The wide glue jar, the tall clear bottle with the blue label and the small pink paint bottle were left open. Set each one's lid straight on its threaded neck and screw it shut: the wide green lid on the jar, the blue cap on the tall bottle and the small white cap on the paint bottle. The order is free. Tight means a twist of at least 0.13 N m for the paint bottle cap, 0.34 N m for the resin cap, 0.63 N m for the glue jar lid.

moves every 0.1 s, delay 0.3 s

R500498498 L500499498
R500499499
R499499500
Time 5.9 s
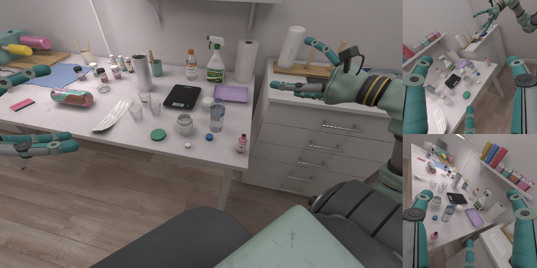C546 R559556360440519578579499562142t500418647i571541647m429541647e609608287 L434551311576524561563500422142t500582647i571459647m429459647e372590233

R497501501499499502500
R495502503497499503500
R492504505496498504500
R489505507495498505500e493504509
R486507508494497507500e490505512
R483509510492497508500e488506514
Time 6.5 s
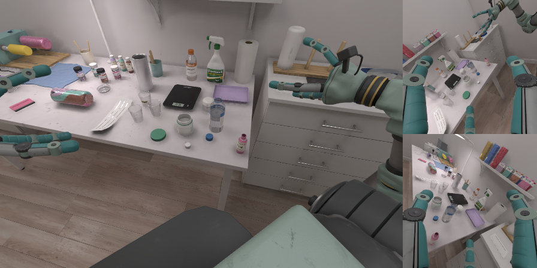C546 R558557361439520577578501562142t500418647i571541647m429541647e609608288 L434551311576524561563500422142t500582647i571459647m429459647e372590233

R480511512490496509500e487506515
R476512513489496510500e486506517
R472513514488495510500e484506518
R468515515487495510500e483506520 L500499499
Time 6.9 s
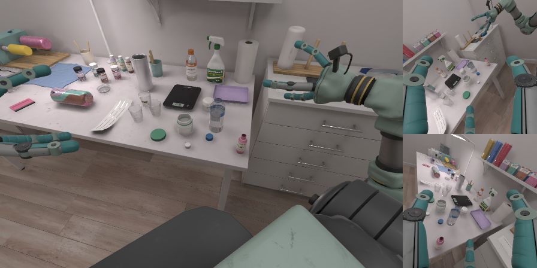C546 R554560364436520574576510564142t500418647i571541647m429541647e606609291 L434552311576524561563500422142t500582647i571459647m429459647e372590233

R464515516486494510500e481505522
R459516516485494510500e479505524
R455516515484493510500e477504526
R450517514482493509500e475503528
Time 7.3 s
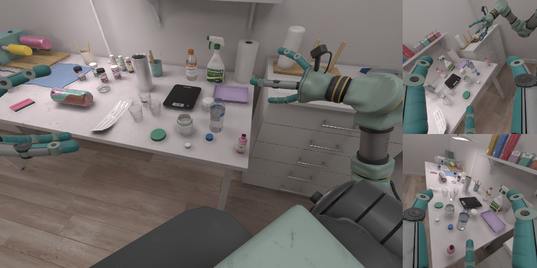C546 R547566368430522568572527565142t500418647i571541647m429541647e602613295 L435553311576524560562500421142t500582647i571459647m429459647e372592233

R446517512481492509500e474502528
R442518511481492508500
R439518509481492506500
R436518506481492504500
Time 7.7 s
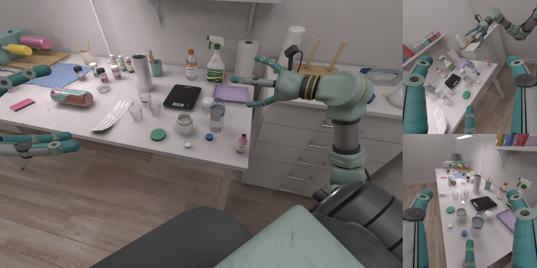C546 R533572373423525558563546563142t500418647i571541647m429541647e595614303 L435553311576524560562500422142t500582647i571459647m429459647e372592233

R434517503480492503500
R432517500480492501500e468492532
R431517497481493499500e468489531
R431518494482493497500e468487531
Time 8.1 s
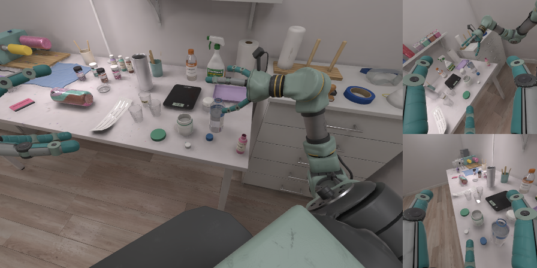C546 R514578377416530545553564556142t500418647i571541647m429541647e586614312 L435553311576524560562500421142t500582647i571459647m429459647e372592233

R433519492483494495500e467485530
R435520490483495493500e467483530
R438520488484496492500e468481529
R442521487486497490500e468479528
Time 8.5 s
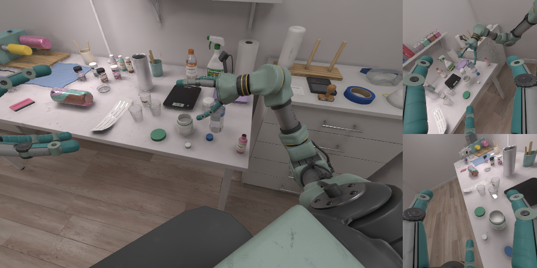C546 R492585376413539530549575545142t500418647i571541647m429541647e576612322 L435553311576524560562500421142t500582647i571459647m429459647e372592233

R446523486488498488500e469477526
R451524487489499487500e470475525
R457525488491501486500e471473523
R463525490492502485500e473473521
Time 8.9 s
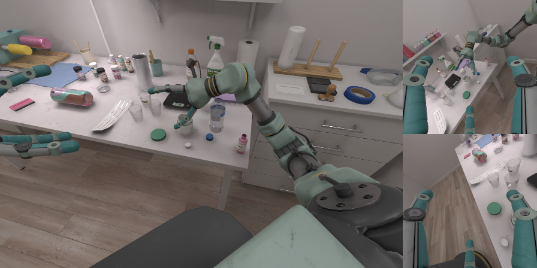C546 R471592373415550517553578533142t500418647i571541647m429541647e567606331 L435553311576524560562500421142t500582647i571459647m429459647e372592233

R469525492494503485500e474472520
R475525495496504485500e475471518
R481524498498506484500e477470517
R486523502500507484500e478470515
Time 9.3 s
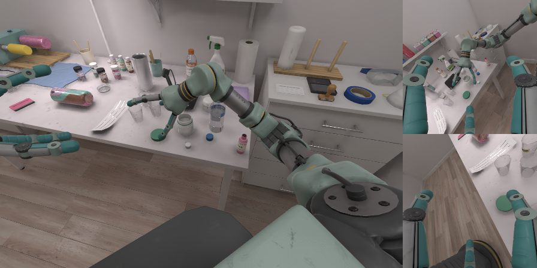C546 R456601369424564511564572525142t500418647i571541647m429541647e558597339 L436553311576524560562500421142t500582647i571459647m429459647e372592233

R491522504501508485500e481472513
R495520508502508486500e481472512
R499518510503508487500e483473510
R502515513503509487500e484473509
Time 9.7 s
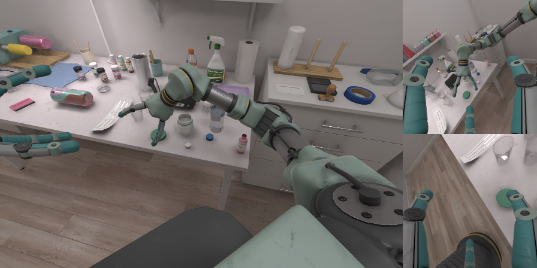C546 R449610369437577512577561518142t500418647i571541647m429541647e551588345 L436553311576524560562500421142t500582647i571459647m429459647e372592233

R505513515504509488500e486476507
R507511516505509489500e486475507
R509509516505508490500e490479505
R510506516505508492500e489479505
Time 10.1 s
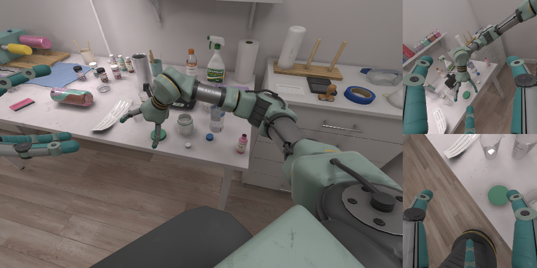C546 R448616372451585519587548512142t500418647i571541647m429541647e546579348 L436553311576524560562500421142t500582647i571459647m429459647e373592233

R510504516505507493500e490481504
R510503515505507494500e492484503
R509501513505506495500e493488502
R508500511504505496500e493489502
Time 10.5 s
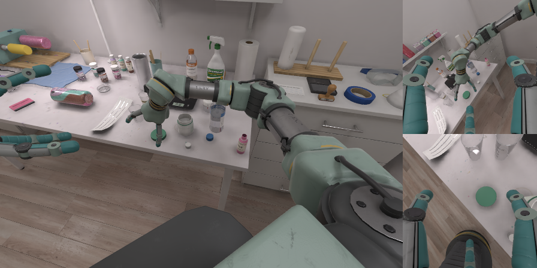C546 R451620378463589527593537505142t500418647i571541647m429541647e543572350 L436553311576524560562500421142t500582647i571459647m429459647e373592233

R506500508503504496500
R505499506
hold
hold
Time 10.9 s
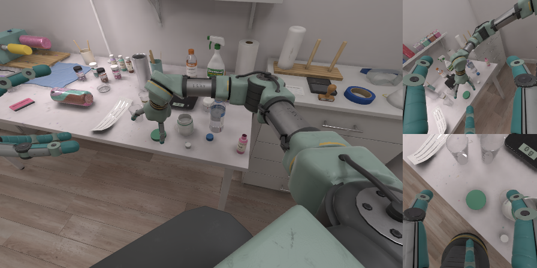C546 R454622382471589534595531501142t500418647i571541647m429541647e541567351 L436553311576524560562500421142t500582647i571459647m429459647e373592233

hold
R501499500
hold
hold
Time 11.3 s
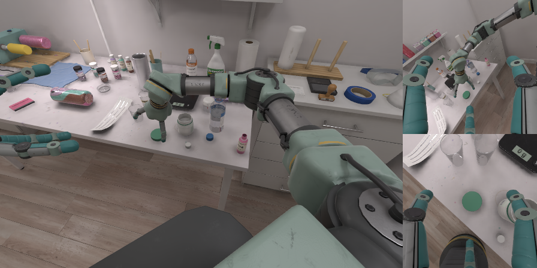C546 R460622385473589536596529500142t500418647i571541647m429541647e545565353 L441553311576524561563500422142t500582647i571459647m429459647e378592233

hold
hold
R501498498
R502497498
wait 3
R499502502t500502500i498499500m502499500
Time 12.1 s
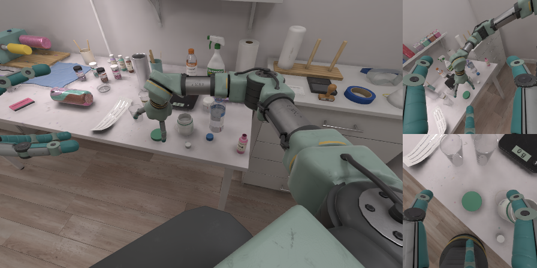C546 R460622385473589536596529500142t500418647i571541647m429541647e546565353 L441553311576524561563500422142t500582647i571459647m429459647e378592233

R497507506t500511500i491495500m509495500
R495513510t500512500i490494500m510494500
R493516514t500510500i491495500m509495500
R493519516t500507499i491495499m509495499
R492520516t500506500i491495500m509495500
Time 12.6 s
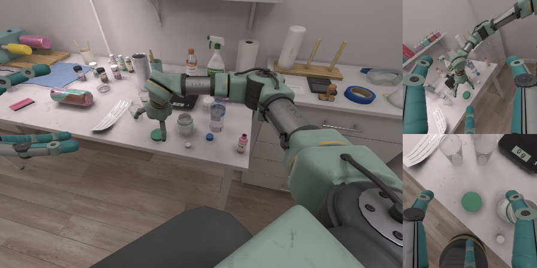C546 R460622385473589536596529500140t500422647i568539647m432539647e545566353 L441553311576524561563500422142t500582647i571459647m429459647e378592233

R494520515t500505500i491495500m509495500
R495519512501500500500t500506500i490494500m510494500
R497519508t500507500i490494500m510494500
R498517504t500508500i490494500m510494500
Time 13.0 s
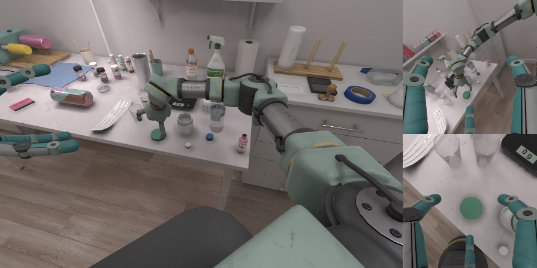C546 R457628391474590536596528500113t500434647i555532647m445532647e541569352 L441553311576524561563500422142t500582647i571459647m429459647e378592233

R499515502t500508500i490494500m510494500
R500512500t500508500i490494500m510494500
R501508500t500508500i490494500m511494500
R501505499t500508500i489494500m511494500
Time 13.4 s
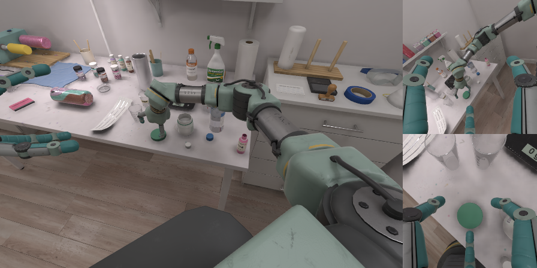C546 R456635394474589536596528500091t500442647i544525647m456525647e538573351 L441553311576524561563500422142t500582647i571459647m429459647e378592233

Rt500511500i489494500m511494500
Rt500512500i489494500m511494500
Rt500512500i489494500m511494500
R501499499t500512500i489494500m511493500
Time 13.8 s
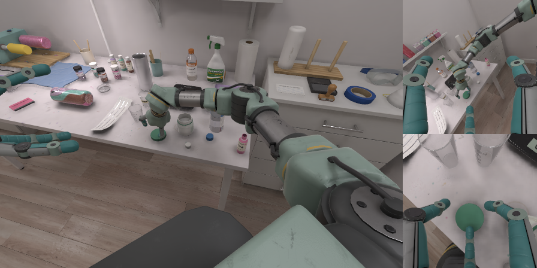C546 R455638394474589536596528500069t500450647i534520647m466519647e537575350 L441553311576524561563500422142t500582647i571459647m429459647e378592233

Rt500512500i489493500m511493500
Rt500512500i495497500m505497500
Rt500513499i494497499m506497499
Rt500513499i496498499
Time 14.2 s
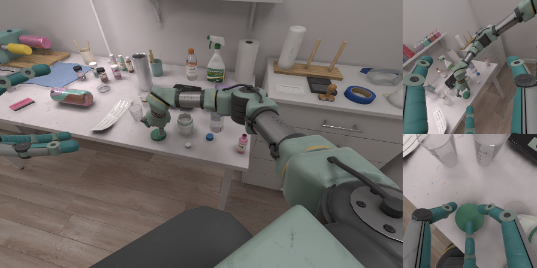C546 R455639394474589536596528500037t500466647i520512647m480512647e537576350 L441553311576524561563500422142t500582647i571459647m429459647e378592233

Rt500502499i495497498m506497498
Rt500508496i485491492m515491492
Rt500504500i499500500m500500501
Rt500509497i491495495m509495495
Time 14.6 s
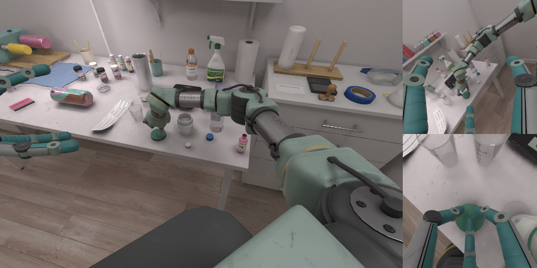C546 R455639394474589536596528500015t500482646i513507647m488507647e537576350 L441553311576524561563500422142t500582647i571459647m429459647e378592233

Rt500515492i482491486m518491486
Rt500498502i502502502m498502501
R501499499t500503499i493497497m507498496
R501502499t500510495i485493490m515493490
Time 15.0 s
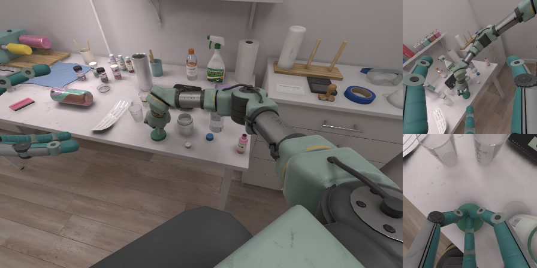C546 R455639394474589536596528500003t500487645i507503644m493503645e537576350 L441553311576524561563500422142t500582647i571459647m429459647e378592233

R501507499t500498502i504503502m496503502
R501509499m495504503
R500508499
R501506499
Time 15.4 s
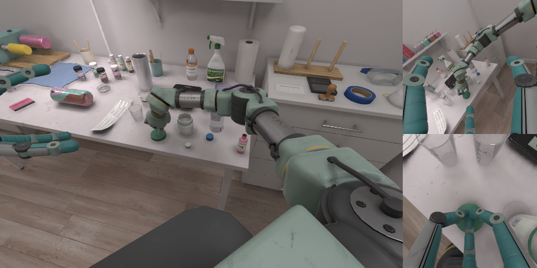C546 R456640394474589536596528500000t500491644i505502644m494502644e537576350 L441553311576524561563500422142t500582647i571459647m429459647e378592233

R501503497
R505501492
R508500487
R511500483
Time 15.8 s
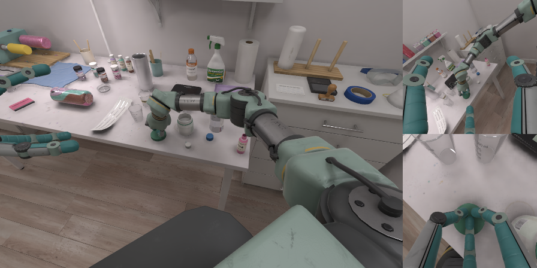C546 R456643394474589536596528500008t500488646i510506646m490506646e537578349 L441553311576524561563500422142t500582647i571459647m429459647e378592233

R511500483
R509500485m498502501
R507499490m497502501
R504497494
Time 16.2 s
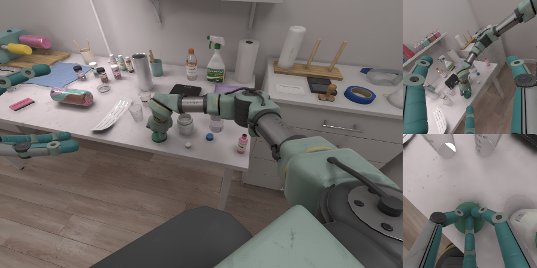C546 R458643391474589536596529500007t500488647i510506646m491505646e540578350 L441553311576524561563500422142t500582647i571459647m429459647e378592233

R502494497t500499500i501501500m495503502
R501488498m495503502
R501482499t500497500i503502500m494504501
R502478497t500489500i510506500m491506500
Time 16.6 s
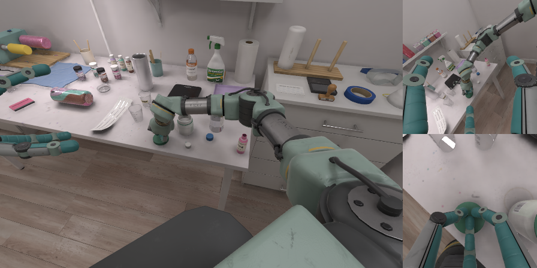C546 R460643388474589536596528500008t500487647i510506646m490506646e543578350 L441553311576524561563500422142t500582647i571459647m429459647e378592233

R503475496t500497500i503502500m499501499
R505474493t500491500i509505500m494503499
R507474490t500497500i503502501m498501500
R510475487t500488500i510506500m490505500
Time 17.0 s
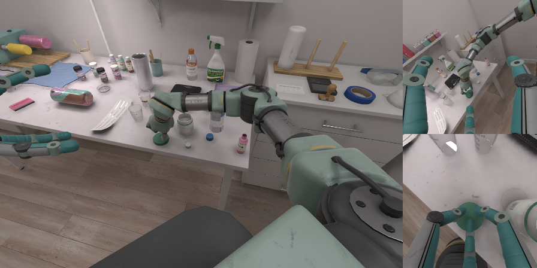C546 R460638387474589536596528500022t500481647i515509646m483510647e544575350 L441553311576524561563500422142t500582647i571459647m429459647e378592233

R511476485499501499500t500497500i503502500m497501500
R511478485t500491500i509505500m492505500
R509482487t500486500i513507500m487508500
R507488491t500478500i520511500m480512500
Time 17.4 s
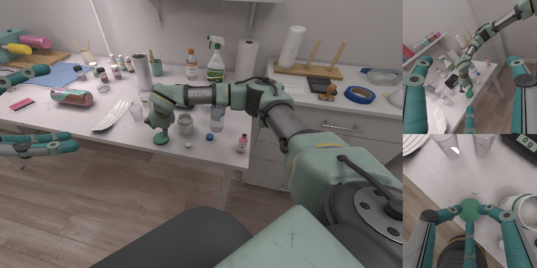C546 R462631385473589536596529500032t500475647i521512647m479512647e547571352 L441553311576524561563500422142t500582647i571459647m429459647e378592233

R503493495t500474500i523513500m477513500
Rt500480500i519511500m482510500
hold
hold
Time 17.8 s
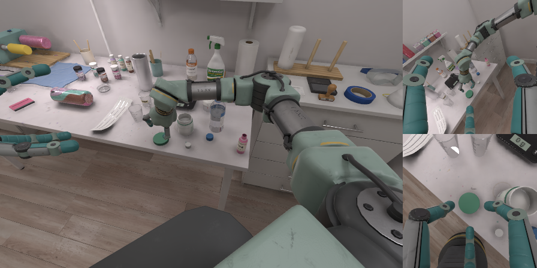C546 R465625381474590536596528499071t500456647i537521647m463522647e550567352 L441553311576524561563500422142t500582647i571459647m429459647e378592233

hold
R498505502497498497500t500501500i499500500m500500499
R495512506494495493500t500504500i497498500m503498500
R491522510489492488500i496498500
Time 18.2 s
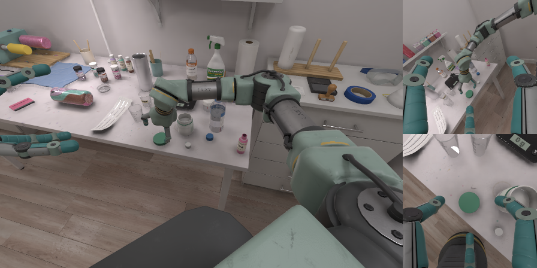C546 R465625380475590536596528499103t500440647i552530647m449530647e550567352 L441553311576524561563500422142t500582647i571459647m429459647e378592233

R489529513486489485500t500504500m504498500
R488532513483488484500t500512499i486492499m515492499
R490531512482487484500t500502500i496498500m504498500
R493527508483488487500t500501500i496498500m502499500
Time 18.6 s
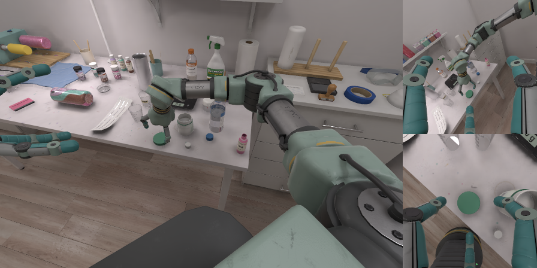C546 R463630383481594527598519503098t500443647i550529647m451528647e545567353 L441553311576524561563500422142t500582647i571459647m429459647e378592233

R496524504486490489500t500499500
R499520501491493493500t500502500
R500516500
R501511500
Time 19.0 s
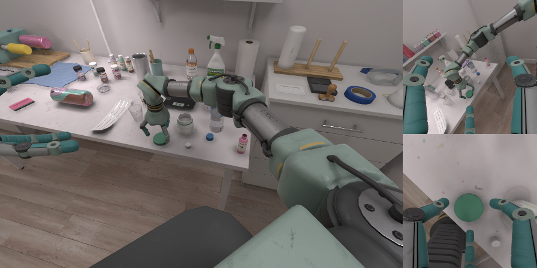C546 R460640386496600506599504514085t500448647i543525647m457525647e527568349 L441553311576524561563500422142t500582647i571459647m429459647e379592233

R502508499t500503500i497498500m503498500
R502504499500500500500t500505500i496497500m504497500
Rt500505500i496497500
Rt500505500i496497500m504497500
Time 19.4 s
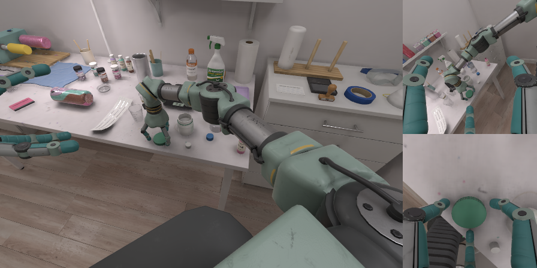C546 R460646386500600500598500518084t500450647i543525647m457525647e517571346 L441553311576524561563500422142t500582647i571459647m429459647e379592233

Rt500505500i495498500m504498500
Rt500505500i495498500m504498500
Rt500505500i495498500m504498500
Rt500505500i495497500m504498500
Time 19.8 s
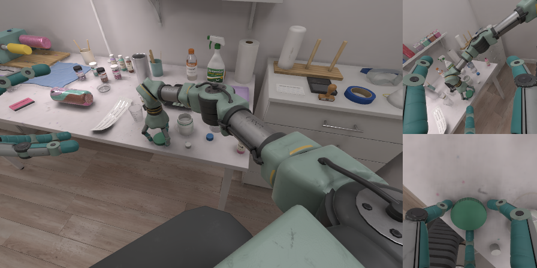C546 R460647386500600500598500519073t500456647i539522647m461522647e516571345 L441553311576524561563500422142t500582647i571459647m429459647e379592233

Rt500500499m500499500
Rt500509498i490494497m510494498
Rt500519495i478487492m523487493
Rt500528491i469482485m534481486
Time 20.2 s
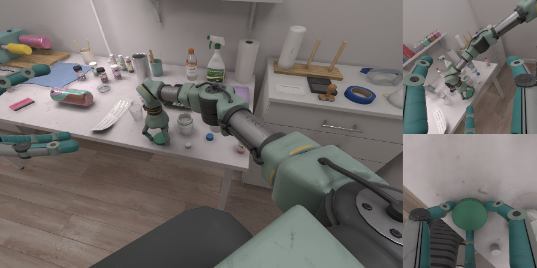C546 R460647386500600500598500518065t500460647i534520647m464521647e516571345 L441553311576524561563500422142t500582647i571459647m429459647e379592233

hold
Rm532481486
Rt500525491
hold
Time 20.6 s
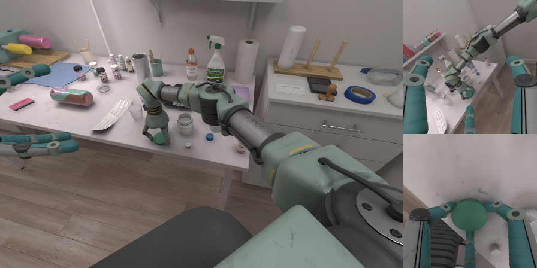C546 R460647386500600500598500518062t500462646i532519646m465521647e516571345 L441553311576524561563500422142t500582647i571459647m429459647e379592233

hold
R502498498
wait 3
R502487498
R502473498500498500500
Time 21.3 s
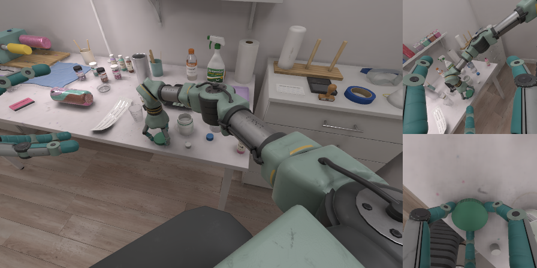C546 R460647386500600500598500518061t500462646i532519646m465521646e516571345 L441553311576524561563500422142t500582647i571459647m429459647e379592233

R503455500500492500500
R508444502500484500500i469483486m532480485
R519442508500478500500
R533447515500474500500
R548460522499473500500
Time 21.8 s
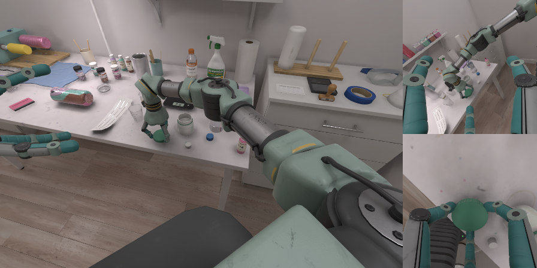C546 R460641386500600500598500521061t500462646i532519646m465521646e518567347 L441553311576524561563500422142t500582647i571459647m429459647e379592233

R556472528499472500500
R557485528499473500500
R551494525500475500500
R536502516500482500500
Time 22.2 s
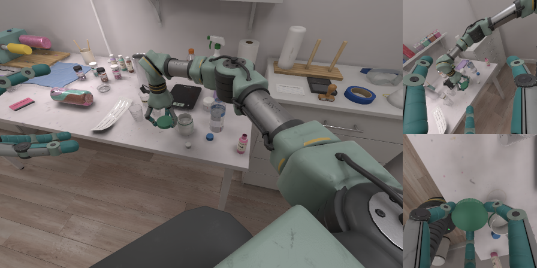C546 R468624390500600501589500546061t500462646i532519646m465521646e527556351 L441553311576524561562500422142t500582647i571459647m429459647e379592233

R521507509
R509509503
R504508500
hold
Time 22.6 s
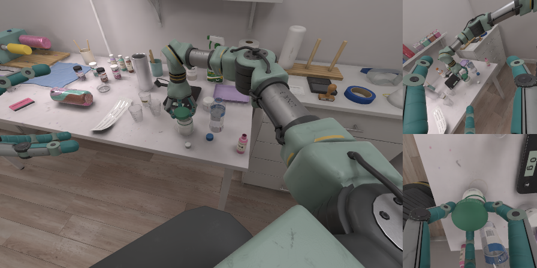C546 R485621399500600500573500568061t500462646i532519646m465521646e538553353 L441553311576524561563500422142t500582647i571459647m429459647e378592233

hold
hold
hold
hold
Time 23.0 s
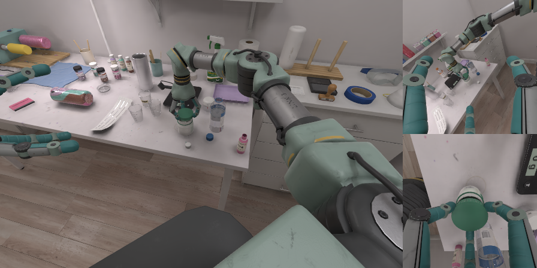C546 R487624400500600500571500571061t500462646i532519646m465521646e539554353 L441553311576524561563500422142t500582647i571459647m429459647e378592233

hold
R499499499
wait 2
Ri469484486m531479485
R501498498
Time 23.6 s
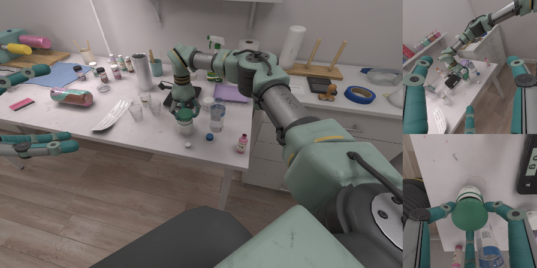C546 R487624400500600500571500571061t500462646i532519646m465521646e539555353 L441553311576524561563500422142t500582647i571459647m429459647e378592233

hold
hold
hold
hold
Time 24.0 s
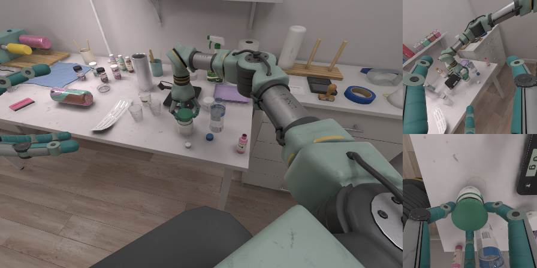C546 R486624400500600500571500571061t500462646i532520646m465520646e539555353 L441553311576524561563500422142t500582647i571459647m429459647e378592233

hold
R499502499m532481486
R498505500
R498506500
R499503499
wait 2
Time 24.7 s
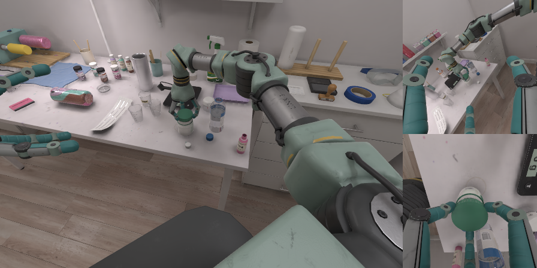C546 R486625400500600500571500571061t500462646i532520646m465520646e538555353 L441553311576524561563500422142t500582647i571459647m429459647e378592233

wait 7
R501500499
R501502499
R501504499
R500505498
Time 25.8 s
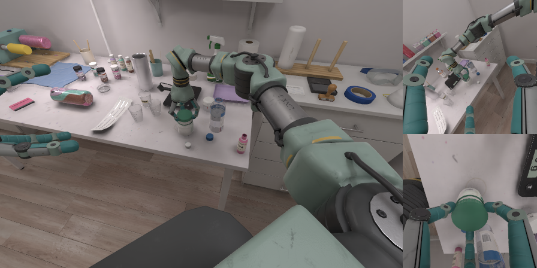C546 R486626400500600500571500571061t500462646i532520646m465520646e538556353 L441553311576524561563500422142t500582647i571459647m429459647e378592233

R500505498
R500505498
R501504499
hold
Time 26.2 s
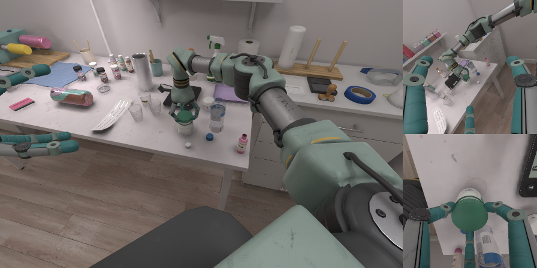C546 R486627400500600500571500571061t500462646i532520646m465520646e537557353 L441553311576524561563500422142t500582647i571459647m429459647e378592233

hold
hold
R501503498500501500500 L503505504499499499500t500499500i499500500m501500500
R501505498500503500500 L505512510498498497500t500498500i499501500m501501500
R501507499500510500500 L509521519497496495500t500494502i492505503m508505503
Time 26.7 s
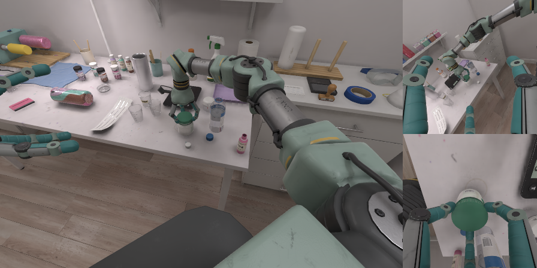C546 R486629401500600500571500571061t500462646i532520646m465520646e537558353 L441553311576524561563500422142t500582647i571459647m429459647e378592233

R501508499500518500500 L512529526496495494500t500497500i497502500m503502500
R502508499500532500500 L515537533495493493500t500494502i492504503m508504503
R502508499500545500500 L517543538494492492500t500487503i483510504m517510504
R503508499500558500500 L518545541494491491500t500499500i501500500m499500500
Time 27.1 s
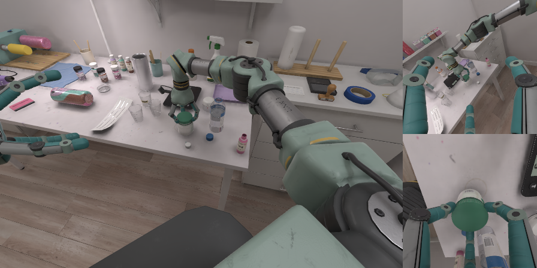C546 R485629401500600500575500567061t500463646i532520646m465521646e536558353 L442558315575522562564496424140t500578647i567461648m433461648e380595234

R503508499500567500500e498514498 L519546541494491491500t500495501i492505501m508505501e535535513
R503508499500573500500 L519546541494491491500t500505497i508495496m492495496
R503508499499575500500 L519547540494491491500t500499499i500500499m500500499
R503509498499576500500 L518547540494491491500t500487501i486508501m514508501
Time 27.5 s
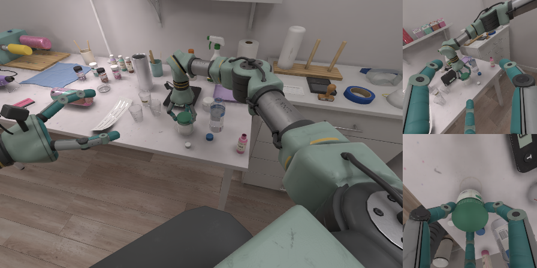C546 R479629401500600500595500532061t500463646i532520646m465521646e530559353 L441569326572520566569487429117t500569650i557467651m443467651e381604237

R503508498500576500500 L518547540494491490500t500498499i501500498m499500498
R503508497500576500500 L518546541494491490500i502498497m498498497
R502509497500576500500i470481486m532481487 L519546541494491491500t500499498i503498498m497498498
R502509497499577500500 L518547541493491491500t500500499i502499498m498499498e544520516
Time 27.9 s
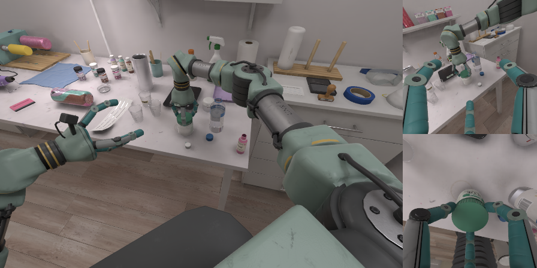C546 R481625402500600500588500453061t500463646i532520646m465521646e532557353 L447580340568517571573475437119t500569648i558467649m442467649e394610242

R502509497499577500500 L518546540493491491500t500493500i492505501m508505501
R502509496499577500500 L517542537494492491500t500501499i500500499m500500499
R501508496499576500500 L515537532495493493500t500499500
R501509496499576499500 L511528525496495495500t500502500
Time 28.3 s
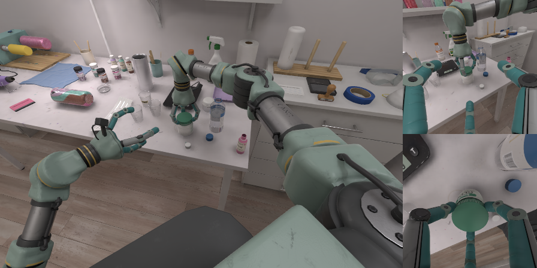C546 R481625402499600500514500401061t500463646i533519646m466522646e533559353 L453597355562515577575461447116t500566647i557467647m443467647e406618246

R501509496499576499500e494517497 L508521517497496496500t500501500
R500509497499577500500 L504512510
R500509497500576500500
R500508497500570500500
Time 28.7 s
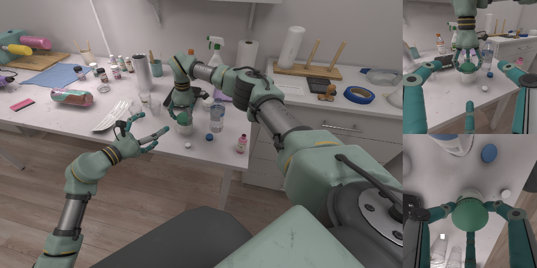C546 R481630400500600500435500424061t500463646i533518646m466522646e533565351 L458613364558515580575452454115t500565647i557467646m443467646e417626250

R500509497499560500500
R500508498499542500500
hold
R501508498
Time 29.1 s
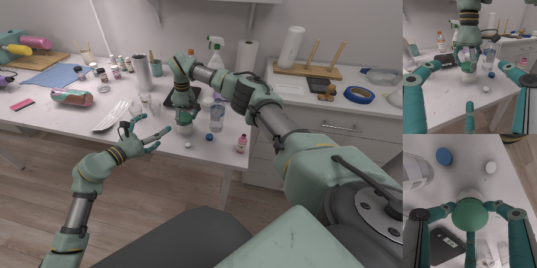C546 R481626401499600501400500493061t500462646i533518646m466522646e533565352 L459611367557515581575451456116t500566647i557467646m443467646e421622252

hold
hold
hold
hold
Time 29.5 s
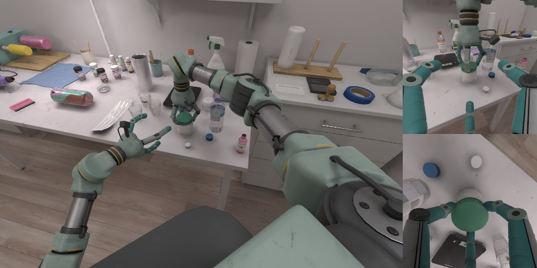C546 R481626401499600500402499521061t500462646i533518646m466522646e532566352 L459611367557515581575451457116t500566647i557467646m443467646e421622252

hold
L500498499
hold
R501508498
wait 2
R501507498t500527490i466482484m533479484
R501505498i466481483m534479484
R501502498t500528490
R501498498i465481483
R501494498500495500500
R501489498500489500500
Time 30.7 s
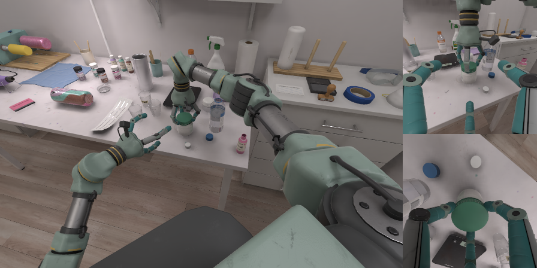C546 R481630400499600500402499521061t500462646i533518646m466522646e532570350 L458615366557515581575451456116t500566647i557467646m443467646e420626251

R500484497500479500500
R500480497501471500500
R499479496501465500500
R499479496501462500500
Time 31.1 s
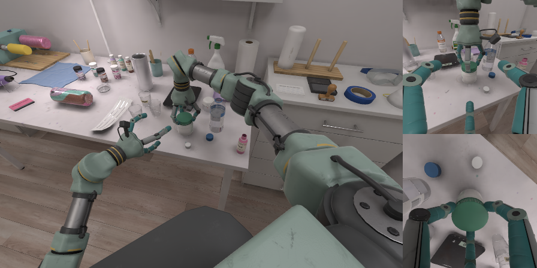C546 R486629400500600500401500516061t500463646i533518646m466521646e538570351 L463615366556515581576451457116t500566647i557467646m443467646e426626250

R499478495500461500500
R499478495500461500500
R498478494500461500500
R497478492500460500500
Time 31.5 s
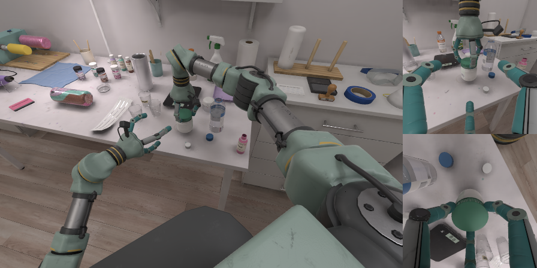C546 R481623398500600500402500482061t500463646i533518646m466521646e534565351 L459615365557515581575451456116t500566647i557467646m443467646e420626250

R497477491500460500500
R497477491500461500500
R497479491500465500500
R497481492500470500500
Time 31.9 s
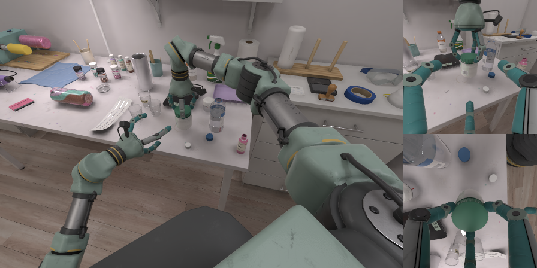C546 R481617397500600500419500442061t500463646i533518646m466521646e535559351 L459615365557515581575451456116t500566647i557467646m443467646e420626250

R498486493500477500500
R498488494500483500500 L501499500
L505501505
R500495497500495500500 L510504513
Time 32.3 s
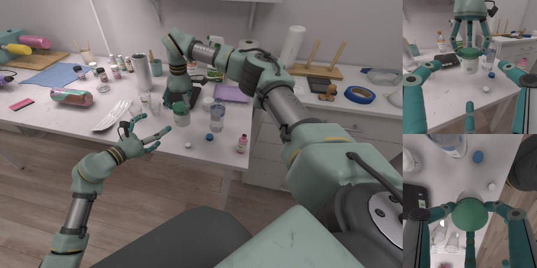C546 R480611395500600500449500414061t500463646i533518646m466521646e536554352 L459615365557515581575451456116t500566647i557467646m443467646e420626250

L516508522
L521511529
Ri466480483 L523511531
L522509531e527486529
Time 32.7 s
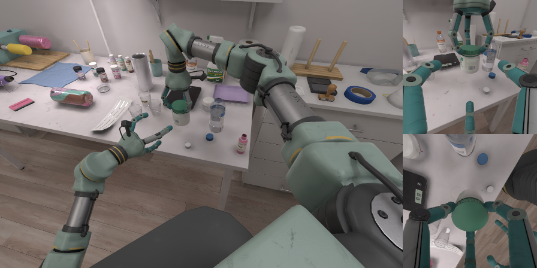C546 R479609394500600500462500408061t500463646i533518646m466521646e537552352 L460616367557515581575451456116t500566647i557467646m443467646e422626252

L521507528
L519504526
L518504525
L517503524
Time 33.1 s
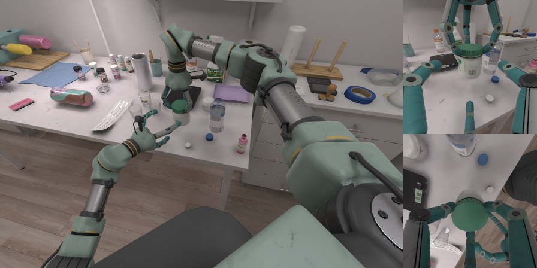C546 R479609394500600500462500407061t500462646i533518646m466521646e537552352 L467620377557515581575451456116t500566647i557467646m443467646e428622260

L516503521
L514501517t500495500i496502500m504502500
L510500512t500494500i495503500m505503500
L507499508i495503500m505503500
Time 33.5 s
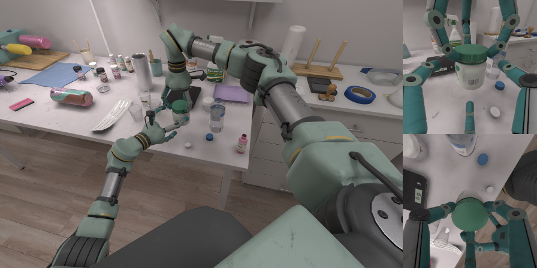C546 R484609394500600500463500407061t500462646i533518646m466521646e542553353 L477622387556515581575451457116t500566647i557467646m443467646e441618268

Li495503500m505503500
Li495503500m505503500
Lt500499500i495503500m505503500
Lt500498500i495503500m505503500
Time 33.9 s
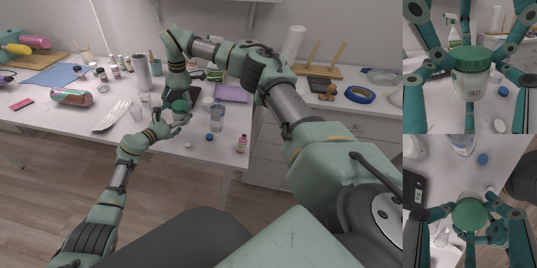C546 R484609394500600500463500407061t500462646i533518646m466521646e541553353 L481623392556515581575451457107t500561647i554469646m446469646e445613273

L500498498t500496500i495503500m505503500
Lt500496500i495503500m505503500
Lt500496500i495503500m505503500
Lt500496500i495503500m505503500
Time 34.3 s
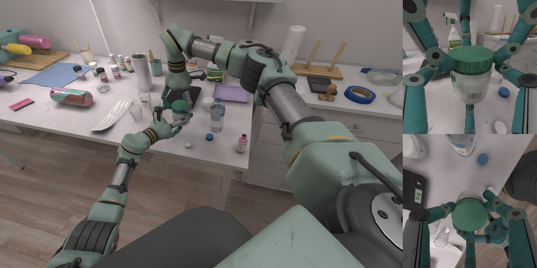C546 R484609394500600500463500407061t500462646i533518646m466521646e541553353 L482623393556515581576451457097t500559647i548473646m452473646e446612274

Lt500496500i496503500m504503500
Lt500496500i496503500m504503500
Lt500495500i500500501m504502500
Lt500495500m504502500
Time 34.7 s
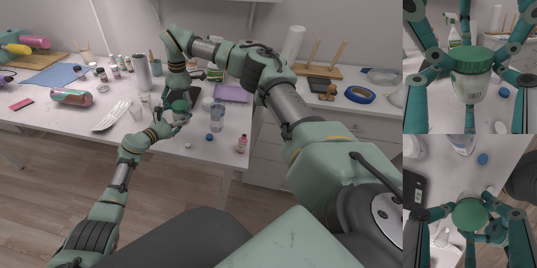C546 R484609394500600500463500407061t500462646i533518646m466521646e541553353 L482623393556515581576451457085t500555647i542476646m458476646e446612274

Lt500501500m504502500
Ri466480483m535480484 Lt500501500m504502500
Li500500499m504502500
Lm504502500
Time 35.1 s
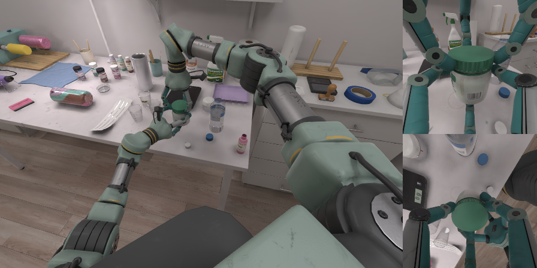C546 R484609394500600500463500407061t500462646i533518646m466521646e541553353 L482623393556515581576451457078t500551647i541476647m462478646e446612274

Lm504502500
Lm504502500
Lm504502500
Lm504502500
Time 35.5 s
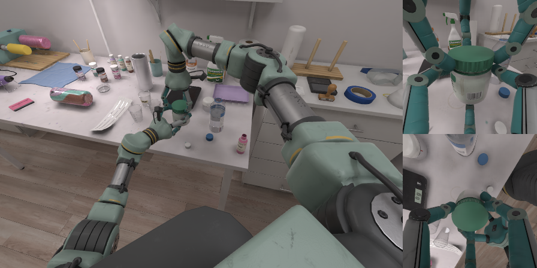C546 R484609394500600500463500407061t500463646i533518646m466522646e541553353 L482623393556515581576451457076t500552647i541476647m467481646e446612274

Lt500499500i499501500m500501500
Lt500488499i485509498m513508496
L500496497t500476496i472516492m525515488
L500496496t500468492i464521486m534519481
Lt500470492
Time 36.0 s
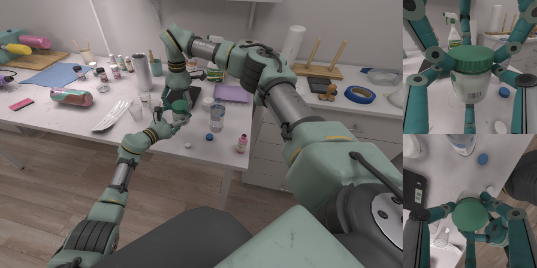C546 R484609394500600500463500407061t500463646i533518646m466522646e541553353 L482623393556515581576451457073t500551647i541476646m470483647e446612274

L499496497
Lt500472493i466522486
hold
hold
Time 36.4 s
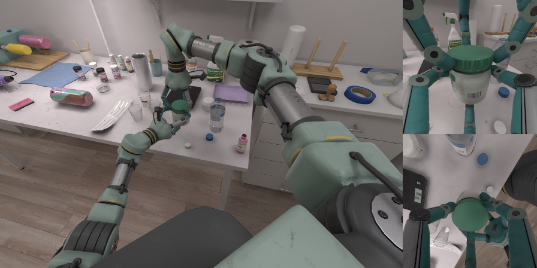C546 R484609394499600499463499407061t500463646i533518646m467522646e541553353 L482623392556515581576451457066t500547646i538477646m473484646e446613273

R500499498501507499500
R500499498501514499500t500527490i465482483m533478484
R500499498501520499500
R500499498501523500500
R501499498501525500500
R501499498500526500500
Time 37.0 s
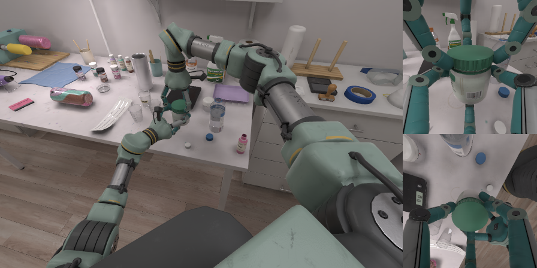C546 R484609394500600500456499410061t500463646i533518646m466522646e541553353 L482623392556515581576451457066t500547646i538476646m473484646e445613273

R501499498500527500500
R500499498500527500500i465484484m532478485 Li467523486
R500499498501527499500t500526491m530476486 L499497498
R500499498501526499500i462487484m528475486
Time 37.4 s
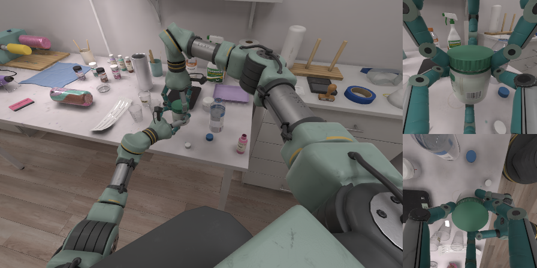C546 R484608394500600499433499425061t500463646i534516646m468523646e541553353 L482623392557515581575451456066t500547646i538476646m473484646e445612274

R500499497501522499500
R500500497500517500500i460490484m525473487 Li465524484m530519482
R500500498500514500500i459491484m524472487
R500500498500512500500m523471487
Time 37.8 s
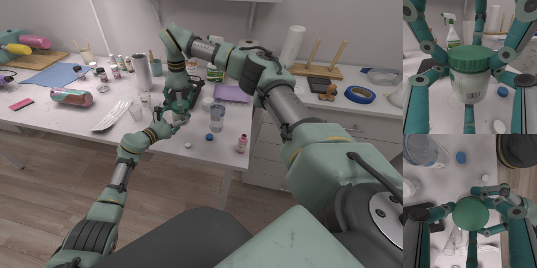C546 R484608394500600500417500443061t500463646i537514646m471525645e541554353 L482623392558515580575451455066t500547646i539476646m474483646e445612274

R500499498500512499500i458492483m523470486
R500499498501512499500
R500498498500498500500i458494483m522469486 L500498498500500500500
Li469525485m529520482
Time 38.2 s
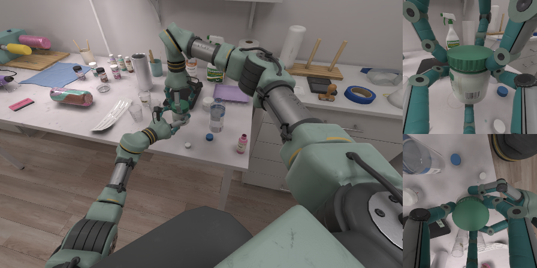C546 R483608394499600500410499456061t500463646i538513646m471525645e541555353 L482623392558515580574451455066t500547646i539476647m474483646e445612274

Rt500528490i460494485 L501498498
R499498498i463492486m528474486 Li472527486
hold
R499498498501500500500m530474485
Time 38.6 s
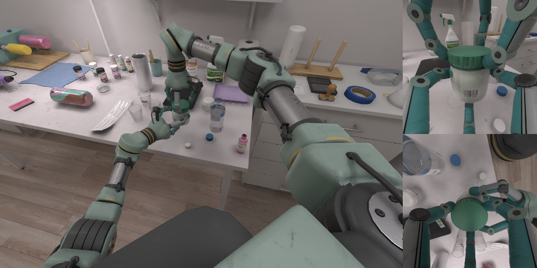C546 R484608394499600499410499457061t500461646i533516645m466521646e541555353 L482623392560514579573451453064t500547646i534475646m474483646e444612274

R499498498502496499500
R499498498503492499500 Li472528485m529520482
R499499498503490499500
R499499499502490499500i466489487m532476485 Lt500482497i479517493m520514491
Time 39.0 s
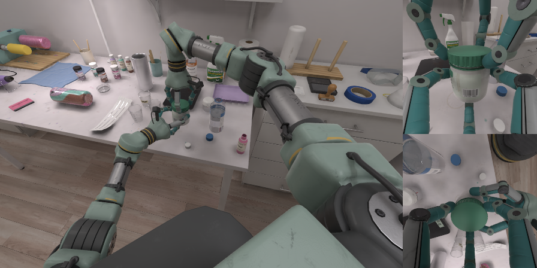C546 R484608394499600499411499455061t500462646i532517645m465520646e541555353 L482623392560514579573450454064t500546646i535475646m474483646e444612274

Lt500496499i495505499m505503498
Rt500528489i469487487m534478484 Lt500501500i501500500m499499500
Lt500503500i503500500m499499499
R499498498i471485488m536480484 Lt500504500i504500500m498499499
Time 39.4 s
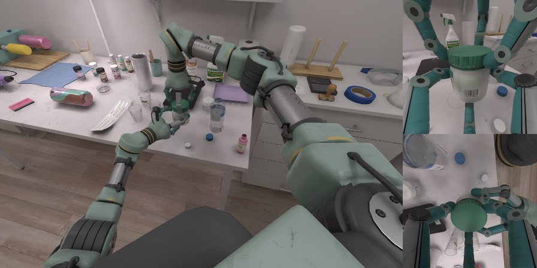C546 R484608394500600500416500445061t500462646i529519644m462518646e542554353 L481623392559514579574450454064t500547646i534474646m474484646e444612274

Lt500506500i505500500m495498499
Ri472483488m537480484 Lt500513501i513497501m478489500
Lt500516501i523492500m468483499
Rt500526491i471482487m537480484 Lt500514500i522494499m476487500
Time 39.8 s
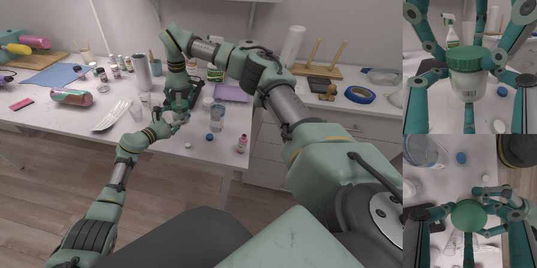C546 R484608394500600501417501444061t500463646i528521645m461519647e541554353 L482623392559515580574451455072t500550646i537471646m470481646e445612274

Lt500506500i510498499m489494500
Ri471481486m537480484 Lt500501500i501501500
Li497502500
Rm538480483
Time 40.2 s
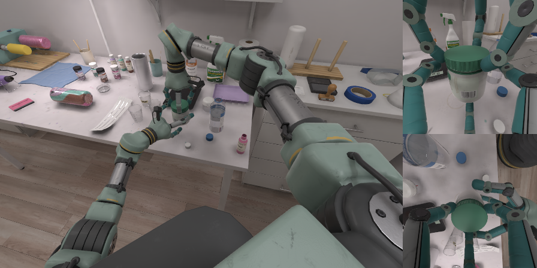C546 R484609394500600501417501444061t500463645i529520646m462520647e541554353 L482623392559515580574451455114t500565647i557465647m444467646e445612274

hold
R500498499 L498497495
R500500500 L491496486
R501504501500501500500 L483493475
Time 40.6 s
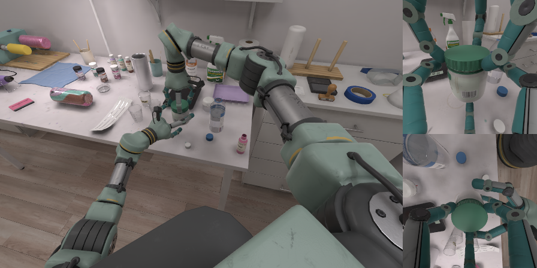C546 R484608394500600501417501444061t500463646i530519646m463521647e541554353 L482623392559515580574451455116t500566647i557467646m443467647e445612274

R501508502500504500500 L474491464
R502512503500510500500 L470488456
R502515505501521500500 L467484451e465523461
R503517505501531500500i470481485m538480482 L465480449e465520460
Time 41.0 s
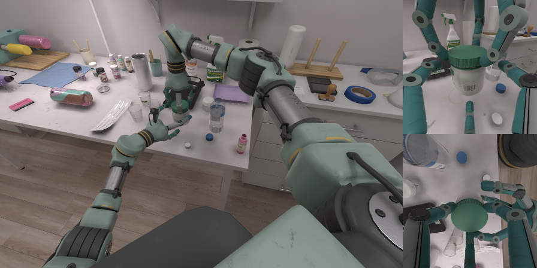C546 R484609394500600501417501444061t500463646i531519646m463521647e541555353 L480622389558515580575451455116t500566647i557467646m443467647e442615271

R503517505500537501500 L464476448
R502516505500540501500 L463474447
R502516504500541501500 L463473447
R501515503501541500500 L464473448
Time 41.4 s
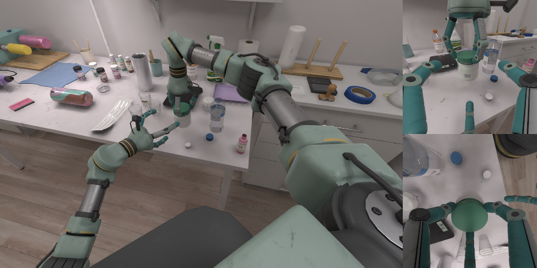C546 R485615397501600501406501466061t500463646i531518646m464522646e541558353 L468617373558515580575451455116t500566647i557467646m443467647e431623258

R502515502501541500500 L467475452
R501513501501541500500 L472479459e474499471
R501512500500541501500 L478483468
R501511500500538501500 L485488478
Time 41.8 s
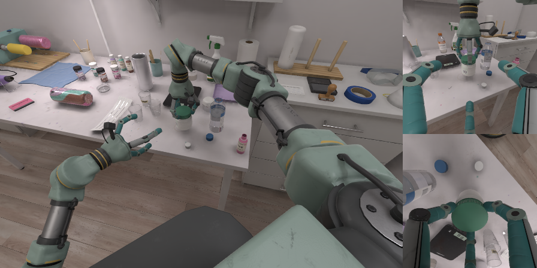C546 R485620399500600501400500505061t500463646i532518646m465522646e539563352 L457610359558515580575451455116t500566647i557467646m443467647e418626245

R501511499500530501500 L491492487
R501510499500520500500
R500508498500511500500
R500506498i467483485m535479484 L500498498
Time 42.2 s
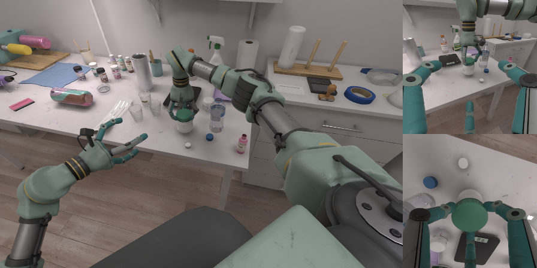C546 R481625399500600501415500553061t500463646i532518646m465522646e533567350 L444604347559515579574451454116t500566647i557467646m443467647e405625236

R500503498
R500502498
hold
hold
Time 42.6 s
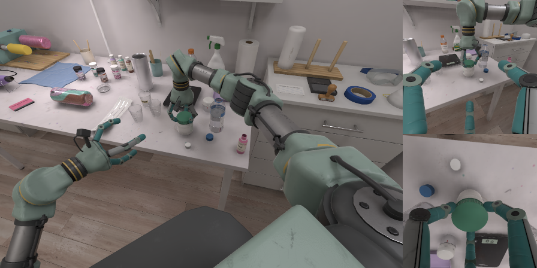C546 R481629399500600501423500564061t500463646i532518646m465522646e533570350 L444604346559515579574451454116t500566647i557467646m443467647e404625235

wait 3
L501499500
L501500500
hold
hold
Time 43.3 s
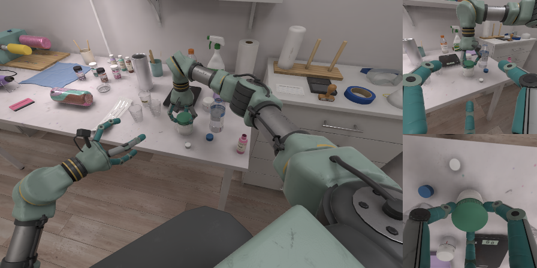C546 R481629399500600501423500564061t500463646i532518646m465522646e533570350 L444604346559515579574451454116t500566647i557467646m443467647e404625235

hold
R501499498t499523492i470485487m533481486
Rt500511497i486493496m516491496
Rt500499500i500500501m500500501
Rt500498500i501501500m499501500
Rt500497500i502501500m498501500
Rt500497500i503501500m497501500
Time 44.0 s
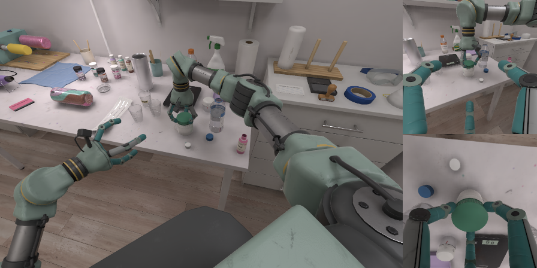C546 R481629399500600501423499564062t500463646i532519646m464522646e533570350 L444604346559515579574451454116t500566647i557467646m443467647e404625236

R500499499t500490501i510506500m492504500
Rt500487501i513508500m488506500
Rt500489501i511506500m492503500
Rt500494500m497501500
Rt500497500i502501500
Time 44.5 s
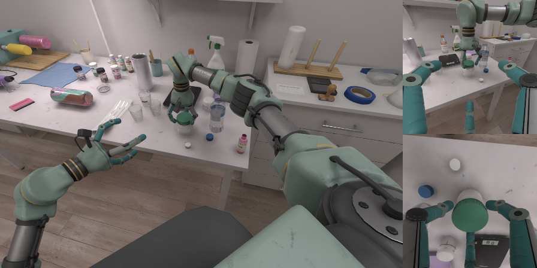C546 R481630399500600501423500564077t500455646i539522647m458526647e533571350 L444604346559515579574451454116t500566647i557467646m443467647e404625236

R500495498500492500500
R500492498500480500500
R501486497500462500500
R502481496501447499500
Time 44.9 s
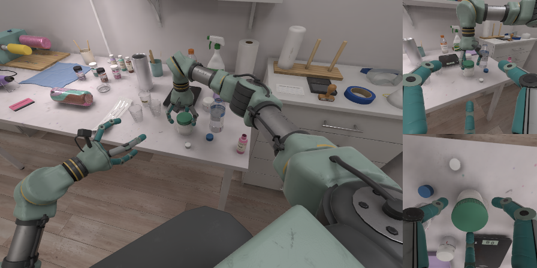C546 R481630399500600501423500564093t500446647i547527647m453528647e532571350 L444604346559515579574451454116t500566647i557467646m443467647e404625236

R503479491502436499500
R504481484504431500500t500501500i499500500m501499500
R506485478508430500500t500503500i496498500m503498500
R507490473512429500500t500501500i499500500m500499500
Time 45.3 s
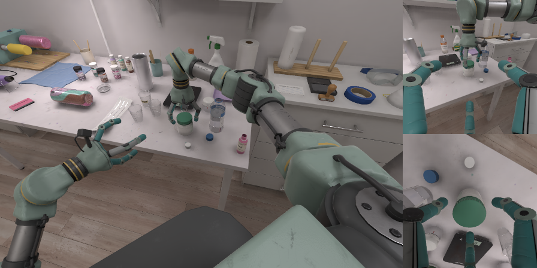C546 R481626398500600501403500526093t500446647i547527647m453528647e534567350 L444604346559515579574451454116t500566647i557467646m443467647e404625236

R508493470515429498500t500503500i496498500m504498500
R509496467517430497500t500512499i485491498m515491498
R509499466519430494500t500504500i497498500m503498500
R509501465520431492500t500509499i490494499m510494499
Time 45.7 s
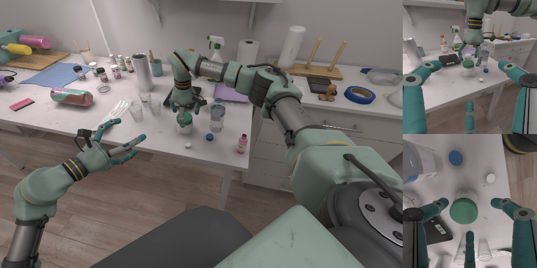C546 R483621392496599510413502450089t500447647i545526647m454526647e544564351 L444604346559515579574451454116t500566647i557467646m443467647e404625236

R509501465522432489500t500498500i504502500m497502500
R509501465523433486500t500501500i501501500m499500500e529489495
R509501466522433483500m498501500e522486496
R508501466519434480500e513482498
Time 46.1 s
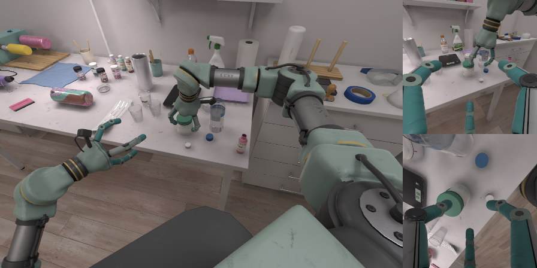C546 R485621383489596526474523406070t500456646i536521646m463521646e559562350 L444604346559515579574451454116t500566647i557467646m443467647e404625236

R507501470515441479500 Le501500502
R506501474511449480500
R505499480508461484500
R504500485505472488500
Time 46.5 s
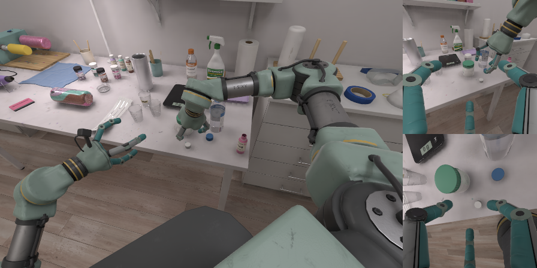C546 R492622373482591538549542423073t500455646i538522646m462522646e572558350 L449604347559515580574451455116t500566647i557467646m443467647e410625236

R503500490503483492500
hold
hold
R500499498
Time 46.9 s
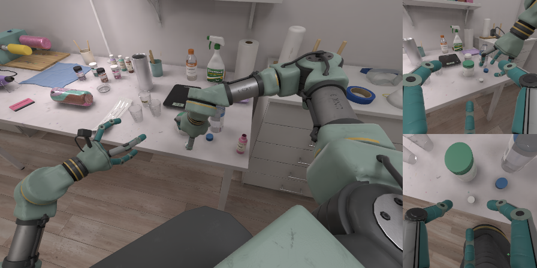C546 R489622367482590539582536455073t500455646i538522646m462522646e568553349 L444604346559515579574451454116t500566647i557467646m443467647e404625236

hold
hold
R498505503497497497500i499499500m501500500
R495513508493493494500t500504500i495497500m506497500
R492524516488490490500t500503500i497498500m503499500
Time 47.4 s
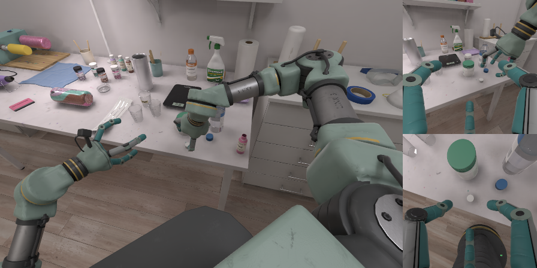C546 R490623366482591538585534459073t500455646i538522646m462522646e568552349 L444604346559515579574451454116t500566647i557467646m443467647e404625236

R490531520484488488500t500508500i493496500m507496500
R489535521481487488500t500505500i496498500m504498500
R490534519480487488500t500508500i493496500m507496500
R492532513482488490500t500503500i498499500m502499500
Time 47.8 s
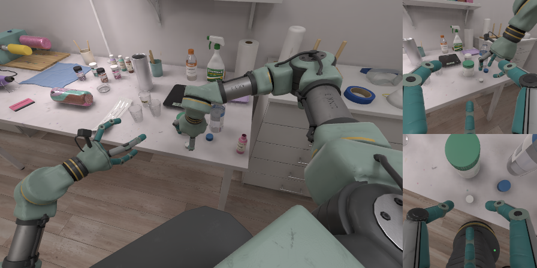C546 R488628369487595529590524463066t500458646i535521646m465520646e565553350 L444604346559515579574451454116t500566647i557467646m443467647e404625236

R495528508485490493500t500506499i493496498m507496498 L500498498
R497523503490493496500t500503500i498498500m502499500
R499518501495496498500t500504500i497498500m503498500
R500513499t500504500i498499501m502499501
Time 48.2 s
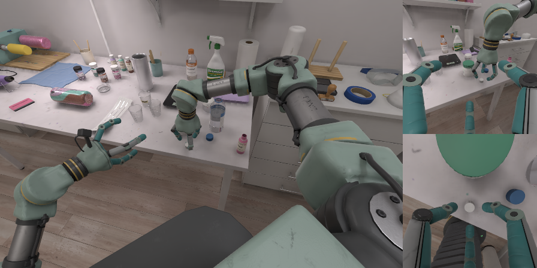C546 R486640374497600507596504473053t500465646i530517646m470517646e553557351 L444604346559515579574451454116t500566647i557467646m443467647e404625236

R501509499t500504501i497498501m503498501
Rt500504500i497498500m503498500
Rt500504500i496498500m504498500
Rt500505500i496498500m504497500
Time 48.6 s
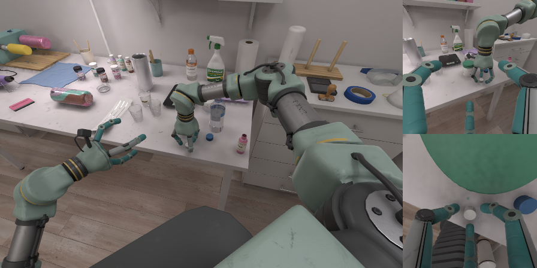C546 R485646375500600500597500477045t500470646i527515646m473516646e547561352 L444604346559515579574451454116t500566647i557467646m443467647e404625236

Rt500505500i496498500m504498500
Rt500505500i496498500m504498500
Rt500505500i496497500m504498500
Rt500505500i496498500m504497500
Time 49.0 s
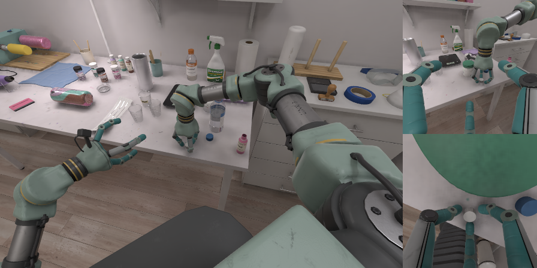C546 R485647375500600500597500478034t500476647i522513647m478513647e547562352 L444604346559515579574451454116t500566647i557467646m443467647e404625236

Rt500505500i496498500m504497500
Rt500505500i496498500m504497500
Rt500501500i499499500m501500500
Rt500506497i492495496m508495496
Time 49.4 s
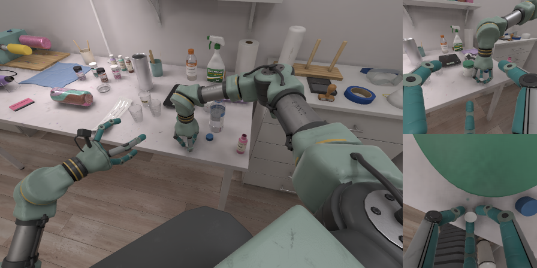C546 R485647375500600500597500478023t500482647i518510647m482510647e547562352 L444604346559515579574451454116t500566647i557467646m443467647e404625236

Rt500511494i485491491m515491491
Rt500515492i481489488m519489488
Ri482489489m518490489
Rm518491490
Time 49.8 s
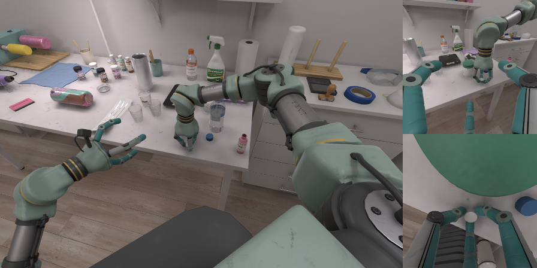C546 R485647375500600500597500478020t500484647i516510647m484509647e547562352 L444604346559515579574451454116t500566647i557467646m443467647e404625236

hold
R501493498
R503483498
R512473498500496500500
R527465496500487500500
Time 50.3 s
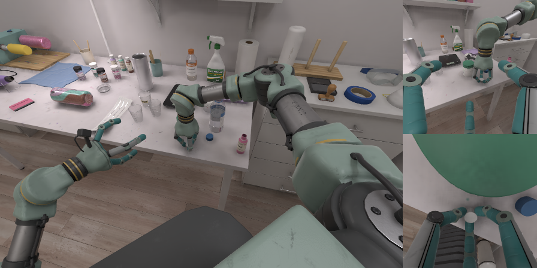C546 R485647375500600500597500478018t500485646i516509646m485508646e547562352 L444604346559515579574451454116t500566647i557467646m443467647e404625236

R542464495500477500500
R553466493500469500500
R558469493500464500500
R561471493500461499500
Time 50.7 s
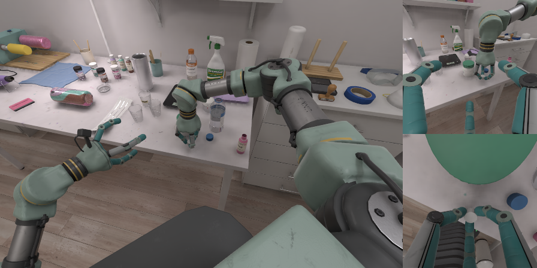C546 R487642375500600500598500480018t500485646i516509646m485508646e552557352 L444604346559515579574451454116t500566647i557467646m443467647e404625236

R561472493500460499500
R561472492500460499500
R560472492500459500500
R560473492499459500500
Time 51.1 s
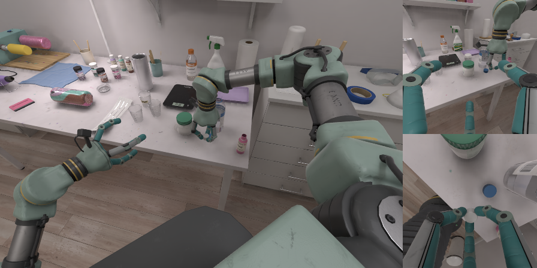C546 R506630373499600500598500519018t500485646i516509646m485508646e569549348 L444604346559515579574451454116t500566647i557467646m443467647e404625236

R556477492499462499500
R551483493500467499500m518492491
R539492494500475499500
R524501496
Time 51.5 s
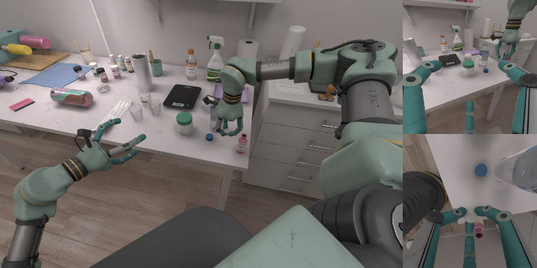C546 R524623371500600501583500555018t500485646i516509646m485508646e588544340 L444604346559515579574451454116t500566647i557467646m443467647e404625236

R511506497
R504507498500497500500
R501505499500499500500
hold
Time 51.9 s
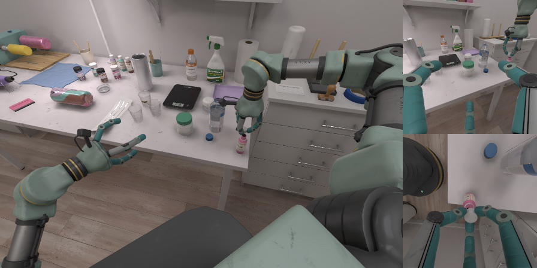C546 R538617370500600500558500582018t500485646i516509646m485509646e597542334 L442602346558515580574451455116t500566647i557467646m443467647e403624235

hold
hold
hold
hold
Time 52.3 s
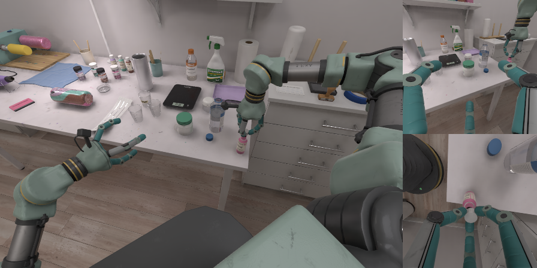C546 R541621369500600500556500583018t500485646i516509646m485509646e599545332 L443604346559515579574451454116t500566647i557467646m443467647e404625236

hold
R499498499
hold
hold
hold
Rm518493490
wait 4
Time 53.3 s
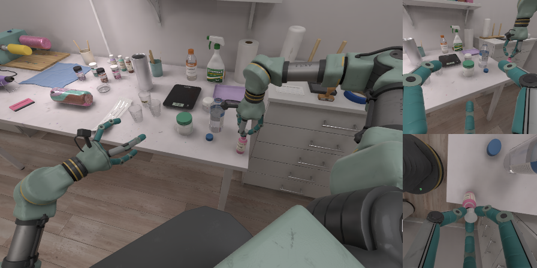C546 R541621369500600500556500583018t500485646i516509646m485509646e599545333 L443604346559515579574451454116t500566647i557467646m443467647e404625236

hold
R499500497
R499502495
R499502495
hold
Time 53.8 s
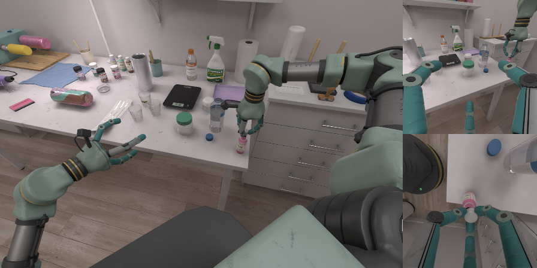C546 R541621369500600500556500583018t500485646i516509646m485509646e599545333 L443604346559515579574451454116t500566647i557467646m443467647e404625236

hold
hold
hold
hold
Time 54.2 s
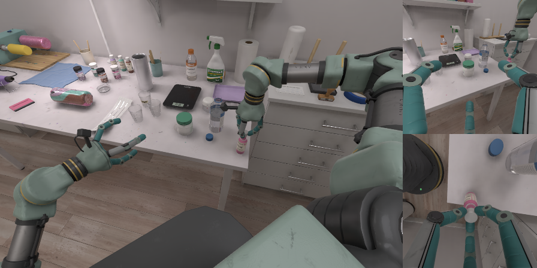C546 R540622368500600500556500583018t500485646i516509646m485509646e599545333 L443604346559515579574451454116t500566647i557467646m443467647e404625236

hold
R500499499
hold
R500500499
R500501499
R500503499i481491489m517491490
R500504498
R500504498
R499504498
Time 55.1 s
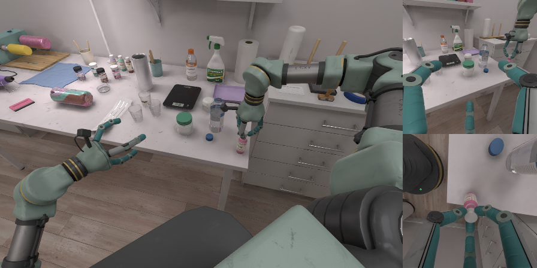C546 R540622368500600500556500583018t500485646i516509646m485509646e599545333 L443604346559515579574451454116t500566647i557467646m443467647e404625236

R499504499
R500504499
R500503499
hold
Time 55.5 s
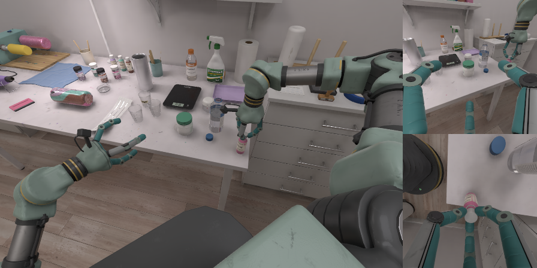C546 R540624368500600500556500583018t500485646i516510646m485509646e599546333 L443604346559515579574451454116t500566647i557467646m443467647e404625236

hold
hold
R500502499500501500500 L506500499t500499500i496502501m502502500
R500503499500503500500i482489490m518493491 L513502499500501500500t500493501i489506501m510506501
R500503499500510500500 L523504499500502500500t500499500i497502500m502501500
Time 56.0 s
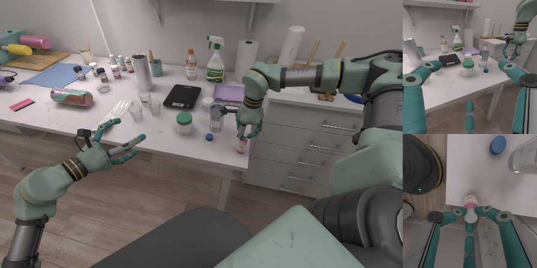C546 R540625369500600500556500583018t500485646i516510646m485509646e599547333 L443604346559515579574451454116t500566647i557467646m443467647e404625236

R500504499500518500500 L530506499500503500500t500490500i487508500m513507500
R500504499500532500500 L538508499500504500500t500500499i502499499m500500499
R500504499500545500500 L543509499500505500500t500498500i500500499m501501500
R500504500499558500500i481492490m516490491 L546510498500505500500t500499500i503498500m497499500
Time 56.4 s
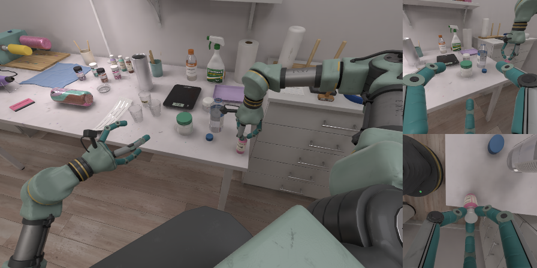C546 R540626369500600500559500581018t500485646i516510646m485509646e599547333 L447605346560515579574451454103t500562647i550471647m448470647e405626237

R501504499499567500500e497502502 L547510498500505500500t500497500i499501500m501501500
R501504500499573500500t501512494i479494490m515488491e498504502 L547510498500504500500t500499500m500500499
R501504500499575500500e498505502 L547510499500505500500t500493500i489506500m509505500
R501504500499576500500e498506502 L547510499500505500500t500497500i497501500m502501500e529508508
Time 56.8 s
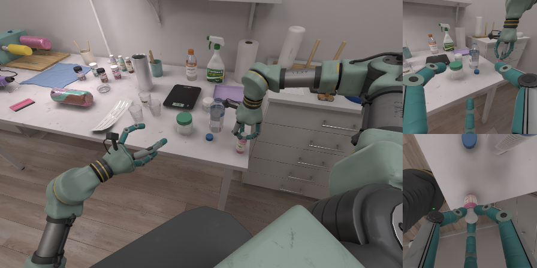C546 R540626369499600500591500541018t500485645i517507646m486511645e599548334 L462609346564515575571451450100t500559647i550471646m450471647e411628239

R502504499499576500500 L546510499500505500500t500496500i496502500m504502500
R502504499499577499500 L547511498500505500500t500498500m502501500
R503504499499577499500 L547510498500504500500i497502500m504502500
R503504498500577499500t501512494i479494490m515488491 L547510498500505500500t500497500m504502500
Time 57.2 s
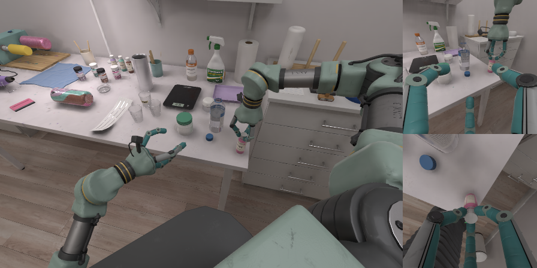C546 R540626370499600500592501461018t500485645i516508646m485511646e598549334 L477612346568515572568451446088t500554647i543475647m455474647e419631241

R503504498500576500500 L546510498500504500500t500495500i496502500m504502500e516499510
R503504497500576500500 L542509499500504500500m503502500e508496512
R502504498499577500500 L537507499500504500500t500495500m503502500e503495512
R502504497499577500500t501512494i482490490m518491491 L528506499500503500500i496502500m504502500e504496510
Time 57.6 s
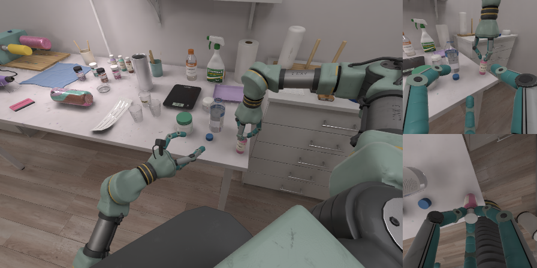C546 R539624371500600500543500410018t500485645i516509646m485510646e597549335 L489614346570515569566451444083t500552647i542476647m458476647e428631243

R502504497499577500500 L521504498t500490498i487508497m513508497
R502503497499576500500t501512494i483489490m519493491 Lt500498500i500501500m501500500
R501503497499575500500 L506500499500501500500m498499500
R501504497500570500500e499504501 L502499499
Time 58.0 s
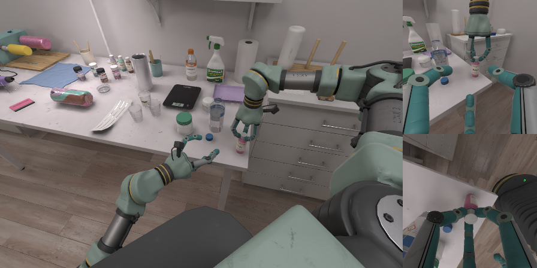C546 R539625370500600500452500412018t500485645i514511645m483507646e598551334 L502617346574515566563451441073t500546647i538478647m462478647e430630246

R501504497500561499500e499501501
R501503497500542499500e497501502 Li501499500
hold
R501503498499510500500i483489490m519493491
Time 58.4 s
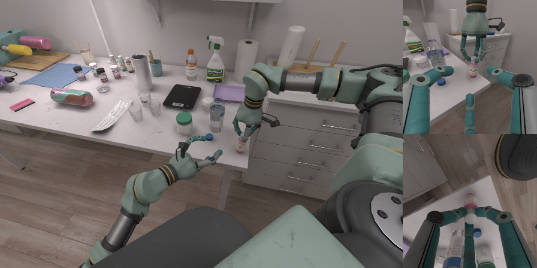C546 R539625370499600501404500474018t500485645i514511645m484508646e599552333 L505618345574515565563451440071t500544647i538479646m463479646e431630247

hold
hold
hold
R500501498t500516492i478486486m524490487
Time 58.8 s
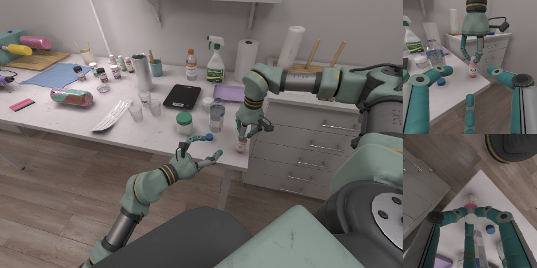C546 R539625370500600501400500501018t500485645i515511645m484508646e599552334 L505618345574515565563451440072t500544647i539478646m462478646e431630247

R500498498t500517491i477485485m525490485
R500493498
R500487497500498500500m525490485
R498479497500489500500
R495473496500478500500 L501498499
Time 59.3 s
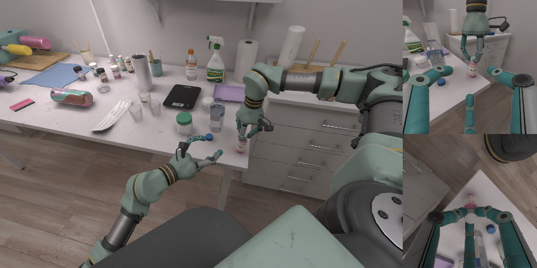C546 R539625370500600500400500502018t500485645i515510645m484509646e599552333 L505618345574515565563451440072t500544647i539478646m462478646e431630247

R490471494500469500500 L506499504e501495509
R486471492500463500500 L514501511e503492516
R482472491500460500500 L522503518e510489522
R479472489500458500500 L527504523e519489524
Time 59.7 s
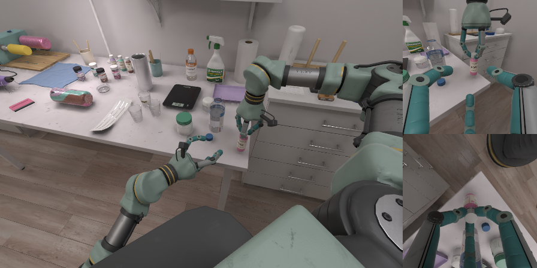C546 R539619369500600500401500488018t500485645i515510646m485509646e599551333 L505618345574515565563451440072t500544647i539478646m462478646e431630246

R476473487500458500500 L529504524
R475474486501458500500 L527504522
R475477486501462500500 L523503519
R478480488500468500500 L519502515t500496500i496502500m503502500
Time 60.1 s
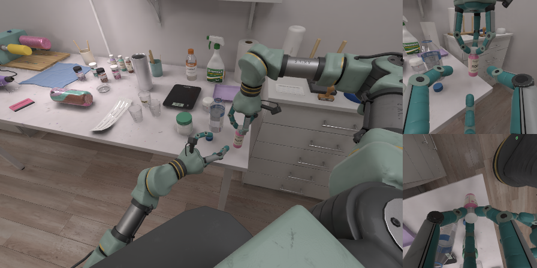C546 R533610366500600500416500446018t500485645i515510646m485509646e597547334 L512619351574515565563450440072t500544647i539478646m462478646e434628252

R482485490500475500500 L514501511t500495500m504502500
R487489493500482500500 L510500508t500495500i496502500m504502500
R493493495500489500500 L506500504t500495500i496502500m504502500
R496495497 Lt500495500i496502500m504502500
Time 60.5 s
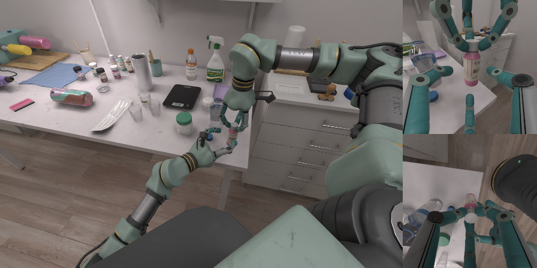C546 R525603362500600500444500417018t500485645i515510646m485509646e592543337 L519621358574515565563451440069t500543647i537479647m463479646e441625258

Ri476485484m525490485 Lt500495500i496502500m504502500
Lt500495500i496502500m504502500
Lt500495500i496502500m504503500
Lt500495500i496503500m504503500
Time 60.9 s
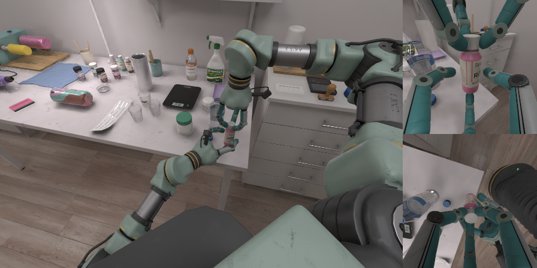C546 R523602361500600500455500411018t500485645i515510646m485509646e590542339 L521621360574515565563451440058t500536647i533481647m468481646e444623260

Lt500495500i496503500m504502500
Ri474489484m523486486 Lt500495500i496503500m504502500
Lt500495500i496502500m504502500
Ri473491484m521485486 Lt500495500i496502500m504502500
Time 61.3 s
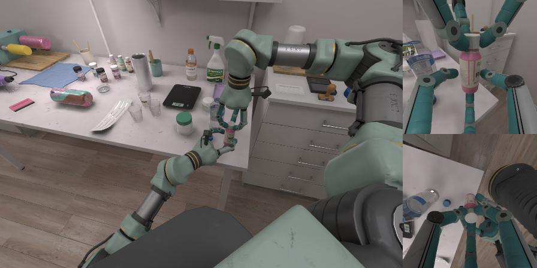C546 R523601361500600500455500411018t500486645i517507646m487512645e590542339 L521621360574515565563451440047t500530647i528484647m472484646e444623260

Lt500499500i496502500m504502500
Li500500499m504503500
Rt501517491i473490483m522485485 Lt500491496i490506496m509505496
Lt500483493i481511491m518510491
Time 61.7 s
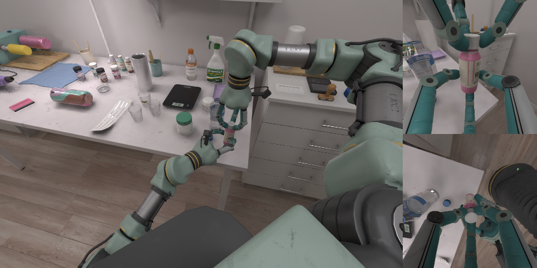C546 R523602361500600500455500411018t500485645i517507646m486511646e590542339 L521621360574515565563451440039t500526647i525486647m476486647e444623260

Lt500480491i478513489m521512488
Rt501517491i473491484m522484485 Lt500482492i479513489
Lt500482492i479514489m519512490
Lt500481491i477515487m521513488
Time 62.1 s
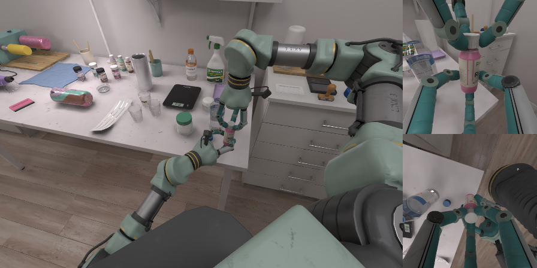C546 R523601361500600500455500411018t500485645i516508646m486511646e590542339 L521621360574515565563451440034t500524646i523486646m479487646e444623260

Lt500480491i476516487m522514488
hold
L499497499
hold
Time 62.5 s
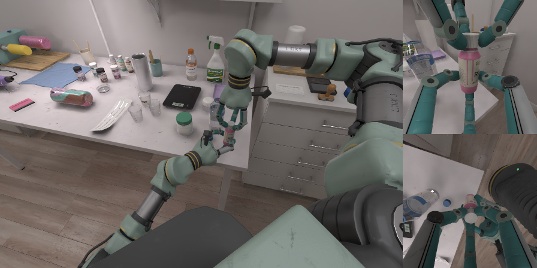C546 R523601361500600500455500411018t500485645i516509646m485510646e590542339 L521621360574515565563451440033t500524646i523486646m479488645e444623260

Rt501517491i475487484m524488485
R500499498
hold
Li477517487
Rt501517491m525489485
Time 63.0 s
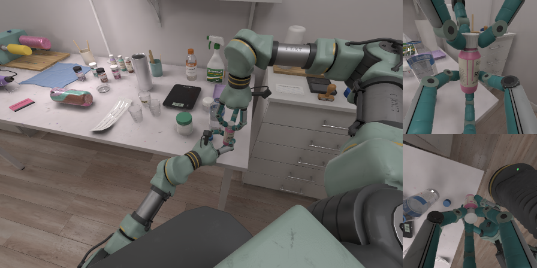C546 R523601361500600500455500411018t500485645i515511646m484508646e590542339 L521621360574515565563451440033t500524646i522486646m479488645e443623260

R500499498500503500500t501516492i476487485m524490486
R500499498500510500500t501515492i477488486m523490487
R500499498500517499500
R500499498500522499500t501515492i478489486m522490487
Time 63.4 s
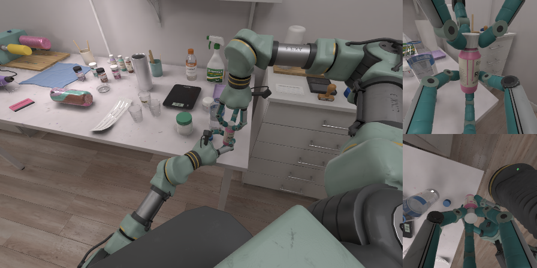C546 R523601361500600500455500411018t500485645i515511646m484508646e590542339 L521621360574515565563451440033t500524646i522486646m480488645e443623260

R500499498500524500500
R500499498500526500500
R501500498500526500500t501514493i477492487m520488488e500500500
R501499498500525500500 Li477518486
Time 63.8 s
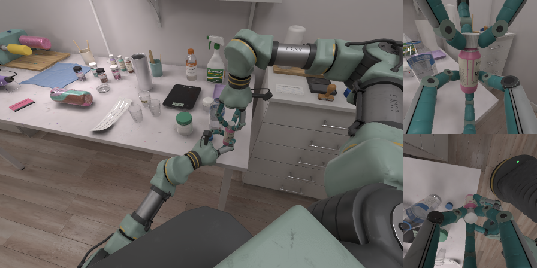C546 R523601361500600500443500418018t500485646i516509646m485510646e590542339 L521621360574515565563451440033t500524646i523486646m480488645e443623260

R500499498500523500500t501514493i476494487m518486488
R500499498500521500500
R500500498500520499500t501514493i475495487m517484488
R500500498500519499500
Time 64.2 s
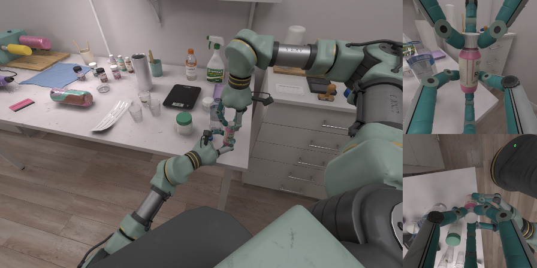C546 R523601361500600500420500440018t500485646i517507646m487512646e590543338 L521621360574515565563451440033t500524646i523487646m480488645e443623260

R500499498500518500500
R500499498500518500500t501514493i474496487
R500499498500516500500t501514493i474497487m516483489
R500499498500513500500
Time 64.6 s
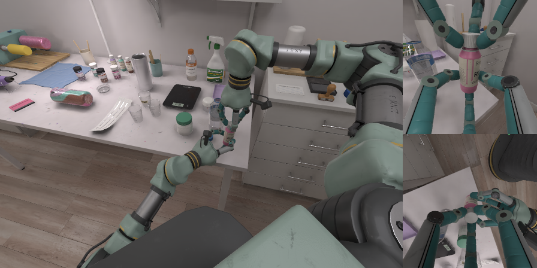C546 R523601361500600500409500458018t500485646i517507646m487512646e590543339 L521621360575515565563451440033t500524646i523487646m480487645e443623260

R499499498500510500500t501514493i473498487m515482489 Lm520515488
R499499498500508500500
R499500498500507500500t501514493i473499486m515481488
R500500498500507500500t501514493
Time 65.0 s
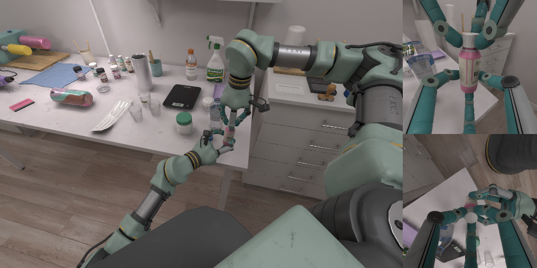C546 R523601361500600500404500474018t500485646i517507646m487512646e590544339 L521621360575515565562451440033t500523646i523487646m480487645e443623260

R500499498500507500500t501514493m515481488
R500498498500500500500t501514493i473499486m515480488 L500498498500500500500
Rt501514493i473500487
Rt501514493m515480488
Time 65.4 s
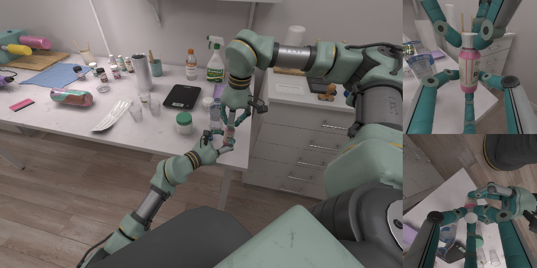C546 R523601361500600500402500481018t500485646i517507645m486511646e590544339 L521621360575515565562451439033t500523646i523487646m480487645e443623261

R499499499t502514493i472500486
Rt502514493
R499499499500500500500t502513493m517483487 Li476519485m519514489
R500499499500494500500t502513493m519485487
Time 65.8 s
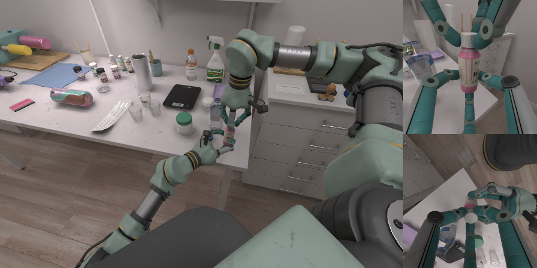C546 R523601361499600500402499480018t500485646i516508645m484509646e590544339 L521621359575515564562451439033t500523646i523487646m480488645e443623261

R500499499500486499500t502512493
R500499499500481499500t502512494m520486487
R499498499500481499500t501512494 Lt501484493i478516487m516512491
R499498499501486500500t501512494i475496487m521488487 Lt500493498i491507496m507505497
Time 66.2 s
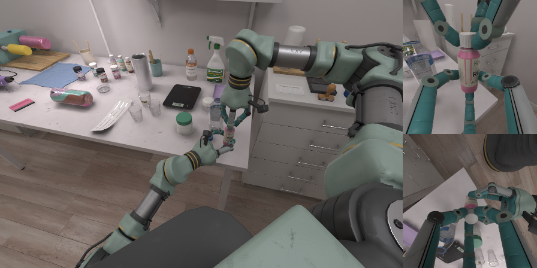C546 R523601361499600500403499476017t500486645i515509645m483507646e590544339 L521621359575515564562451439033t500523646i524487646m480488645e443623261

Rt501512494m522489487 Lt500501500i501500500m500499500
Rt501511494i477494487m523490487 Lt500502500i502499500m499499500
R500499498t501511494i477492487m524491487 Lt500503500i502499500m498499500
R500499498500500500500t501510495i480488488m526494487 Lt500504500i503499500m497498500
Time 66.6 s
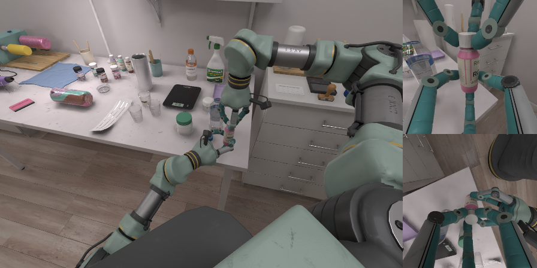C546 R523601361500600500410500457018t500487645i513512645m481505646e590544339 L521621359575515564562451439034t500524646i524486647m480488646e443623261

Rt501508496i484483489m528498487 Lt500512500i509496499m489494500
Rt501508496i486481489m529500486 Lt500517501i513493500m484491501
Ri485481488m530501486 Li510494500
Ri485482488m529502487 Lt500508500
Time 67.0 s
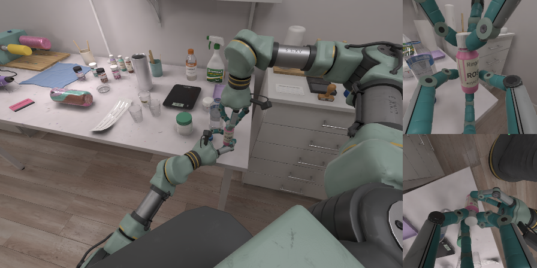C546 R523601361500600500410500456018t500489644i508518644m479501645e590544339 L521621360575515565562451439041t500528646i527484647m477486646e443623261

hold
hold
Ri477489487m526495486 L499498498
R502500500i475492486 L493497493
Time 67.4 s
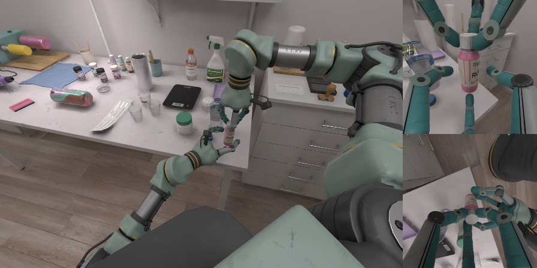C546 R523601361500600500410500456017t500487645i515511646m483506646e590544339 L521621360575515565562451440071t500544647i538478647m463478647e443623260

R506504502i474494486m522491487 L484495486
R511509504500506500500 L475493477
R516513507500512500500i473495486 L467491471
R521518509500523500500 L463489467
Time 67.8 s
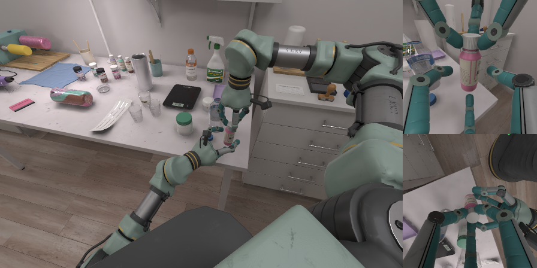C546 R524602361500600500410500456017t500487645i519507646m487511645e590544339 L520621359575515565562451440072t500544646i538478647m462478647e443623260

R525521511500532500500 L460487465
R525523511500538500500t501508496i473494485m521491487 L462486465
R524523510501541500500 L466486468
R520523509501542500500 L472487474
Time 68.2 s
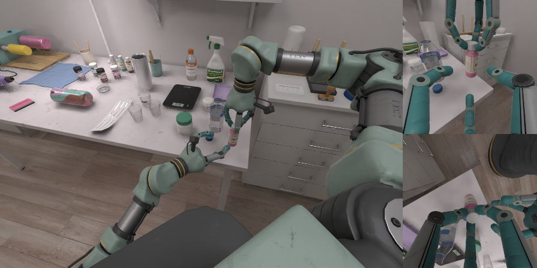C546 R529607364500600500404500471017t500487645i518509646m486510646e593546337 L510619350575516565563451440072t500544646i538478647m462478647e434627254

R518523507501542499500 L479490480e483502486
R513522505500540500500 L487493487
R509521503500535500500t501508496m524493487
R505517501500525500500t501507497m524494487e499504501
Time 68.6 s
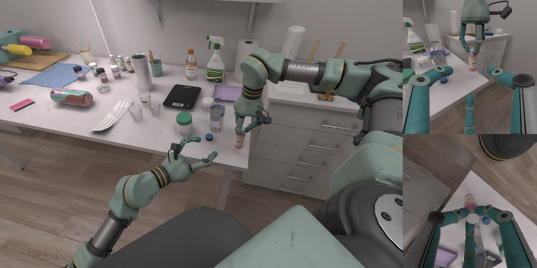C546 R536615368500600500401500516017t500487645i517510646m484509646e598550334 L499615341575515565563451440072t500544646i538478647m462478647e423628245

R502514500t501507497
R500509499t501507497
R500506499t501507497
R500504498t501507497
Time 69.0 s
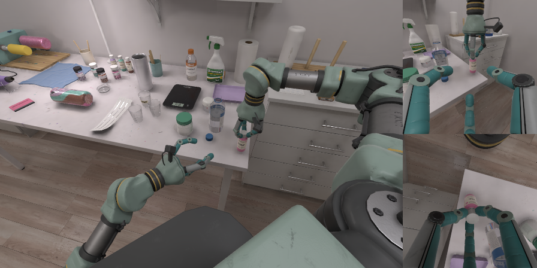C546 R539622369500600500413500550018t500487645i516511646m484509646e599553333 L497614339575515565563451440072t500544646i538478647m462478647e421629243

Rt501507497
Rt501507497m525495487
R500499499t501507497
Rt501507497
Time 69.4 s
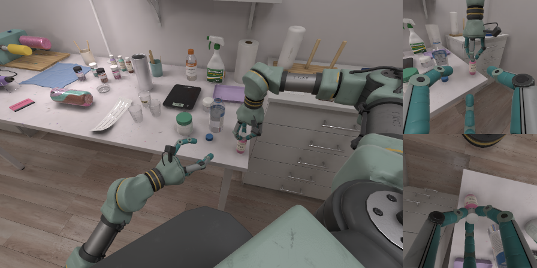C546 R539624369500600500415500552018t500487645i516511646m484509646e599554333 L497614339575515565562451440072t500544646i538478647m462478647e421629243

Rt501507497
Rt501507497
Rt501506497
Rt500504498i484494492m515495493
Rt500501500i497499499m503499499
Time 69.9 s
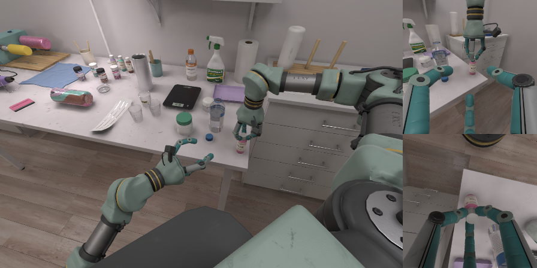C546 R540625369500600500415500552018t500487645i516510646m484509646e599554333 L497614339575515565562451440072t500544646i538478647m462478647e421629243

Rt500499500i501501500m499501500
Rt500498500i502502500m498502500
Rt500496500i502502500m498502500
Rt500491500i505503500m495503500
R499499498t500484501i511506500m489507500
Ri509504500
Ri505502500m494504500
Rt500496500
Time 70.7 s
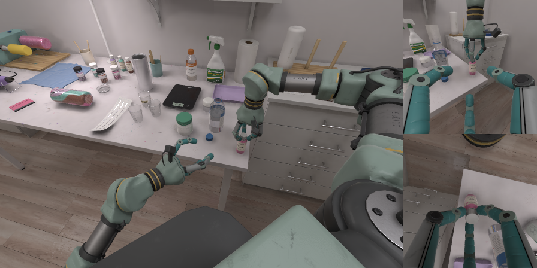C546 R540625369500600500415500552024t500484646i519512646m481510646e599554333 L497614339575515565562451440072t500544646i538478647m462478647e421629243

R500497499500496500500
R500495499500485500500
R500492499500470500500
R499488499500453500500
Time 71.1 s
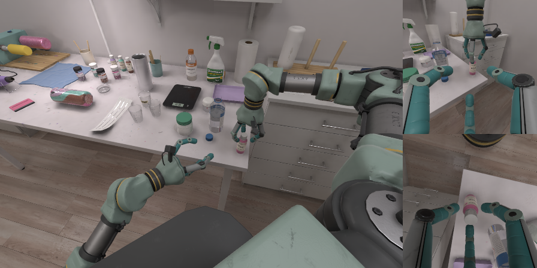C546 R539625369500600500415500552048t500469647i528516646m472516646e599554333 L497614339575515565562451440072t500544646i538478647m462478647e421629243

R498485499500440500500
R496484500500432500500
R493485500501429500500
R489487501504429500500e494491505 Le500499502
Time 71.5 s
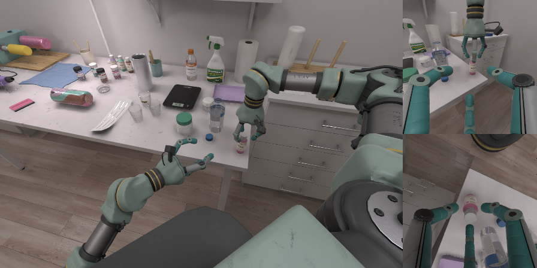C546 R539623369500600500404500527049t500468646i528516646m472516646e599553333 L497614339575515565562451440072t500544646i538478647m462478647e421629243

R486489501507428499500t500499500i501501500m499501500
R483491502510428498500
R482494502512428497500t500497500i503501500m498502500
R480497503513429496500
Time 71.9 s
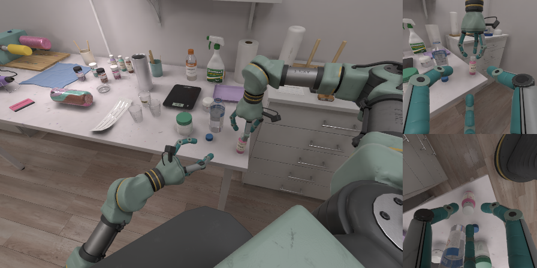C546 R538619370500600501412500453049t500468646i528516646m472516646e598551334 L497614339575515565562451440072t500544646i538478647m462478647e421629243

R480499503514429494500t500496500i503502500m497502500
R479500503514430491500e493494505
R479501503515430489500t500496500i503502500m496502500
R479501503516431486500
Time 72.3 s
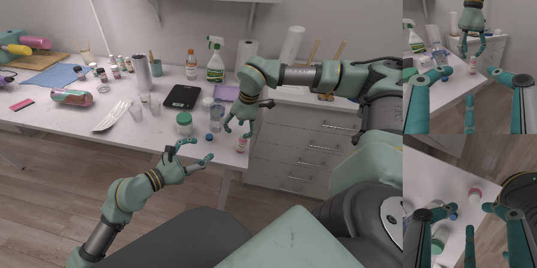C546 R533617371498599510463509408052t500466646i529517646m470517646e597549334 L497614339575515565562451440072t500544646i538478647m462478647e421629243

R479502502517431484500t500497500i504502500m496502500
R479502502517432482500t500498500
R479502503517433480500t500496500i504502500m497502500e485493509
R479502503516433478500t500497500e483491510
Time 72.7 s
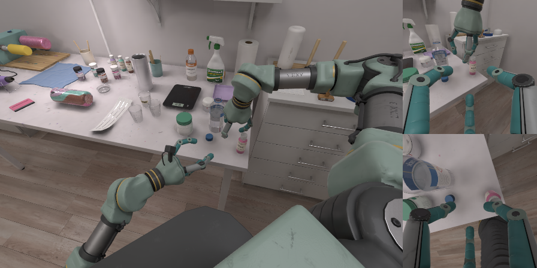C546 R525618373494597525548524416061t500461647i533519646m467520646e594547336 L497614339575515565562451440072t500544646i538478647m462478647e420629243

R479502503514434476500t500497500i503502500m497501500e481488511
R479502504512434474500t500498500e478487512
R480502504509438474500e476486512
R482502504507445477500e476486511
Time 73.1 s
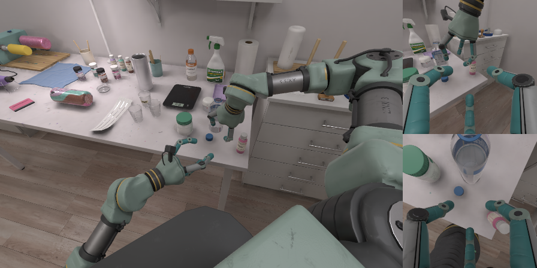C546 R519619374491593535593521469068t500458646i536521646m464521646e590545339 L497614339575515565562451440072t500544646i538478647m462478647e421629243

R486501502505456481500
R489500501504467486500
R493499500503478490500
hold
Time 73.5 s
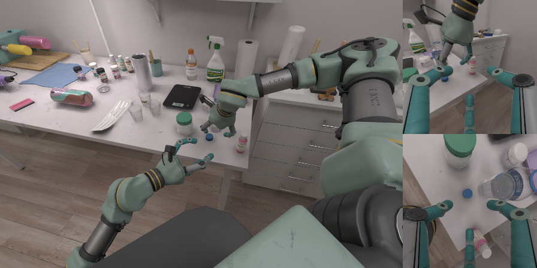C546 R512620376489591540588490546072t500456646i538522646m462522646e583541342 L497614339575515565562451440072t500544646i538478647m462478647e421629243

R498498499501494498500
hold
hold
hold
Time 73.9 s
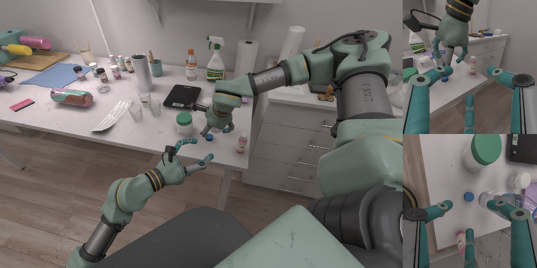C546 R511623377490591540570478568072t500456646i538522646m462522646e581540343 L499616338575515564562451439072t500544646i538478647m462478647e421631243

R497507504498497496500t500502500i498499500m502499500
R494518510494493491500t500503500i496498500m504498500
R490531517490488486500t500508499i490494499m510494499e461509516
R488539522487484483500t500506500i495497500m506497500e453520518
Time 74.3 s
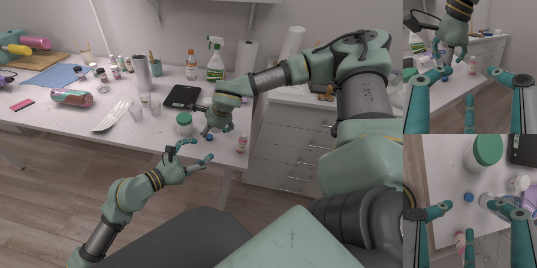C546 R511623377489591540567477570072t500456646i538522646m462522646e581540343 L499616338575515564562451439072t500544646i538478647m462478647e421631243

R489542521484484482500t500502500i498499500m502499500e449524517
R493539518483487484500t500505499i494496499m506497499
R497532512487492489500t500503500i498499500m502499500
R499524507t500504501i497498501m503498501
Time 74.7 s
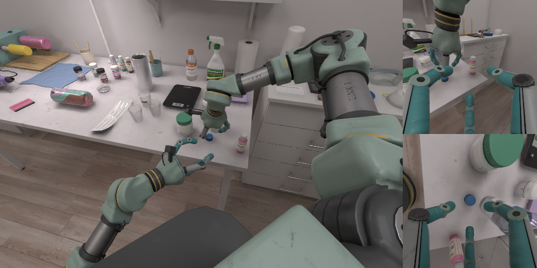C546 R507629382497595531556476580058t500462646i531518646m468518646e570541348 L497614339575515565562451440072t500544646i538478647m462478647e421629243

R501516503t500503501i498499501m502499501
R501510501t500507501i494496501m506497501
R501506500t500502500i498499500m502499500
R500503499t500507498i491495497m509495497
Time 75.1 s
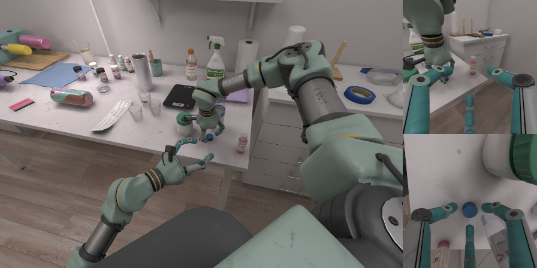C546 R508643386509598516544482588051t500466646i529517646m471517646e558549351 L499615338575515564562451439072t500544646i538478647m462478647e422630243

R498501497t500506500i495497500m505497500
R497500494t500504500m504498500
R494499489t500503501
R492499485t500505498i493496497m507496497
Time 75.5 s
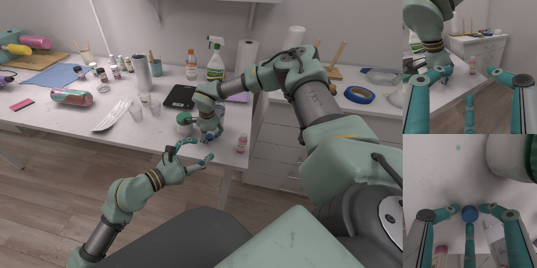C546 R508646387509598515543483589041t500471646i525514646m476514646e557551351 L499615338575515564562451439072t500544646i538478647m462478647e421631243

R492499485t500509496i487492493m513492494
R494498487t500507497i489494495m511494495
R496498492t500501500i497499500m502499500
R498498495t500498501i502502502m497502501
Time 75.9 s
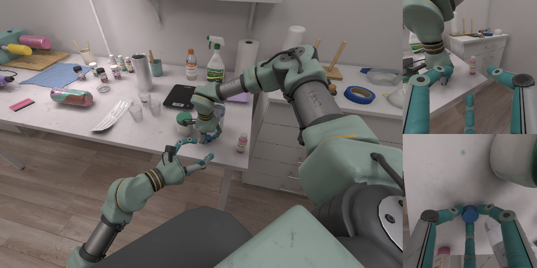C546 R507646385509598515543482588031t500477646i521512647m479512646e557551351 L499615338575515564562451439072t500544646i538478647m462478647e421631243

Rt500497501i504503501m496503501
Rt500495500i504503500m496503500
Ri504502500m496502500
Rt500495500m498501500
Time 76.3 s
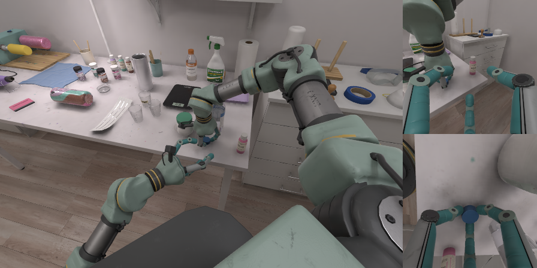C546 R505646381509598516543482588030t500477646i520511647m480511646e556551351 L499615338575515564562451439072t500544646i538478647m462478647e421631243

hold
Rt500497501
R500499499498500501500
R500499499496500503500
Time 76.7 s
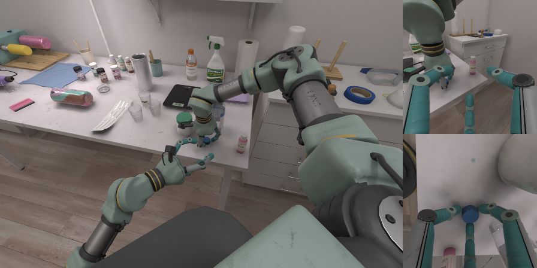C546 R505646381509598515543482588039t500473645i524514647m476514646e556551351 L499615338575515564562451439072t500544646i538478647m462478647e421631243

R501500500492500504500t500498501
R501500501490500506500t500498501
R501500501490500506500
R500500500491500505500t500503501i495497500m503498501
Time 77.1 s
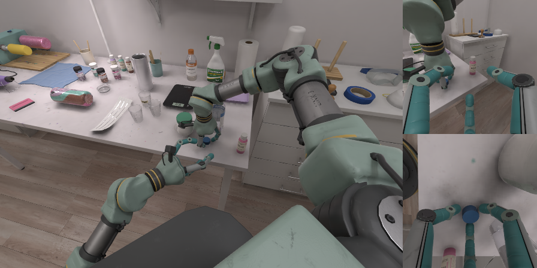C546 R505646381508599514543484589040t500472646i525514647m476514646e557551351 L499615338575515564562451439072t500544646i538478647m462478647e421631243

R500499499t500505500m504498500
R500498499497500502500t500506500i495497500m504498500
Rt500506500i495497500m505497500
R500498499t500506500i495497500
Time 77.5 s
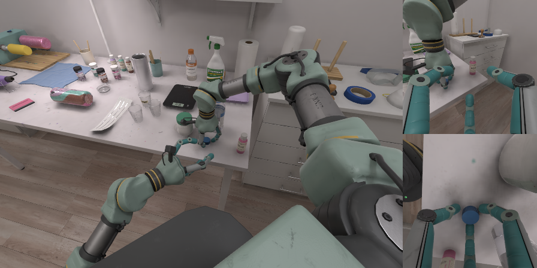C546 R505647381501600502544498590038t500472647i523513647m477514647e559553351 L499615338575515564562451439072t500544646i538478647m462478647e421631243

Rt500506500i498499500m501500500
Rt500504498i494497497m505497497
Rt500509495i486492492m513492493
Rt500513493i481489489m519488490
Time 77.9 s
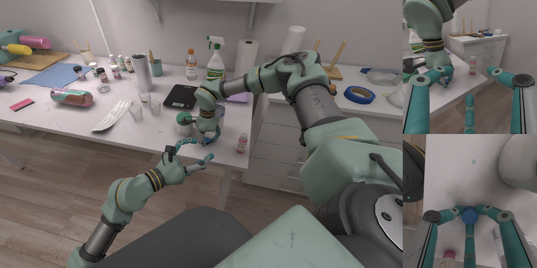C546 R505647381500600500544500590029t500478647i519511648m479512648e559554351 L499615338575515564562451439072t500544646i538478647m462478647e421631243

Rt500511495i485491492m516491493
Ri486492493
Rm515492493
Ri485493493
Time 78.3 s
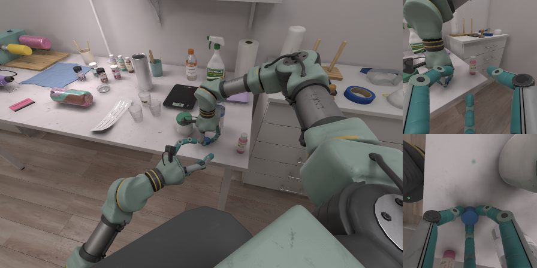C546 R505647381500600500544500590026t500480646i518510646m480511646e559554351 L499615338575515564562451439072t500544646i538478647m462478647e421631243

hold
hold
R500486499
R500473498
R500454498500505500500
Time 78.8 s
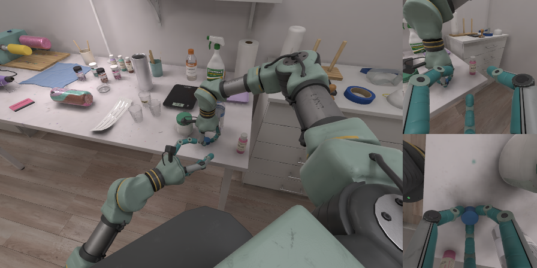C546 R505647381500600500544500590026t500479646i518510646m480511646e559554351 L499615338575515564562451439072t500544646i538478647m462478647e421631243

R500441498500511500500t500511495m516491492
R500432499500517500500
R501428501500520499500t500512495i484492492m517491492
R505429508500521499500t500513494i483491491m518490491
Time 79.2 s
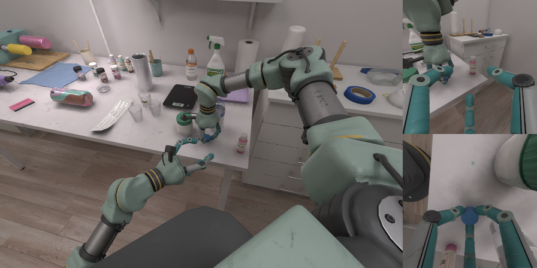C546 R505640381500600500545500589026t500479646i518510646m480511646e561550350 L499615338575515564562451439072t500544646i538478647m462478647e421631243

R510431517500522500500i481491490m519490490
R517438531500522500500t500515493i480490489m521489489
R522446541500522500500
R525458547499520500500
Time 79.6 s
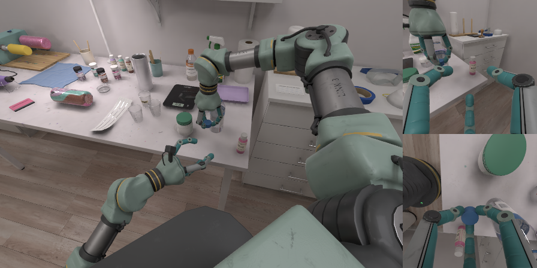C546 R505619382500600500562500579026t500480646i518510646m480511646e564538349 L499615338575515564562451439072t500544646i538478647m462478647e421631243

R525469545500518500500
R518484533500512500500
R511497519
R505504508
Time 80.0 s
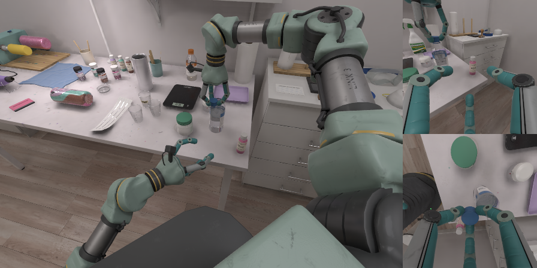C546 R512601394500600500579500561026t500480646i518510646m480512646e564531347 L499615338575515564562451439072t500544646i538478647m462478647e421631243

R502506502
hold
hold
hold
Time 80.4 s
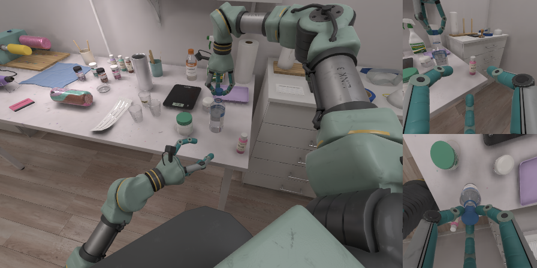C546 R517598403500600499585501553026t500480646i518510646m480512646e561531348 L499615338575515564562451439072t500544646i538478647m462478647e421631243

hold
hold
hold
R500499497
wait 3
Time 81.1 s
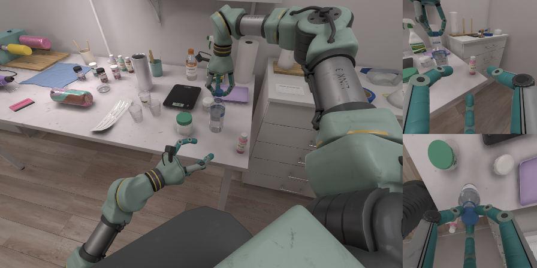C546 R517600404500600500585500553026t500480646i518510646m480512646e560532348 L499615338575515564562451439072t500544646i538478647m462478647e421631243

Ri479491489m521488488
hold
hold
R500500498
R499501497
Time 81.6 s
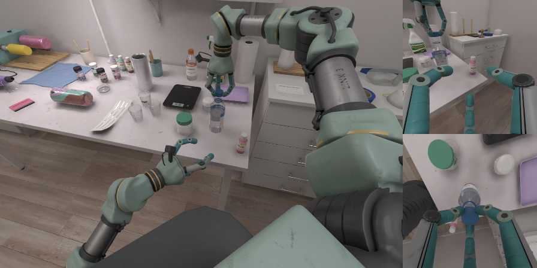C546 R517600403500600500585500553026t500480646i518510646m480511646e561532348 L499615338575515564562451439072t500544646i538478647m462478647e421631243

R499502497
hold
hold
hold
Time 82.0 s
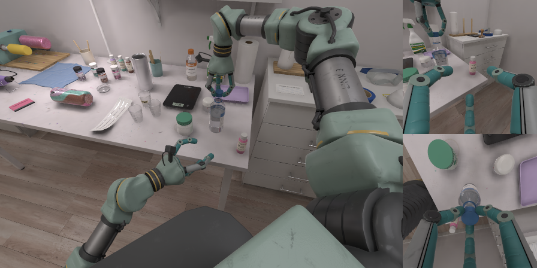C546 R517600403500600500585500553026t500480646i517510646m480511646e561532348 L499615338575515564562451439072t500544646i538478647m462478647e421631243

R500498498m522489488
hold
hold
hold
hold
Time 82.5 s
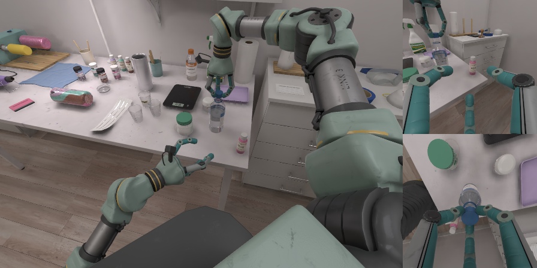C546 R517601403500600500585500553026t500480646i517510646m480511646e561532348 L499615338575515564562451439072t500544646i538478647m462478647e421631243

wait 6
R499500498
R499502498
R499504498
R500504498
R500504498
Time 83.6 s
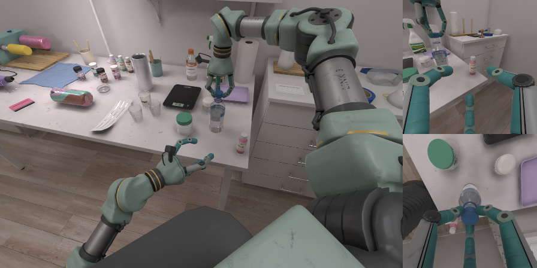C546 R517601403500600500585500553026t500480646i518510646m480511646e561532348 L499615338575515564562451439072t500544646i538478647m462478647e421631243

R500504498
R500505498
R500505499
R500504499
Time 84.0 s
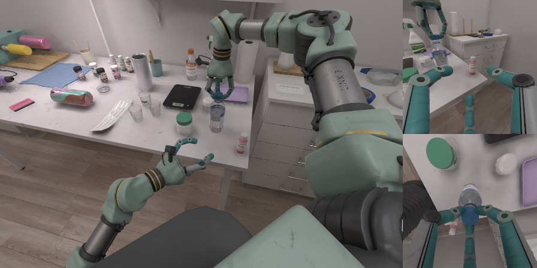C546 R517602403500600500585500553026t500480646i518510646m480511646e561533348 L499615338575515564562451439072t500544646i538478647m462478647e421631243

hold
hold
hold
R500501498500501500500t499517492i476489487m526488485
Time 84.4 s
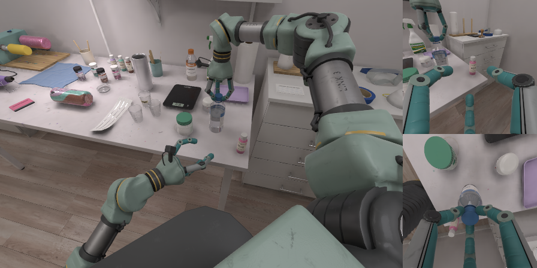C546 R516604403500600500585500553026t500480646i517510646m480511646e561534348 L499615338575515564562451439072t500544646i538478647m462478647e421631243

R500502498500504500500t499520490i473487484m529486482
R500503498500510500500t499520490i472486483m530485481
R500504498500518499500t499520490
R501504499500532499500t499520490m528484482
R501504499500545500500
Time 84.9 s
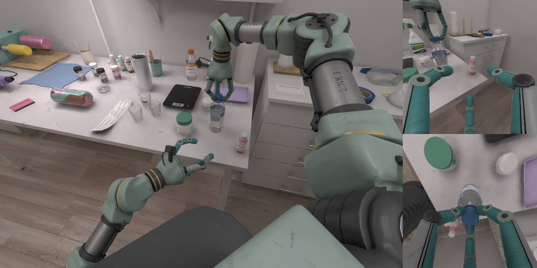C546 R516605403500600500586500552025t500481646i518510646m481512646e561535349 L499615338575515564562451439072t500544646i538478647m462478647e421631243

R501504499500558500500t499519490i471488483
R502504499500567500500
R502504498499572500500
R502504498499575500500e497503501
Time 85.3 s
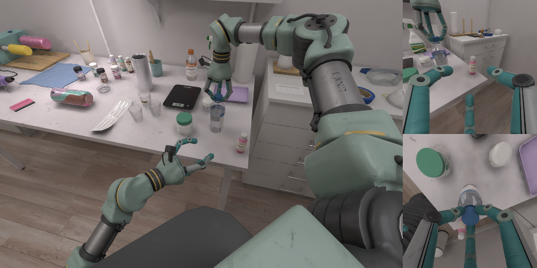C546 R516605403500600500597500525025t500481646i518510646m482513646e561535349 L499615339575515564562451439072t500544646i538478647m462478647e421631244

R502504498500576500500
R502504497500576500500i470489482m527483482
R502504497500577500500
R502504497499577500500
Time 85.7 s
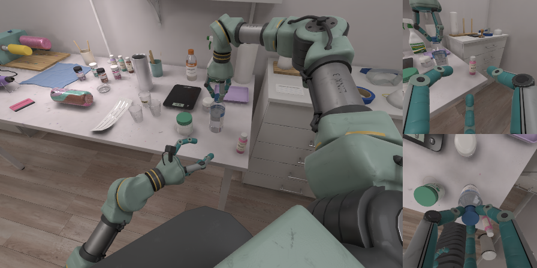C546 R517605404500600500592500461025t500481646i518510646m482513646e561536349 L499615339575515564562451439072t500544646i538478647m462478647e421631244

R501504497499577500500
R500504496499576500500
R500504496500576500500
R500504496500576500500
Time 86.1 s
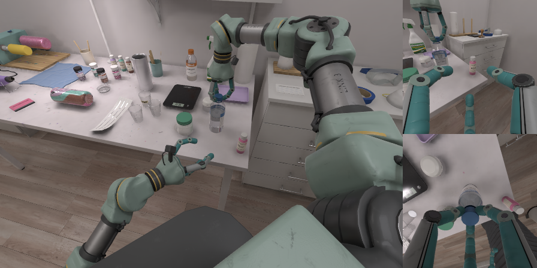C546 R517605403500600501522501402025t500481646i518510646m481512646e562536349 L499615339575515564562451439072t500544646i538478647m462478647e421631244

R500504497500576500500
R500504497499576500500
R499504497499576500500
R499504497499576500500
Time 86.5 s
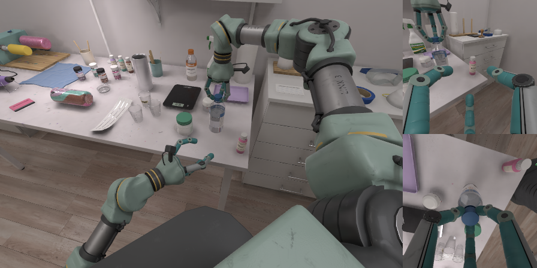C546 R517605403500600501451501413025t500481646i518510646m481512646e563538349 L499615339575515564562451439072t500544646i538478647m462478647e421631244

R499504498500570500500
R499504498500561500500
R499504498500542500500
R500504498
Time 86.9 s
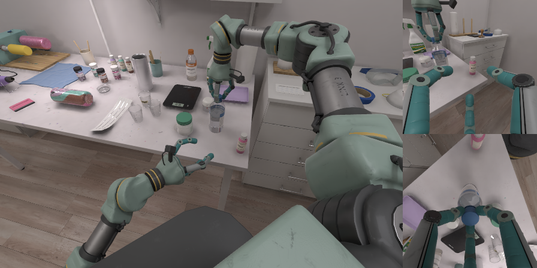C546 R515604403500600500401500487025t500481646i517510646m481512646e561538350 L497614339575515565562451440072t500544646i538478647m462478647e421629243

hold
hold
hold
hold
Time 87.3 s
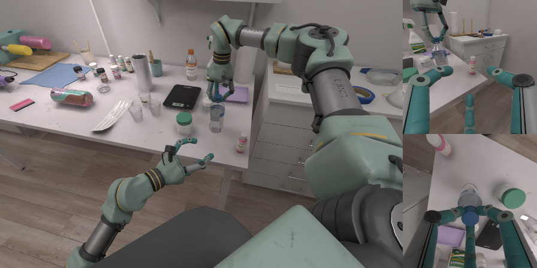C546 R515604403500600501408500540025t500481646i517510646m481512646e562539350 L497614339575515565562451440072t500544646i538478647m462478647e421629243

R500501498t499520490i470489482m529483481
R500499498
R500495498
R499490498
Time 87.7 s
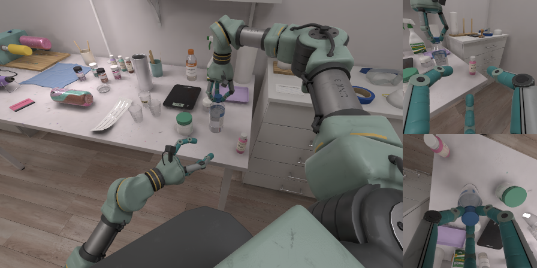C546 R515604403500600501409500542025t500481646i517510646m481512646e562539350 L497614339575515565562451440072t500544646i538478647m462478647e421629243

R499483497500495500500
R498476494500489500500 L499498500t500504500i504498500m496498500
R496473489500479500500 L496500507
R495474485500470500500 L493502518
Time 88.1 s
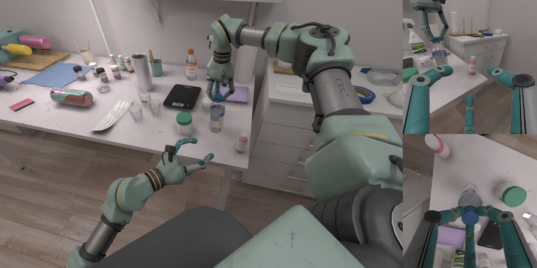C546 R517605402500600500410500543025t500481646i517511646m480512646e563540349 L499615338575515564562451439072t500544646i538478647m462478647e421630243

R493476481500464500500t499520490i471486482m531484480 L489505533t500508500i507496500m493496500
R492479477500462500500e504484496 L486507545t500504500i503498500m496498500
R490481474500461500500e505485495 L485508551t500511500i510495500m490495500
R490483471500460500500e506486495 L488508552501499500500t500503500i503498500m497498500
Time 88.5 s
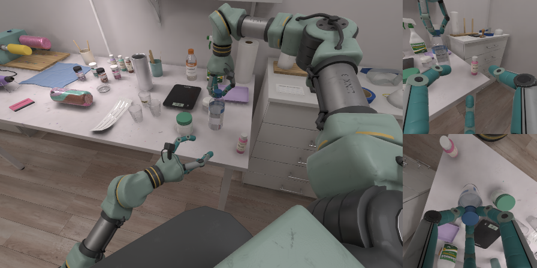C546 R516597399500600500402500520025t500481646i516512646m480511646e564536348 L497616342575515564562451439080t500548646i542476647m459476647e421629245

R489485469500460500500 L498508546t500509500i508495500m492495500
R489485468500460500500 L509506540
R489486468500461500500 L519505533500499500500
R489487468500462500500 L524505528
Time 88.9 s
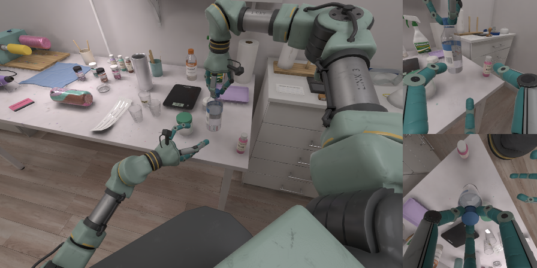C546 R513593393500600500402500482025t500481646i517511646m480512646e567531346 L494619356576515564562451439096t500557647i549472647m451472647e421623255

R490488471500465500500 L524503522
R491490475499470500500 L521503517t500494500i498502500m503502500
R493491480499476500500 L515501512i497502500
R494493485500483500500 L511500508t500492500m504502500
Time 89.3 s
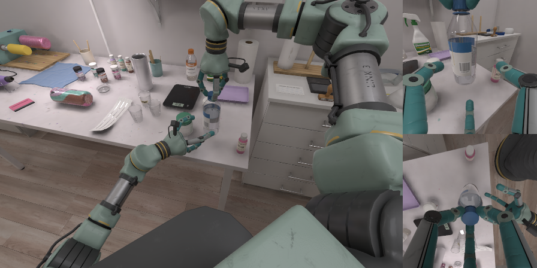C546 R509589382500600501422500438025t500481646i517511646m480512646e569528344 L499622370575515564562451439108t500562646i553469647m446469647e429618264

R496495490500489500500 Lt500497500i497502500m504502500
Lt500499500i497502500m504502500
Li497502500m504503500
Lt500499500i497502500m504503500
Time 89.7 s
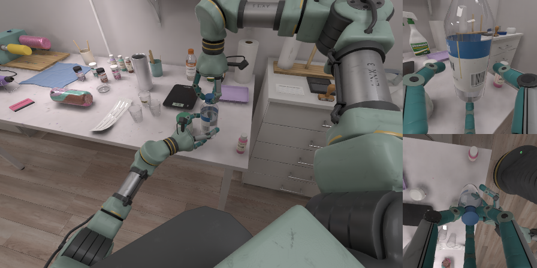C546 R507587376500600500441500419025t500481646i517511646m480512646e570526344 L504623374575515564562451439099t500555647i551471647m450471647e436616269

R500497498t499520490i471486482m531485479 Lt500498500i496502500m504503500
Lt500497500m504502500
Lt500497500i496502500m504502500
Lt500497500i496502500m504502500
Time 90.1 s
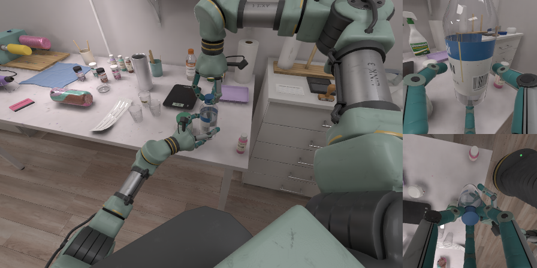C546 R507587375500600500444500417025t500481646i517511646m480512646e570526343 L505623374575515565562451439092t500555647i548473647m454474647e437616270

Lt500495500i496502500m504502500
Lt500495500i496502500m504503500
Lt500495500i496503500m504503500
Lt500495500i496503500m504503500
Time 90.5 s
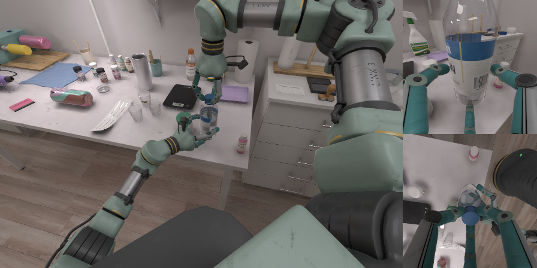C546 R507587375500600500444500417025t500481646i517511646m481512646e570526343 L505623374575515565562451439084t500551647i544475647m458476647e437616270

L500498498t500495500i496503500m500499500
Rt499519490i470486481 Lt500501500i495502500m499499500
Lt500499500i499500500m501501500
Lt500490498i488507497m513509497
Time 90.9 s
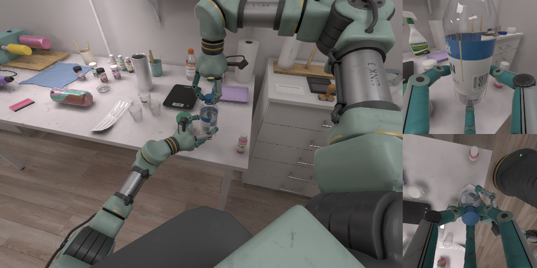C546 R507587375500600500443500418025t500481646i517511646m481512646e570526343 L505623374575515565562451439075t500546647i540477647m461478647e437616270

Lt500479496i478513493m525515493
Lt500473492i469519487m532519487
Lm531518488
hold
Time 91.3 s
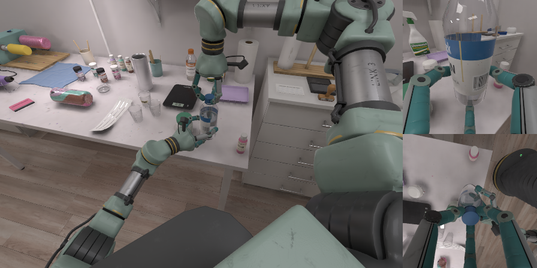C546 R507587375500600500443500418025t500481646i517511646m481512646e570526343 L505623374575515565562451439072t500545647i537478647m461478647e437616270

R500498498500504500500 Lm529518489
R500498498500510500500t499518491i471487482 Lt500476493i471519488
R500498498500517500500
R500498498500522500500
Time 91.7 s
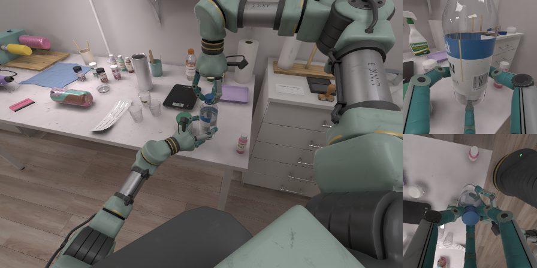C546 R507587375500600500443500418025t500481646i518511646m481513646e570526343 L505623374575515565562451439068t500542646i536479646m464478646e437616269

R500498498500524500500t499518491i470488482m529483480
R499498498500526500500
R499497498500525500500
R499497498501525499500
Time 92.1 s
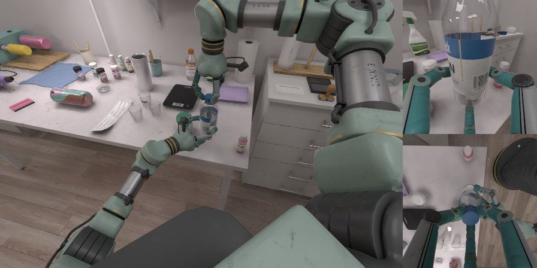C546 R507587375500600500429500429025t500481646i518510646m482513646e570526344 L505623374575515565562451439068t500542646i536479646m464478646e437616269

R500497498501523500500t499518491i469491482m528480479 Li472520488
R500498497500521500500
R500498497500520500500
R499498498500519500500t499518491i467494482m525478480
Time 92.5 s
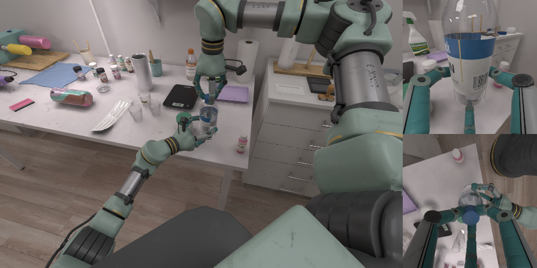C546 R507587375500600500414500448025t500481646i519508647m483514646e570527344 L505623374575515564562451439068t500542646i536479646m464478646e437616270

R499498498500519500500
R499498498500519500500i465496481m524476480
R499498498500517500500
R500498498501513500500i464498481m522475481e498499500
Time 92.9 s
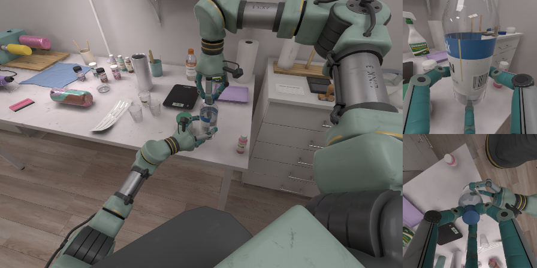C546 R507587375500600500404500471025t500481646i521507647m486516645e570528344 L505623374575515564562451439068t500542646i536479646m464478646e437615270

R500498498501510500500m521474482
R500497498501508500500i463499481m520473482
R499498498500508500500 Li471521488m528520489
R499498498500508500500i463501481m519472482
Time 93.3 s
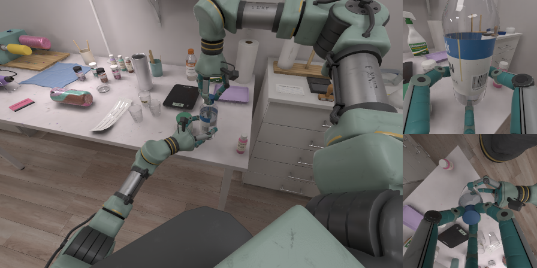C546 R507587375500600500401500486025t500481646i521506647m486516645e570528344 L505623374576515564562451438068t500542646i536479646m464478646e437615270

R499498498500508500500
R500497498500499500500 L500498498500500500500
Ri462502481m519471482
hold
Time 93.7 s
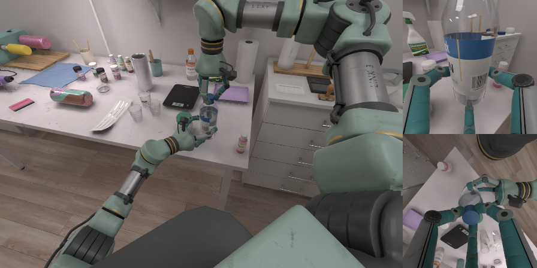C546 R511587376501600500400501493025t500481646i521506647m486516645e575527345 L509623375575515564562451439068t500542646i537479647m464478646e442616270

Rt501518491m519470481
R500498499501501500500
R500498499501497500500
R500498499501488500500
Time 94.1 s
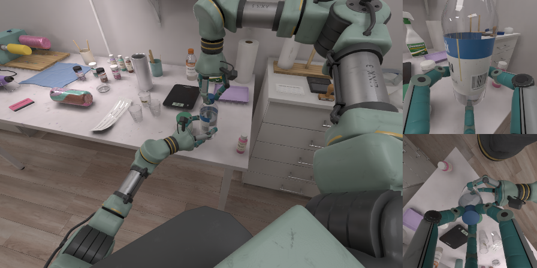C546 R511586376501600499400501490025t500481646i520508647m485515646e575527345 L510623375576515563561451438068t500542646i537479647m464478646e442615270

R500498498501481501500t501519490i464498481m519470481 Li471522487m527520489
R500497498501478501500t501521489i470491482m520472481
R500497498501481501500 Lt500485497i482514494m517513495
R500497499500488500500i474489484m522476481 Lt500497500i497502500m503502500
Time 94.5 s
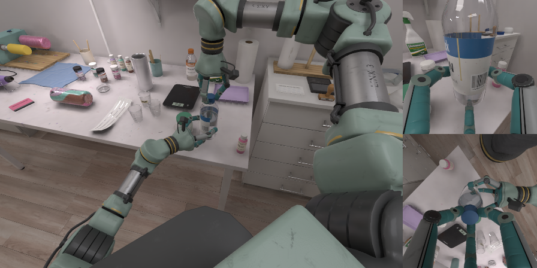C546 R512587376501600500401501485026t500480646i516514646m483513646e575527345 L510623375576515563561451438068t500542646i537479647m465478646e442615270

R500498499500494500500 Lt500501500i501499500m499499500
Ri478487485m525478481 Lt500502500i502499500m498498500
Ri480485486m527481481 Lt500503500i503499500m497498500
Ri485483488m529484481 Lt500506500i505498499m494497500
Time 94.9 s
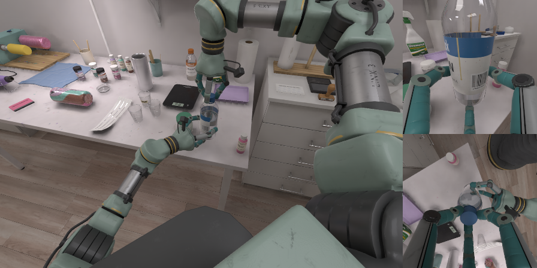C546 R512586376500600501407500462026t500479646i510516645m479508646e575527345 L510623375576515563561451438070t500543646i537478647m464478646e442615271

Ri490481491m532488482 Lt500514500i512494499m487494500
Ri491480491m533489481 Lt500516500i514493499m485493500
Rt499522489i491479490 Li511494500
Rt499523489i488478488m533486480 Lt500506500
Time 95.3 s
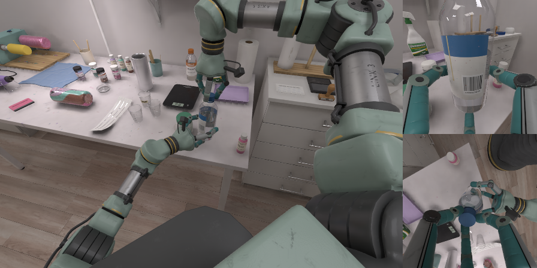C546 R512587376500600500408500462027t500479647i505517643m474503646e575527345 L510623375575515564562451439079t500548646i541476647m460475646e442615270

hold
Rt499523488i483479485m529485481
hold
Rt499524487i481480484m526485482
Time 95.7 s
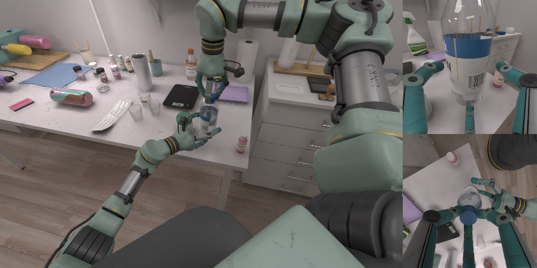C546 R512587376500600500408500462025t500478647i512513646m480508646e575527345 L510623375575515564562451439108t500562646i554469647m447469646e442616270

hold
Rt499525487i481480484m525485483
Rt499525487
Rt499525488i481479485
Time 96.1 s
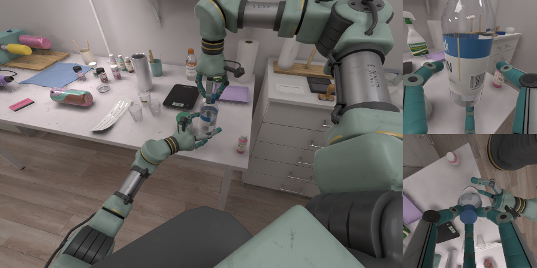C546 R512587376500600500408500462025t500477647i515512646m482509645e575527345 L510623375575515564562451439108t500562646i554469647m446469646e442616270

Rt499525488
Rt499525487m524484484
hold
hold
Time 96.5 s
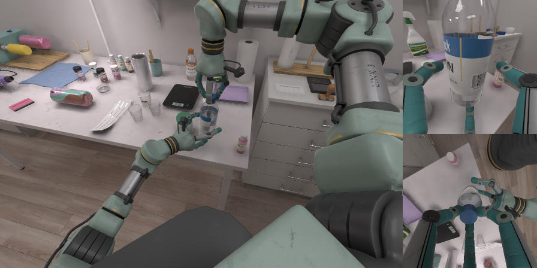C546 R512587376500600500408500462025t500477647i516511646m483509645e575527345 L510623375575515564562451439108t500562646i554469647m446469646e442616270

Rt499525487i480480484m522484485
hold
hold
hold
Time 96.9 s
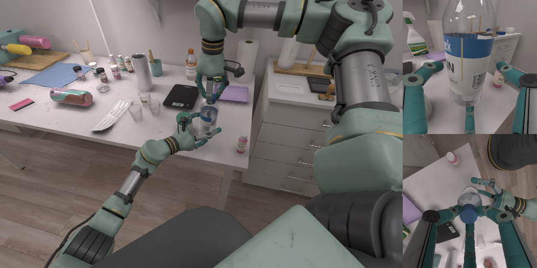C546 R512587376500600500408500462025t500477647i517510647m484509645e575527345 L510623375575515564562451439108t500562646i554469647m446469646e442616270

hold
Rt499526487i480479485m520484486
hold
hold
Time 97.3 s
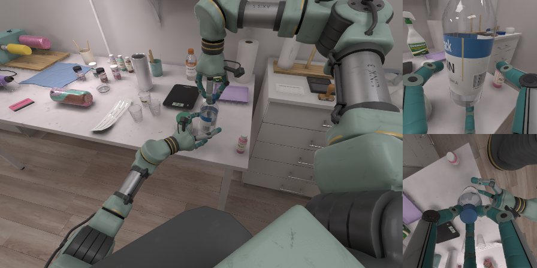C546 R512587376500600500408500462025t500476647i517509647m484509645e575527345 L510623375575515564562451439108t500562646i554469647m446469646e442616270

hold
hold
hold
Rt499526486i480479484m519484487
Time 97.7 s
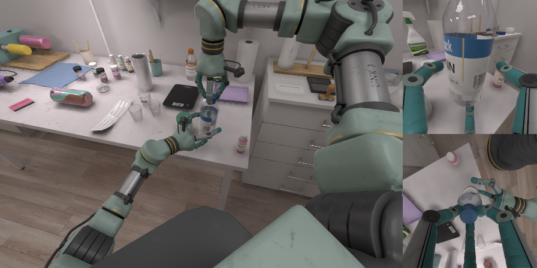C546 R512587376500600500408500462025t500476647i518509647m485509645e575527345 L510623375575515564562451439108t500562646i554469647m446469646e442616270

hold
hold
Rt499527486m518484487
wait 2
Rt499527486m517483488
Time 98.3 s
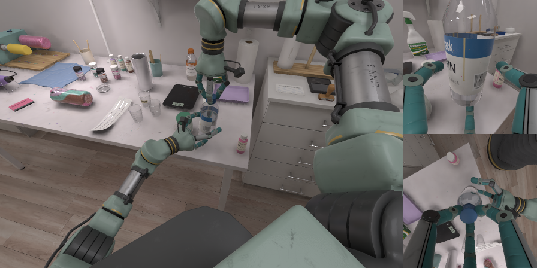C546 R512587376500600500408500462025t500476647i518508647m485509645e575527345 L510623375575515564562451439108t500562646i554469647m446469646e442616270

hold
hold
hold
hold
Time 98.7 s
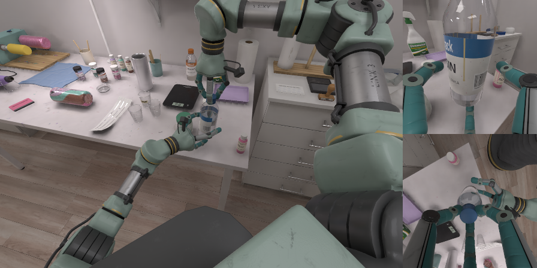C546 R512587376500600500408500462025t500476647i518508647m485509645e575527345 L510623375575515564562451439108t500562646i554469647m446469646e442616270

hold
Rm516483488
hold
hold
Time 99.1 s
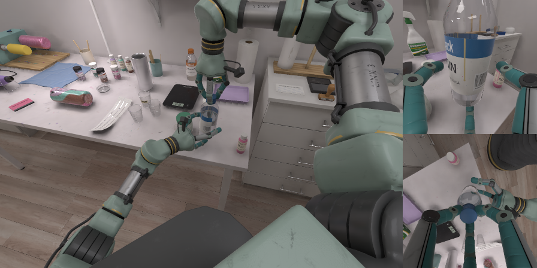C546 R512587376500600500408500462025t500476647i518508647m484509645e575527345 L510623375575515564562451439108t500562646i554469647m446469646e442616270

hold
hold
R500497499m515483489 L497497495
R501498502 L489496489
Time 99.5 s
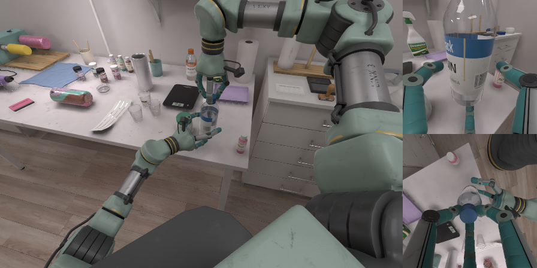C546 R512587376500600500408500462025t500476647i518508647m484509645e575527345 L510623375575515564562451439108t500562646i554469647m446469646e442616270

R503500507500502500500 L480494482
R505503514500505500500 L471492475
R507505520501512500500 L468491471
R509507525501522500500t500527485i481479485m514483489 L468492470
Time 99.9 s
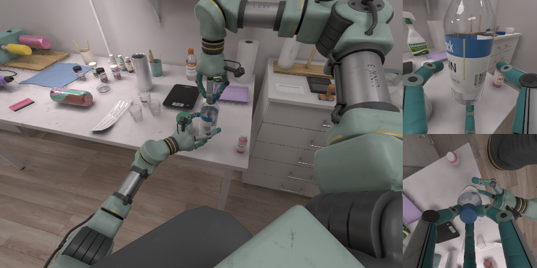C546 R512587376500600500408500462025t500476647i518508647m484509645e575527345 L509623374575515564562451439108t500562646i554469647m446469646e441616269

R511509528501532500500 L472492473
R512509530500538500500 L477494478
R512509530500540500500 L484495484
R511509528500541500500 L491496490
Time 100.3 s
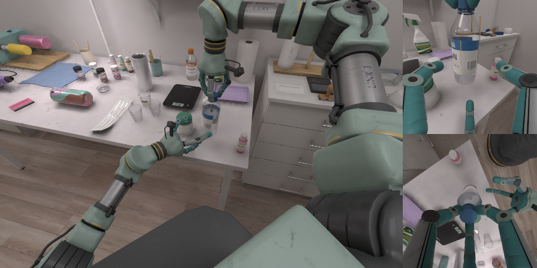C546 R514589383500600500404500472025t500476647i518508647m484509646e575529346 L499621366575515564562451439108t500562646i554469647m446469646e430619263

R510510526501541500500 L496497494
R509510524501541500500
R509512521501541500500
R507512518501541500500t500528485m513483490
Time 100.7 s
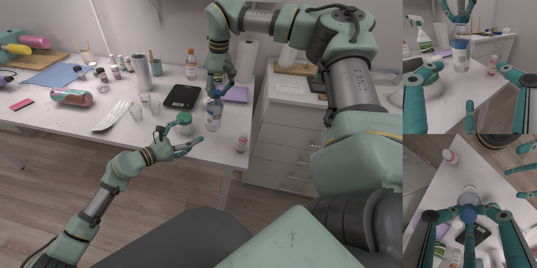C546 R518593393500600500401500515025t500476647i518508647m484508646e572532348 L493620361575515564562451439108t500562646i554469647m446469646e423620258

R505514513501538500500
R503514508501530500500
R502514504500520500500
R501512501
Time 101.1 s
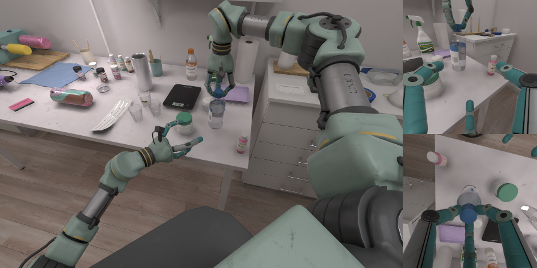C546 R520597400500600500418500558025t500476647i518508647m483508646e570536349 L493620361575515564562451439108t500562646i554469647m446469646e423620257

R500508500
R500505498
R500503498
R500501498501500500500
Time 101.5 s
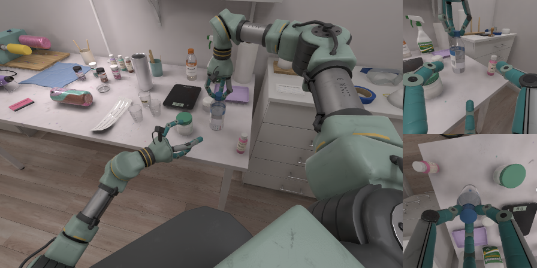C546 R521602403500600500436500577025t500476647i518508647m483508646e569540350 L493620360575515564562451439108t500562646i554469647m446469646e423620257

hold
hold
hold
R500500498t500524488i483482487m512486492
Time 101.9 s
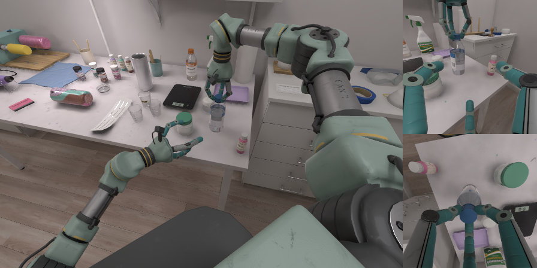C546 R521605403500600500438500578025t500476647i518508647m483508646e569541350 L493620360575515564562451439108t500562646i554469647m446469646e423620257

Rt500511496i493492496m505494497
Rt500499500i501500500m499500500
Rt500498500i502501500m498501500
Rt500497500i503501500m497501500
Rt500497500i504501500m497501500
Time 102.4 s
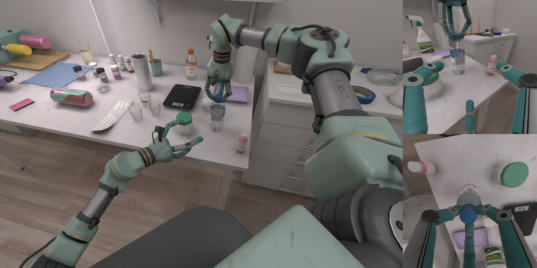C546 R521605403500600501438499578026t500476647i518509647m483509646e569541350 L493620361575515564562451439108t500562646i554469647m446469646e423620257

Rt500490500i511506500m489506500
Ri512508500m485509500
Ri509507500m485510500
Rm492506500
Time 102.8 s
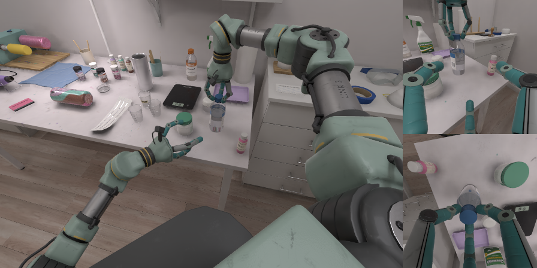C546 R521605404500600501438500578033t500472647i521510647m480510646e569542350 L493620361575515564562451439108t500562646i554469647m446469646e423620258

Rm500501500
R500495499
R500492499m503498500
R500488498
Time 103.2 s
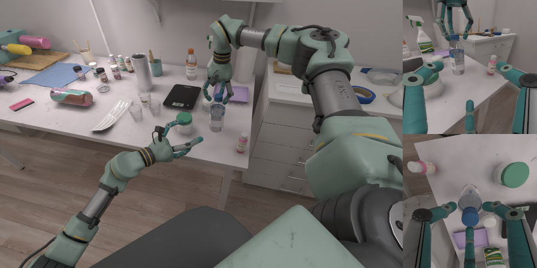C546 R521605403500600501438500578059t500464647i531518647m465520646e569542350 L493619361575515564562451439108t500562646i554469647m446469646e423620257

R499484497
R500481496
R500480495
R501481493501498500500
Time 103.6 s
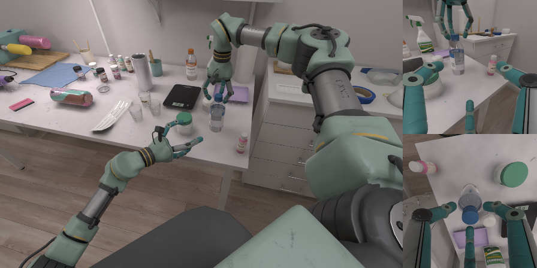C546 R521604403500600501438500578057t500463647i532518647m468519646e569541350 L493620361575515564562451439108t500562646i554469647m446469646e423620257

R501481492502494499500
R501481489506487498500e509486495
R501481487509479497500
R502482485511474496500
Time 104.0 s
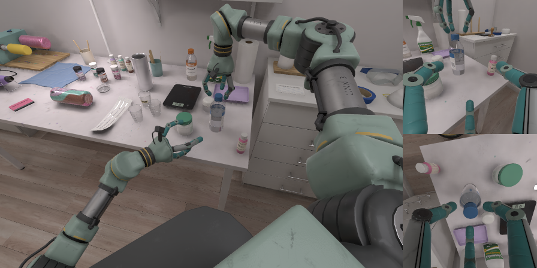C546 R522598403500600501437499578057t500463647i532518647m468518646e569538349 L493620361575515564562451439108t500562646i554469647m446469646e423620257

R502483484512471496500
R502484483512471495500
R502484483513471496500
R502485482513471496500
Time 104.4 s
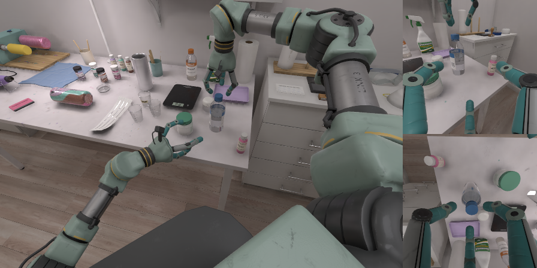C546 R522593400502600510424495564057t500463647i532518647m468518646e575533347 L493619361575515564562451439108t500562646i554469647m446469646e423620257

R503485482513470496500
R503485482513470495500
R503485482513471495500
R502487484511474496500
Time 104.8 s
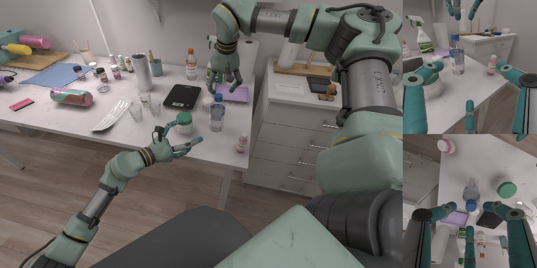C546 R523588395501597524407492536057t500463647i532518647m468518646e583531344 L493619361575515564562451439108t500562646i554469647m446469646e423620258

R502488487509478497500
R501492491506485498500
hold
hold
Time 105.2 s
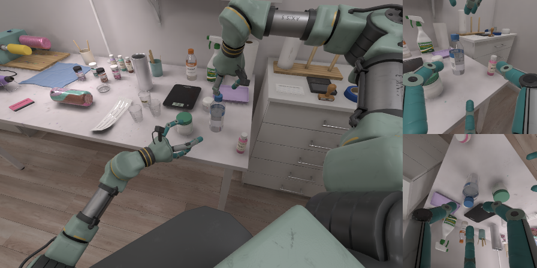C546 R524584391497593536400494506057t500463647i532518647m468518646e591531340 L493619361575515564562451439108t500562646i554469647m446469646e423620258

hold
hold
hold
R500498498
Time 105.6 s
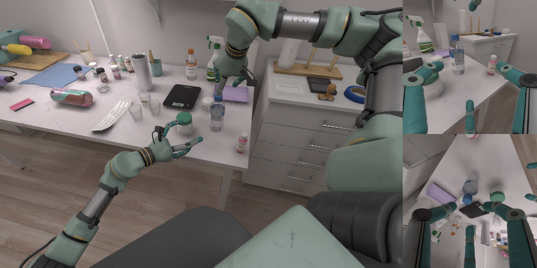C546 R518587390492591542401496490057t500463647i532518647m468518646e588536339 L487624362576515564562451439108t500562646i554469647m446469646e417625259

hold
hold
hold
hold
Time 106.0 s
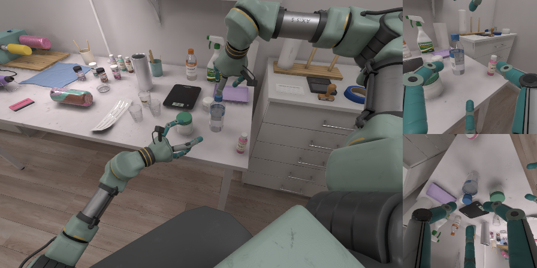C546 R524582389492591541401496489057t500463647i532518647m468518646e594531338 L493619361575515564562451439108t500562646i554469647m446469646e423620258

hold
hold
hold
hold
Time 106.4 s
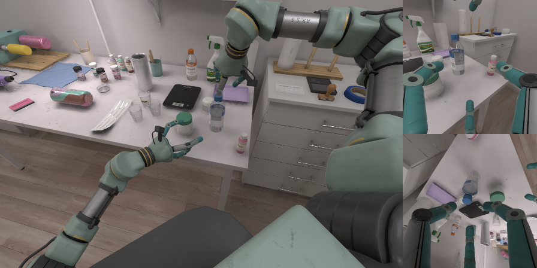C546 R524582389492591541401496489057t500463647i532518647m468518646e594531338 L493619361575515564562451439108t500562646i554469647m446469646e423620258

done
